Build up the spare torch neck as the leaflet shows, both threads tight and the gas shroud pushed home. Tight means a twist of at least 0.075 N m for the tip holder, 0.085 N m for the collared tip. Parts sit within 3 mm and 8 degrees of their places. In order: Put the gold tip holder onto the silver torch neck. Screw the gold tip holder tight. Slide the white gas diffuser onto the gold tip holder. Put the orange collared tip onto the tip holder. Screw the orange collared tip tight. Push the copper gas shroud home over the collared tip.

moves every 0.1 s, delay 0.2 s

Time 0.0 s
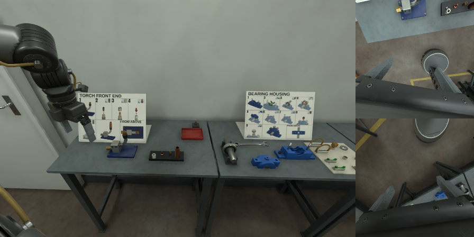C534 R622572282500600500409500541110e634501221 L414587352500600500591500458110e380501303 E524534

hold
B501500503
B503500509
B507500519
B511500529
R499500503 L499501501 B515501539
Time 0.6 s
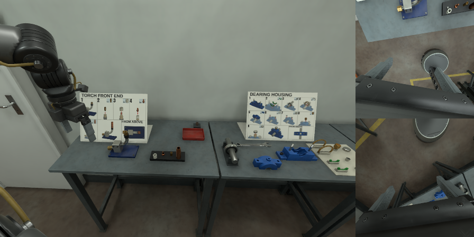C534 R622572282500600500409500541110e634501221 L414587353500600500591500459110e380501304 E524534

B518501548
L498501501 B520501555
B523501561
R499500500 L499500499 B525502568
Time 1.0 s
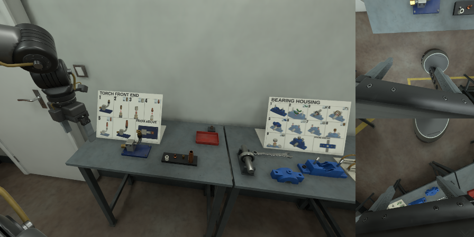C534 R622572282500600500409500541110e634501218 L414587352500600500591500458110e381501304 E524534

B528502574
B529502578
B530502580
L499500500 B531503584
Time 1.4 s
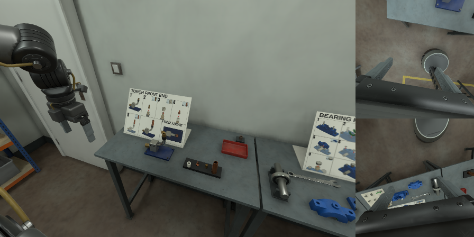C534 R622572282500600500409500541110e634501217 L414587352500600500591500459110e381501304 E524534

R499499500 B532503585
B532503584
B531502581
B530502578
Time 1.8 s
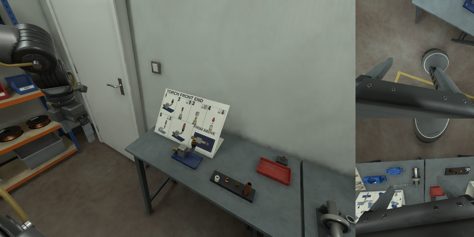C534 R622572282500600500409500541110e633501216 L414587352500600500591500459110e381501305 E524534

B528502576
B527502573
B524502565
B522502558
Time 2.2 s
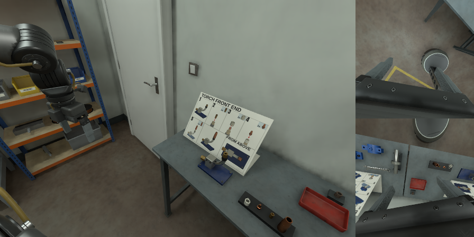C534 R622572282500600500409500541110e633501217 L414587352500600500591500459110e381501304 E524534

R500500499 B519501551
L501499499 B516501542
R501500498 B512501534
L501499499 B509501525
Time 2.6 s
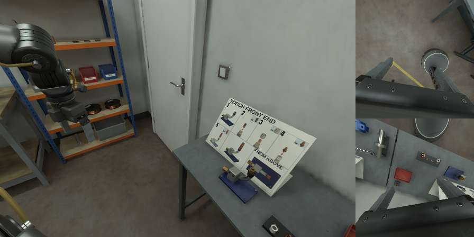C534 R622572282500600500409500541110e634501221 L414587352500600500591500459110e379501302 E524534

B506501515
R501499497 L501499500
R501500498
hold
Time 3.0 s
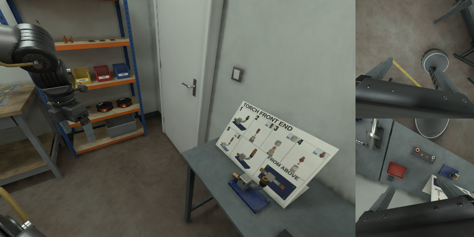C534 R622572282500600500409500541110e634501221 L414587352500600500591500458110e380501302 E524534

R500500499
hold
hold
hold
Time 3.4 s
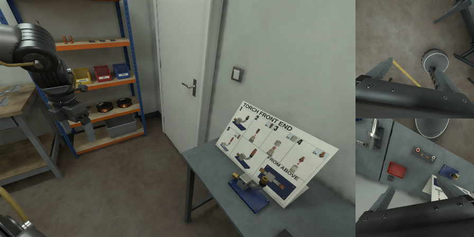C534 R622572282500600500409500541110e634501222 L414586352500600500591500459110e380501303 E524534

hold
hold
E496501
E476507
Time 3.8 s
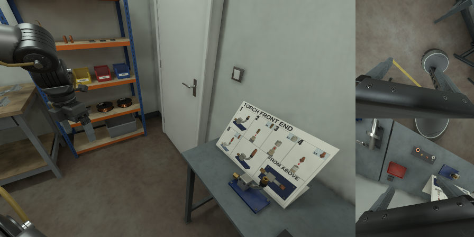C534 R622572282500600500409500541110e634501221 L414587352500600500591500459110e380501303 E524534

E445516
E414525
E396530
E398529
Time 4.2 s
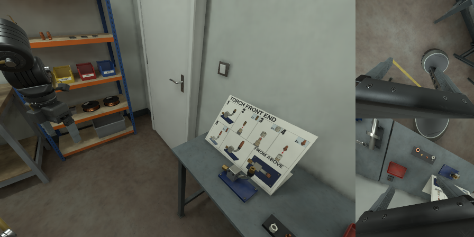C536 R614571297500600500404500530110e634500238 L399586341500600500595500470110e371500287 E517536

E421523
hold
hold
hold
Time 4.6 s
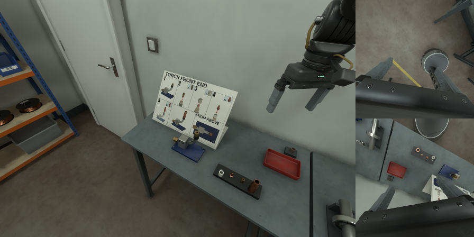C543 R578569337500600500400500490110e619498291 L363583295500600500600500510110e358498234 E494542

hold
hold
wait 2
R498506498500499500496e500499499
R496513495500498500490e500498498
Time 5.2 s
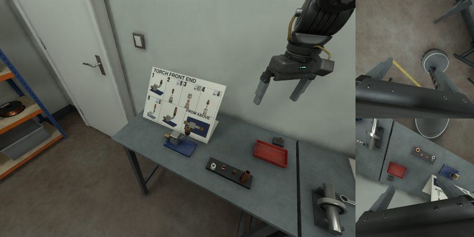C544 R574568341500600500401500486110e616497296 L360583289500600500599500514110e358497228 E491543

R494519493500497500500e501501500
R492522492500496500485
R491528490500495500500
R491532489500495501490
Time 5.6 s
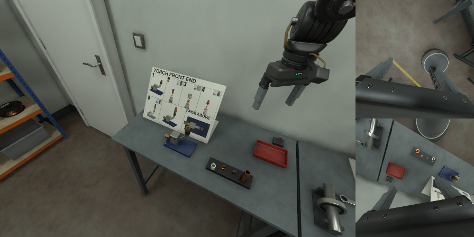C544 R572574339500600500401500483094e617498297 L360583289500600500599500514110e358497228 E491543

R492535488500495501500
R492538488500494500490
R490540488500493500500e498516515
R489541488500493500491e494516517
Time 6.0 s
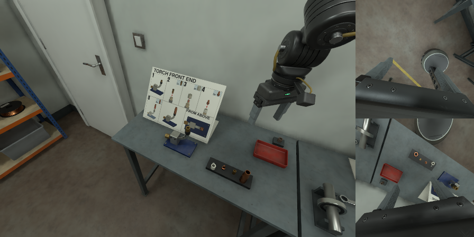C544 R568586335500600500403500477083e618503300 L360583289500600500599500514110e358497228 E491543

R489542489500494500500e494519519
R491543491500494501490e495526520
R493543492500494501500e496529520
R495542493500493501492e496532519
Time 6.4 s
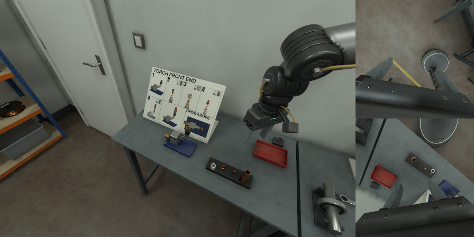C544 R564603330501600500405501468064e616510308 L360583289500600500599500514110e358497228 E491543

R495538494500494500500e495530518
R496535495500495500494
R497530497500495500500e497527512
R498527499500495500496e501527509
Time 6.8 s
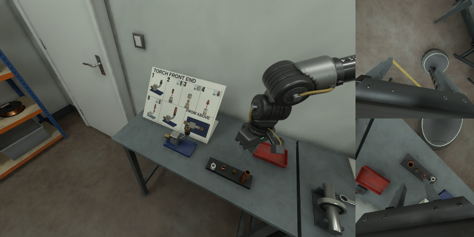C544 R561622327500600500409500458040e613525317 L360583289500600500599500514110e358497228 E491543

R498522500501496500500e501523507
R499517500501498500500
R499509499
R500503499
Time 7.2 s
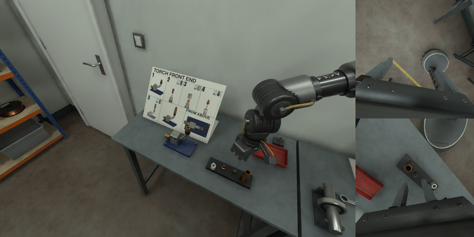C544 R560632326500600500412500453036e613533320 L360583289500600500599500514110e358497228 E491543

R500500500
R500500500
R500501500
R500505500
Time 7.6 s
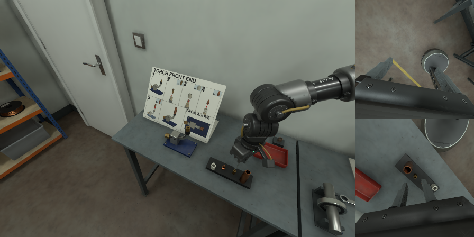C544 R560634326500600500412501453036e613535321 L360583289500600500599500514110e358497228 E491543

R500509500
R500514500
R500518501
R500520501500499501500
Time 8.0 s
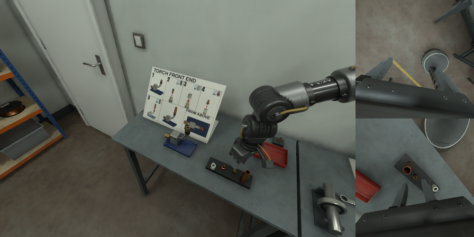C544 R560637326500600500412500453036e612538322 L360583289500600500599500514110e358497228 E491543

R500519501
R500516501
R500513500
hold
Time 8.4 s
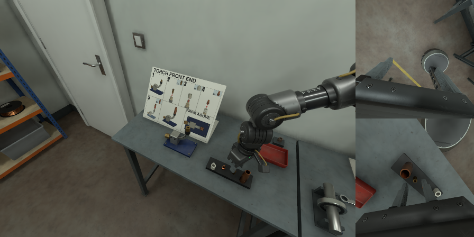C544 R560644327500600500412500452036e612543323 L360583289500600500599500514110e358497228 E491543

R500502500
R500500500
hold
R500500500500500500497
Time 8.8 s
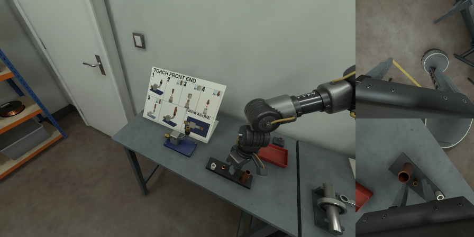C544 R560647327500600500412500452036e612545323 L360583289500600500599500514110e358497228 E491543

R500501500
R500503500
R500505499500501500496
R500506498500501499492
R500507498
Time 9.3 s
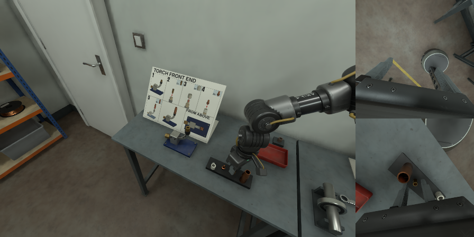C544 R560648327500600500412500452028e612546323 L360583289500600500599500514110e358497228 E491543

R500507499
R500506499
R500505499
hold
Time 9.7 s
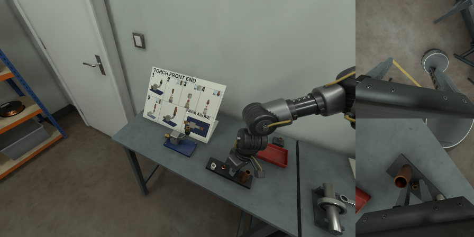C544 R560651326501600500412501453025e611548324 L360583289500600500599500514110e358497228 E491543

R500501500500500500497
hold
hold
hold
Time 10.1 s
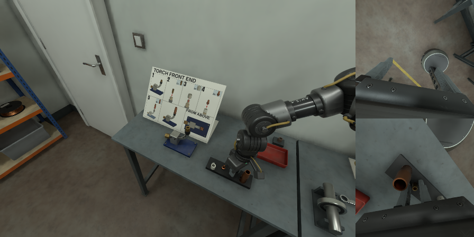C544 R560652326501600500412501453022e610549324 L360583289500600500599500514110e358497228 E491543

hold
R499500500500500501497
hold
R500499500500500500481
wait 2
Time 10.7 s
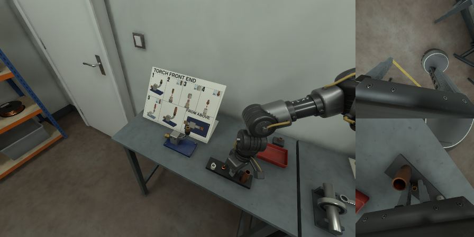C544 R560652326500600500412500453019e611549324 L360583289500600500599500514110e358497228 E491543

R500500500
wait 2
R500497500
R499493500
R500489500
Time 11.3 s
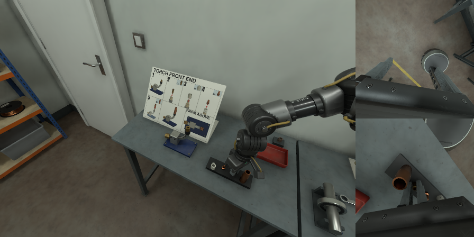C544 R560652326500600500412500453011e611549324 L360583289500600500599500514110e358497228 E491543

R500486499
R500483500
R499480501
R499478501
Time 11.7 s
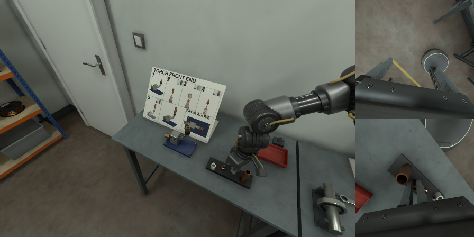C544 R560646326500600500412500453011e612545323 L360583289500600500599500514110e358497228 E491543

R499476501
R499474501500498500500
R498472501500496500500
R496471502500490500500
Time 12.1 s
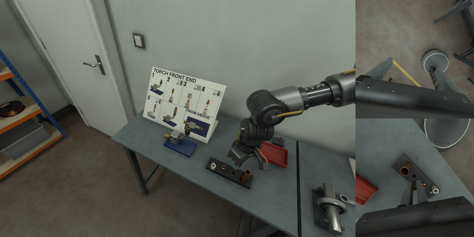C544 R559638327500600500412500452011e612540322 L360583289500600500599500514110e358497228 E491543

R495471504500485500500
R493471506500481500500
R492472507499481500500e493476497
R488472510500481500500e489476499
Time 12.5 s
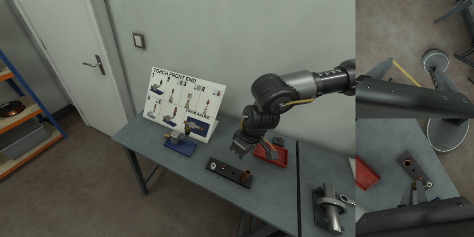C544 R558626328500600501421500439011e613532320 L360583289500600500599500514110e358497228 E491543

R485473512500481500500
R481476512500481500500
R479479513500481500500
R477483515500481500500
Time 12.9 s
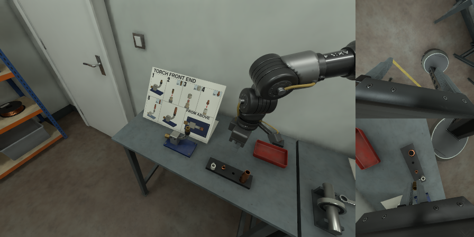C544 R552615332500600500441500419011e609524320 L360583289500600500599500514110e358497228 E491543

R476486515500481500500
R477489516500481500500
R478492516501481500500
R479494515501481500500
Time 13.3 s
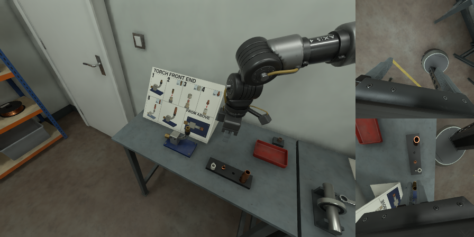C544 R542607339500600500468500405011e597518323 L360583289500600500599500514110e358497228 E491543

R481495513500482500500
R482496513500482500500e480495504
R483498512500481501500e481494503
R486498511501481501500
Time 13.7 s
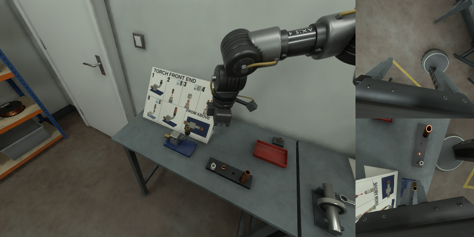C544 R535605344500600500491500400011e590516325 L360583289500600500599500514110e358497228 E491543

R488499509501481500500
R491500507500481500500
R493500505500482500500
R497499503500489500500
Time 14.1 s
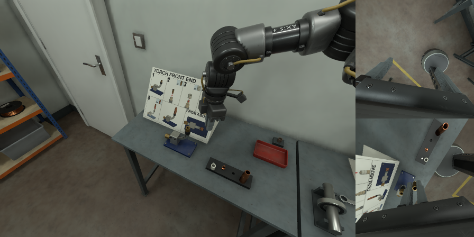C544 R529605349500600500519500402011e583515326 L360583289500600500599500514110e358497228 E491543

R499499501501496500500
hold
hold
R498500503499497500500
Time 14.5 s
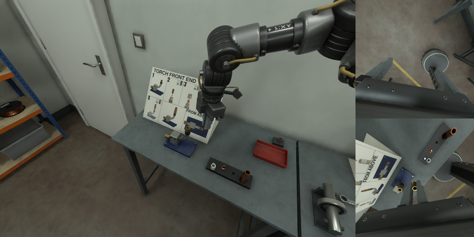C544 R528605350500600500532501405011e581514327 L360583289500600500599500514110e358498228 E491543

R494500506499494500500
R490501509500493500500
R486501511501494500500
R483502513500493500500
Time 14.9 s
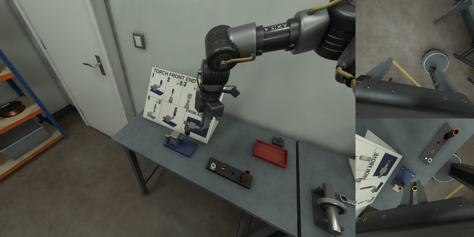C544 R526605351500600499537500407011e579514327 L360583289500600500599500514110e358497228 E491543

R482502514500493500500
R482504515500493500500
R482505515501493500500
R484507513500493500500
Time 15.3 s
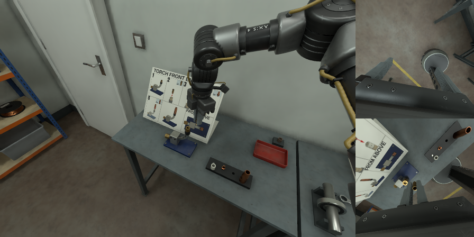C544 R519606357500600499546500411011e572515329 L360583289500600500599500514110e358497228 E491543

R487509510500494500500
R490510507500494500500
R494508505501494500500
R497504503501495500500
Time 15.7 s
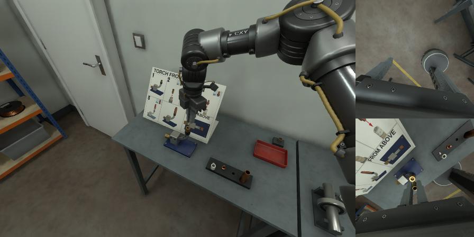C544 R513609362500600499554499416011e563518330 L360583289500600500599500514110e358497228 E491543

R500501501
R501500500500500501500
hold
hold
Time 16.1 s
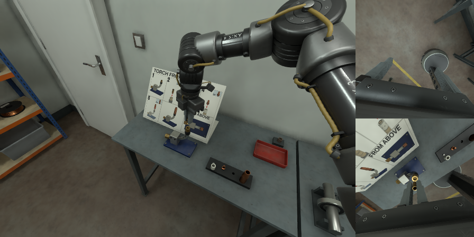C544 R512611363500600500559500419011e560519331 L360583289500600500599500514110e358497228 E491543

R500501499
R500503499
R500506499500500499500
R500507499
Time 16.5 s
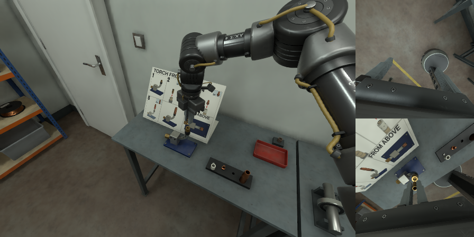C544 R512611363499600500558500419011e561520331 L360583289500600500599500514110e358498228 E491543

R500508500
R500508500
R500507500
R500505500
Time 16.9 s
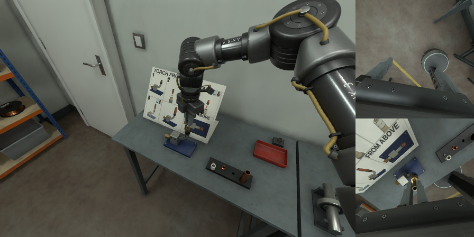C544 R512614363500600500558500419011e561521332 L360583289500600500599500514110e358498228 E491543

hold
hold
hold
R500500500e498498499
R500501499e498498499
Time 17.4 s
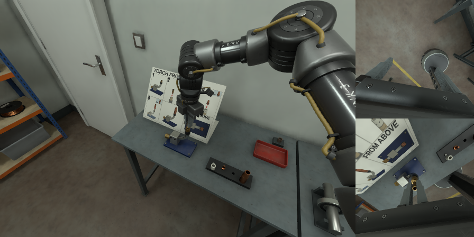C544 R512616363500600500558500419011e560523332 L360583289500600500599500514110e358498228 E491543

R499502499
R499502500
R500502500
R500502500
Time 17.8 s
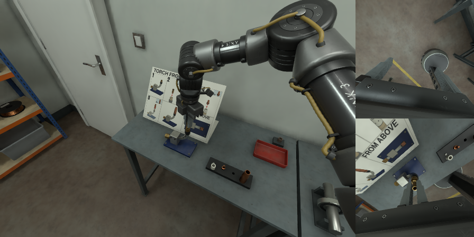C544 R511616363500600500558500419011e560522332 L360583289500600500599500514110e358497228 E491543

hold
R500502499
hold
R500500500 B500500500
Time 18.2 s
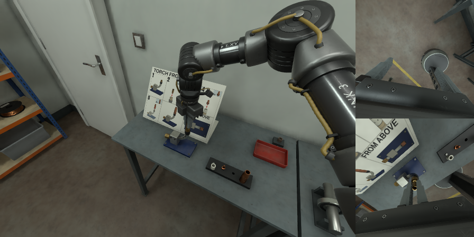C544 R511617363500600500558500419011e559523332 L360583289500600500599500514110e358497228 E491543

hold
hold
R500500499
hold
hold
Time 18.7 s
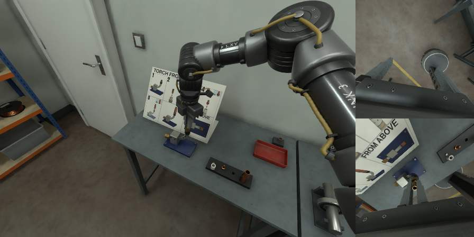C544 R512617363500600500558500419011e560523332 L360583289500600500599500514110e358497228 E491543

R500500499500501500500
R500500499500509500500
R500500499500521500500
R500501499500534500500
R500501499501543500500
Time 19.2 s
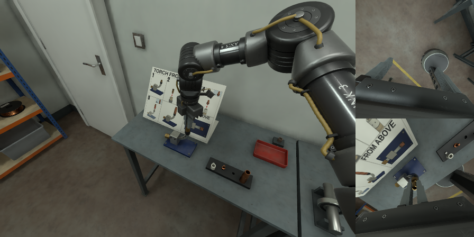C544 R512617363500600500551500414011e560523332 L360583289500600500599500514110e358497228 E491543

R500501499501550500500
R500501499500553500500
R500501499500554500500
R500501499500553500500
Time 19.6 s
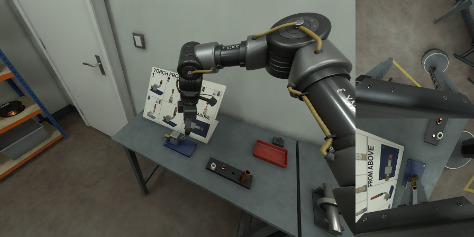C544 R512617363500600501491501400011e562527334 L360583289500600500599500514110e358497228 E491543

R500501499500553500500
R500501499500553500500
R500500499500551500500
R500501499500547500500
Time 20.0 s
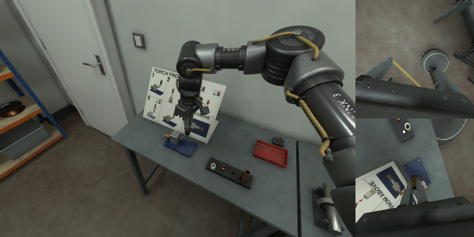C544 R511617363501600500425501434011e563533335 L360583289500600500599500514110e358497228 E491543

R500501499500533500500
R500501499500516500500
hold
hold
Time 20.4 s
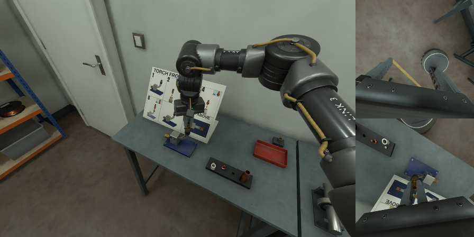C544 R511617363501600500401501485011e563537336 L360583289500600500599500514110e358497228 E491543

R500501499500500500506
hold
hold
hold
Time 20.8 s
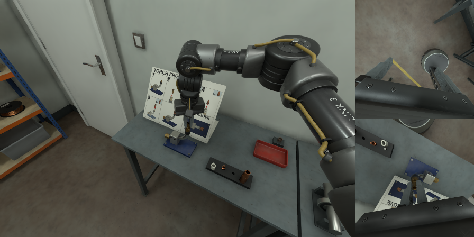C544 R511617363501600500401501486011e564537336 L360583289500600500599500514110e358497228 E491543

hold
hold
hold
R500500500500500500514
R500500500500500500508
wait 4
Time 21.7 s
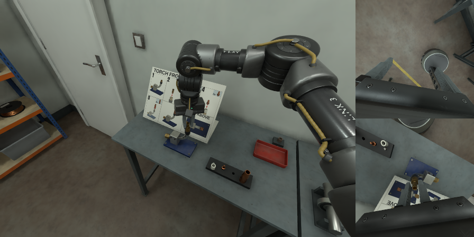C544 R511617363501600500401501486019e564537336 L360583289500600500599500514110e358497228 E491543

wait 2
R500500500500494500500
R500500500500473500500
R501499500500451500500
R501499499500440500500
R500499500500437500500
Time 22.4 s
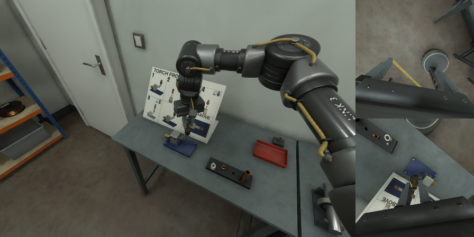C544 R511617363501600500408500462019e563537336 L360583289500600500599500514110e358497228 E491543

R500500500500437500500
R500500500500438500500
R500500500500437500500
R500500500500437499500
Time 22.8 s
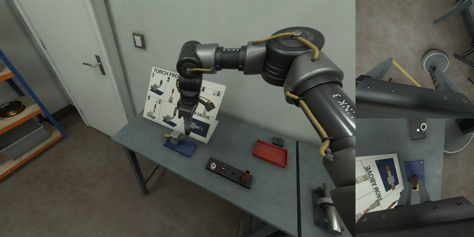C544 R512617363500600500471500404019e563533335 L360583289500600500599500514110e358497228 E491543

R500500500500437500500
R500500500500436500500
R501500500500437500500
R501499501500437500500
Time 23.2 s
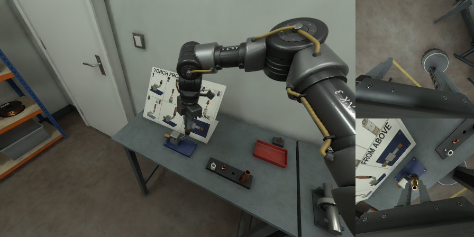C544 R511617363500600500557500418019e562529334 L360583289500600500599500514110e358497228 E491543

R501500500500437500500
R500499500500443500500
R499500499500464500500
hold
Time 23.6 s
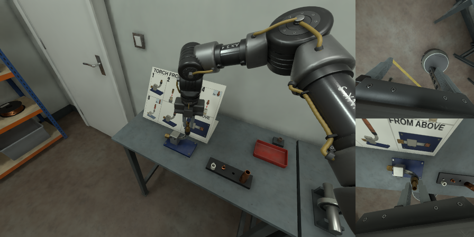C544 R512617363500600501600500493019e561525333 L360583289500600500599500514110e358497228 E491543

R501500500
hold
hold
hold
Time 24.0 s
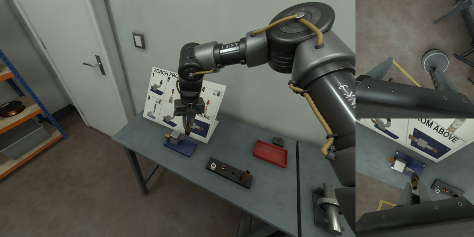C544 R511617363500600500599500514019e560524332 L360583289500600500599500514110e358497228 E491543

R500500500500500500497
hold
R500500500500500500497
hold
R500500500500500500497
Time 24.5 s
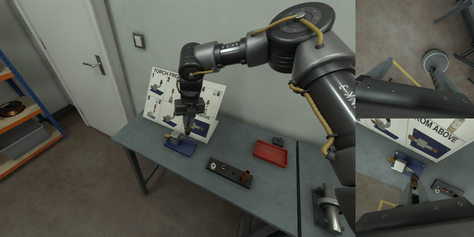C544 R511617363500600500599500514016e560524332 L360583289500600500599500514110e358497228 E491543

hold
R500500500500500500497
hold
hold
hold
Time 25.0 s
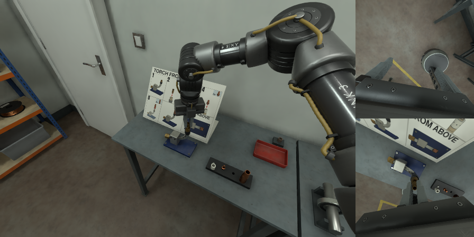C544 R511617363500600500599500514011e560524332 L360583289500600500599500514110e358497228 E491543

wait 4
R500500500500501500500
R500500500500507500500
R500500500500513500500
R500500500500516500500
R500500500500516500500
R500500500500516500500
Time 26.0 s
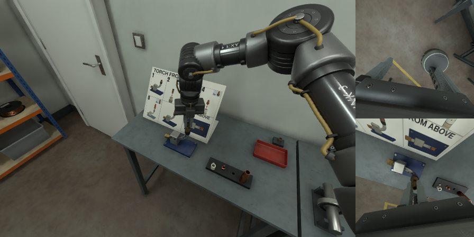C544 R511617363500600500600500499011e561525333 L360583289500600500599500514110e358497228 E491543

R500500500500517500500
R500500500500517500500
R500500500500516500500
R500500500500516500500
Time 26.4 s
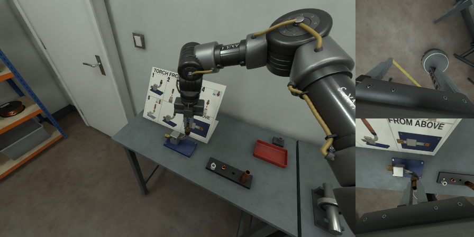C544 R511617363500600500598500478011e561526333 L360583289500600500599500514110e358497228 E491543

R500500500500516500500
R500500500500516500500
R500500500500516500500
R500500500500516500500
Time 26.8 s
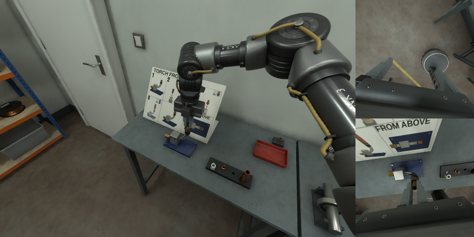C544 R511617363500600500590500456011e562528334 L360583289500600500599500514110e358497228 E491543

R500500500500516500500
R500500500500516500500
R500500500500516500500
R500500500500516500500
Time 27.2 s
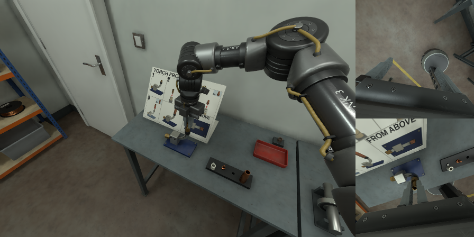C544 R511617363500600500578500437011e562529334 L360583289500600500599500514110e358497228 E491543

R500500500500514500500
R500500500500509500500
hold
hold
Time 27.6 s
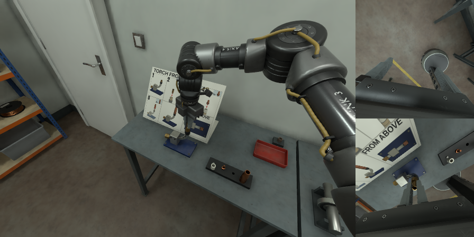C544 R512617363500600500562500422011e562531335 L360583289500600500599500514110e358497228 E491543

hold
R500500500500509500500
R500500500500525500500
R500500500500536500500
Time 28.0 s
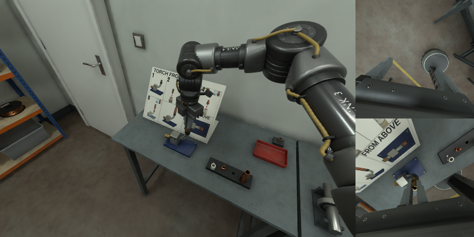C544 R512617363500600500561500421011e562531335 L360583289500600500599500514110e358497228 E491543

R500500500500539500500
R500500500500539500500
R500500500501540500500
R500500500501540500500
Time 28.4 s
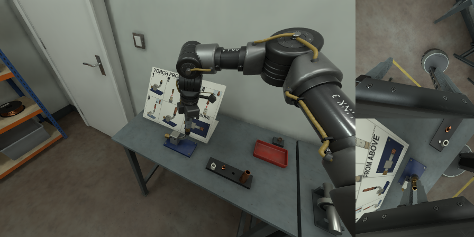C544 R512617363500600500516500401011e563534335 L360583289500600500599500514110e358497228 E491543

R500500500500539500500
R500500500500539500500
R500500500500540500500
R500500500500540500500
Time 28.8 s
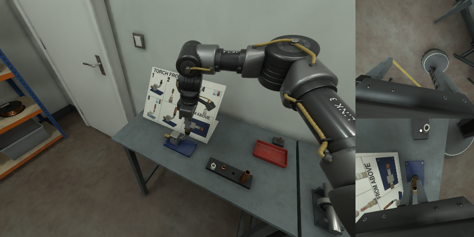C544 R512617363501600500453501412011e563538336 L360583289500600500599500514110e358497228 E491543

R500500500500540500500
R500500500500539500500
R500500500500536500500
R500500500501522500500
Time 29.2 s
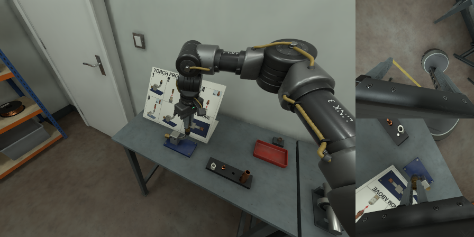C544 R511618363501600500416501445011e563539336 L360583289500600500599500514110e358497228 E491543

hold
hold
R500500500500500500508
hold
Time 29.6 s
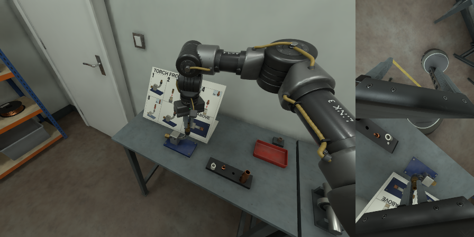C544 R511618363501600500405501469011e564539336 L360583289500600500599500514110e358497228 E491543

hold
hold
hold
R500500500500494500500
R500500500500473500500
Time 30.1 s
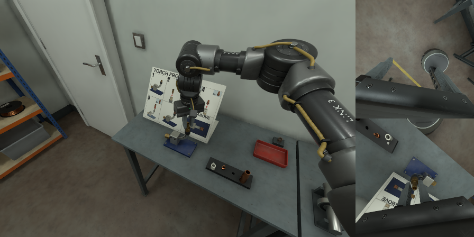C544 R511618363501600500405501469019e564539336 L360583289500600500599500514110e358497228 E491543

R501500500500451500500
R501499499500440500500
R501499500500437500500
R500500500500436500500
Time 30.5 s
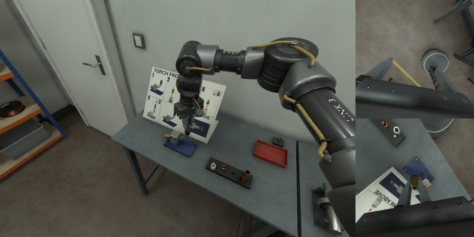C544 R511618363501600501422501438019e564538336 L360583289500600500599500514110e358497228 E491543

R500500500500437500500
R500500500500437500500
R499500500500437500500
R499500500500438500500
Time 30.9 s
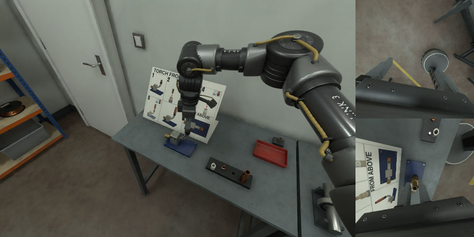C544 R512618363500600501499501400019e564535335 L360583289500600500599500514110e358497228 E491543

R500499499500438499500
R500499499500437500500
R500499500500437500500
R501500500500437500500
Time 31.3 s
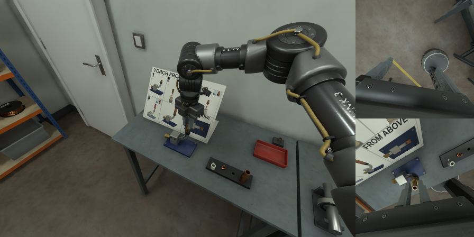C544 R511618363500600500578500438019e563531335 L360583289500600500599500514110e358497228 E491543

R501500501500444500500
R501500500500465500500
R500500500500486500500
hold
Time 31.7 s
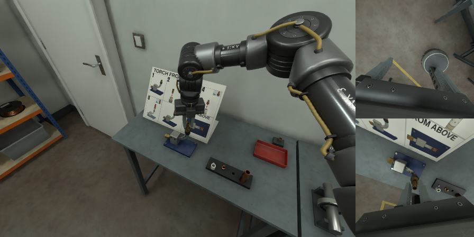C544 R511618363500600500598500519019e561527333 L360583289500600500599500514110e358497228 E491543

hold
hold
R500500500500501500497
hold
R500499500500500500500
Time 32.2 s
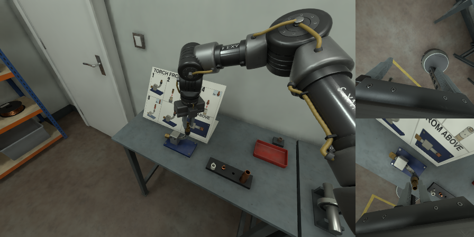C544 R511618363500600500595500531019e561526333 L360583289500600500599500514110e358497228 E491543

hold
R500500500500500500497
hold
R500500500500500500497
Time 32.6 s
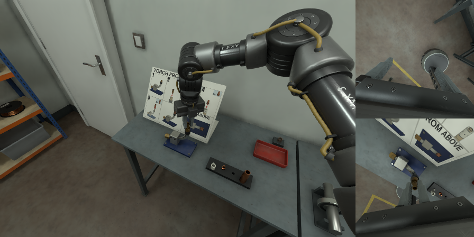C544 R511617363500600500595500531013e561526333 L360583289500600500599500514110e358497228 E491543

hold
R500500500500500500497
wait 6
R500500500500504500500
R500500500500518500500
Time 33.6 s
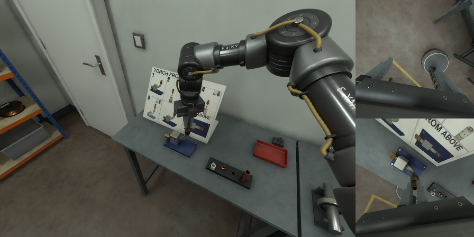C544 R511618363500600500595500531011e561526333 L360583289500600500599500514110e358497228 E491543

R500500500500533500500
R500500500500540500500
R500500500500541500500
R500500500501542500500
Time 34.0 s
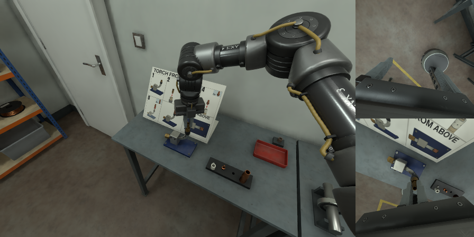C544 R511618363500600500600500507011e562528334 L360583289500600500599500514110e358497228 E491543

R500500500501542500500
R500500499500541500500
R500499499500542500500
R500499499500542500500
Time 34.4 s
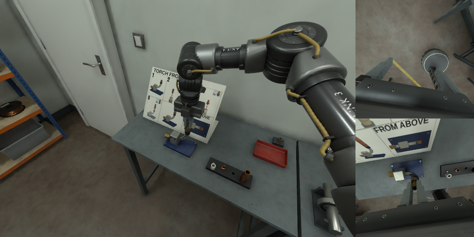C544 R511618363500600501587500450011e563532335 L360583289500600500599500514110e358497228 E491543

R500499499500542501500
R500499499500542501500
R500499499500542500500
R500499500500541500500
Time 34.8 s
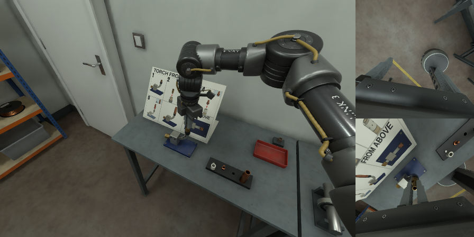C544 R512618363500600501543500410011e564535335 L360583289500600500599500514110e358497228 E491543

R500499500500541500500
R500499500500542500500
R500499500500542500500
R500499500501542500500
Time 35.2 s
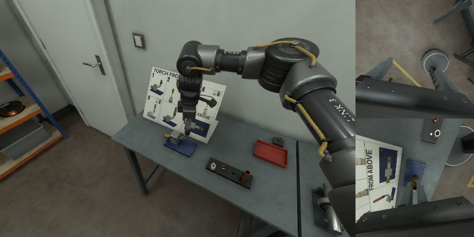C544 R512618363500600500485500401011e564539336 L360583289500600500599500514110e358497228 E491543

R500499500501541500500
R500499500500542500500
R500499500500542500500
R500499500500538500500
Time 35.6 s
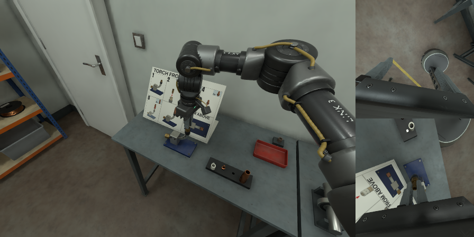C544 R512618363501600501432501427011e564539336 L360583289500600500599500514110e358497228 E491543

R500499500500523500500
hold
hold
R500500500500500500508
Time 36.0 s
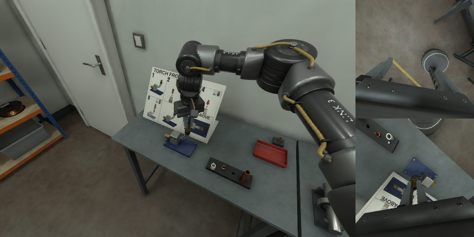C544 R511618363501600500405501468011e564539336 L360583289500600500599500514110e358497228 E491543

hold
hold
hold
hold
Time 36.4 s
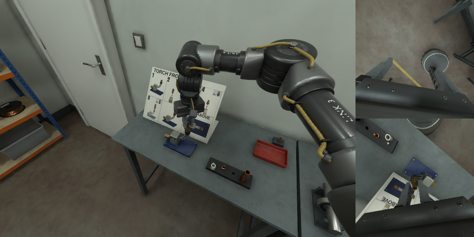C544 R511618363501600500405501469019e563539336 L360583289500600500599500514110e358497228 E491543

R500500499500494500500
R500500500500473500500
R501500500500451500500
R501499500500439500500
R500499500500437500500
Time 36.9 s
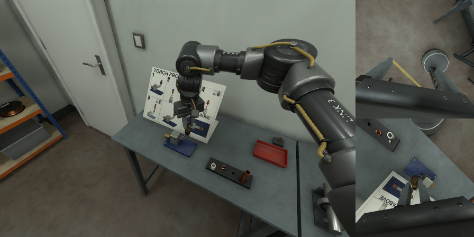C544 R511618363501600500415501447019e563538336 L360583289500600500599500514110e358497228 E491543

R500500500500437500500
R500500500500437500500
R500500500500438499500
R499500500500437500500
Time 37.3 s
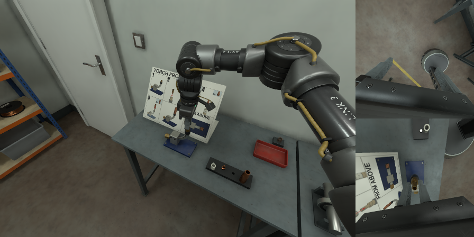C544 R511618363501600501478501402019e563536336 L360583289500600500599500514110e358497228 E491543

R500499500500437500500
R501499500500437500500
R500500500500437500500
R500500500500438500500
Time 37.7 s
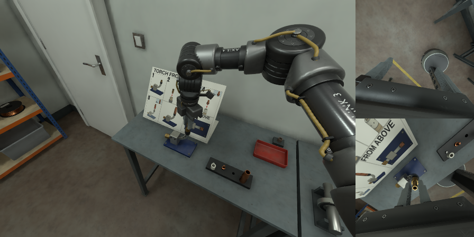C544 R512618363500600501562501422019e563532335 L360583289500600500599500514110e358497228 E491543

R500500500500437500500
R501499500500443500500
R501500500500464500500
hold
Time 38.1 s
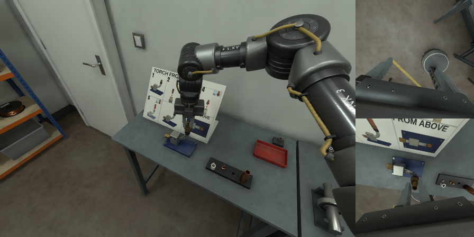C544 R511618363500600501600500500019e562528334 L360583289500600500599500514110e358497228 E491543

R499500500500498500500
hold
hold
R500500500500500500497
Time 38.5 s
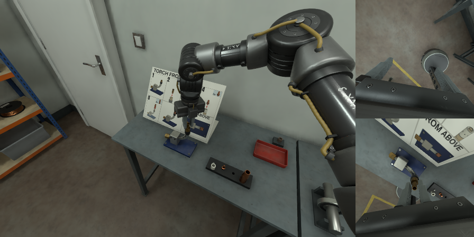C544 R511618363500600500595500531019e561526333 L360583289500600500599500514110e358497228 E491543

hold
R501500500500500500497
hold
R500500500500501500497
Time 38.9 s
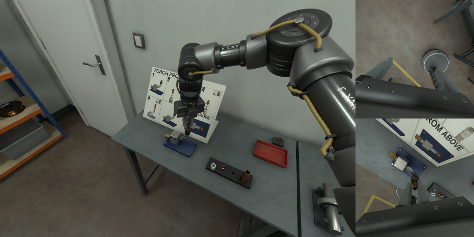C544 R511618363500600500595500531016e561526333 L360583289500600500599500514110e358497228 E491543

hold
R500499500500500500497
hold
hold
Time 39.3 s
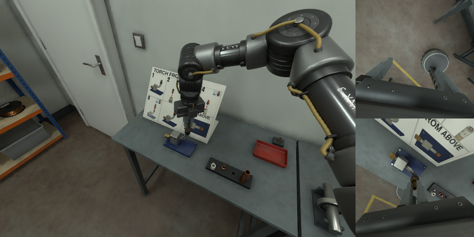C544 R511618363500600500595500531012e561526333 L360583289500600500599500514110e358497228 E491543

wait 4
R500499500500504500500
R500499500500518500500
R500499500500533500500
R500499500500540500500
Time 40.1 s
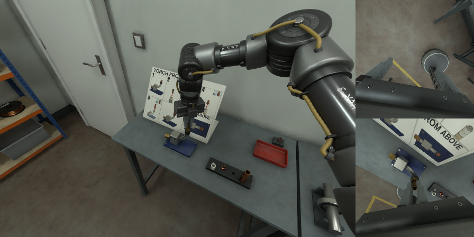C544 R511618363500600500596500526011e561526333 L360583289500600500599500514110e358497228 E491543

R500499500500542500500
R500499499500542500500
R500499499501542500500
R500499499500541500500
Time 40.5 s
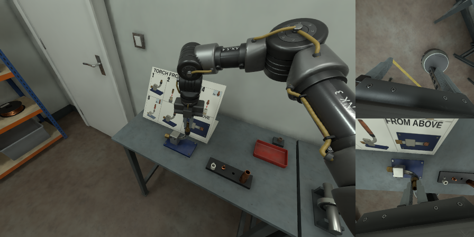C544 R511618363500600500595500470011e562530334 L360583289500600500599500514110e358497228 E491543

R500499499500541500500
R500499499500542500500
R500499499500542500500
R500499499500542500500
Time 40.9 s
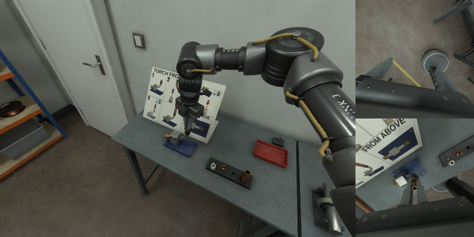C544 R512618363501600501562500422011e563534335 L360583289500600500599500514110e358497228 E491543

R500499499500541500500
R500499499501541500500
R500499499501542500500
R500499499500542500500
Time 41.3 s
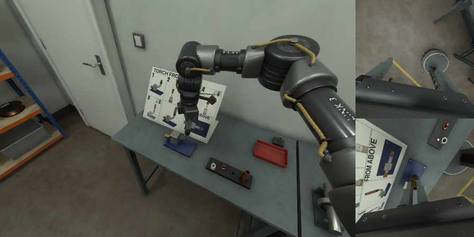C544 R512618363501600500508500400011e563537336 L360583289500600500599500514110e358497228 E491543

R500499499500542501500
R500499499500541500500
R500499500500542500500
R500499499500542500500
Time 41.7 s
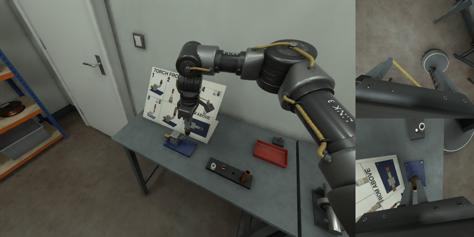C544 R512618363501600500450501413011e564539336 L360583289500600500599500514110e358497228 E491543

R500499500501542500500
R500499500500537500500
R500499500500524500500
hold
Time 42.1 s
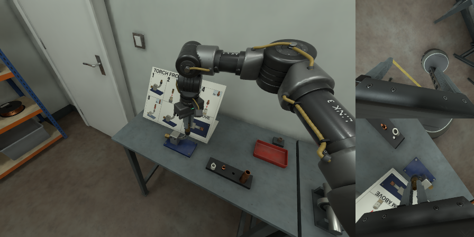C544 R511618363501600500410501456011e563539336 L360583289500600500599500514110e358497228 E491543

hold
R500500500500500500508
hold
hold
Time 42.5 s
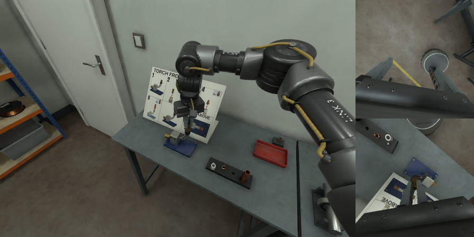C544 R511618363501600499405501469011e563539336 L360583289500600500599500514110e358497228 E491543

hold
hold
R500500500500494500500
R501500500500473500500
R501500500500451500500
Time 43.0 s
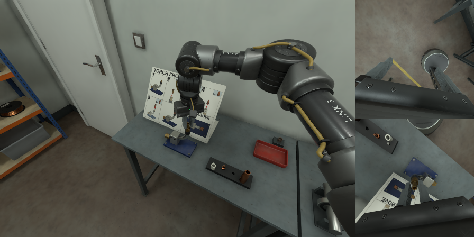C544 R511618363501600499405501469019e563539336 L360583289500600500599500514110e358497228 E491543

R500499500500439500500
R500499500500437500500
R500500499500437500500
R500500500500438500500
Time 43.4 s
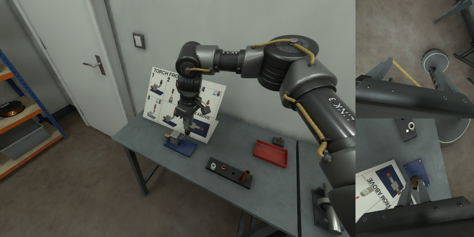C544 R511618363501600500447501415019e563537336 L360583289500600500599500514110e358497228 E491543

R501500500500437499500
R500500500500437500500
R500499500500437500500
R500499500500437500500
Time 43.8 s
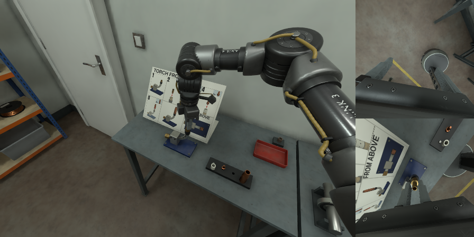C544 R512618363501600501532501405019e563534335 L360583289500600500599500514110e358497228 E491543

R500500500500436500500
R500500500500437500500
R500500500500438500500
R500499500500443500500
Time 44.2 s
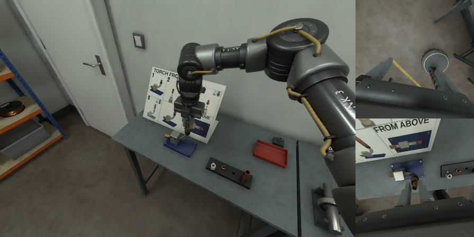C544 R511618363500600501597500477019e562529334 L360583289500600500599500514110e358497228 E491543

R500500500500465500500
hold
R500500501500498500500
hold
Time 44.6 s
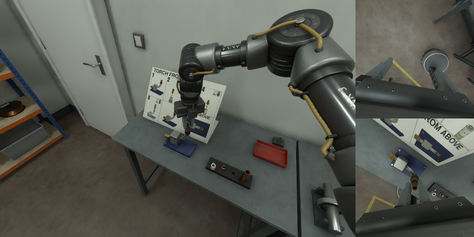C544 R511618363499600501595500531019e562526333 L360583289500600500599500514110e358497228 E491543

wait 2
R500499500500500500497
hold
R500500500
R500500499500500500497
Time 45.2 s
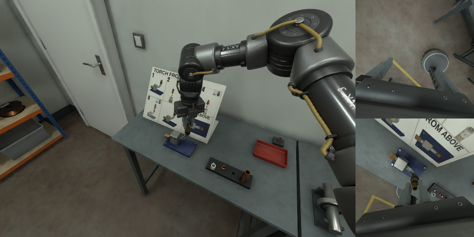C544 R511618363500600501595500531019e561526333 L360583289500600500599500514110e358497228 E491543

hold
R500500500500500500497
hold
R500500500500500500497
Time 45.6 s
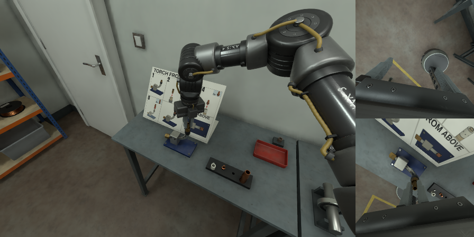C544 R511618363500600501595500531013e561526333 L360583289500600500599500514110e358497228 E491543

hold
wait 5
R500500500500504500500
R500500500500519500500
R500500500500533500500
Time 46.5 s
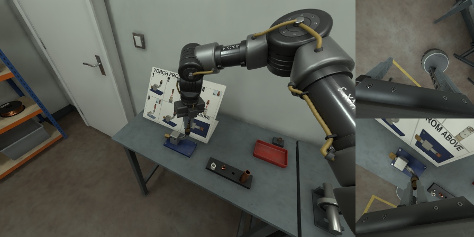C544 R511618363500600501595500531011e561526333 L360583289500600500599500514110e358497228 E491543

R500500500500540500500
R500500500500542500500
R501500500500542500500
R501500500500542500500
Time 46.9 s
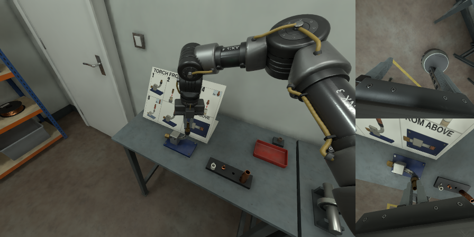C544 R511618363500600501600500493011e562529334 L360583289500600500599500514110e358497228 E491543

R501500500501542500500
R501500500501542500500
R501500500500542500500
R501500500500542500500
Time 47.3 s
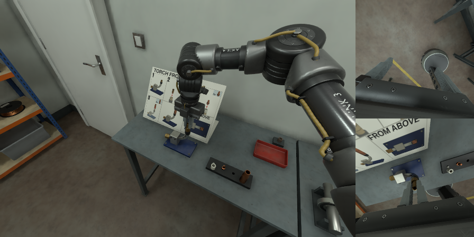C544 R512618363501600501578500438011e563533335 L360583289500600500599500514110e358497228 E491543

R500500500500542500500
R500500500500542500500
R500500500500542500500
R500500500500541500500
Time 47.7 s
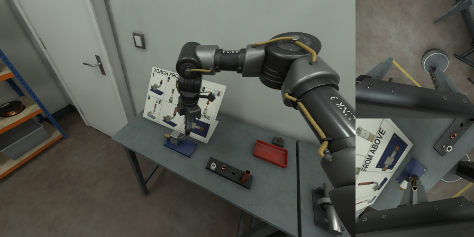C544 R512618363501600501522500402011e563537336 L360583289500600500599500514110e358497228 E491543

R500500500501541500500
R500500500501542500500
R500500500500542500500
R500500500500541500500
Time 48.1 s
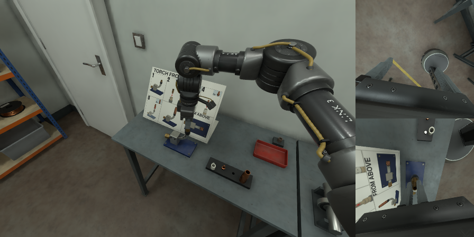C544 R512618363502600501463501407011e563539336 L360583289500600500599500514110e358497228 E491543

R500500500500541500500
R500500500501542500500
R500500500501538500500
R500500500500523500500
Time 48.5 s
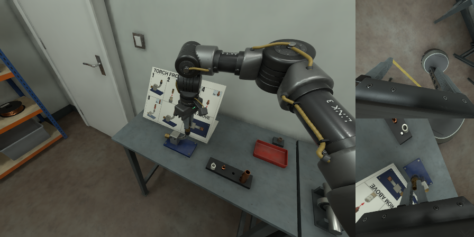C544 R512618363502600499422501438011e563539336 L360583289500600500599500514110e358497228 E491543

R500500500500509500500
hold
hold
R500500500500500500508
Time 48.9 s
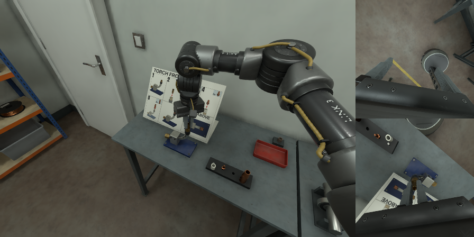C544 R511618363502600499405501469011e563539336 L360583289500600500599500514110e358497228 E491543

hold
hold
hold
hold
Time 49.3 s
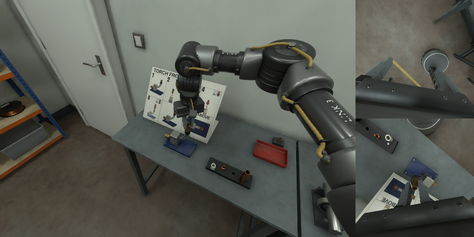C544 R511618363502600499405501470019e563539336 L360583289500600500599500514110e358497228 E491543

R500500500500494500500
R501500500500473500500
R501500500500451500500
R500499500500439500500
R500499500500438500500
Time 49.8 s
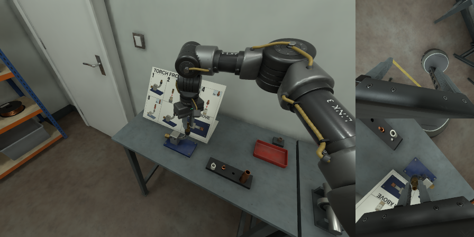C544 R512618363502600500415501447019e563539336 L360583289500600500599500514110e358497228 E491543

R500500500500437500500
R500500500500437500500
R501500500500437499500
R500500500500437500500
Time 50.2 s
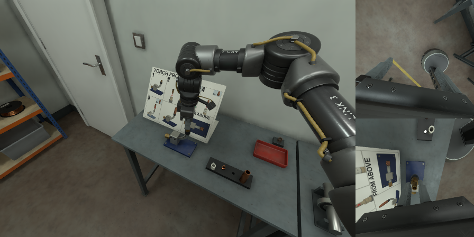C544 R512618363501600501488501401019e563536336 L360583289500600500599500514110e358497228 E491543

R500499500500437500500
R500500501500438500500
R500500500500437500500
R500500500500437500500
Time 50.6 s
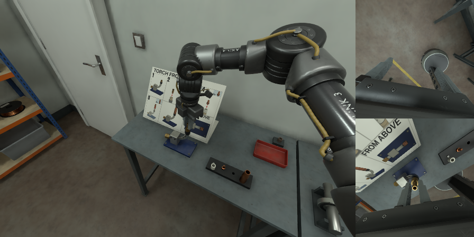C544 R512618363501600502570501429019e563532335 L360583289500600500599500514110e358497228 E491543

R500499500500437500500
R500499500500443500500
R500500500500464500500
hold
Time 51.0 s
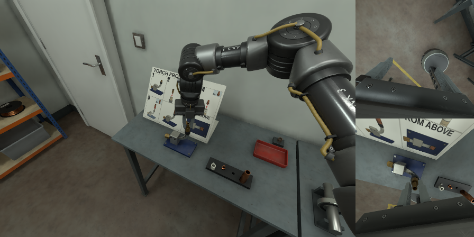C544 R511618363499600501598501519019e562527333 L360583289500600500599500514110e358497228 E491543

hold
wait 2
R501499499500500500497
hold
R500500500
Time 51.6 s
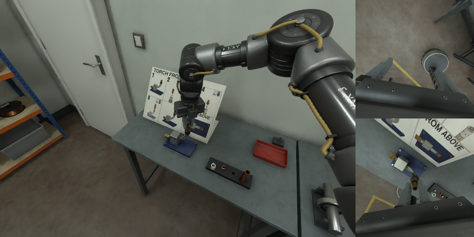C544 R511618363499600501595501530019e562526333 L360583289500600500599500514110e358497228 E491543

R500500500500500500497
hold
R500500500500500500497
hold
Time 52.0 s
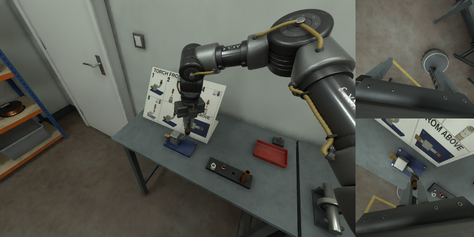C544 R511618363499600501595501531013e562526333 L360583289500600500599500514110e358497228 E491543

R500500500500500500497
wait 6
R500500500500504500500
R500500500500518500500
R500500500500533500500
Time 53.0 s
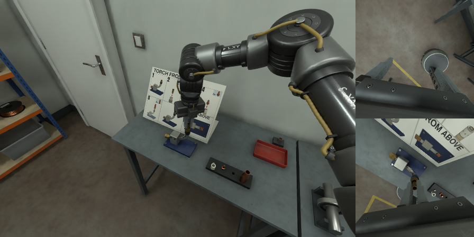C544 R511618363499600501595501530011e562526333 L360583289500600500599500514110e358497228 E491543

R500500500500540500500
R500500500500542500500
R501500500500542500500
R501500500500542500500
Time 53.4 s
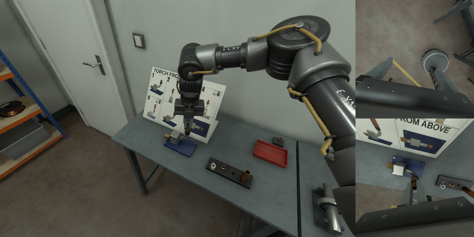C544 R511618363500600501599500485011e562529334 L360583289500600500599500514110e358497228 E491543

R501500500500542500500
R501500500500542500500
R501500500501542500500
R501500500501541500500
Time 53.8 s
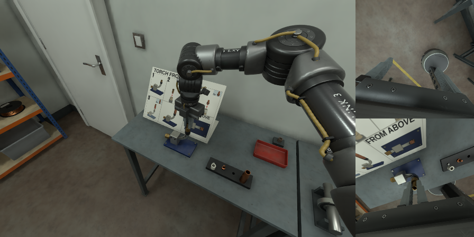C544 R512618363500600501573501432011e563533335 L360583289500600500599500514110e358497228 E491543

R500500500500541500500
R500500500500542500500
R500500500500542500500
R501500500500542500500
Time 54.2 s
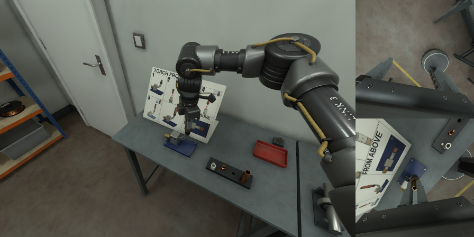C544 R512618363502600501522501402011e563536336 L360583289500600500599500514110e358497228 E491543

R501500500500542500500
R501500500501541500500
R500500499501541500500
R500500499500542500500
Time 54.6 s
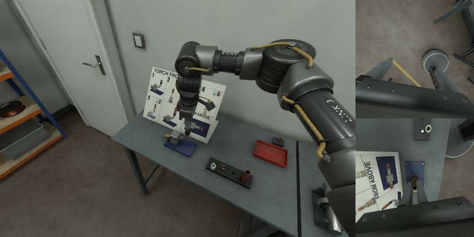C544 R512618363502600500463501407011e563539336 L360583289500600500599500514110e358497228 E491543

R500500499500542500500
R500500499500541500500
R500500500500537500500
R500500500500523500500
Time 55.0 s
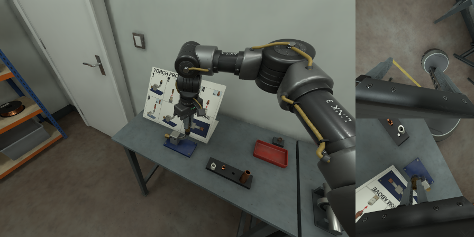C544 R512618363502600499413501450011e563539336 L360583289500600500599500514110e358497228 E491543

R500500500501509500500
hold
hold
R500500500500500500508
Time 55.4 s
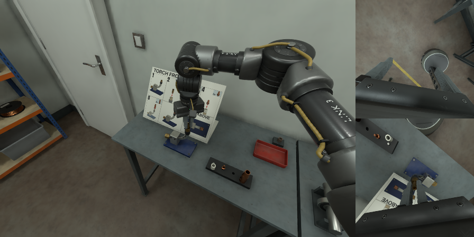C544 R511618363502600500405501470011e563539336 L360583289500600500599500514110e358497228 E491543

hold
hold
hold
hold
hold
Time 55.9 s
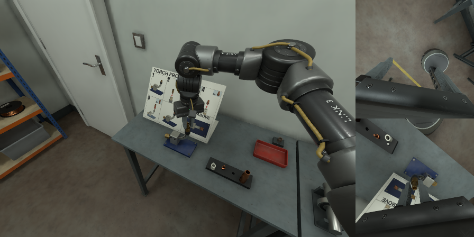C544 R511618363502600500405501470019e563539336 L360583289500600500599500514110e358497228 E491543

R500500500500494500500
R500500500500473500500
R501499500500451500500
R501499500500439500500
R501500500500437500500
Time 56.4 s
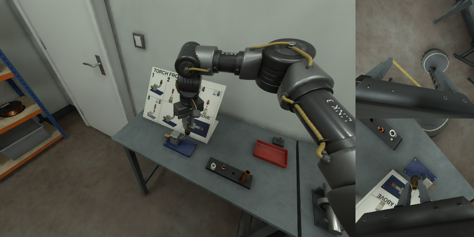C544 R511618363502600500415501448019e563539336 L360583289500600500599500514110e358497228 E491543

R500500500500437500500
R500500500500437500500
R500500500500438500500
R500500500500438499500
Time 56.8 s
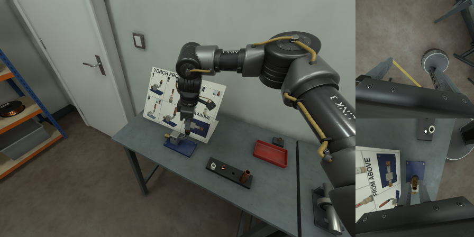C544 R512618363501600501488501401019e563536336 L360583289500600500599500514110e358497228 E491543

R500499500500437500500
R500499500500437500500
R501500500500437500500
R500500500500438500500
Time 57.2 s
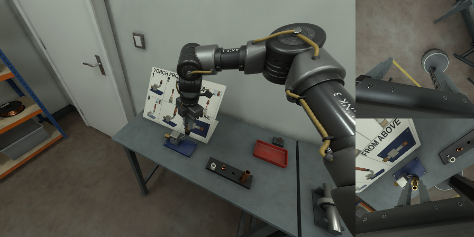C544 R512618363500600502570501429019e563532335 L360583289500600500599500514110e358497228 E491543

R500500500500438500500
R499499500500442500500
R500500500500464500500
hold
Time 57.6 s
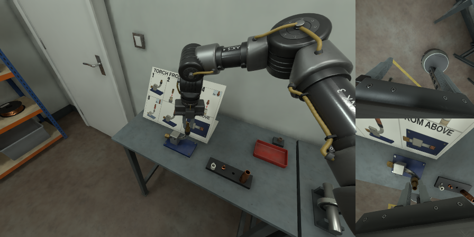C544 R511618363499600501600501509019e562528334 L360583289500600500599500514110e358497228 E491543

hold
R500499500500500500500
hold
hold
R500500500500500500497
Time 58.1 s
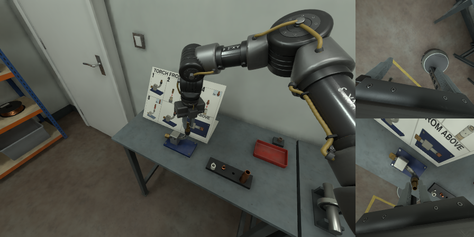C544 R511618363499600501595501530019e562526333 L360583289500600500599500514110e358497228 E491543

hold
R501500500500500500497
hold
R500500500500501500497
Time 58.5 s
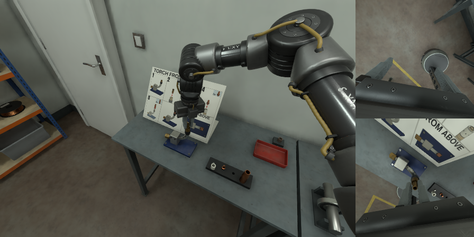C544 R511618363499600501595501530016e562526333 L360583289500600500599500514110e358497228 E491543

hold
R500500500500500500497
hold
hold
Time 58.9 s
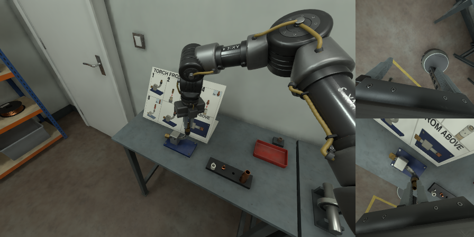C544 R511618363499600501595501530012e562526333 L360583289500600500599500514110e358497228 E491543

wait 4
R500500500500504500500
R500500500500518500500
R500500500500533500500
R500500500500540500500
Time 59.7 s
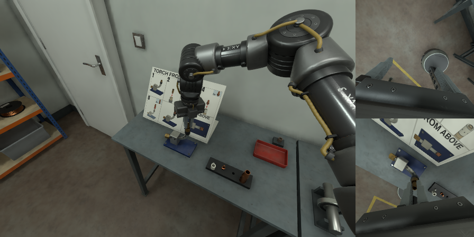C544 R511618363499600501597501525011e562526333 L360583289500600500599500514110e358497228 E491543

R500500500500542500500
R500500500500541500500
R501500500500542500500
R501500500501542500500
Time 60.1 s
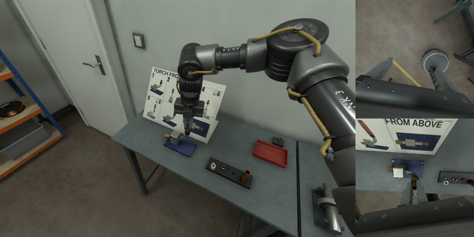C544 R511618363500600501595501470011e563530334 L360583289500600500599500514110e358497228 E491543

R501500500501542500500
R500500500500541500500
R500500499500542500500
R500500499500542500500
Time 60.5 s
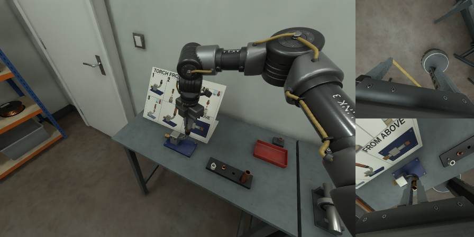C544 R512618363501600502562501421011e564534335 L360583289500600500599500514110e358497228 E491543

R500500500500542500500
R500500499500541500500
R500500500501541500500
R500500499501542501500
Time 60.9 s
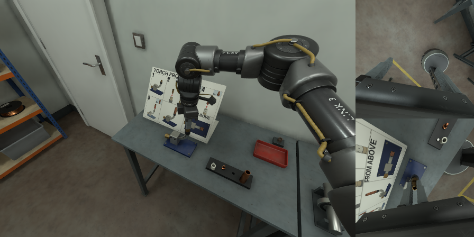C544 R512618363502600501506501400011e563537336 L360583289500600500599500514110e358497228 E491543

R501500500500542501500
R501500500500542500500
R501500500500542500500
R500500500500542500500
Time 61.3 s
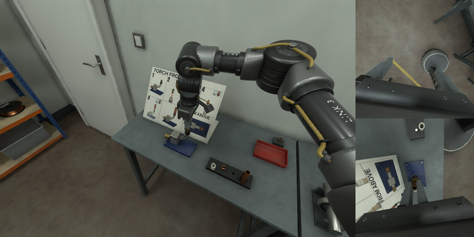C544 R512618363501600500449501414011e563540336 L360583289500600500599500514110e358497228 E491543

R500500500500542500500
R500500500500538500500
R500500500501524500500
hold
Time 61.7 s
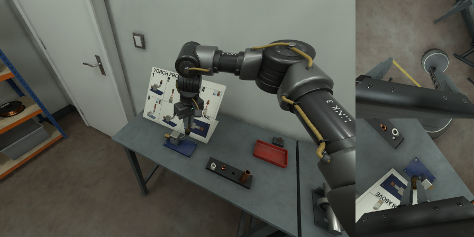C544 R511618363502600499410501457011e563540336 L360583289500600500599500514110e358497228 E491543

hold
R500500500500500500508
hold
hold
hold
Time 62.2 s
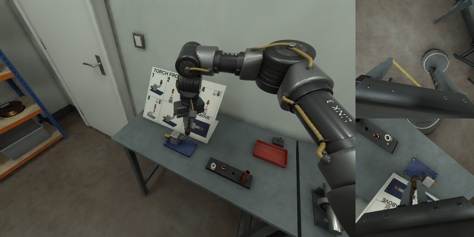C544 R511618363501600500404501471011e563540336 L360583289500600500599500514110e358497228 E491543

hold
hold
R500500500500494500500
R501500500500473500500
R501500500500451500500
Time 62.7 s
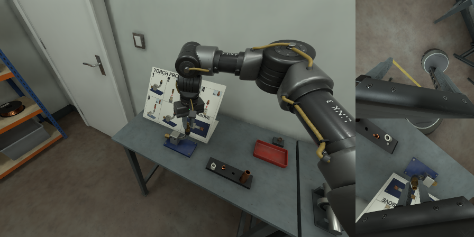C544 R511618363502600500405501470019e563540336 L360583289500600500599500514110e358497228 E491543

R500499500500440500500
R500499500500437500500
R500500500500437500500
R500500500500438500500
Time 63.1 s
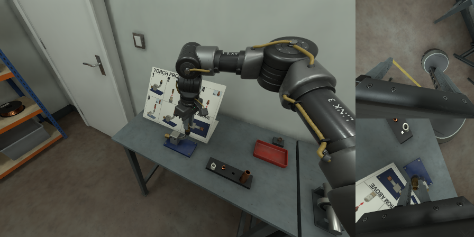C544 R512618363501600501436501423019e563538336 L360583289500600500599500514110e358497228 E491543

R500500500500437500500
R500500500500437500500
R500499500500437500500
R500499500500437499500
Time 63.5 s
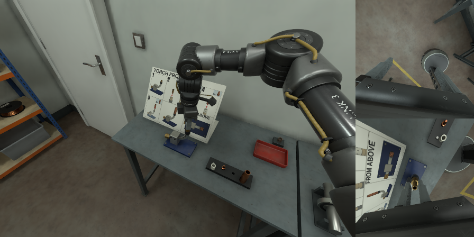C544 R512619363500600501520501402019e563534335 L360583289500600500599500514110e358497228 E491543

R500500500500437499500
R500500500500437500500
R500500500500437500500
R501499500500443500500
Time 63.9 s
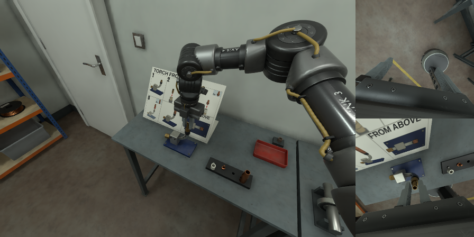C544 R511618363500600501589500455019e562530334 L360583289500600500599500514110e358497228 E491543

R501499500500465500500
R501500500499487500500
hold
R500500500500500500500
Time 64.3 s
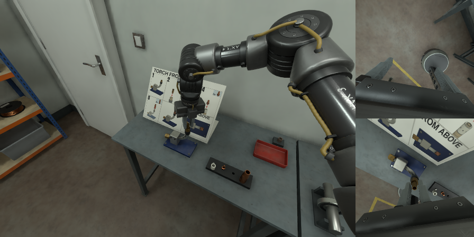C544 R511618363500600501596500528019e562526333 L360583289500600500599500514110e358497228 E491543

hold
hold
R500500500500500500497
hold
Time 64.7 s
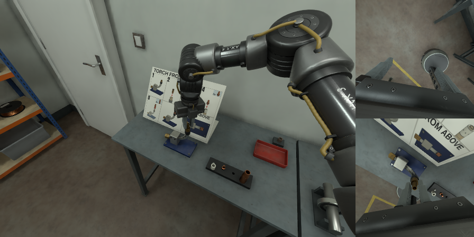C544 R511618363500600500596500530019e561526333 L360583289500600500599500514110e358497228 E491543

hold
R500500500500500500497
R500500500500500500497
R500499500500500500497
R500500500500500500497
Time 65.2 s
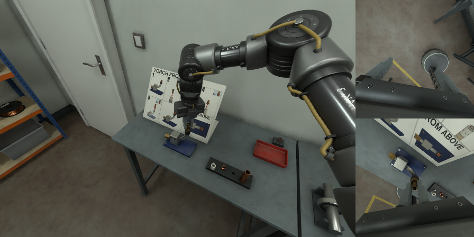C544 R511619363500600500595500530016e561527333 L360583289500600500599500514110e358497228 E491543

R500500500500500501497
R500500500500500501497
hold
hold
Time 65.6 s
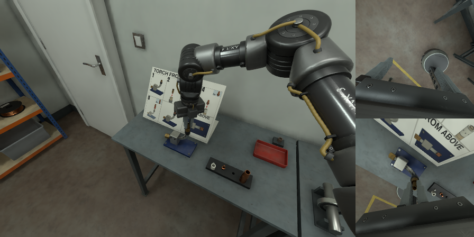C544 R511618363499600500595501530012e562527333 L360583289500600500599500514110e358497228 E491543

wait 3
R500500500500504500500
R500500500500518500500
R500500500500533500500
R500500500500540500500
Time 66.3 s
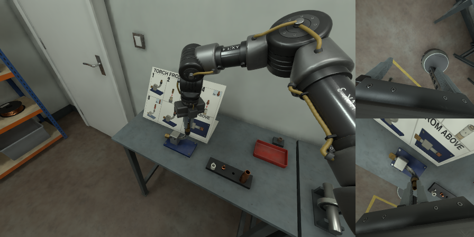C544 R511618363499600500596501528011e562527333 L360583289500600500599500514110e358497228 E491543

R500500500500542500500
R501500500501542500500
R501500500501542500500
R501500500500542500500
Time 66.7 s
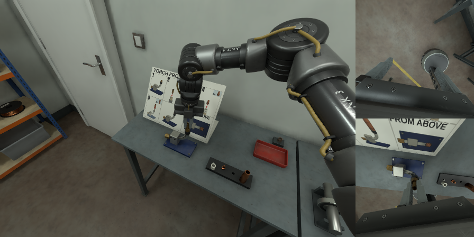C544 R511618363499600501597501477011e563530334 L360583289500600500599500514110e358497228 E491543

R500500500500542500500
R500500499500542500500
R500500499500542500500
R500500499500542500500
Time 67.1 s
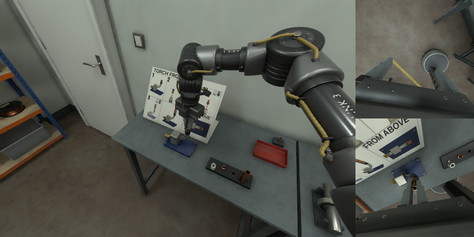C544 R512619363501600501561501421011e563535335 L360583289500600500599500514110e358497228 E491543

R500500500500541500500
R500500500500541500500
R500500500501542500500
R500500500501542500500
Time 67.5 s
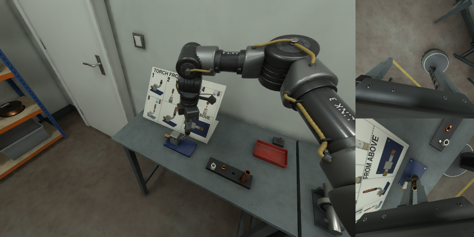C544 R512619363501600501513501401011e563538336 L360583289500600500599500514110e358497228 E491543

R500500500500542501500
R500500500500541501500
R500500500500541500500
R500500500500542500500
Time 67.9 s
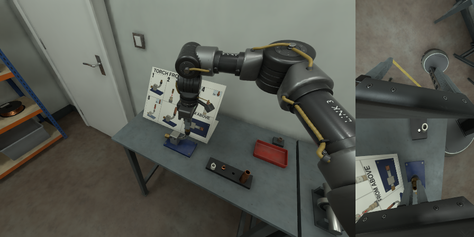C544 R512619363501600501455501411011e563540336 L360583289500600500599500514110e358497228 E491543

R500500500501542500500
R500500500501537500500
R500500500500523500500
R500500500500509500500
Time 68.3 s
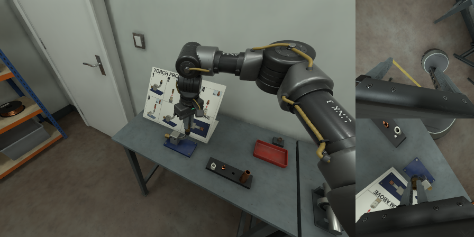C544 R512619363501600500413501452011e563540336 L360583289500600500599500514110e358497228 E491543

hold
hold
R500500500500500500508
hold
hold
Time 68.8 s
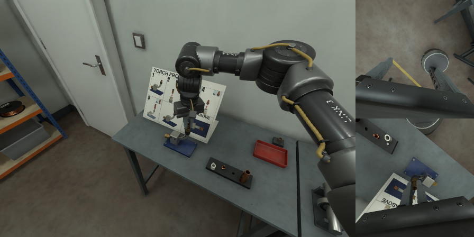C544 R511619363501600500404501471011e563540336 L360583289500600500599500514110e358497228 E491543

hold
hold
hold
R500500500500494500500
R500500500500473500500
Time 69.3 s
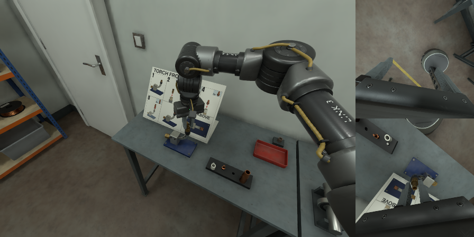C544 R511619363501600500404501471019e563540336 L360583289500600500599500514110e358497228 E491543

R501500500500451500500
R501499500500440500500
R501499500500437500500
R500500500500437500500
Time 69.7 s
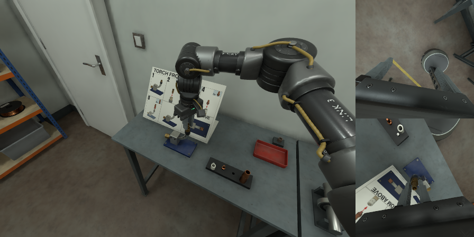C544 R512619363501600500428501431019e563539336 L360583289500600500599500514110e358497228 E491543

R499500500500437500500
R500500501500437500500
R500500500500437500500
R500500499500437500500
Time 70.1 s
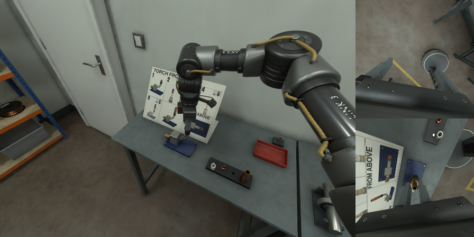C544 R512619363500600501520501402019e563534335 L360583289500600500599500514110e358497228 E491543

R500499500500438500500
R500499500500438499500
R500499500500437500500
R500500500500437500500
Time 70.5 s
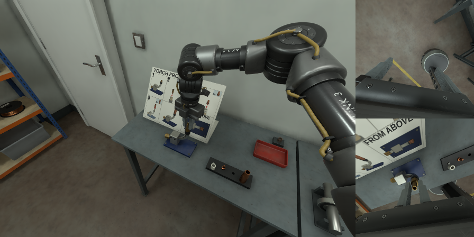C544 R511619363500600501584501445019e563532335 L360583289500600500599500514110e358497228 E491543

R501500500500443500500
R500500500500465500500
R500500500500487500500
hold
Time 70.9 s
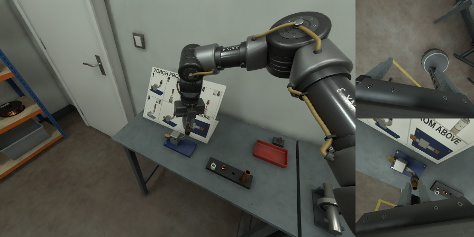C544 R511619363500600501597500525019e562527334 L360583289500600500599500514110e358497228 E491543

hold
hold
R501500500500500500497
hold
hold
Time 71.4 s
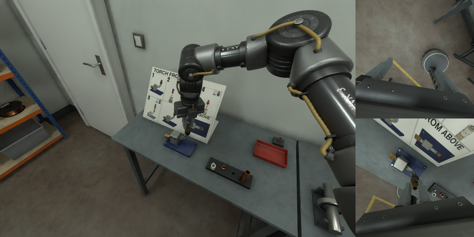C544 R511619363499600501596500530019e561527333 L360583289500600500599500514110e358497228 E491543

R500500500500500500497
hold
R500500499500500500497
hold
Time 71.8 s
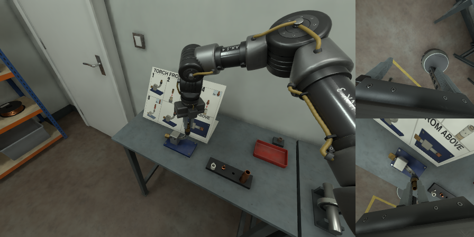C544 R511619363499600501596500530013e562527333 L360583289500600500599500514110e358497228 E491543

R500499499500500500497
hold
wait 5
R500499500500504500500
R500500500500519500500
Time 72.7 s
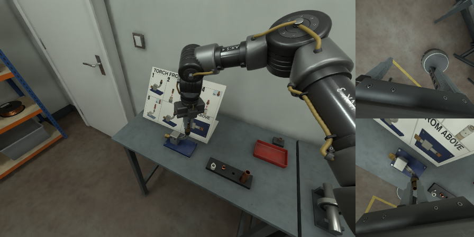C544 R511619363500600501596500530011e561527333 L360583289500600500599500514110e358497228 E491543

R501500500500533500500
R501500500500540501500
R501500500500542500500
R501500500500542500500
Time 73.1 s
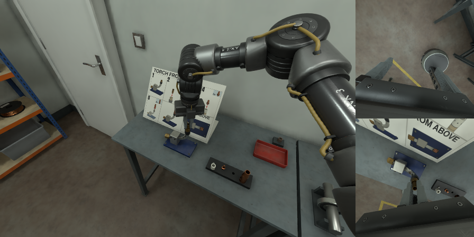C544 R511619363500600501600500506011e562528334 L360583289500600500599500514110e358497228 E491543

R501500500500542500500
R500500500500542500500
R500500500500542500500
R500500499501542500500
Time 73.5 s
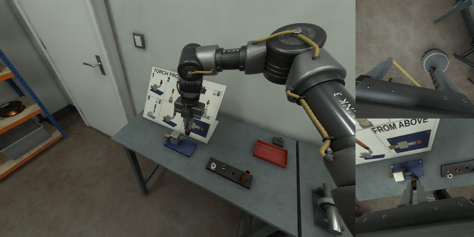C544 R512619363500600501586501448011e563532335 L360583289500600500599500514110e358497228 E491543

R500500500500500500500
hold
hold
hold
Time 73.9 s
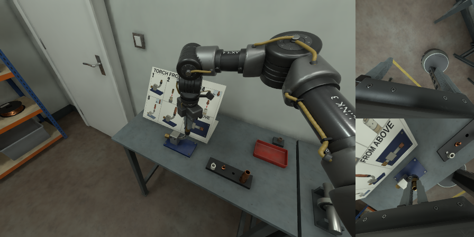C544 R512619363501600501559501419012e563535335 L360583289500600500599500514110e358497228 E491543

hold
R500500500500500500508
hold
hold
hold
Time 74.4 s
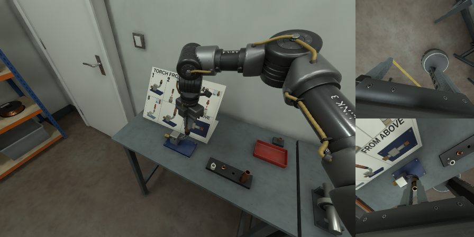C544 R512619363501600501566500425019e563535335 L360583289500600500599500514110e358497228 E491543

hold
R501500500500495500500
R500500499500475500500
R500499499500454500500
R500499499500443500500
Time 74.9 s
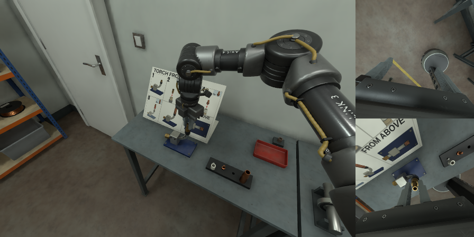C544 R512619363501600501568500427019e563535335 L360583289500600500599500514110e358497228 E491543

R500500500500442500500
R500500500500446500500
R500500500500467500500
hold
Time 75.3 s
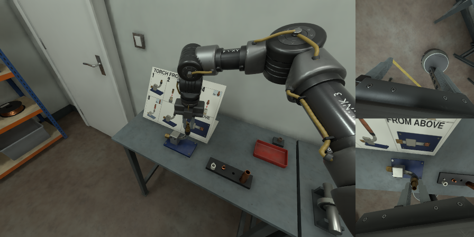C544 R512619363500600501600500491019e563531335 L360583289500600500599500514110e358497228 E491543

R501500500500498500500
hold
hold
R500500500500501500497
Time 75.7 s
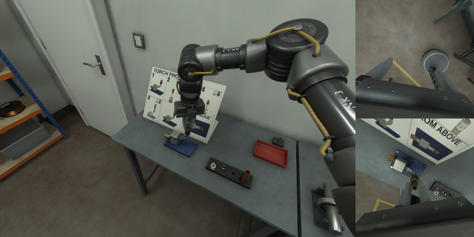C544 R511619363500600501598500521019e563530334 L360583289500600500599500514110e358497228 E491543

hold
hold
hold
R500500499500500500497
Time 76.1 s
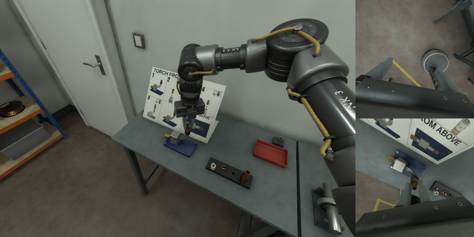C544 R511619363500600501598500520016e563530334 L360583289500600500599500514110e358497228 E491543

hold
R500500500500500500497
hold
R501500500500500500497
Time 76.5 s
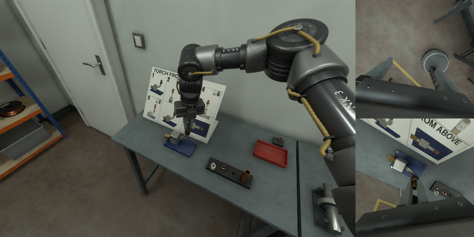C544 R511619363500600501598500520012e563530334 L360583289500600500599500514110e358497228 E491543

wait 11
R500500500500501500500
R500500500500505500500
R500500500500509500500
R500500500500510500500
R500500500500508500500
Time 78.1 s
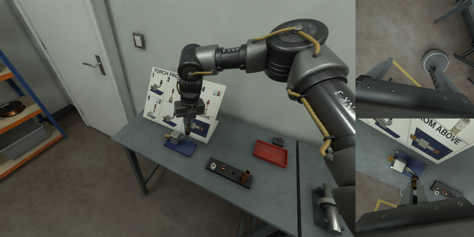C544 R511619363500600501599500517011e563530334 L360583289500600500599500514110e358497228 E491543

R500500500500505500500
R500500500500504500500
R500500500500504500500
R501500500500504500500
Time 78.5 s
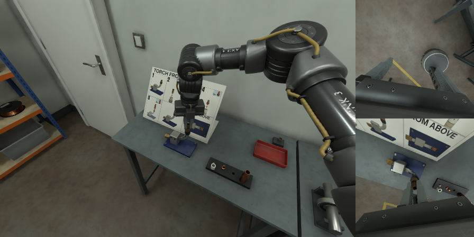C544 R511619363500600501600500506011e563531335 L360583289500600500599500514110e358497228 E491543

R501500500500504500500
R500500500500504500500
R500500500500504500500
R500500500500499500500
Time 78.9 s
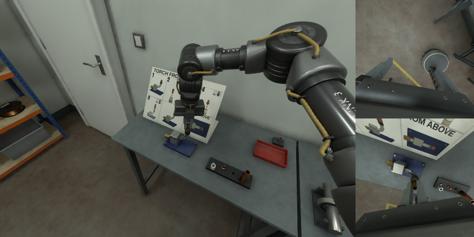C544 R511619363500600501600500501011e563531335 L360583289500600500599500514110e358497228 E491543

hold
hold
hold
hold
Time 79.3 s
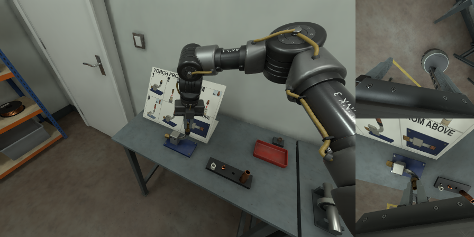C544 R511619363500600501600500500011e563531335 L360583289500600500599500514110e358497228 E491543

R501500500500500500508
hold
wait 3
R500494500500500500506
R500488500500500500510e498488497
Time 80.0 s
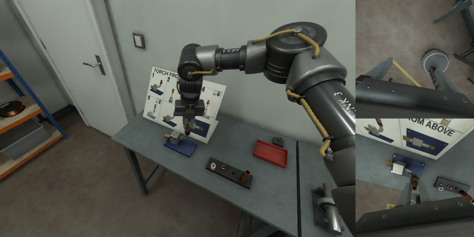C544 R512619363500600501600500500019e563531335 L360583289500600500599500514110e358497228 E491543

R501481499500502500500e499478494
R503477497500504500505e502475492
R508475491500508500500e511477492
R515477484500511500500e520479492
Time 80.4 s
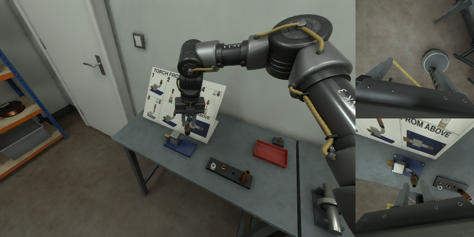C544 R512615363500600501600500499029e563527333 L360583289500600500599500514110e358497228 E491543

R522486477500512500500e529485493
R527496472499512500500e536493494
R529507469499513500500
R529514469499513500500
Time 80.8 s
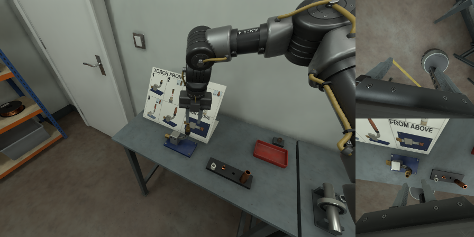C544 R519606356500600501599500484034e574518330 L360583289500600500599500514110e358497228 E491543

R528521469499513500500
R526525471500512500500
R523531475500512500500
R519536480499512500500
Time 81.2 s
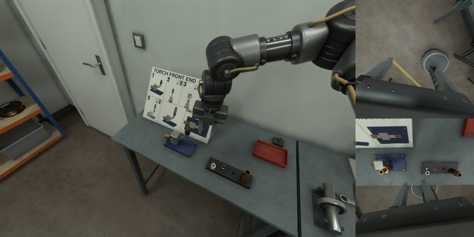C544 R529611344500600501595500468034e584521329 L360583289500600500599500514110e358497228 E491543

R515539485499513500500e511525504
R511539490500513500500
R507537494500512500500
R504535496500512500500
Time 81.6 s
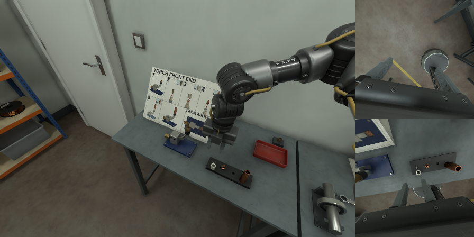C544 R537625336500600500587500451034e592531330 L360583289500600500599500514110e358497228 E491543

R502531498500512500500
R501527498500511500500
R500521499500507501500
R500516499
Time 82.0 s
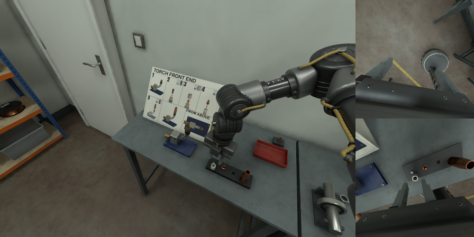C544 R539640334500600500577500437034e592542332 L360583289500600500599500514110e358497228 E491543

R500508500
hold
hold
hold
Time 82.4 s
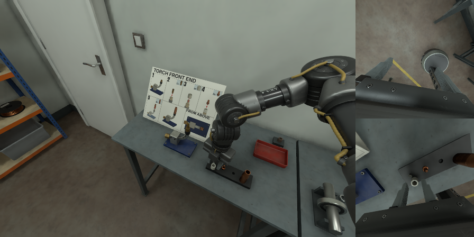C544 R539647333499600500573501432034e592548332 L360583289500600500599500514110e358497228 E491543

R500502499
R500504499500500499497
R499507500
R499508500
R500510500
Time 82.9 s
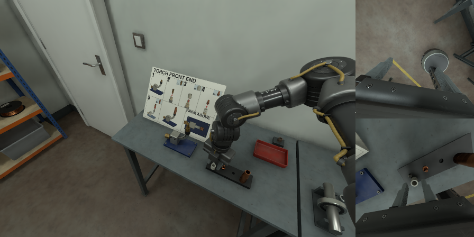C544 R539647333500600500573500432034e592548333 L360583289500600500599500514110e358497228 E491543

R500509500500499500497
R500507500
R499505500e497500501
hold
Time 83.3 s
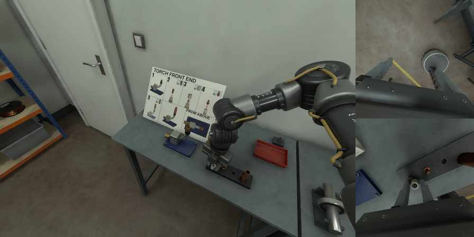C544 R539651333500600500574500433028e590552333 L360583289500600500599500514110e358497228 E491543

R500501500
hold
R501500500500500500496
hold
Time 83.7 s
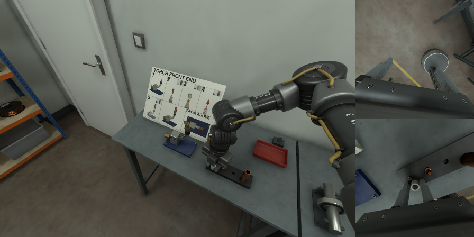C544 R538652333500600500574500433028e590551333 L360583289500600500599500514110e358497228 E491543

hold
R500500500500500500496
hold
R500500499500500500496
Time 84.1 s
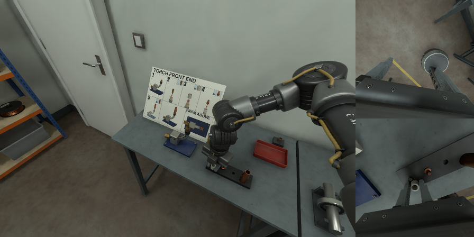C544 R538652333500600500574500433020e590551333 L360583289500600500599500514110e358497228 E491543

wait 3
R500500500500500500496
hold
hold
R500494500
R500489500
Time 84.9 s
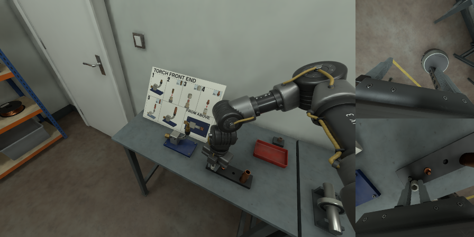C544 R539652333500600500574500433019e590551333 L360583289500600500599500514110e358497228 E491543

R500481500
R500476500
R500470501
R500467501
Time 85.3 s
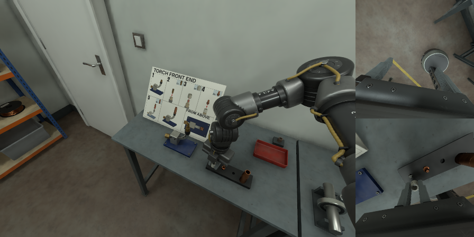C544 R538646333500600501574500433019e591546333 L360583289500600500599500514110e358497228 E491543

R498463502
R496460504
R493458507e497467494
R490458510e494467494
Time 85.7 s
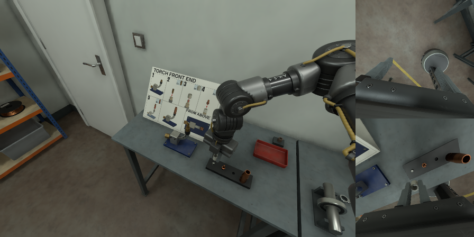C544 R538633334500600501574500433019e592539331 L360583289500600500599500514110e358497228 E491543

R486460514e489469495
R483462518e483467494
R479467522e477470495
R476471524e474477497
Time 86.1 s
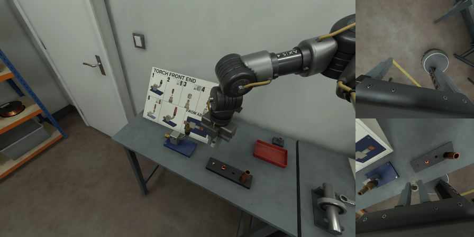C544 R533616339500600500574500433019e590526329 L360583289500600500599500514110e358498228 E491543

R475478526500501500500e473486500
R475483527e471491501
R476490527e471496502
R478496525
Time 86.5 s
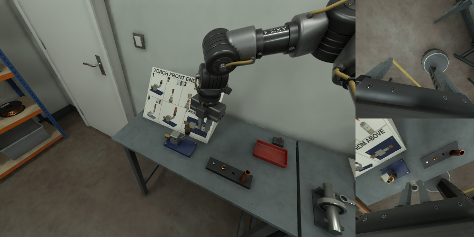C544 R524605349500600500573500432019e580516328 L360583289500600500599500514110e358497228 E491543

R480501523
R482504521
R487505516
R492506511
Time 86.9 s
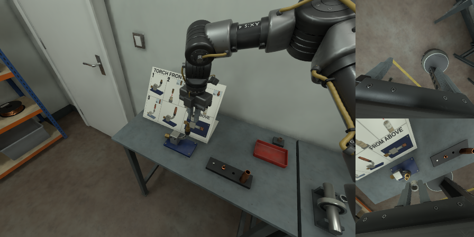C544 R514604360500600500573499432019e565516330 L360583289500600500599500514110e358497228 E491543

R497505505
R499502502
hold
hold
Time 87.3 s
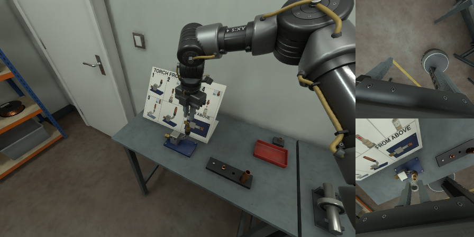C544 R512605363500600500573500432019e561518330 L360583289500600500599500514110e358497228 E491543

R500501500
R500503500
R500506500
R500508499
R500509499
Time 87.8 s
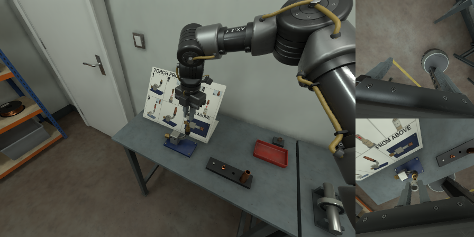C544 R512606363500600500573500432019e561519331 L360583289500600500599500514110e358497228 E491543

R500509499
R500509499500500501500
R500509499
R500507500
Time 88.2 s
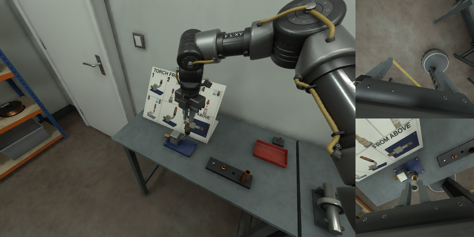C544 R511610363500600500573500432019e561521332 L360583289500600500599500514110e358497228 E491543

R500504500
R499502500
hold
hold
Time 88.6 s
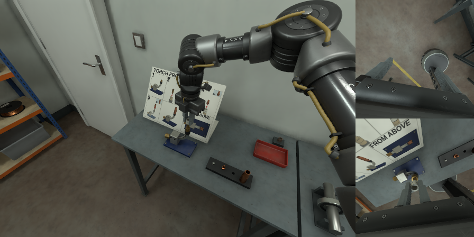C544 R511612363499600500573501432019e562523332 L360583289500600500599500514110e358497228 E491543

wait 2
R501500500
R501501500500499499500
R500502500
hold
R500502499
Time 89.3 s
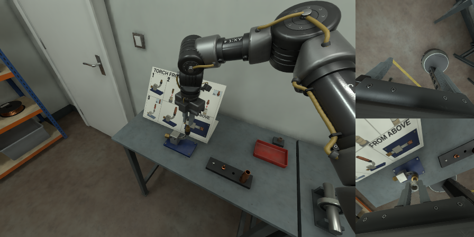C544 R511613363500600500574500432019e561523332 L360583289500600500599500514110e358497228 E491543

R501502499
R501502500
R501502500
R500503500
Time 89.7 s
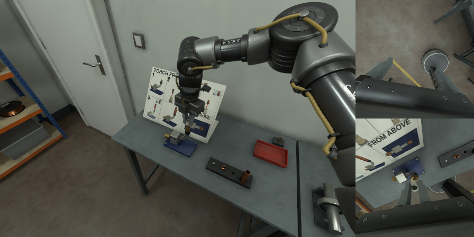C544 R511614363500600500574500433019e561524332 L360583289500600500599500514110e358497228 E491543

R500502500
R500502500
R501502500
R501503499
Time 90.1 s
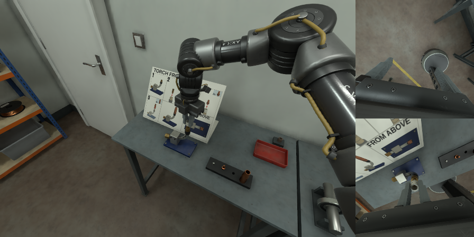C544 R511615363500600500574500433019e561524333 L360583289500600500599500514110e358497228 E491543

R500503499
R500504500
R500504500
R500504500
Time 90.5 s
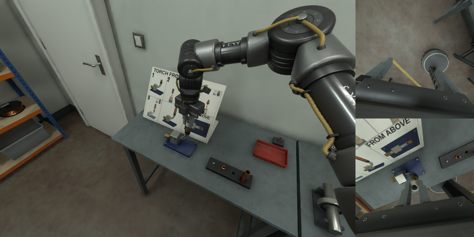C544 R511616363500600500574500433019e561525333 L360583289500600500599500514110e358497228 E491543

R501505499
R501504500
R500503500
R500502500
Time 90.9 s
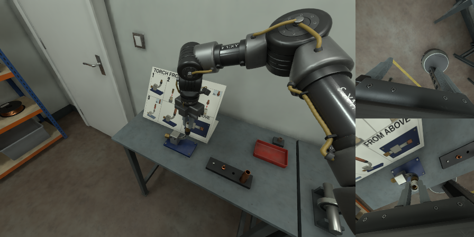C544 R511618363500600500574500433019e561526333 L360583289500600500599500514110e358497228 E491543

hold
R501501500
R501502500
R500502500
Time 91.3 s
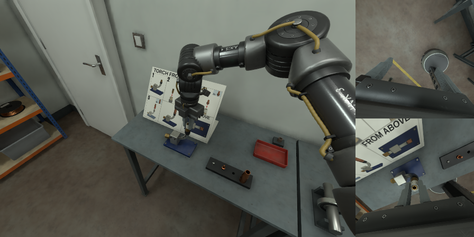C544 R511619363500600500574500433019e561527333 L360583289500600500599500514110e358497228 E491543

hold
R500502500
R500503500
R500500500
hold
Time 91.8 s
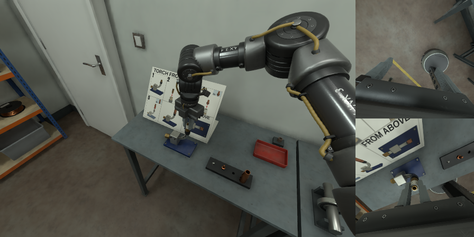C544 R511619363500600500574500433019e561527334 L360583289500600500599500514110e358497229 E491543

hold
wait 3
R500500500500500500514
R500500500500500500512
hold
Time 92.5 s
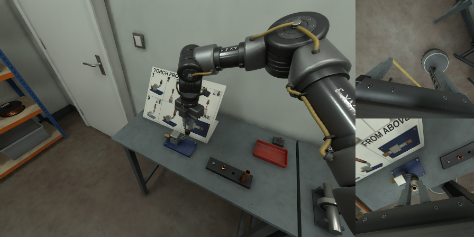C544 R511619363500600500574500433019e561527334 L360583289500600500599500514110e358497228 E491543

hold
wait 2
R500494499
R501488499
R501482499
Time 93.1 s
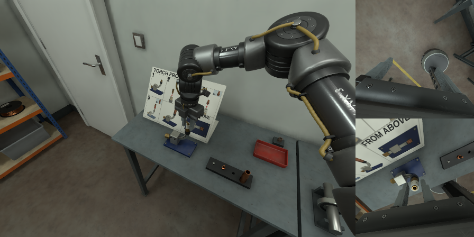C544 R511619363500600500574500433031e561527334 L360583289500600500599500514110e358497228 E491543

R503478498
R508476494
R514476490
R522484483
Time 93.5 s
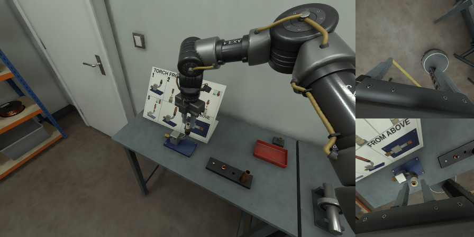C544 R512613362500600500574500433031e562523332 L360583289500600500599500514110e358497228 E491543

R529492478
R534500475
R535505474
R535511473499501500500e539503493
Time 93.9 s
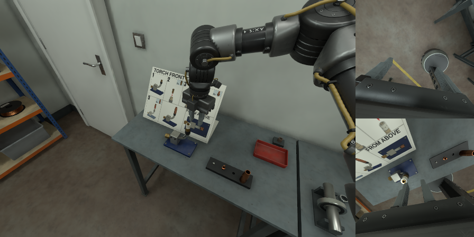C544 R520606356500600501574500433031e573518330 L360583289500600500599500514110e358497228 E491543

R535516473e537506493
R533521475e534511494
R531526477e531517496
R528531479e528519497
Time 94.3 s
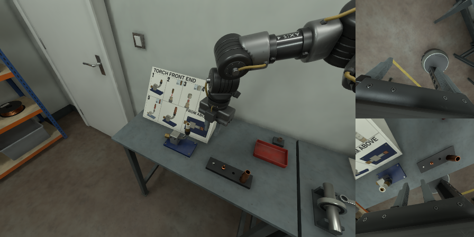C544 R534610345500600500573500432031e589519327 L360583289500600500599500514110e358497228 E491543

R525534481500500500500
R518536485
R512537489
R508536493
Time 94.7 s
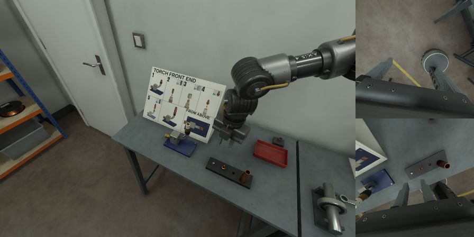C544 R547623335500600500573500432031e602530326 L360583289500600500599500514110e358497228 E491543

R505533495
R502530497
R501526499
R500520500e498513503
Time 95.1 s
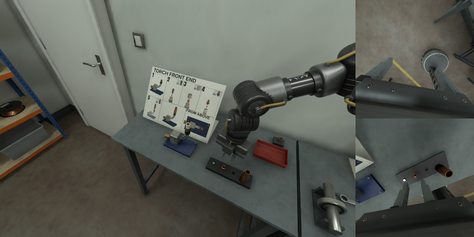C544 R550638332500600500573500432031e603540327 L360583289500600500599500514110e358497228 E491543

R500514500e499508502
R500507500e500504501
R500502500
hold
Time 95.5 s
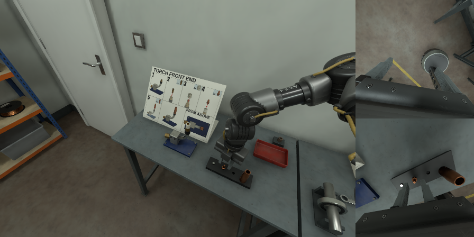C544 R550645332500600500573500432031e602544328 L360582289500600500599500514110e358497228 E491543

hold
R500501500500500500497
R500503500
R500506500
R500507500500500500494
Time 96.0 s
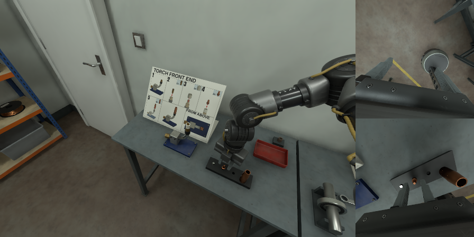C544 R550646332500600500573500432031e602545329 L360583289500600500599500514110e358497228 E491543

R500507500
R500507500
R500506500
R500504500
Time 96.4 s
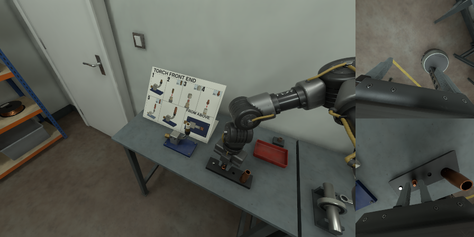C544 R550649332500600500573500432023e601547329 L360583289500600500599500514110e358497228 E491543

hold
R501500500500500500497
R501500500500500500478
hold
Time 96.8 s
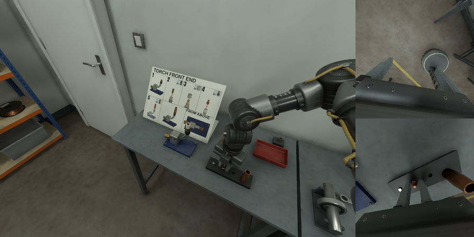C544 R550650332500600500573500432023e601548329 L360583289500600500599500514110e358497228 E491543

R500500500
hold
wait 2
R500495500
R500489500
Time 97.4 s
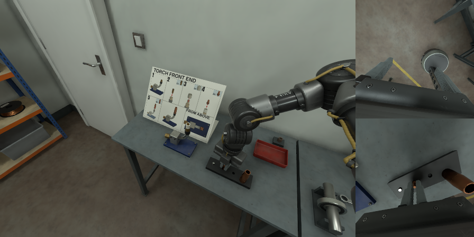C544 R550650332500600500573500432009e601548329 L360583289500600500599500514110e358497228 E491543

R500482500
R500477500e502481497
R499471501e503476496
R499468501e503474495
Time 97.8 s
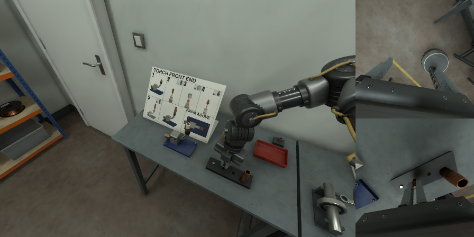C544 R550645332500600500573500432009e602546328 L360583289500600500599500514110e358497228 E491543

R497463502
R495460503
R492459506
R488458508
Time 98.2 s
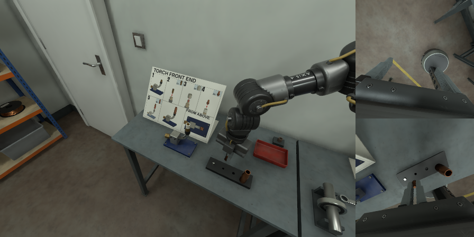C544 R549631333500600500573500432009e603535326 L360583289500600500599500514110e358497228 E491543

R483459512
R479461515e481471498
R474465518
R469469521
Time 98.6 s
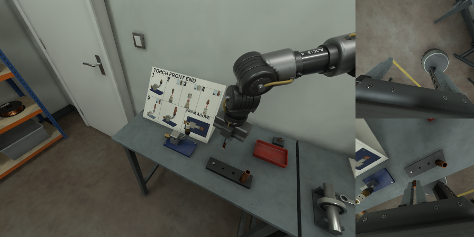C544 R544614337500600500573500432009e600524324 L360583289500600500599500514110e358497228 E491543

R467476524
R468482526e463485503
R469489527e461485501
R469493526e462490502
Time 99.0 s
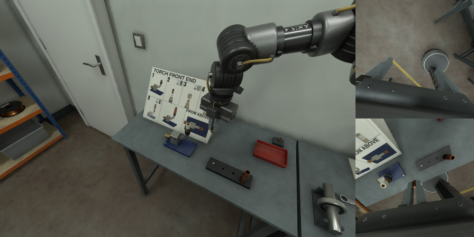C544 R532603346500600499573500432009e588515326 L360583289500600500599500514110e358497228 E491543

R471498523
R473502521
R477507518
R481510515
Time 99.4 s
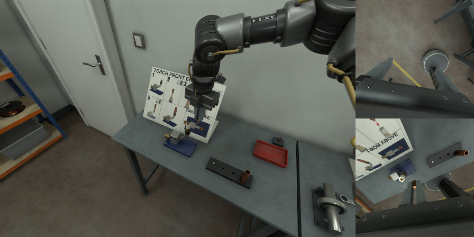C544 R519600356500600500573500432009e572511327 L360583289500600500599500514110e358497228 E491543

R487511511
R491510506
R496506503
hold
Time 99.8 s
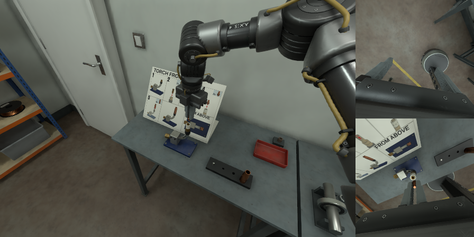C544 R512604362500600500573500432009e562515329 L360583289500600500599500514110e358497228 E491543

hold
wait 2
R501501500
R501503500
R501506500
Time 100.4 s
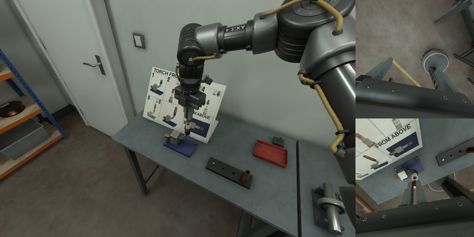C544 R511605363500600500573500432009e561517330 L360583289500600500599500514110e358497228 E491543

R501508500
R501507500
R501505501501499500500
hold
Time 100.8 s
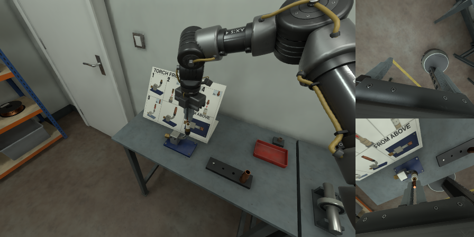C544 R511607363500600500573500432009e561518330 L360583289500600500599500514110e358497228 E491543

hold
hold
R500500499
hold
R500501499499501500500
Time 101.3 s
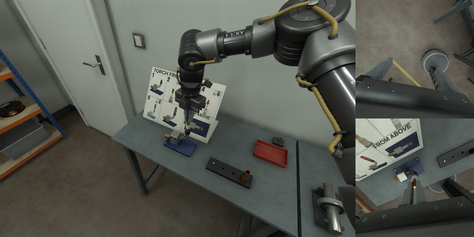C544 R512609363500600501574500433009e561519331 L360583289500600500599500514110e358497228 E491543

R500502500
hold
R500501500
R500501500
R500502500
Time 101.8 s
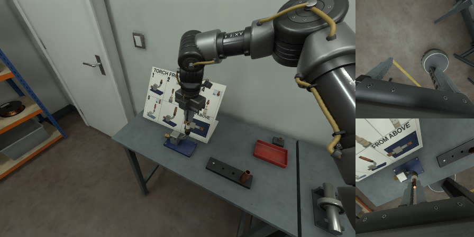C544 R512609363500600500573500432009e561519331 L360583289500600500599500514110e358497228 E491543

R500502500
R500502500
R500500500
hold
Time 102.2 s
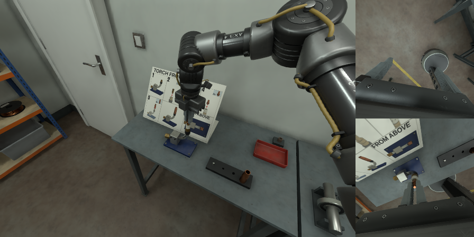C544 R512610363500600500573500432009e561520331 L360583289500600500599500514110e358497228 E491543

hold
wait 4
R501500500500508500500
R501501500500519500500
R501501500500531500500
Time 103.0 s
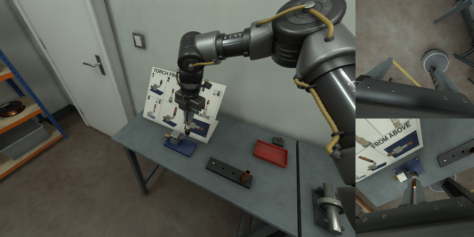C544 R511610363500600500573500431009e561520331 L360583289500600500599500514110e358497228 E491543

R501502500500541500500
R500502500500548500500
R500502500500552500500
R501501500500554500500
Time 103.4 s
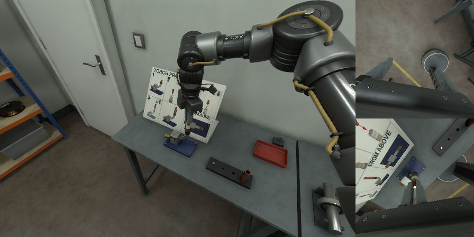C544 R512610363500600500524500403009e562524333 L360583289500600500599500514110e358497228 E491543

R501501500500554500500
R501501500500553500500
R501501500500553500500
R501501500500552500500
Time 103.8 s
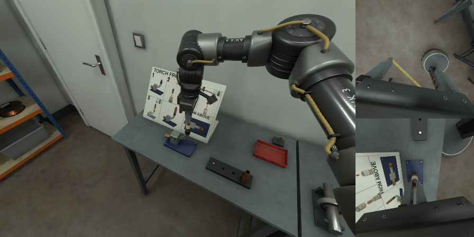C544 R512610363500600500458500409009e563528334 L360583289500600500599500514110e358497228 E491543

R500501500500547500500
R500502500500535500500
R501502500500519500500
hold
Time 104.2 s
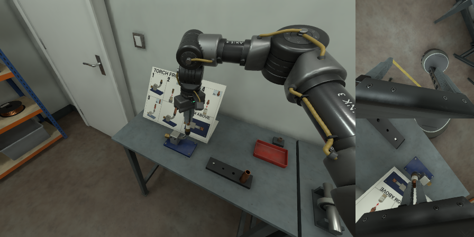C544 R511610363500600500410500457009e564532335 L360583289500600500599500514110e358497228 E491543

hold
R501501500500500500506
hold
hold
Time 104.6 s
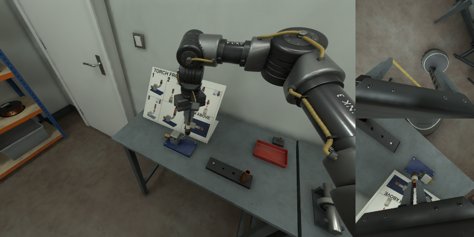C544 R512610363500600500406500467009e564533335 L360583289500600500599500514110e358497228 E491543

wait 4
R501500500500500500514
R501500500500500500507
hold
R500500500500500500497
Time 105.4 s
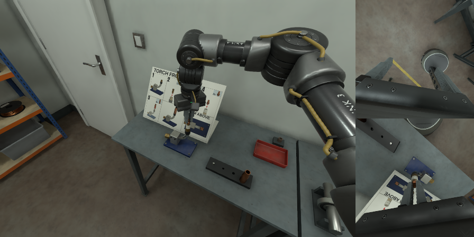C544 R512610363500600500406500467011e564533335 L360583289500600500599500514110e358497228 E491543

hold
hold
R500500500500499500496
hold
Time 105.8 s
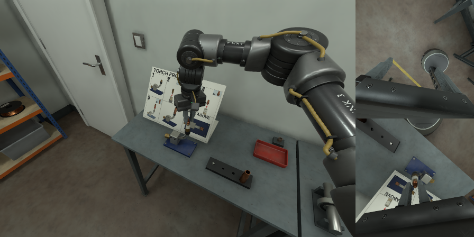C544 R512610363500600500405500468020e564533335 L360583289500600500599500514110e358497228 E491543

hold
R500499500500498500500
R500499500500478500500
R499500499500454500500
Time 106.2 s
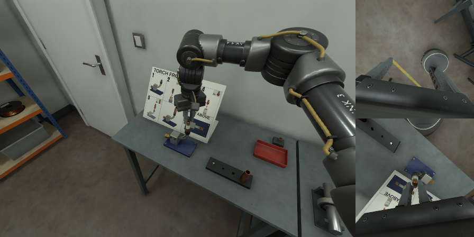C544 R512610363500600500406500467016e564533335 L360583289500600500599500514110e358497228 E491543

R500500499500440500500
R500500499500438500500
R500500500500437500500
R500500500500437500500
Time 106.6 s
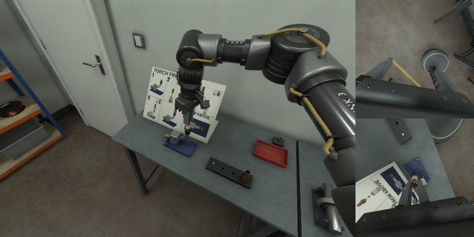C544 R511610363500600500435500424016e564531335 L360583289500600500599500514110e358497228 E491543

R501500500500437500500
R500500500500438500500
R500499501501438500500
R500499500500437500500
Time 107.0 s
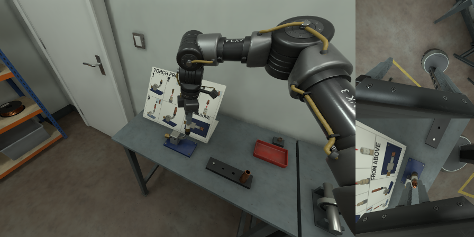C544 R512611363500600500521500402016e563528334 L360583289500600500599500514110e358497228 E491543

R501500500500437500500
R500500500500437500500
R500500500500437500500
R500499500500440500500
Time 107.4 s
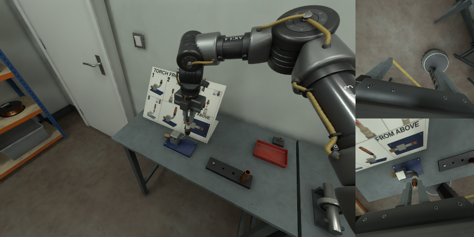C544 R511610363500600500589500454016e562524333 L360583289500600500599500514110e358497228 E491543

R500500499500460501500
R500500499500483501500
R501500500
hold
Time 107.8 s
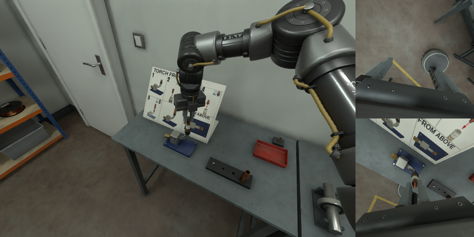C544 R511610363500600500595500531016e561520331 L360583289500600500599500514110e358497228 E491543

hold
hold
R500500500500500500497
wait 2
R501500500500500500497
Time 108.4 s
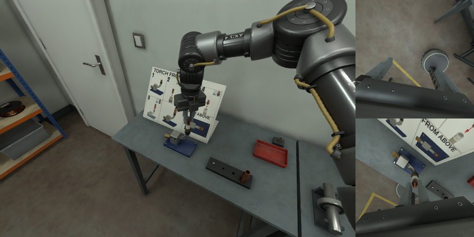C544 R511610363500600500594501533016e561520331 L360583289500600500599500514110e358497228 E491543

R501500500500500500497
R500500500500500500497
R500500500500500500497
hold
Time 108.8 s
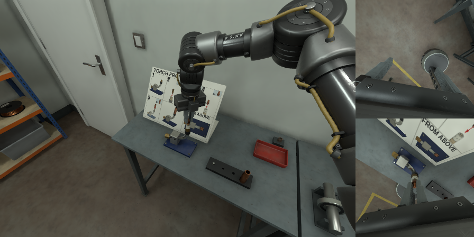C544 R511610363499600500594501533010e561520331 L360583289500600500599500514110e358497228 E491543

hold
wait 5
R501500500500503500500
R501500500500509500500
R501500500500514500500
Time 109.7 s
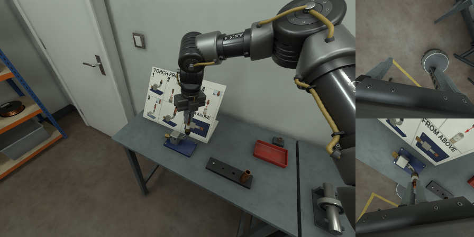C544 R511610363499600500594501533009e561520331 L360583289500600500599500514110e358497228 E491543

R501500500500516500500
R501500500500517500500
R501500500500517500500
R501500500500516500500
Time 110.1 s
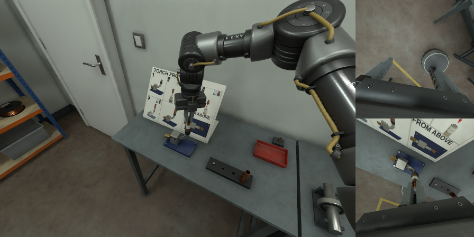C544 R512610363499600500599501511009e562522332 L360583289500600500599500514110e358497228 E491543

R501500500500516500500
R500500500500516500500
R500500500500516499500
R500500500500516500500
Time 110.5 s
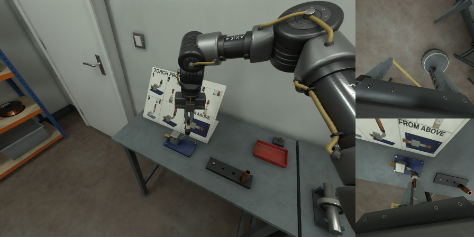C544 R512610363499600500600501490009e563523332 L360583289500600500599500514110e358497228 E491543

R501500500500516500500
R501500500500516500500
R501500500500516500500
R500500500500516500500
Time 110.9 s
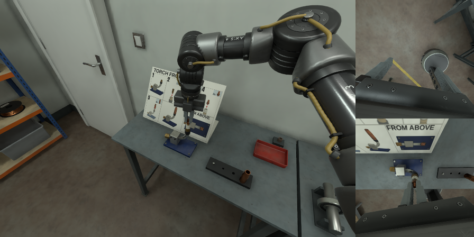C544 R511610363500600500595500468009e563524333 L360583289500600500599500514110e358497228 E491543

R500500500500516500500
R500500500500516500500
R500500500500516500500
R500500500500513500500
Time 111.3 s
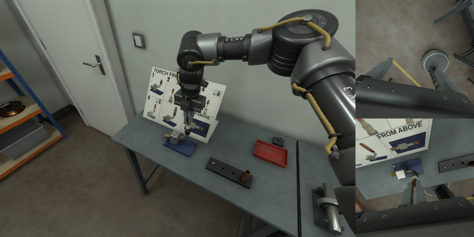C544 R511610363500600500585500447009e563526333 L360583289500600500599500514110e358497228 E491543

R500500500500507500500
hold
hold
R500500499500507500500
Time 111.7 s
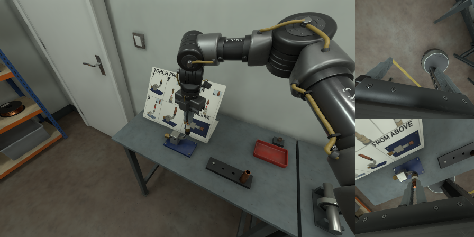C544 R511610363500600500576500435009e563527334 L360583289500600500599500514110e358497228 E491543

R500500499500522500500
R500500500500534500500
R500500500500538500500
R500500500500538500500
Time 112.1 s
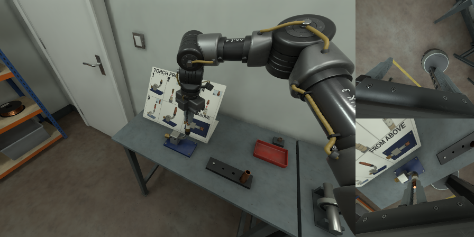C544 R512610363500600500561500421009e563528334 L360583289500600500599500514110e358497228 E491543

R500500500500539500500
R500500500500539500500
R500500500500539501500
R500500500500539501500
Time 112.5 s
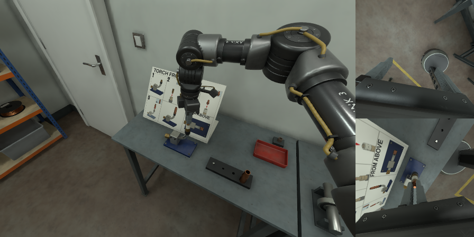C544 R512610363500600500510500401009e564531335 L360583289500600500599500514110e358497228 E491543

R500500500500538500500
R500500500500539500500
R500500500500539500500
R500500500500539500500
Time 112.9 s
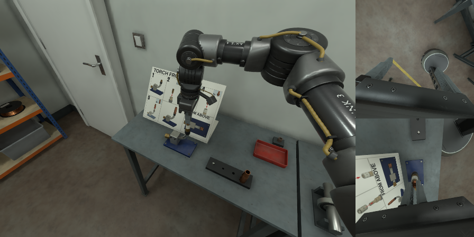C544 R511611363500600500456500410009e564534335 L360583289500600500599500514110e358497228 E491543

R500500500500538500500
R500500500500538500500
R500500500500532501500
R500500500500518501500
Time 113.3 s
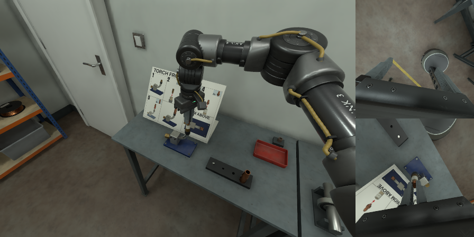C544 R511611363500600500412500453009e564533335 L360583289500600500599500514110e358497228 E491543

hold
hold
R500500500500500500507
hold
hold
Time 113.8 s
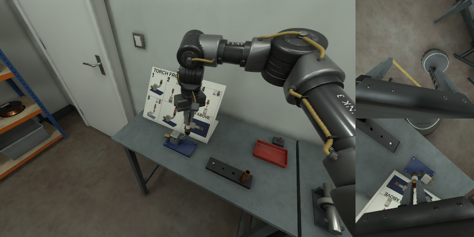C544 R511611363500600500406500467009e564534335 L360583289500600500599500514110e358497228 E491543

hold
hold
R500500500500489500500
R500500500500465500500
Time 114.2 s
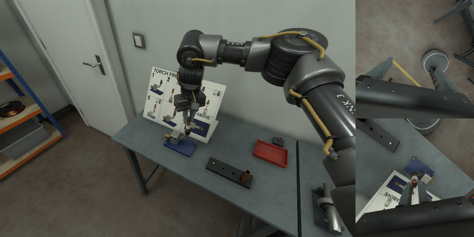C544 R511611363500600500405500467016e564534335 L360583289500600500599500514110e358497228 E491543

R500499499500446500500
R501499499500438500500
R501500500500437500500
R501500500500437500500
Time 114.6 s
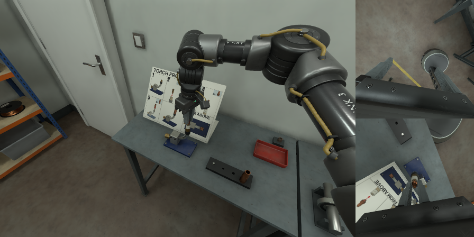C544 R511610363500600500435500424016e564532335 L360583289500600500599500514110e358497228 E491543

R500500500500438500500
R500500500500437500500
R499500500501438500500
R500499500501437500500
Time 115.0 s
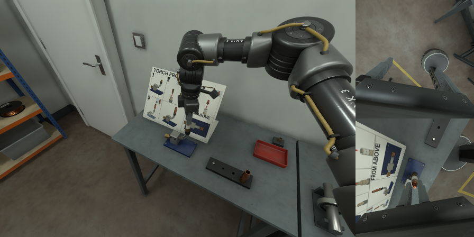C544 R512611363500600499530500405016e563528334 L360583289500600500599500514110e358497228 E491543

R500500499500438500500
R500500500500436500500
R500500500500437500500
R501499501500437500500
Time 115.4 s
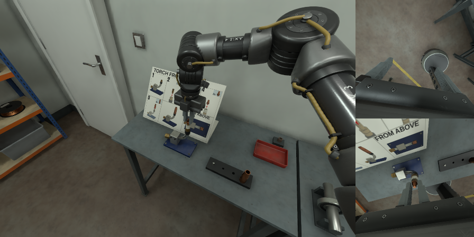C544 R511611363500600500589500454016e562525333 L360583289500600500599500514110e358497228 E491543

R501499500500449500500
R501500500500472500500
R500500500
hold
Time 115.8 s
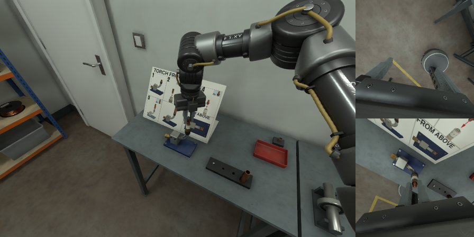C544 R511611363500600500595500532016e561520331 L360583289500600500599500514110e358497228 E491543

hold
hold
R500500499500500500497
hold
R500500500500500500497
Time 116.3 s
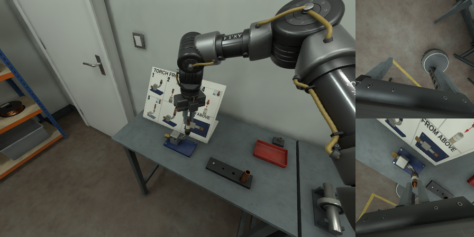C544 R511611363500600500595500533016e561520331 L360583289500600500599500514110e358497228 E491543

hold
R500500500500500500497
hold
hold
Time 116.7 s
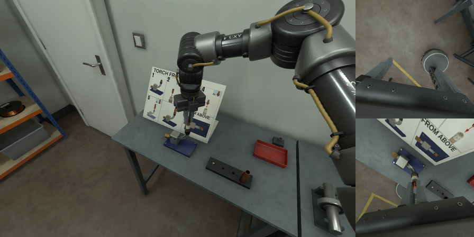C544 R511611363500600500595500533009e560521331 L360583289500600500599500514110e358497228 E491543

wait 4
R500500500500508500500
R500500500500523500500
R500500500500536500500
R500500500500541500500
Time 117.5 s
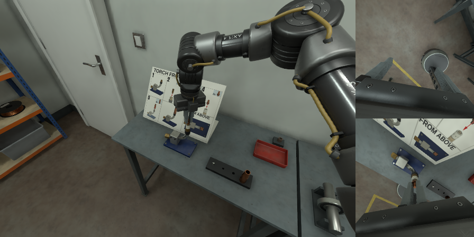C544 R511611363500600500597500525009e561521331 L360583289500600500599500514110e358497228 E491543

R500500500500542500500
R500500500500542500500
R500500500500542500500
R500500500500542500500
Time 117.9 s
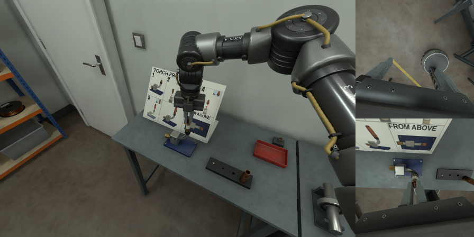C544 R511611363500600500595500468009e562524333 L360583289500600500599500514110e358497228 E491543

R500500500500542500500
R500500500500542500500
R500500500500541500500
R500500500500542500500
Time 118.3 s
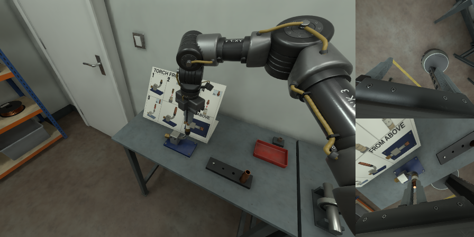C544 R511611363500600500560500420009e563528334 L360583289500600500599500514110e358497228 E491543

R500500500500542500500
R500500500500542500500
R500500500500542500500
R500500500500541500500
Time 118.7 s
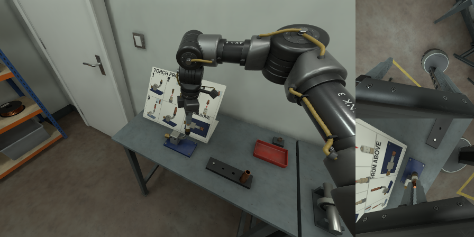C544 R511611363500600500505500400009e564532335 L360583289500600500599500514110e358497228 E491543

R500500500500541500500
R500500500500541500500
R500500500500542500500
R500500500500542500500
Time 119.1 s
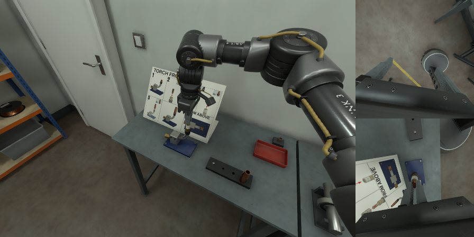C544 R511611363500600500441500419009e564534335 L360583289500600500599500514110e358497228 E491543

R501500500500541500500
R501500500500534500500
R500500500500519500500
hold
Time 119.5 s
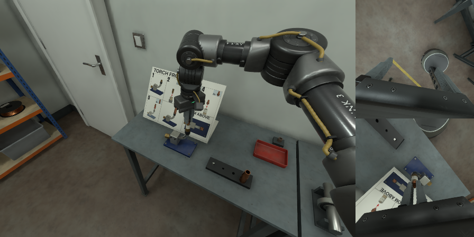C544 R511611363500600500409500458009e564534335 L360583289500600500599500514110e358497228 E491543

hold
hold
R500500500500500500507
hold
hold
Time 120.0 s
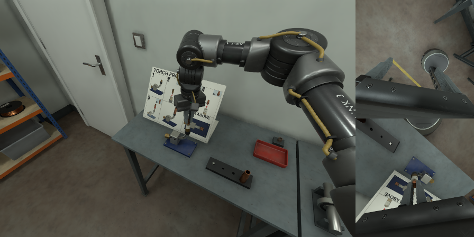C544 R511611363500600500405500468009e564534335 L360583289500600500599500514110e358497228 E491543

hold
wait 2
R500500500500489500500
R500500500500465500500
R500500499500446500500
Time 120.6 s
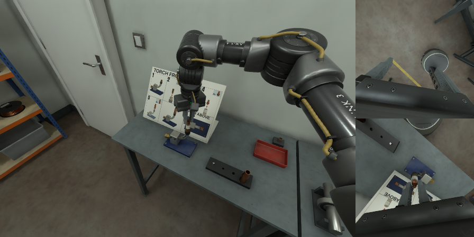C544 R511611363500600500405500468016e564534335 L360583289500600500599500514110e358497228 E491543

R501499499500438500500
R501499500500437500500
R501500500500437500500
R500500500501438500500
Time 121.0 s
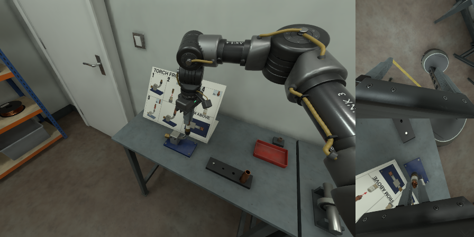C544 R511611363500600500444500417016e564532335 L360583289500600500599500514110e358497228 E491543

R500500500500438500500
R500500500500437500500
R500499500500436500500
R500500499500438500500
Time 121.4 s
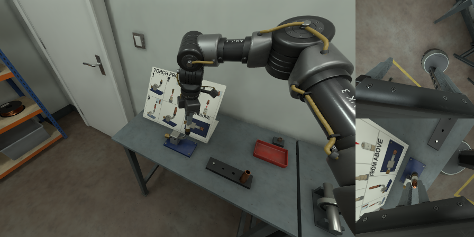C544 R512611363500600500529500404016e563528334 L360583289500600500599500514110e358497228 E491543

R500500500501438500500
R500500500500437500500
R500499500500436500500
R500499501500449500500
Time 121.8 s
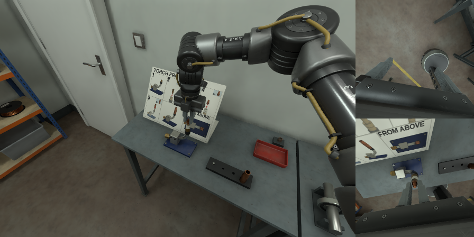C544 R511611363500600500597500474016e562523332 L360583289500600500599500514110e358497228 E491543

R501500500500473500500
hold
R500500500500499501500
hold
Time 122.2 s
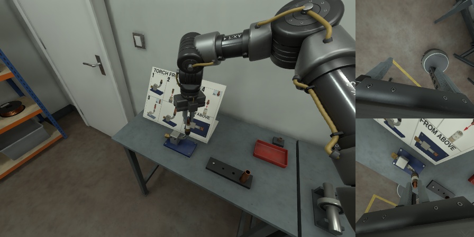C544 R511611363500600500595500532016e561521331 L360583289500600500599500514110e358497228 E491543

hold
R500500500500500500497
hold
hold
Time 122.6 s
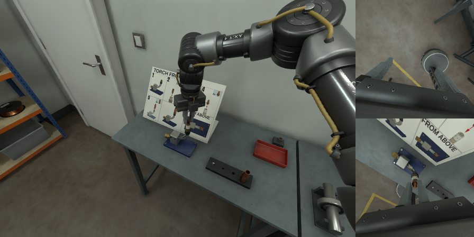C544 R511611363499600500595501532016e561521331 L360583289500600500599500514110e358497228 E491543

R501500500500500500497
hold
R500500499500500500497
hold
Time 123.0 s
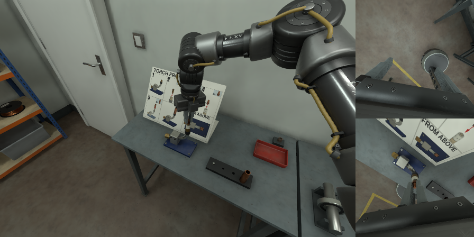C544 R511611363500600500595500533010e561521331 L360583289500600500599500514110e358497228 E491543

hold
hold
R500500500
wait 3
R500500500500508500500
R500500500500524500500
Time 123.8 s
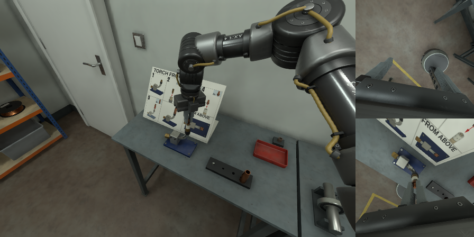C544 R511611363500600500595500533009e561521331 L360583289500600500599500514110e358497228 E491543

R500500500500536500500
R500500500500541500500
R500500500500542500500
R500500500500542500500
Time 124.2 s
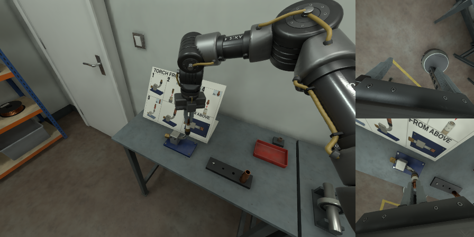C544 R511611363500600500600500504009e562523332 L360583289500600500599500514110e358497228 E491543

R500500499500542500500
R500500499500542500500
R500500499500542500500
R500500500500541500500
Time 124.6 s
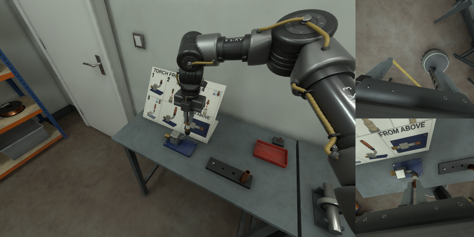C544 R511611363500600500585500447009e563526333 L360583289500600500599500514110e358497228 E491543

R500500500500542500500
R500500500500542500500
R500500500500542500500
R500500500500542501500
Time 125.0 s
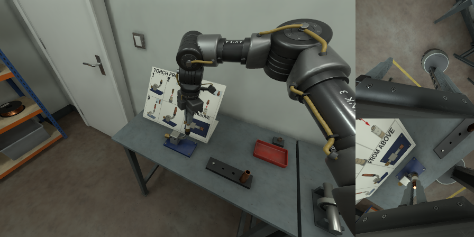C544 R512611363500600500540500409009e563530334 L360583289500600500599500514110e358497228 E491543

R500500500500542501500
R500500500500542500500
R500500500500542500500
R500500500500541500500
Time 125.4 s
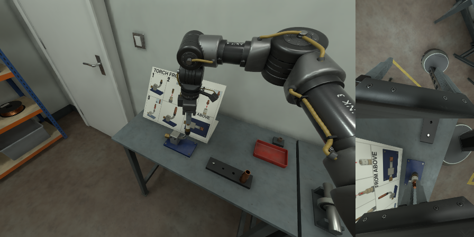C544 R512611363500600500482500402009e564534335 L360583289500600500599500514110e358497228 E491543

R500500500500542500500
R500500500500542500500
R500500500500542501500
R500499500500534501500
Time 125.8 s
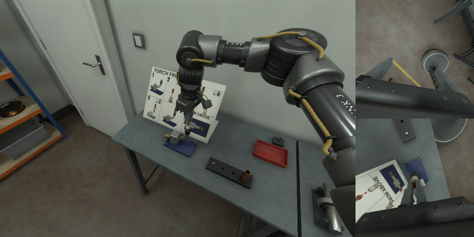C544 R512611363500600500430500429009e564534335 L360583289500600500599500514110e358497228 E491543

R500499500500519500500
hold
hold
R500500500500500500508
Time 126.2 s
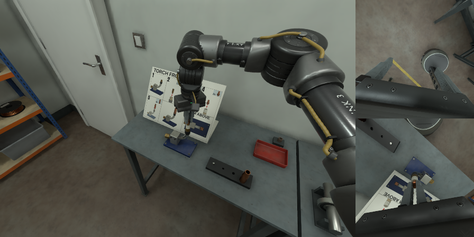C544 R511611363500600500405500468009e564534335 L360583289500600500599500514110e358497228 E491543

hold
hold
hold
hold
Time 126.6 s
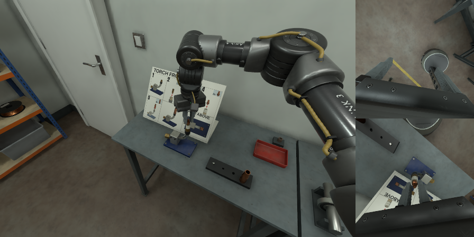C544 R511611363500600500405500469017e564534335 L360583289500600500599500514110e358497228 E491543

R500500499500489500500
R500500500500465500500
R500499500500446500500
R501499500500438500500
R500500500500437500500
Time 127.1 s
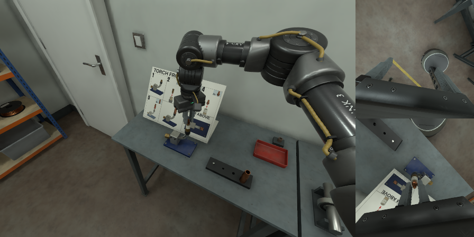C544 R511611363500600500414500450017e564533335 L360583289500600500599500514110e358497228 E491543

R500500500500437500500
R500500500501437500500
R500500500500437500500
R500500500500437500500
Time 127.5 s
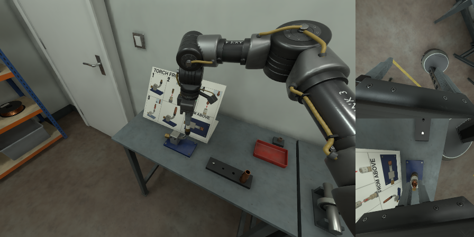C544 R511611363500600500485500401017e563530334 L360583289500600500599500514110e358497228 E491543

R500499501500437500500
R501500500500437500500
R501500500500437500500
R500499500500437500500
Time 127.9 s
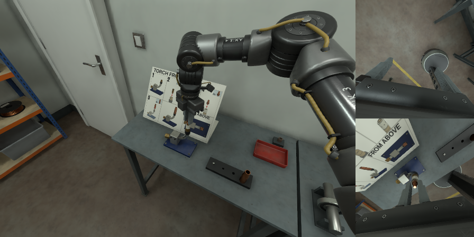C544 R511611363500600500568500427017e563526333 L360583289500600500599500514110e358497228 E491543

R500499500501437500500
R500500500500449501500
R501500499500473500500
R500500500500491500500
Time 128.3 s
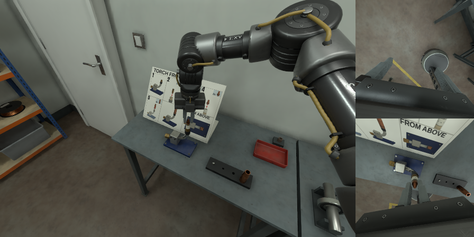C544 R511611363500600500598500517017e561521331 L360583289500600500599500514110e358497228 E491543

R500500500
hold
hold
R500500500500500500497
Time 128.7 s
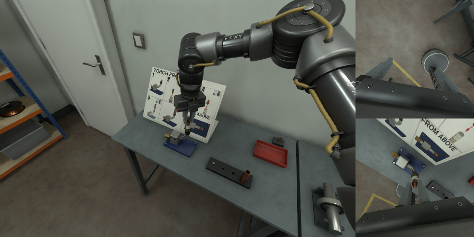C544 R511611363500600500595500532017e561521331 L360583289500600500599500514110e358497228 E491543

hold
R500500500500500500497
hold
R500499500500500500497
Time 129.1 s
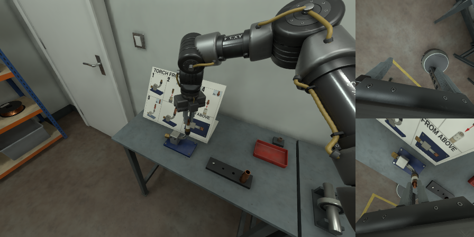C544 R511611363500600500595500532011e561521331 L360583289500600500599500514110e358497228 E491543

hold
hold
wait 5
R500499500500508500500
R500499500500523500500
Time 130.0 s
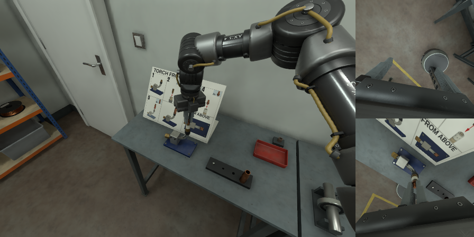C544 R511611363500600500595500532009e561521331 L360583289500600500599500514110e358497228 E491543

R500499500500536500500
R500499500501541500500
R501499500500542500500
R501499500500542500500
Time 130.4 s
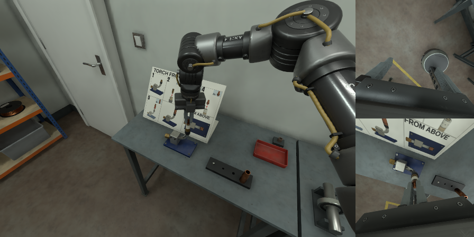C544 R511611363500600500600500497009e562523332 L360583289500600500599500514110e358497228 E491543

R500499500500542500500
R500499500500542500500
R500499500500542500500
R500499500500542500500
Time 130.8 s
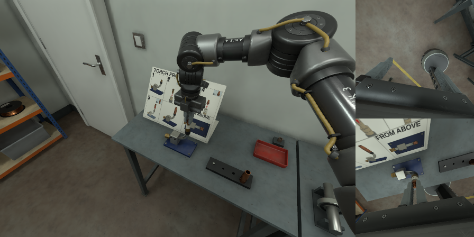C544 R512611363500600500580500441009e563526333 L360583289500600500599500514110e358497228 E491543

R500499500500541500500
R501499500500541500500
R501499500500542500500
R501499500500541500500
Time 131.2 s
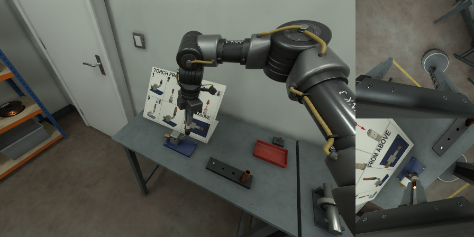C544 R512611363500600500533500406009e563530334 L360583289500600500599500514110e358497228 E491543

R500499500500542500500
R500499500501542500500
R500499500500542500500
R500499499500541500500
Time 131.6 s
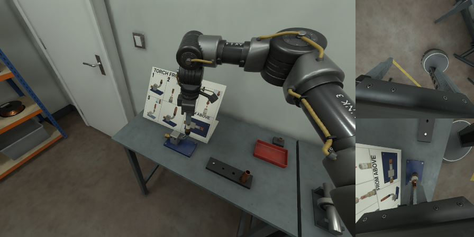C544 R512611363500600500474500403009e564534335 L360583289500600500599500514110e358497228 E491543

R500499499500541500500
R500499499500541500500
R500499499500541500500
R500499500500534500500
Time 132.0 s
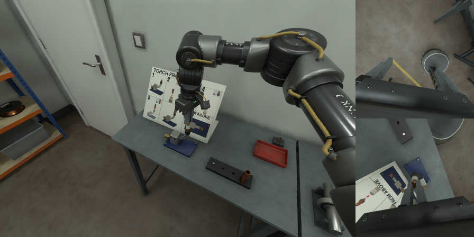C544 R512611363500600500424500435009e564534335 L360583289500600500599500514110e358497228 E491543

R500499500500519500500
hold
hold
R500500500500500500507
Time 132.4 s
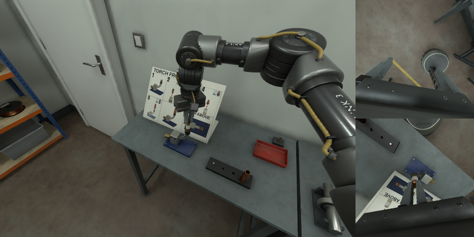C544 R511611363500600500405500469009e564534335 L360583289500600500599500514110e358497228 E491543

hold
hold
hold
hold
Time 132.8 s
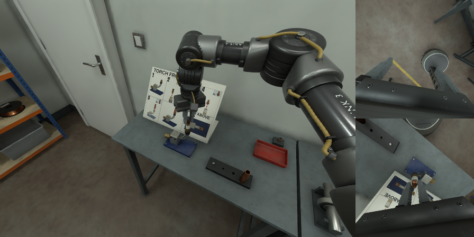C544 R511611363500600500405500469016e564534335 L360583289500600500599500514110e358497228 E491543

R501500500500489500500
R501500500500465500500
R500500500500446500500
R500499499500438500500
R500499499500437500500
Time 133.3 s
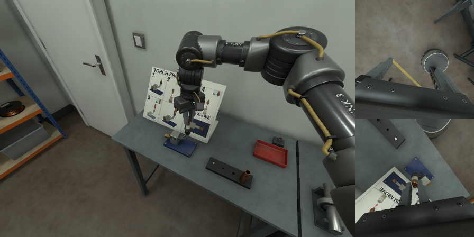C544 R512611363500600500419500441016e564533335 L360583289500600500599500514110e358497228 E491543

R500500500500437500500
R500500501501437500500
R500500500500437500500
R500500500500437500500
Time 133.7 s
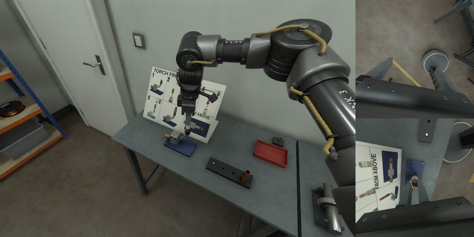C544 R511611363500600501507501400016e563529334 L360583289500600500599500514110e358497228 E491543

R500499500500438500500
R501500500500438500500
R501500500500437500500
R500500500500437500500
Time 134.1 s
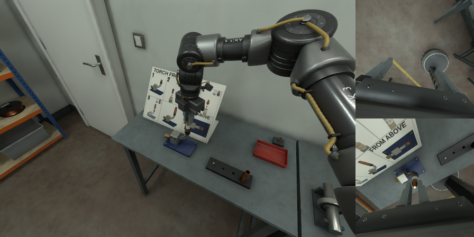C544 R511611363500600500582500443016e562525333 L360583289500600500599500514110e358497228 E491543

R500499500500437500500
R500499500501448501500
R500500499500472501500
hold
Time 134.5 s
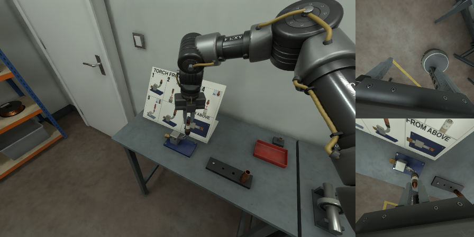C544 R511611363500600500599500517016e561522332 L360583289500600500599500514110e358497228 E491543

hold
hold
hold
R500500500500500500497
hold
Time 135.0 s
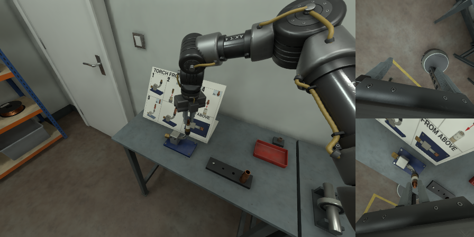C544 R511611363499600500595501531016e562521331 L360583289500600500599500514110e358497228 E491543

hold
R500499500500500500497
hold
R500500500500500500497
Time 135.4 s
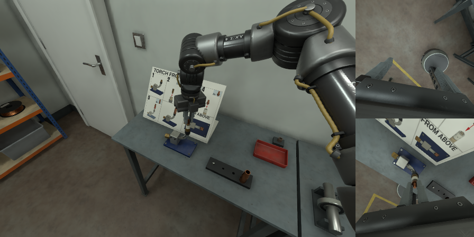C544 R511611363499600500595501531010e562521331 L360583289500600500599500514110e358497228 E491543

hold
hold
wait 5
R500500500500508500500
R500500500500523500500
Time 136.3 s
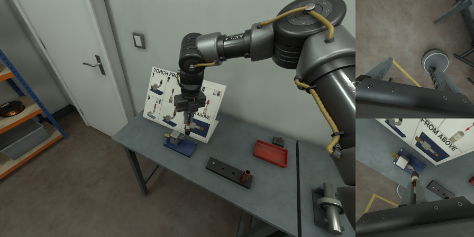C544 R511611363499600500595501531009e561521331 L360583289500600500599500514110e358497228 E491543

R500500500500536500500
R500500500500541500500
R500500500500542500500
R500500500500542500500
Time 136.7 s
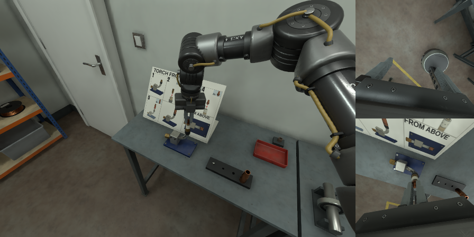C544 R511611363499600500600501496009e562523332 L360583289500600500599500514110e358497228 E491543

R500500500500542500500
R500500500500542500500
R500500500500541500500
R500500500500541500500
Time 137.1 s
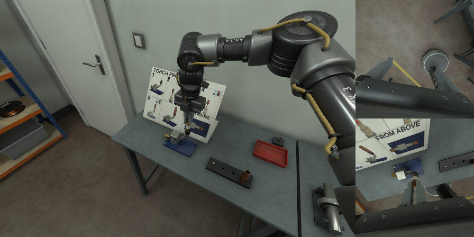C544 R511611363500600501580501440009e563527333 L360583289500600500599500514110e358497228 E491543

R500500500500542500500
R500500500500542500500
R500500500500541500500
R500500500500542500500
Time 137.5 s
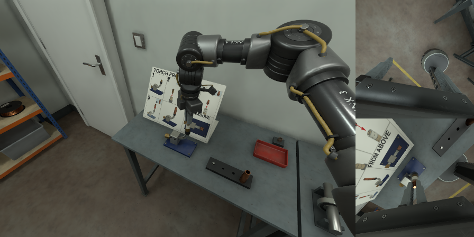C544 R512611363500600501533501405009e563530334 L360583289500600500599500514110e358497228 E491543

R500500500500542500500
R500500500500542500500
R500500500500541500500
R500500500500541500500
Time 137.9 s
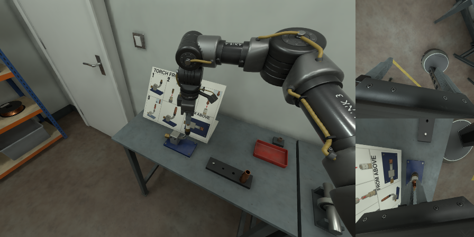C544 R512611363501600500473501404009e563534335 L360583289500600500599500514110e358497228 E491543

R500500500500542501500
R500500500500542501500
R500500500500542500500
R500500500500534500500
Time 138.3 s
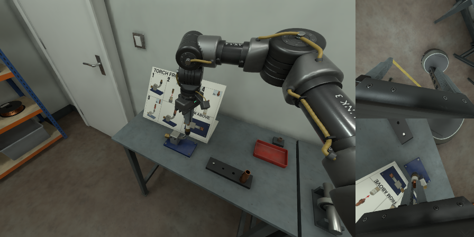C544 R511611363500600500419500441009e564534335 L360583289500600500599500514110e358497228 E491543

R500500500500519500500
hold
hold
R500500500500500500507
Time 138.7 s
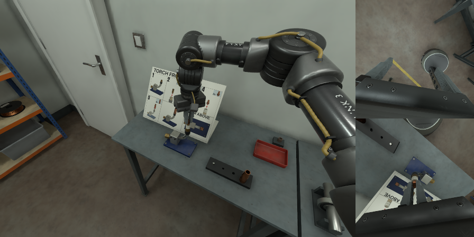C544 R511611363501600500405500469009e564534335 L360583289500600500599500514110e358497228 E491543

hold
hold
hold
hold
hold
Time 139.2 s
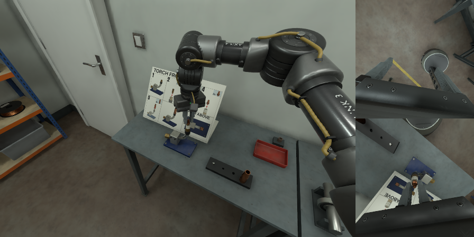C544 R511611363501600500405501469016e563534335 L360583289500600500599500514110e358497228 E491543

R501500500500489500500
R500500500500465500500
R500500500500446500500
R500499499500439500500
R501499500500438500500
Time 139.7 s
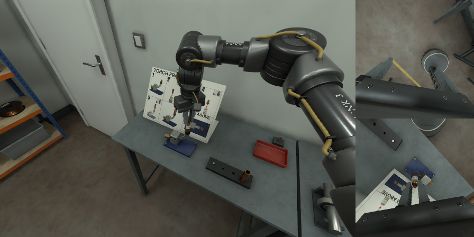C544 R511611363501600500413500450016e563533335 L360583289500600500599500514110e358497228 E491543

R501500500500437500500
R500500500501437500500
R500500500500438500500
R500500500500437500500
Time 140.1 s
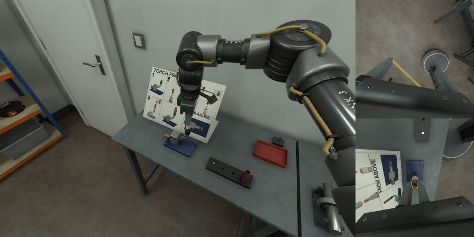C544 R512611363500600500495500400016e563529334 L360583289500600500599500514110e358497228 E491543

R500499500500437500500
R500500499500437500500
R500500500500437500500
R500500500500437500500
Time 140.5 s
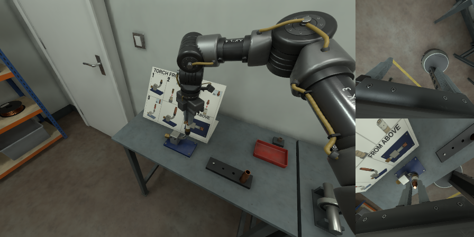C544 R512611363500600501567501426016e563526333 L360583289500600500599500514110e358497228 E491543

R500499500500437500500
R500499500501448501500
R500500500500472501500
R501500500
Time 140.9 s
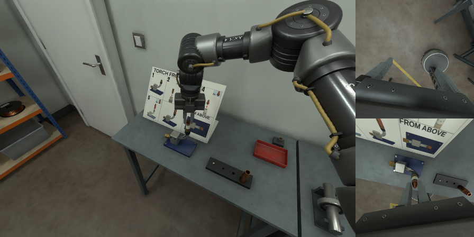C544 R511611363500600500600500507016e561522332 L360583289500600500599500514110e358497228 E491543

hold
hold
hold
R500500500500500500497
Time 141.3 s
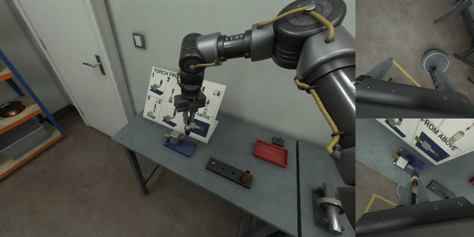C544 R511611363499600500595501531016e562521331 L360583289500600500599500514110e358497228 E491543

hold
hold
R500500500500500500497
R500500500500500500497
hold
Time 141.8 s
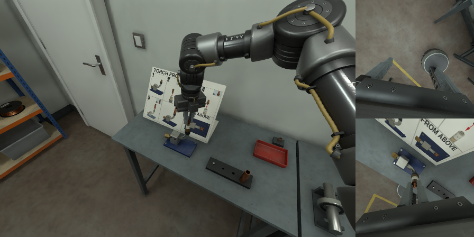C544 R511611363499600500595501531012e562521331 L360583289500600500599500514110e358497228 E491543

R500499500501500500497
hold
R500499500500500500500
hold
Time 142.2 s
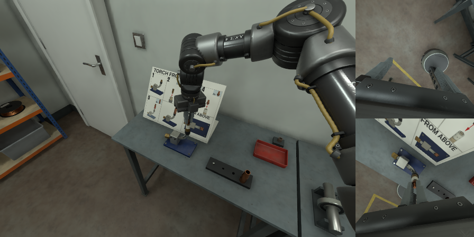C544 R511611363499600501595501531009e562521331 L360583289500600500599500514110e358497228 E491543

hold
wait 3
R500500500500508500500
R500500500500523500500
R500500500500536500500
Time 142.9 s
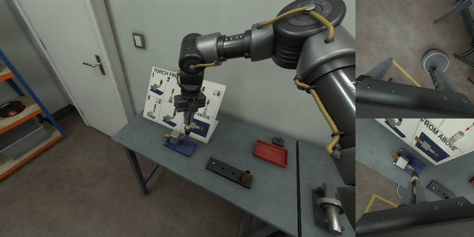C544 R511611363499600500595501531009e561521331 L360583289500600500599500514110e358497228 E491543

R500500500500541500500
R500500500500542500500
R500500500500541500500
R500499500500542500500
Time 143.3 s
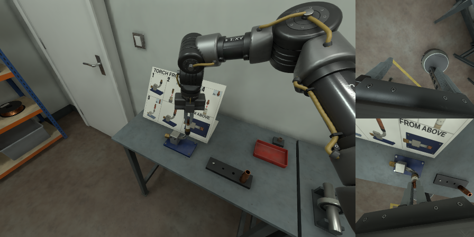C544 R511611363500600501599501488009e562524332 L360583289500600500599500514110e358497228 E491543

R500499500500542500500
R500499500500542501500
R500499500500542501500
R500499500500542500500
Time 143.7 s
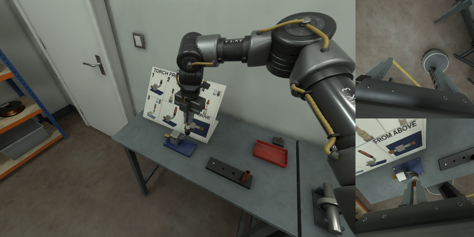C544 R512611363500600501575500434009e563527334 L360583289500600500599500514110e358497228 E491543

R500499500500542500500
R500499500500541500500
R500499500500541500500
R500499500500542500500
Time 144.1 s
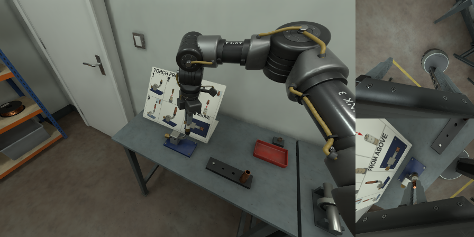C544 R512611363500600501525501403009e564531335 L360583289500600500599500514110e358497228 E491543

R500499500500542500500
R500499499500542500500
R500499499500542500500
R500499499500541500500
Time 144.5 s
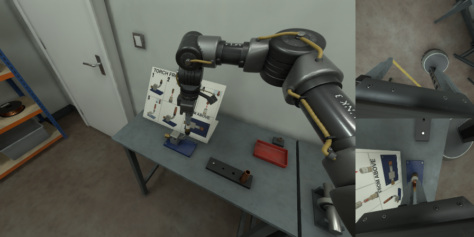C544 R512611363501600500466501406009e563534335 L360583289500600500599500514110e358497228 E491543

R500499499500542500500
R500499500500542500500
R500499500500534500500
R500499500500518500500
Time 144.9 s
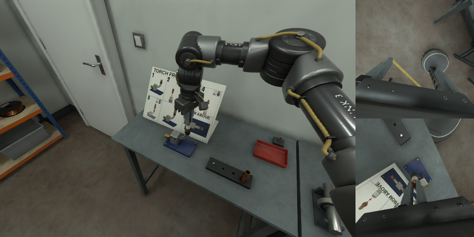C544 R511611363501600500419501441009e563534335 L360583289500600500599500514110e358497228 E491543

hold
hold
R500500500500500500507
hold
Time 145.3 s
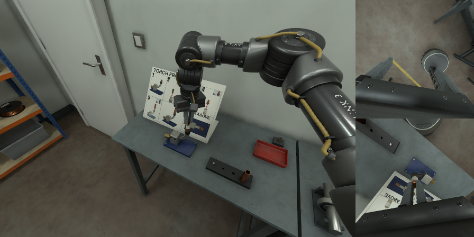C544 R511611363501600500405501469009e563534335 L360583289500600500599500514110e358497228 E491543

hold
hold
hold
R501500500500489500500
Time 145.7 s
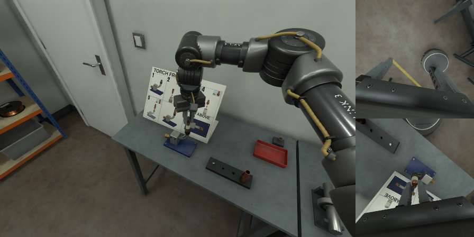C544 R511611363501600500405501469016e563534335 L360583289500600500599500514110e358497228 E491543

R501500499500465500500
R500500500500446500500
R500499500500438500500
R500499500500437500500
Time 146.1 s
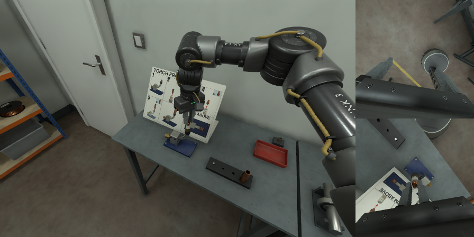C544 R512612363501600500419501441016e563533335 L360583289500600500599500514110e358497228 E491543

R500500500500437500500
R500500500500437500500
R501500500500437500500
R500499500500436500500
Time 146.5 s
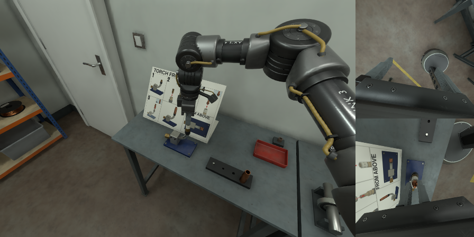C544 R512612363501600501495501400016e563530334 L360583289500600500599500514110e358497228 E491543

R500499500501437500500
R500500500501437500500
R500500500500437500500
R500500500500438500500
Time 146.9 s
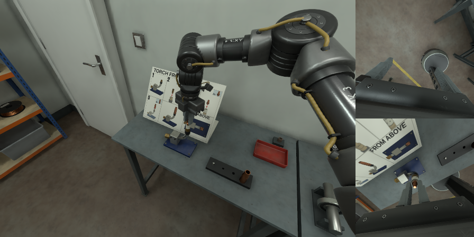C544 R511611363500600502575501434016e563526333 L360583289500600500599500514110e358497228 E491543

R500500500500438500500
R500499500500448500500
R500499500500472500500
hold
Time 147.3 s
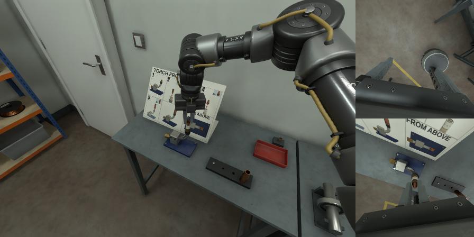C544 R511612363499600501597501524016e562521331 L360583289500600500599500514110e358497228 E491543

R501500500
hold
hold
hold
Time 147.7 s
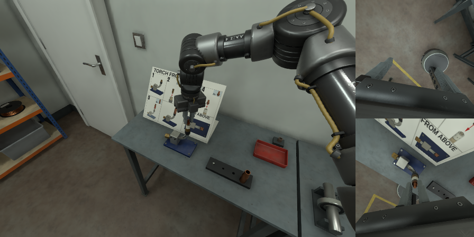C544 R511611363499600501595501531016e562521331 L360583289500600500599500514110e358497228 E491543

R500500499500500500497
hold
hold
R500500500500500500497
hold
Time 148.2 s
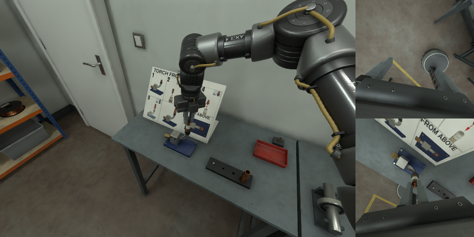C544 R511611363499600501595501531013e562521331 L360583289500600500599500514110e358497228 E491543

R500500500500500500497
hold
hold
hold
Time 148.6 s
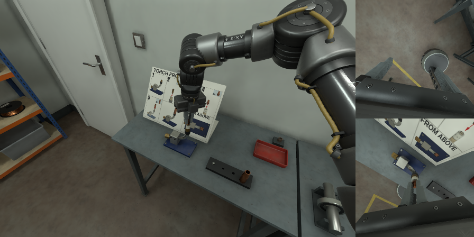C544 R511611363499600501595501531009e562521331 L360583289500600500599500514110e358497228 E491543

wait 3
R500500500500507500500
R500500500500523500500
R500500500500536500500
R500500500500541501500
R500500500500542501500
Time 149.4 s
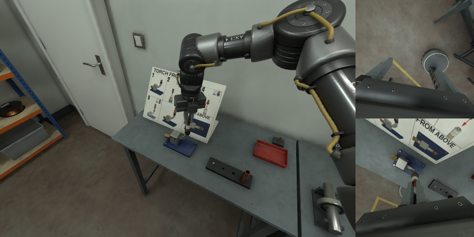C544 R511611363499600501599501511009e562523332 L360583289500600500599500514110e358497228 E491543

R500500500500542500500
R500500500500542500500
R500500500500542500500
R500500500500542500500
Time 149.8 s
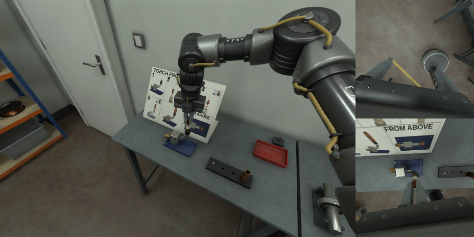C544 R511611363499600501591501459009e563526333 L360583289500600500599500514110e358497228 E491543

R500500500500541500500
R500500500500541500500
R500500500500542501500
R500500500500542501500
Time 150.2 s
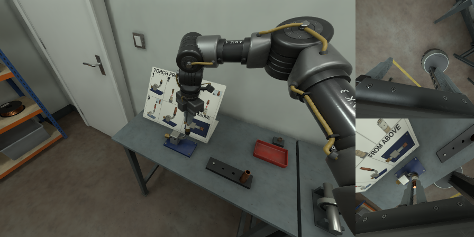C544 R511611363500600501553501415009e563529334 L360583289500600500599500514110e358497228 E491543

R500500500500542500500
R500500500500542500500
R500500500500542500500
R500500500500542500500
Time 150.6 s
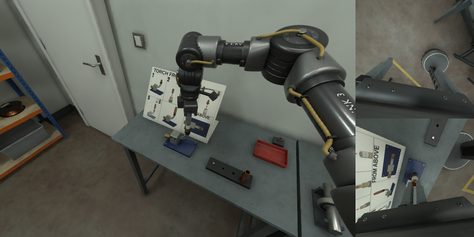C544 R511612363501600501495501400009e563533335 L360583289500600500599500514110e358497228 E491543

R500500500500541500500
R500500500500541501500
R500500500500542501500
R500500500500541500500
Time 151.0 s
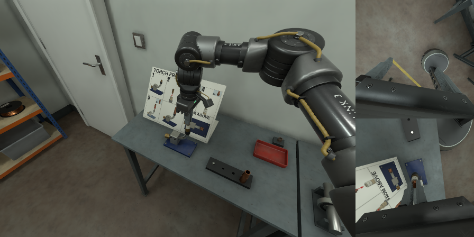C544 R511612363501600500440501420009e563534335 L360583289500600500599500514110e358497228 E491543

R500500500500534500500
R500500500500519500500
hold
hold
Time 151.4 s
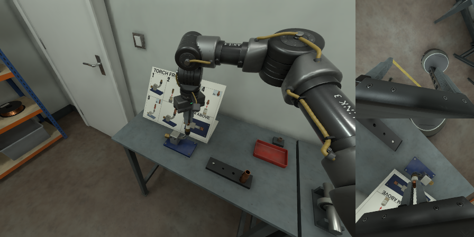C544 R511612363501600500407501464009e563534335 L360583289500600500599500514110e358497228 E491543

R500500500500500500508
hold
hold
hold
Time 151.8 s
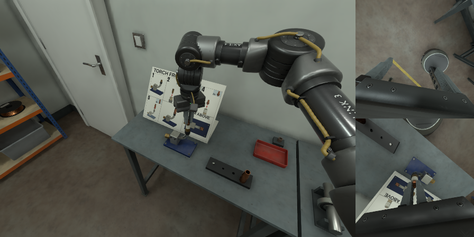C544 R511612363501600500405501469014e563534335 L360583289500600500599500514110e358497228 E491543

hold
R501500500500489500500
R501500500500465500500
R500500500500446500500
R500499500500439500500
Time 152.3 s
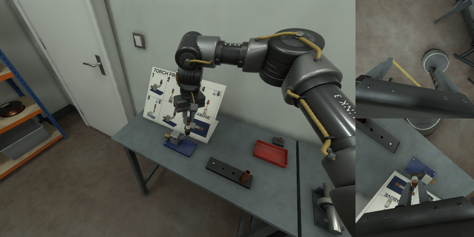C544 R511612363501600500407501465017e563534335 L360583289500600500599500514110e358497228 E491543

R500499499500437500500
R500500499500437500500
R500500500500436500500
R501500500500437500500
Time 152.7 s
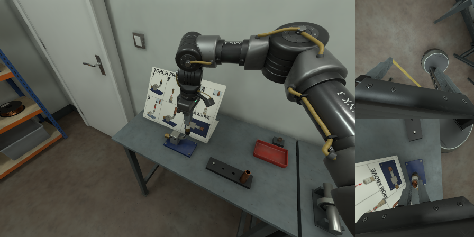C544 R512612363501600500462501408017e563531335 L360583289500600500599500514110e358497228 E491543

R501500500500438500500
R500499501501437500500
R500499500501436500500
R500500499500437500500
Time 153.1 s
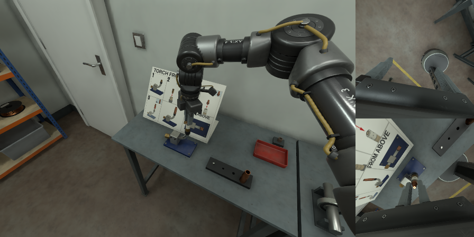C544 R512612363500600501548501412017e563527333 L360583289500600500599500514110e358497228 E491543

R500500500500437500500
R500500500500437500500
R500499500500449500500
R500500500500472500500
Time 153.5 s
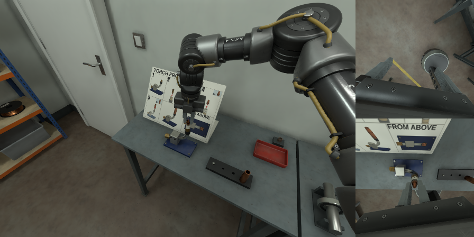C544 R511612363499600501599501484017e562523332 L360583289500600500599500514110e358497228 E491543

hold
hold
hold
hold
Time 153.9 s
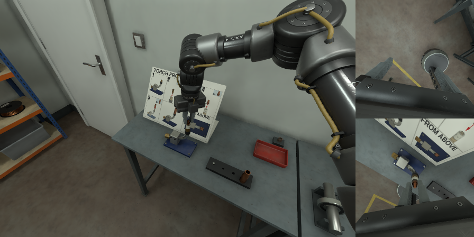C544 R511612363499600501595501531017e562521332 L360583289500600500599500514110e358497228 E491543

R500500499500500500497
hold
hold
R500500500500500500497
hold
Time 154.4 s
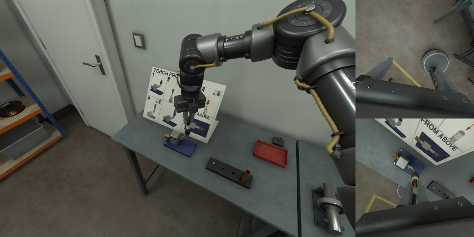C544 R511612363499600501595501531014e562521331 L360583289500600500599500514110e358497228 E491543

R500500500500500500497
hold
hold
hold
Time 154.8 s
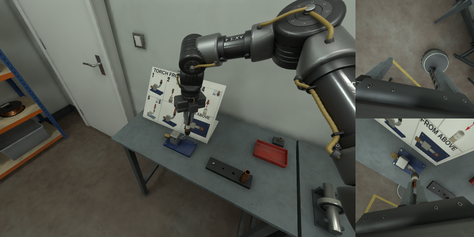C544 R511612363499600501595501531009e562521331 L360583289500600500599500514110e358497228 E491543

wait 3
R500500500500507500500
R500500500500523500500
R500500500500536501500
R500500500500541501500
R500500500500542500500
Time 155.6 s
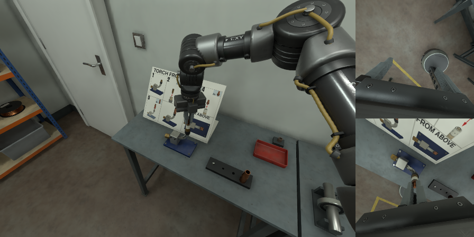C544 R511612363499600501598501517009e562522332 L360583289500600500599500514110e358497228 E491543

R500499500500542500500
R500499500500542500500
R500499500500542501500
R500500500500542500500
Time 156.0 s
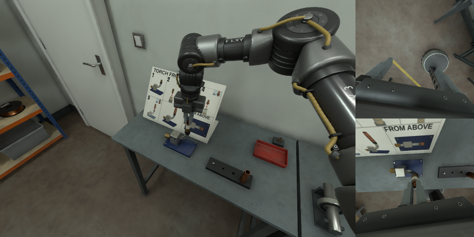C544 R511612363500600501591501459009e563526333 L360583289500600500599500514110e358497228 E491543

R500500500500542500500
R500500500500540500500
R500500500500531500500
R500500500500522500500
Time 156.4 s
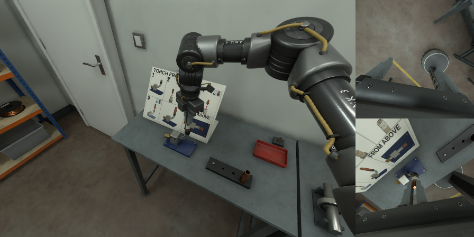C544 R511612363500600501552501415009e563529334 L360583289500600500599500514110e358497228 E491543

R500500500500516500500
R500500500500514501500
R500500500500495500500
hold
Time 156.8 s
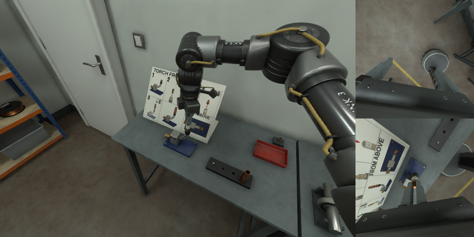C544 R512612363501600501519501402009e563531335 L360583289500600500599500514110e358497228 E491543

hold
hold
hold
R500500500500500500507
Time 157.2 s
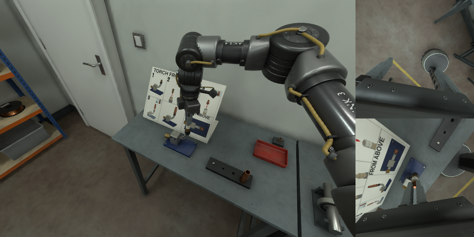C544 R512612363501600501523501403009e563531335 L360583289500600500599500514110e358497228 E491543

hold
hold
hold
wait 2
R501500500500491500500
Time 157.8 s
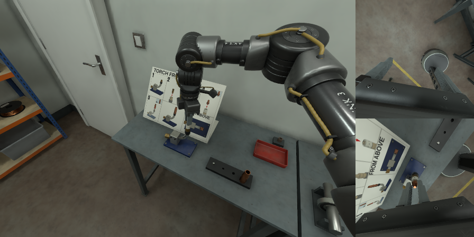C544 R512612363501600501523501403016e563531335 L360583289500600500599500514110e358497228 E491543

R500500500500473500500
R500500500500458500500
R500499500500452500500
R500499499500460500500
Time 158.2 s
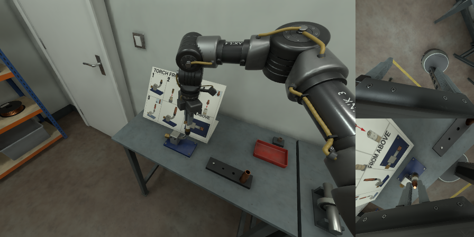C544 R512612363501600501546501411016e563531335 L360583289500600500599500514110e358497228 E491543

R500500499500478500500
R501500500
hold
hold
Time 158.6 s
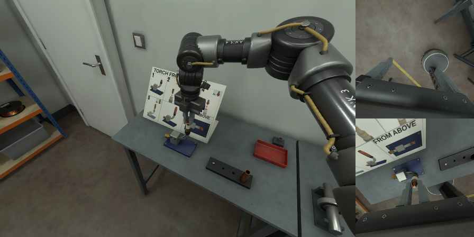C544 R512612363500600501580501440016e563529334 L360583289500600500599500514110e358497228 E491543

R500500500
hold
hold
R500500500500500500493
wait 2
R500500500500500500497
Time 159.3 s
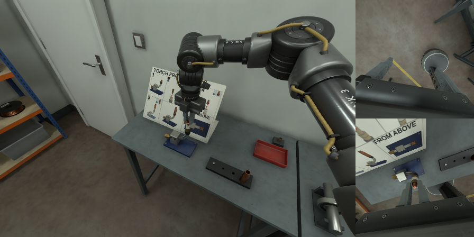C544 R512612363500600501580501440016e563529334 L360583289500600500599500514110e358497228 E491543

hold
R500500500500500500497
R500500500500500500497
R500500500500500500497
hold
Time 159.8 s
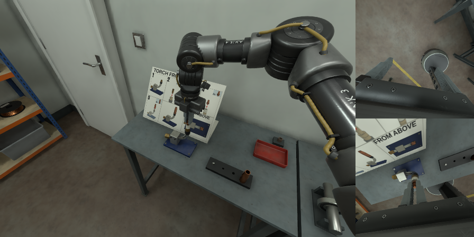C544 R512612363500600501580501440009e563529334 L360583289500600500599500514110e358497228 E491543

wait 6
R500500500500502500500
R500500500500506500500
R500500500500510500500
R500500499500511500500
R500500499500511500500
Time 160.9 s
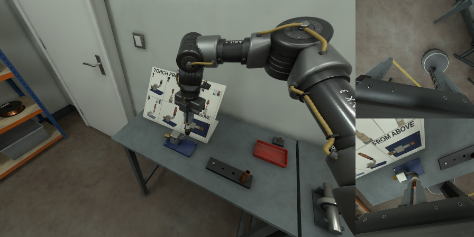C544 R512612363500600501577500436009e563529334 L360583289500600500599500514110e358497228 E491543

R500500500500509501500
R500500500500506501500
R500500500500504500500
R501500500500504500500
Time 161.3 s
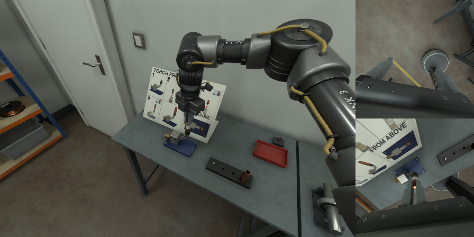C544 R512612363500600501567501426009e563530334 L360583289500600500599500514110e358497228 E491543

R501500500500504500500
R500500500500504500500
R500500500500504500500
R500500500500504500500
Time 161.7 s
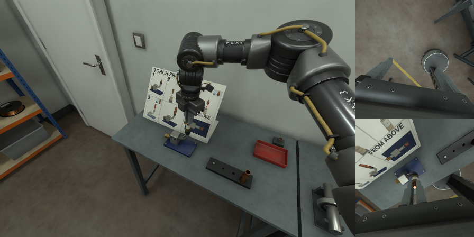C544 R512612363500600501563501422009e564530334 L360583289500600500599500514110e358497228 E491543

R500500500500499500500
R500500500500498500500
hold
hold
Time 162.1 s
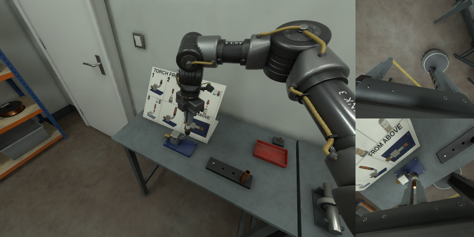C544 R512612363500600501562501421009e563530334 L360583289500600500599500514110e358497228 E491543

hold
R500500500500500500514
R500500500500500500508
hold
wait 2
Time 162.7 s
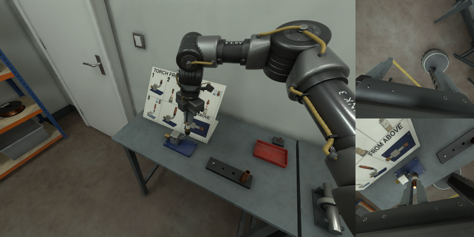C544 R512612363500600501562501421018e563530334 L360583289500600500599500514110e358497228 E491543

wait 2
R500500500500493500500
R500500500500478500500
R501500500500473500500
R501500499500483500500
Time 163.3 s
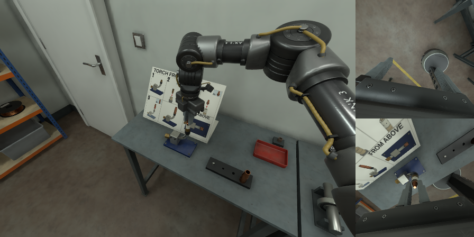C544 R512612363500600501564501424017e563530334 L360583289500600500599500514110e358497228 E491543

hold
R500499500
hold
hold
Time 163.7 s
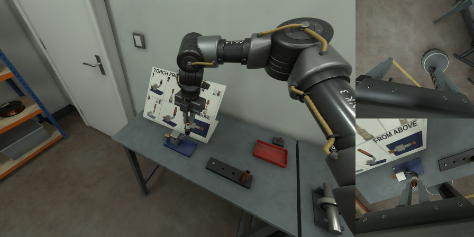C544 R512612363500600501581500442017e564529334 L360583289500600500599500514110e358497228 E491543

hold
R500500500500500500483
hold
hold
hold
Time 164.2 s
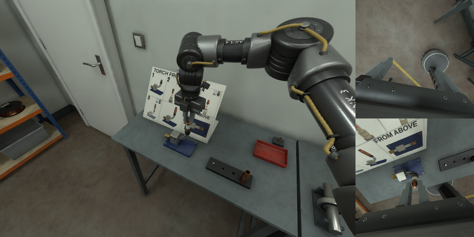C544 R512611363500600501581500442013e563529334 L360583289500600500599500514110e358497228 E491543

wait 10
R500500499500502500500
R500500499500506500500
R500500499500510500500
R500500500500510500500
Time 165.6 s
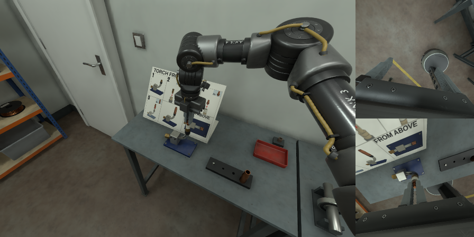C544 R512611363500600501581500441008e563529334 L360583289500600500599500514110e358497228 E491543

R500500500500508500500
R500500500500505500500
R500500500500504500500
R500500500500504500500
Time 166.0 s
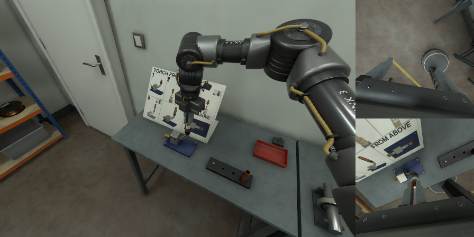C544 R512611363501600501572500431008e563530334 L360583289500600500599500514110e358497228 E491543

R500500500500505500500
R500500500500504500500
R500500500500504500500
R500500500500504500500
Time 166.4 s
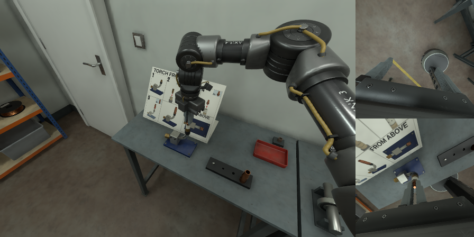C544 R512611363501600501569500427008e563530334 L360583289500600500599500514110e358497228 E491543

R500500500500505500500
R501500500500508500500
R501500500500511501500
R500500500500511501500
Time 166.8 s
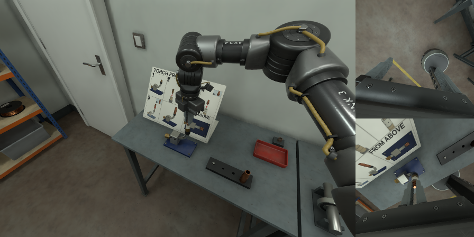C544 R512611363501600501564500423009e563531335 L360583289500600500599500514110e358497228 E491543

R500500500500508500500
R500500500500505500500
R500500500500504500500
R500500500500498500500
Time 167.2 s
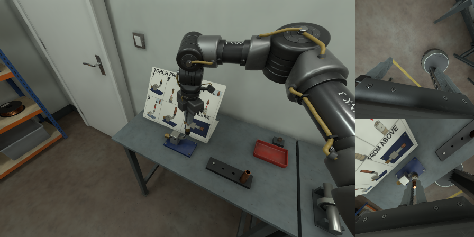C544 R512611363500600501554500416009e563531335 L360583289500600500599500514110e358497228 E491543

hold
hold
hold
hold
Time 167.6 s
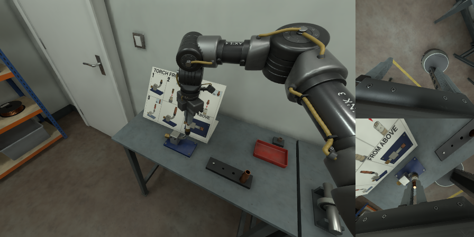C544 R512612363500600501554500416009e564531335 L360583289500600500599500514110e358497228 E491543

R500500500500500500515
R500500500500500500508
hold
hold
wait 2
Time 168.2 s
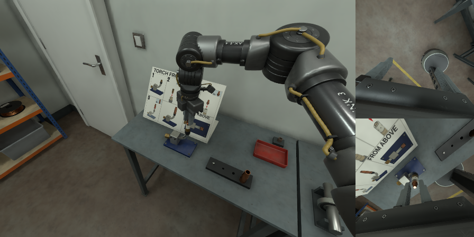C544 R512612363500600501554500416016e563531335 L360583289500600500599500514110e358497228 E491543

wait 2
R500495500500500500507
R501489500500500500513e500488497
R501483499e500479494
R503480497500500500516e502475492
R509479492e510475491
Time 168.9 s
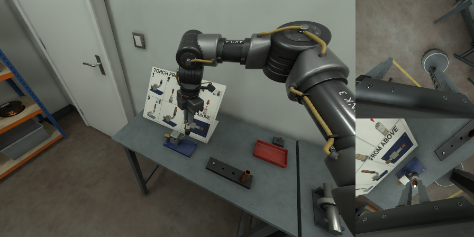C544 R512610363500600501554500416019e563530334 L360583289500600500599500514110e358497228 E491543

R516481487500499500506e518474490
R522485483e525475489
R526490479500499500506e528475487
R530495476e533483488
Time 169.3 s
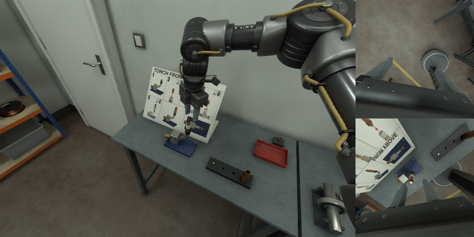C544 R515602360500600501554500416041e567519331 L360583289500600500599500514110e358497228 E491543

R532497474e538492490
R534499474e538491488
R536501473499499500500e536488484
R538504471e538493484
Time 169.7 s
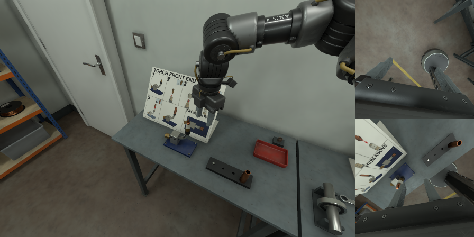C544 R527599351500600501555501416047e580512326 L360583289500600500599500514110e358497228 E491543

R539506470e541501485
R539509470e540505486
R538512471500499500500
R537517473
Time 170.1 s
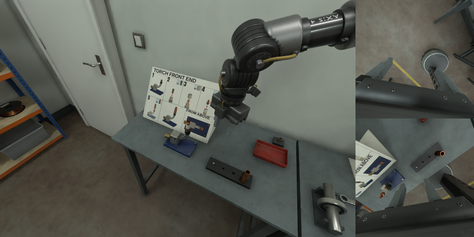C544 R542600339500600501556501417047e596509319 L360583289500600500599500514110e358497228 E491543

R536521474499499500500
R532525476
R527528479
R521533484500499499500
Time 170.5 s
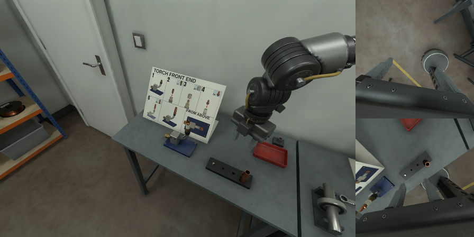C544 R557607327500600501556501417047e612515313 L360583289500600500599500514110e358497228 E491543

R515537489
R509539493500499500500
R504537496
R501534498
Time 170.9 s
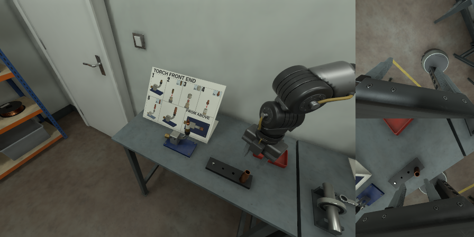C544 R566620320500600501557500418047e620526313 L360583289500600500599500514110e358497228 E491543

R500531500500499500500
R500527500
R499522500
R499517500
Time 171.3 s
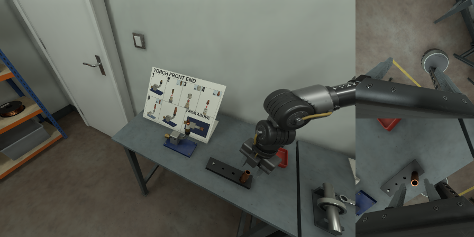C544 R567635319500600500558500419047e620537316 L360583289500600500599500514110e358497228 E491543

R500513500
R500507500
hold
R500500499
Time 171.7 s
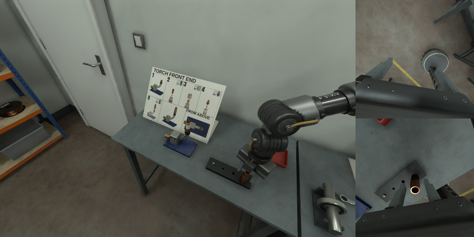C544 R567643319500600500559500419047e619543318 L360583289500600500599500514110e358497228 E491543

hold
R500500500500500500497
R500502500
R500504500500500500494
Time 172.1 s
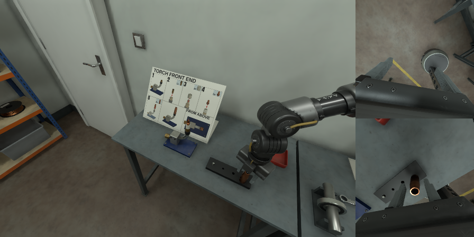C544 R567644319500600501559500419047e619544318 L360583289500600500599500514110e358497228 E491543

R501506499
R501506499500500500497
R501507499
R500508500500500500496
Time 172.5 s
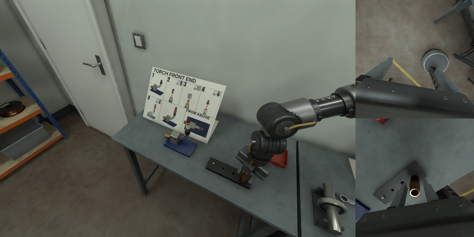C544 R567645319500600500559500419041e619545318 L360583289500600500599500514110e358497228 E491543

R500507500
R500505500
hold
hold
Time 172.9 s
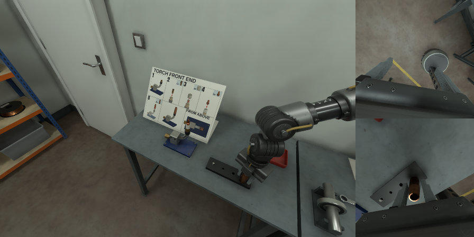C544 R567648319500600500559500419034e619547319 L360583289500600500599500514110e358497228 E491543

hold
R500500500499500500466
hold
R500500500500500500500
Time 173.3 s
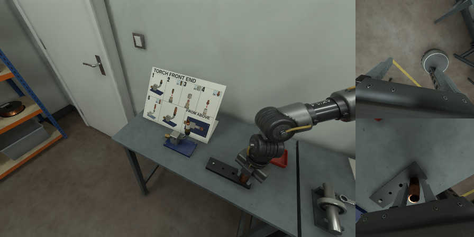C544 R567649319500600500559500419034e619548319 L360583289500600500599500514110e358497228 E491543

hold
hold
hold
R500495500
R500490500
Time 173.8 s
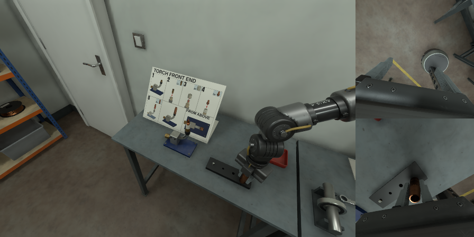C544 R567649319500600500559500419025e619548319 L360583289500600500599500514110e358497228 E491543

R500484501
R500480501
R499475501
R498471501
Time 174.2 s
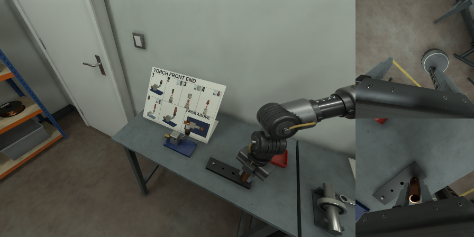C544 R567644319500600500559500419025e619545318 L360583289500600500599500514110e358497228 E491543

R497467502
R495465502
R493463504
R490462507
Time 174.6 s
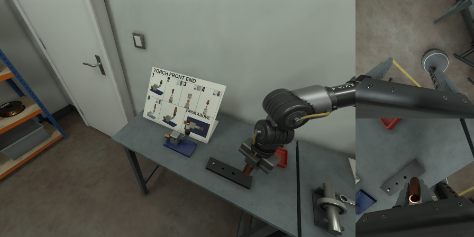C544 R566632319500600500559500419025e620537316 L360583289500600500599500514110e358497228 E491543

R485462511
R481464514e483471501
R476466518e478472503
R472468522e474475506
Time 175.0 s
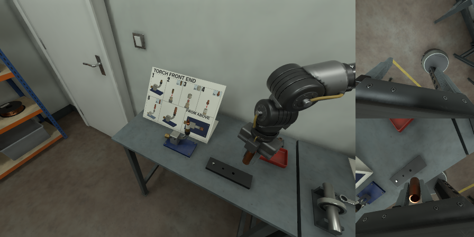C544 R561616323500600500559500419025e618526315 L360583289500600500599500514110e358497228 E491543

R470472524e471480508
R468475525e469482509
R467479526e466484509
R465481527e461479507
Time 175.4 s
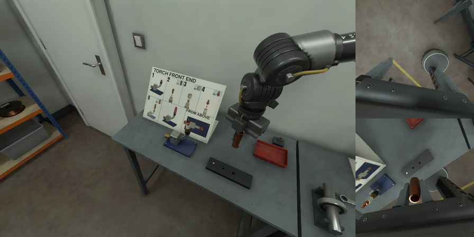C544 R550603332500600500559500419025e608516317 L360583289500600500599500514110e358497228 E491543

R465485527e460481506
R466488526e462489507
R467493525e463497509
R467496525e463500509
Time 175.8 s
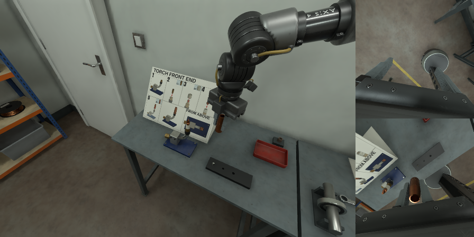C544 R536596343500600499559499419025e592508320 L360583289500600500599500514110e358497228 E491543

R469499525e464502509
R471501523e466504507
R474504521
R477506518
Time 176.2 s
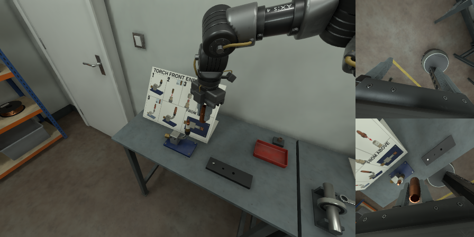C544 R523595354500600499559499419025e576508324 L360583289500600500599500514110e358497228 E491543

R481508515
R486510512
R491511508
R495509505
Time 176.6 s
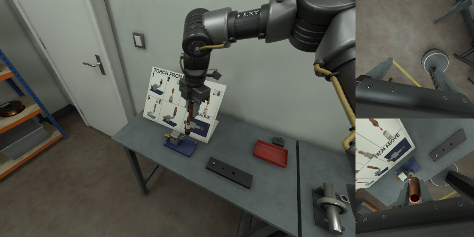C544 R514598361500600500559500419025e564510327 L360583289500600500599500514110e358497228 E491543

R497506502
hold
hold
hold
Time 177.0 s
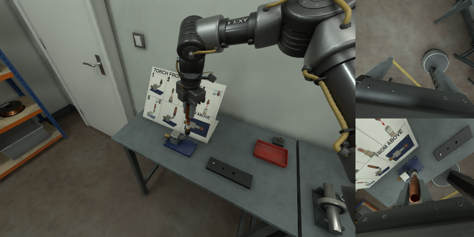C544 R511601363500600500559500419025e560513328 L360583289500600500599500514110e358497228 E491543

hold
R501500500
R501502500
R501504500
R501505500
R500505500
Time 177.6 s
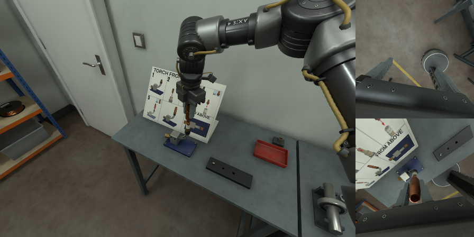C544 R512602363500600500559500419025e561514328 L360583289500600500599500514110e358497228 E491543

R500505500
R499505500
R500505500
R500505500
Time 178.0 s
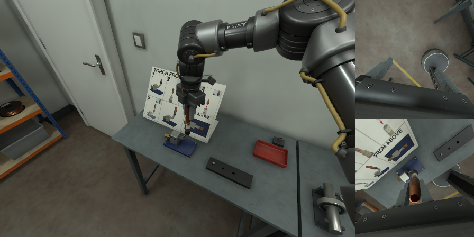C544 R512604363500600500559500419025e560515329 L360583289500600500599500514110e358497228 E491543

R500506500
R500506500
R500506500
R501505500
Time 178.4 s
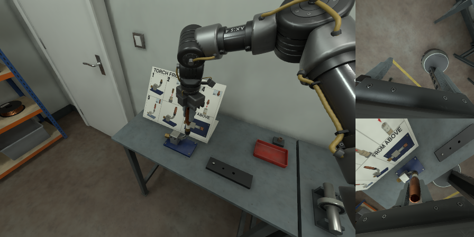C544 R511606363500600500559500419025e560517330 L360583289500600500599500514110e358497228 E491543

R501504499
R501503499
R500502500
R500502500
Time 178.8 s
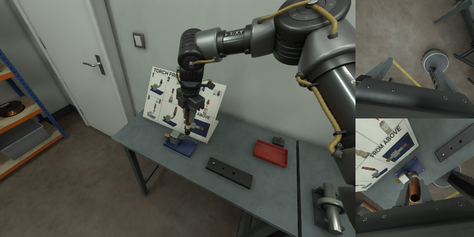C544 R512609363500600500559500419025e561518330 L360583289500600500599500514110e358497228 E491543

R500502500
R500502500
R500502500
R500502499
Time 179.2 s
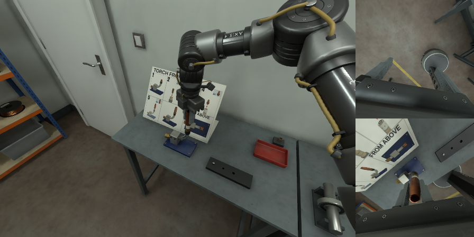C544 R512610363500600500559500419025e561519331 L360583289500600500599500514110e358497228 E491543

R500502499
R500503500
R500504500
R501504500
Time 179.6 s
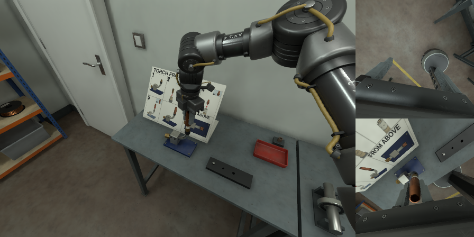C544 R511611363500600500559500419025e561520331 L360583289500600500599500514110e358497228 E491543

R501504500
R500505499
R500505499
R500504500
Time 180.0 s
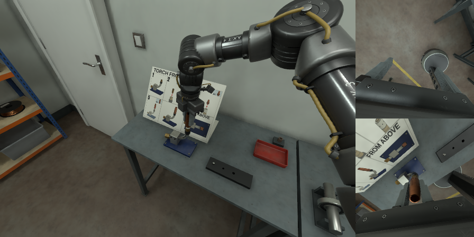C544 R512613363500600500559500419025e561521331 L360583289500600500599500514110e358497228 E491543

R500503501
R500503500
R500503499
R500503499
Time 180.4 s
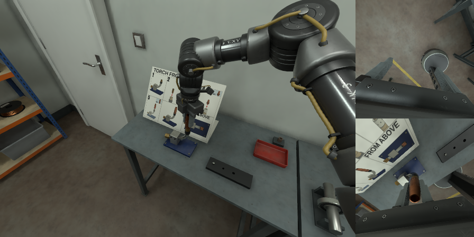C544 R511614363500600500559500419025e560522332 L360583289500600500599500514110e358497228 E491543

R500503500
R500503500
R501503500
R501503500
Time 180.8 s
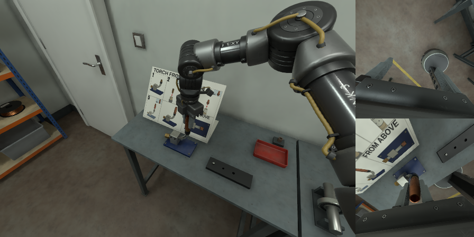C544 R511616363500600500559500419025e560523332 L360583289500600500599500514110e358497228 E491543

R500503500
R500503500
R500503500
R500503500
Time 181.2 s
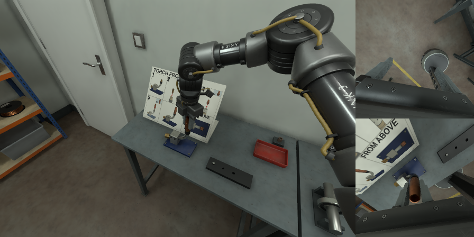C544 R511617363500600500559500419025e560524333 L360583289500600500599500514110e358497228 E491543

R500503500
R500503500e499499500
Re499499500
hold
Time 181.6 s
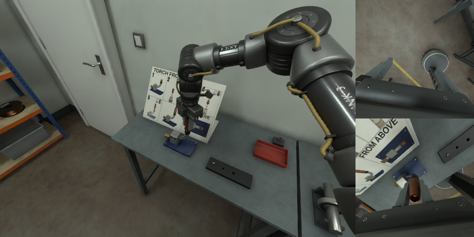C544 R511619363500600500559500419025e560525333 L360583289500600500599500514110e358497228 E491543

R500501500
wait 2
R500504500
R500506500
R500508500
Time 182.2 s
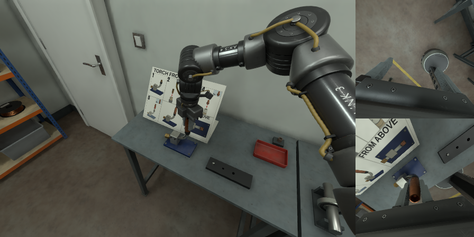C544 R511619363500600500559500419025e560525333 L360583289500600500599500514110e358497228 E491543

R500509500
hold
R500510500
R500511500
hold
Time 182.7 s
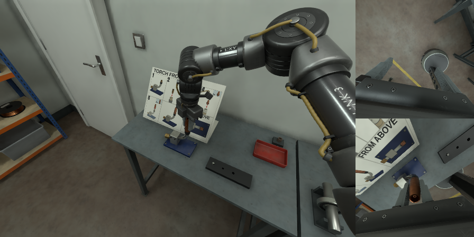C544 R511620364500600500559500419025e560526334 L360583289500600500599500514110e358497229 E491543

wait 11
R500510500
hold
hold
hold
hold
R501509500
R500507500
R500506500
R500505500
R500504500
R500503500
hold
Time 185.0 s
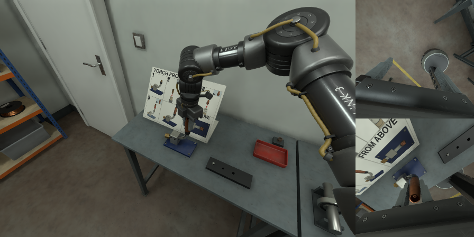C544 R511620363500600500559500419025e560526333 L360583289500600500599500514110e358497229 E491543

R500502500
hold
hold
R500501500
hold
R500500500
R500499500
hold
hold
R500499500500500500525
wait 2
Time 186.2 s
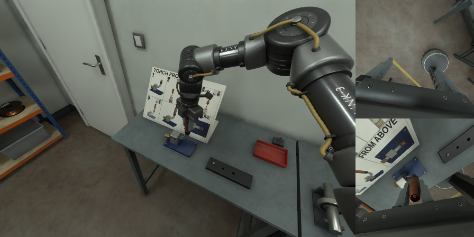C544 R511619363500600500559500419025e560525333 L360583289500600500599500514110e358497228 E491543

hold
R500501500
hold
hold
hold
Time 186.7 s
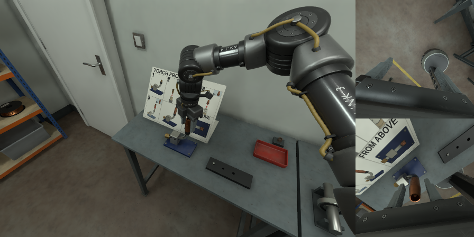C544 R511619363500600500559500419050e560525333 L360583289500600500599500514110e358497228 E491543

R501495500500500500507
R501488500500500500515
R501480499
R501475499500500500507
R501470499
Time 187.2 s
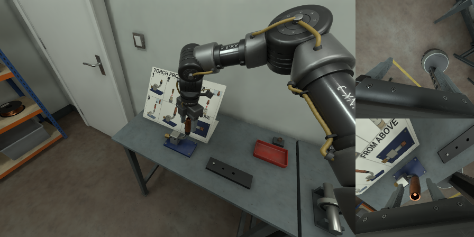C544 R512616363500600500559500419065e561523332 L360583289500600500599500514110e358497228 E491543

R501466500500500500508
R501463499
R503461497
R511463490e512474487
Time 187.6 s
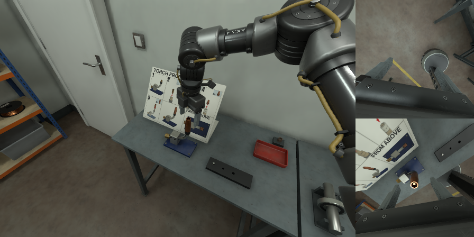C544 R512603363500600500559500419080e562515329 L360583289500600500599500514110e358497228 E491543

R520469482e524475486
R528479474
R532489471
R533496471
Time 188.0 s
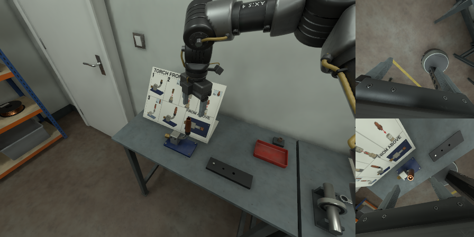C544 R516590359500600500559500419080e567507324 L360583289500600500599500514110e358497228 E491543

R531499472
R529500473
R526501474e531497488
R524501477e525493486
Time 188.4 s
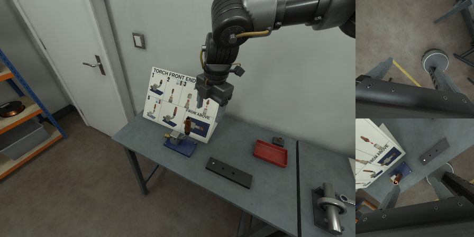C544 R529587347500600501558501419080e583504320 L360583289500600500599500514110e358497228 E491543

R520501481e519490486
R516500486e514492489
R511500490
R506500494
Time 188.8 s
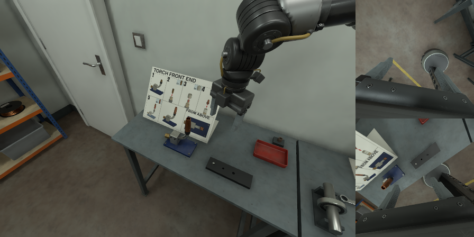C544 R538588338500600501559501419080e594501315 L360583289500600500599500514110e358497228 E491543

hold
hold
hold
hold
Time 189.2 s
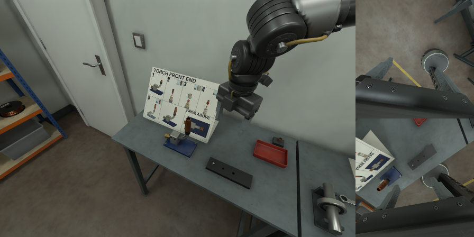C544 R542588335500600500559500419080e597500313 L360583289500600500599500514110e358497228 E491543

hold
hold
hold
hold
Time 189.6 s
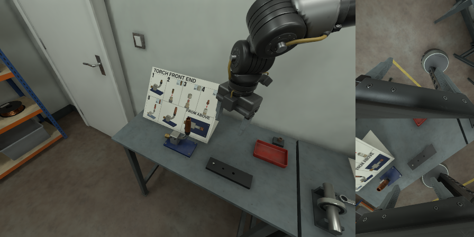C544 R542588335500600500559500419080e597500313 L360583289500600500599500514110e358497228 E491543

hold
hold
hold
hold
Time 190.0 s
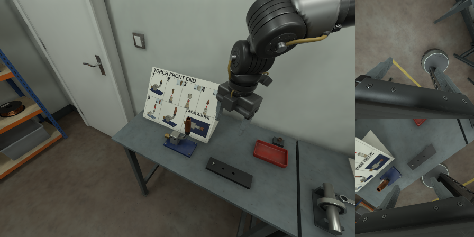C544 R541588335500600500559500419080e597500313 L360583289500600500599500514110e358497228 E491543

done
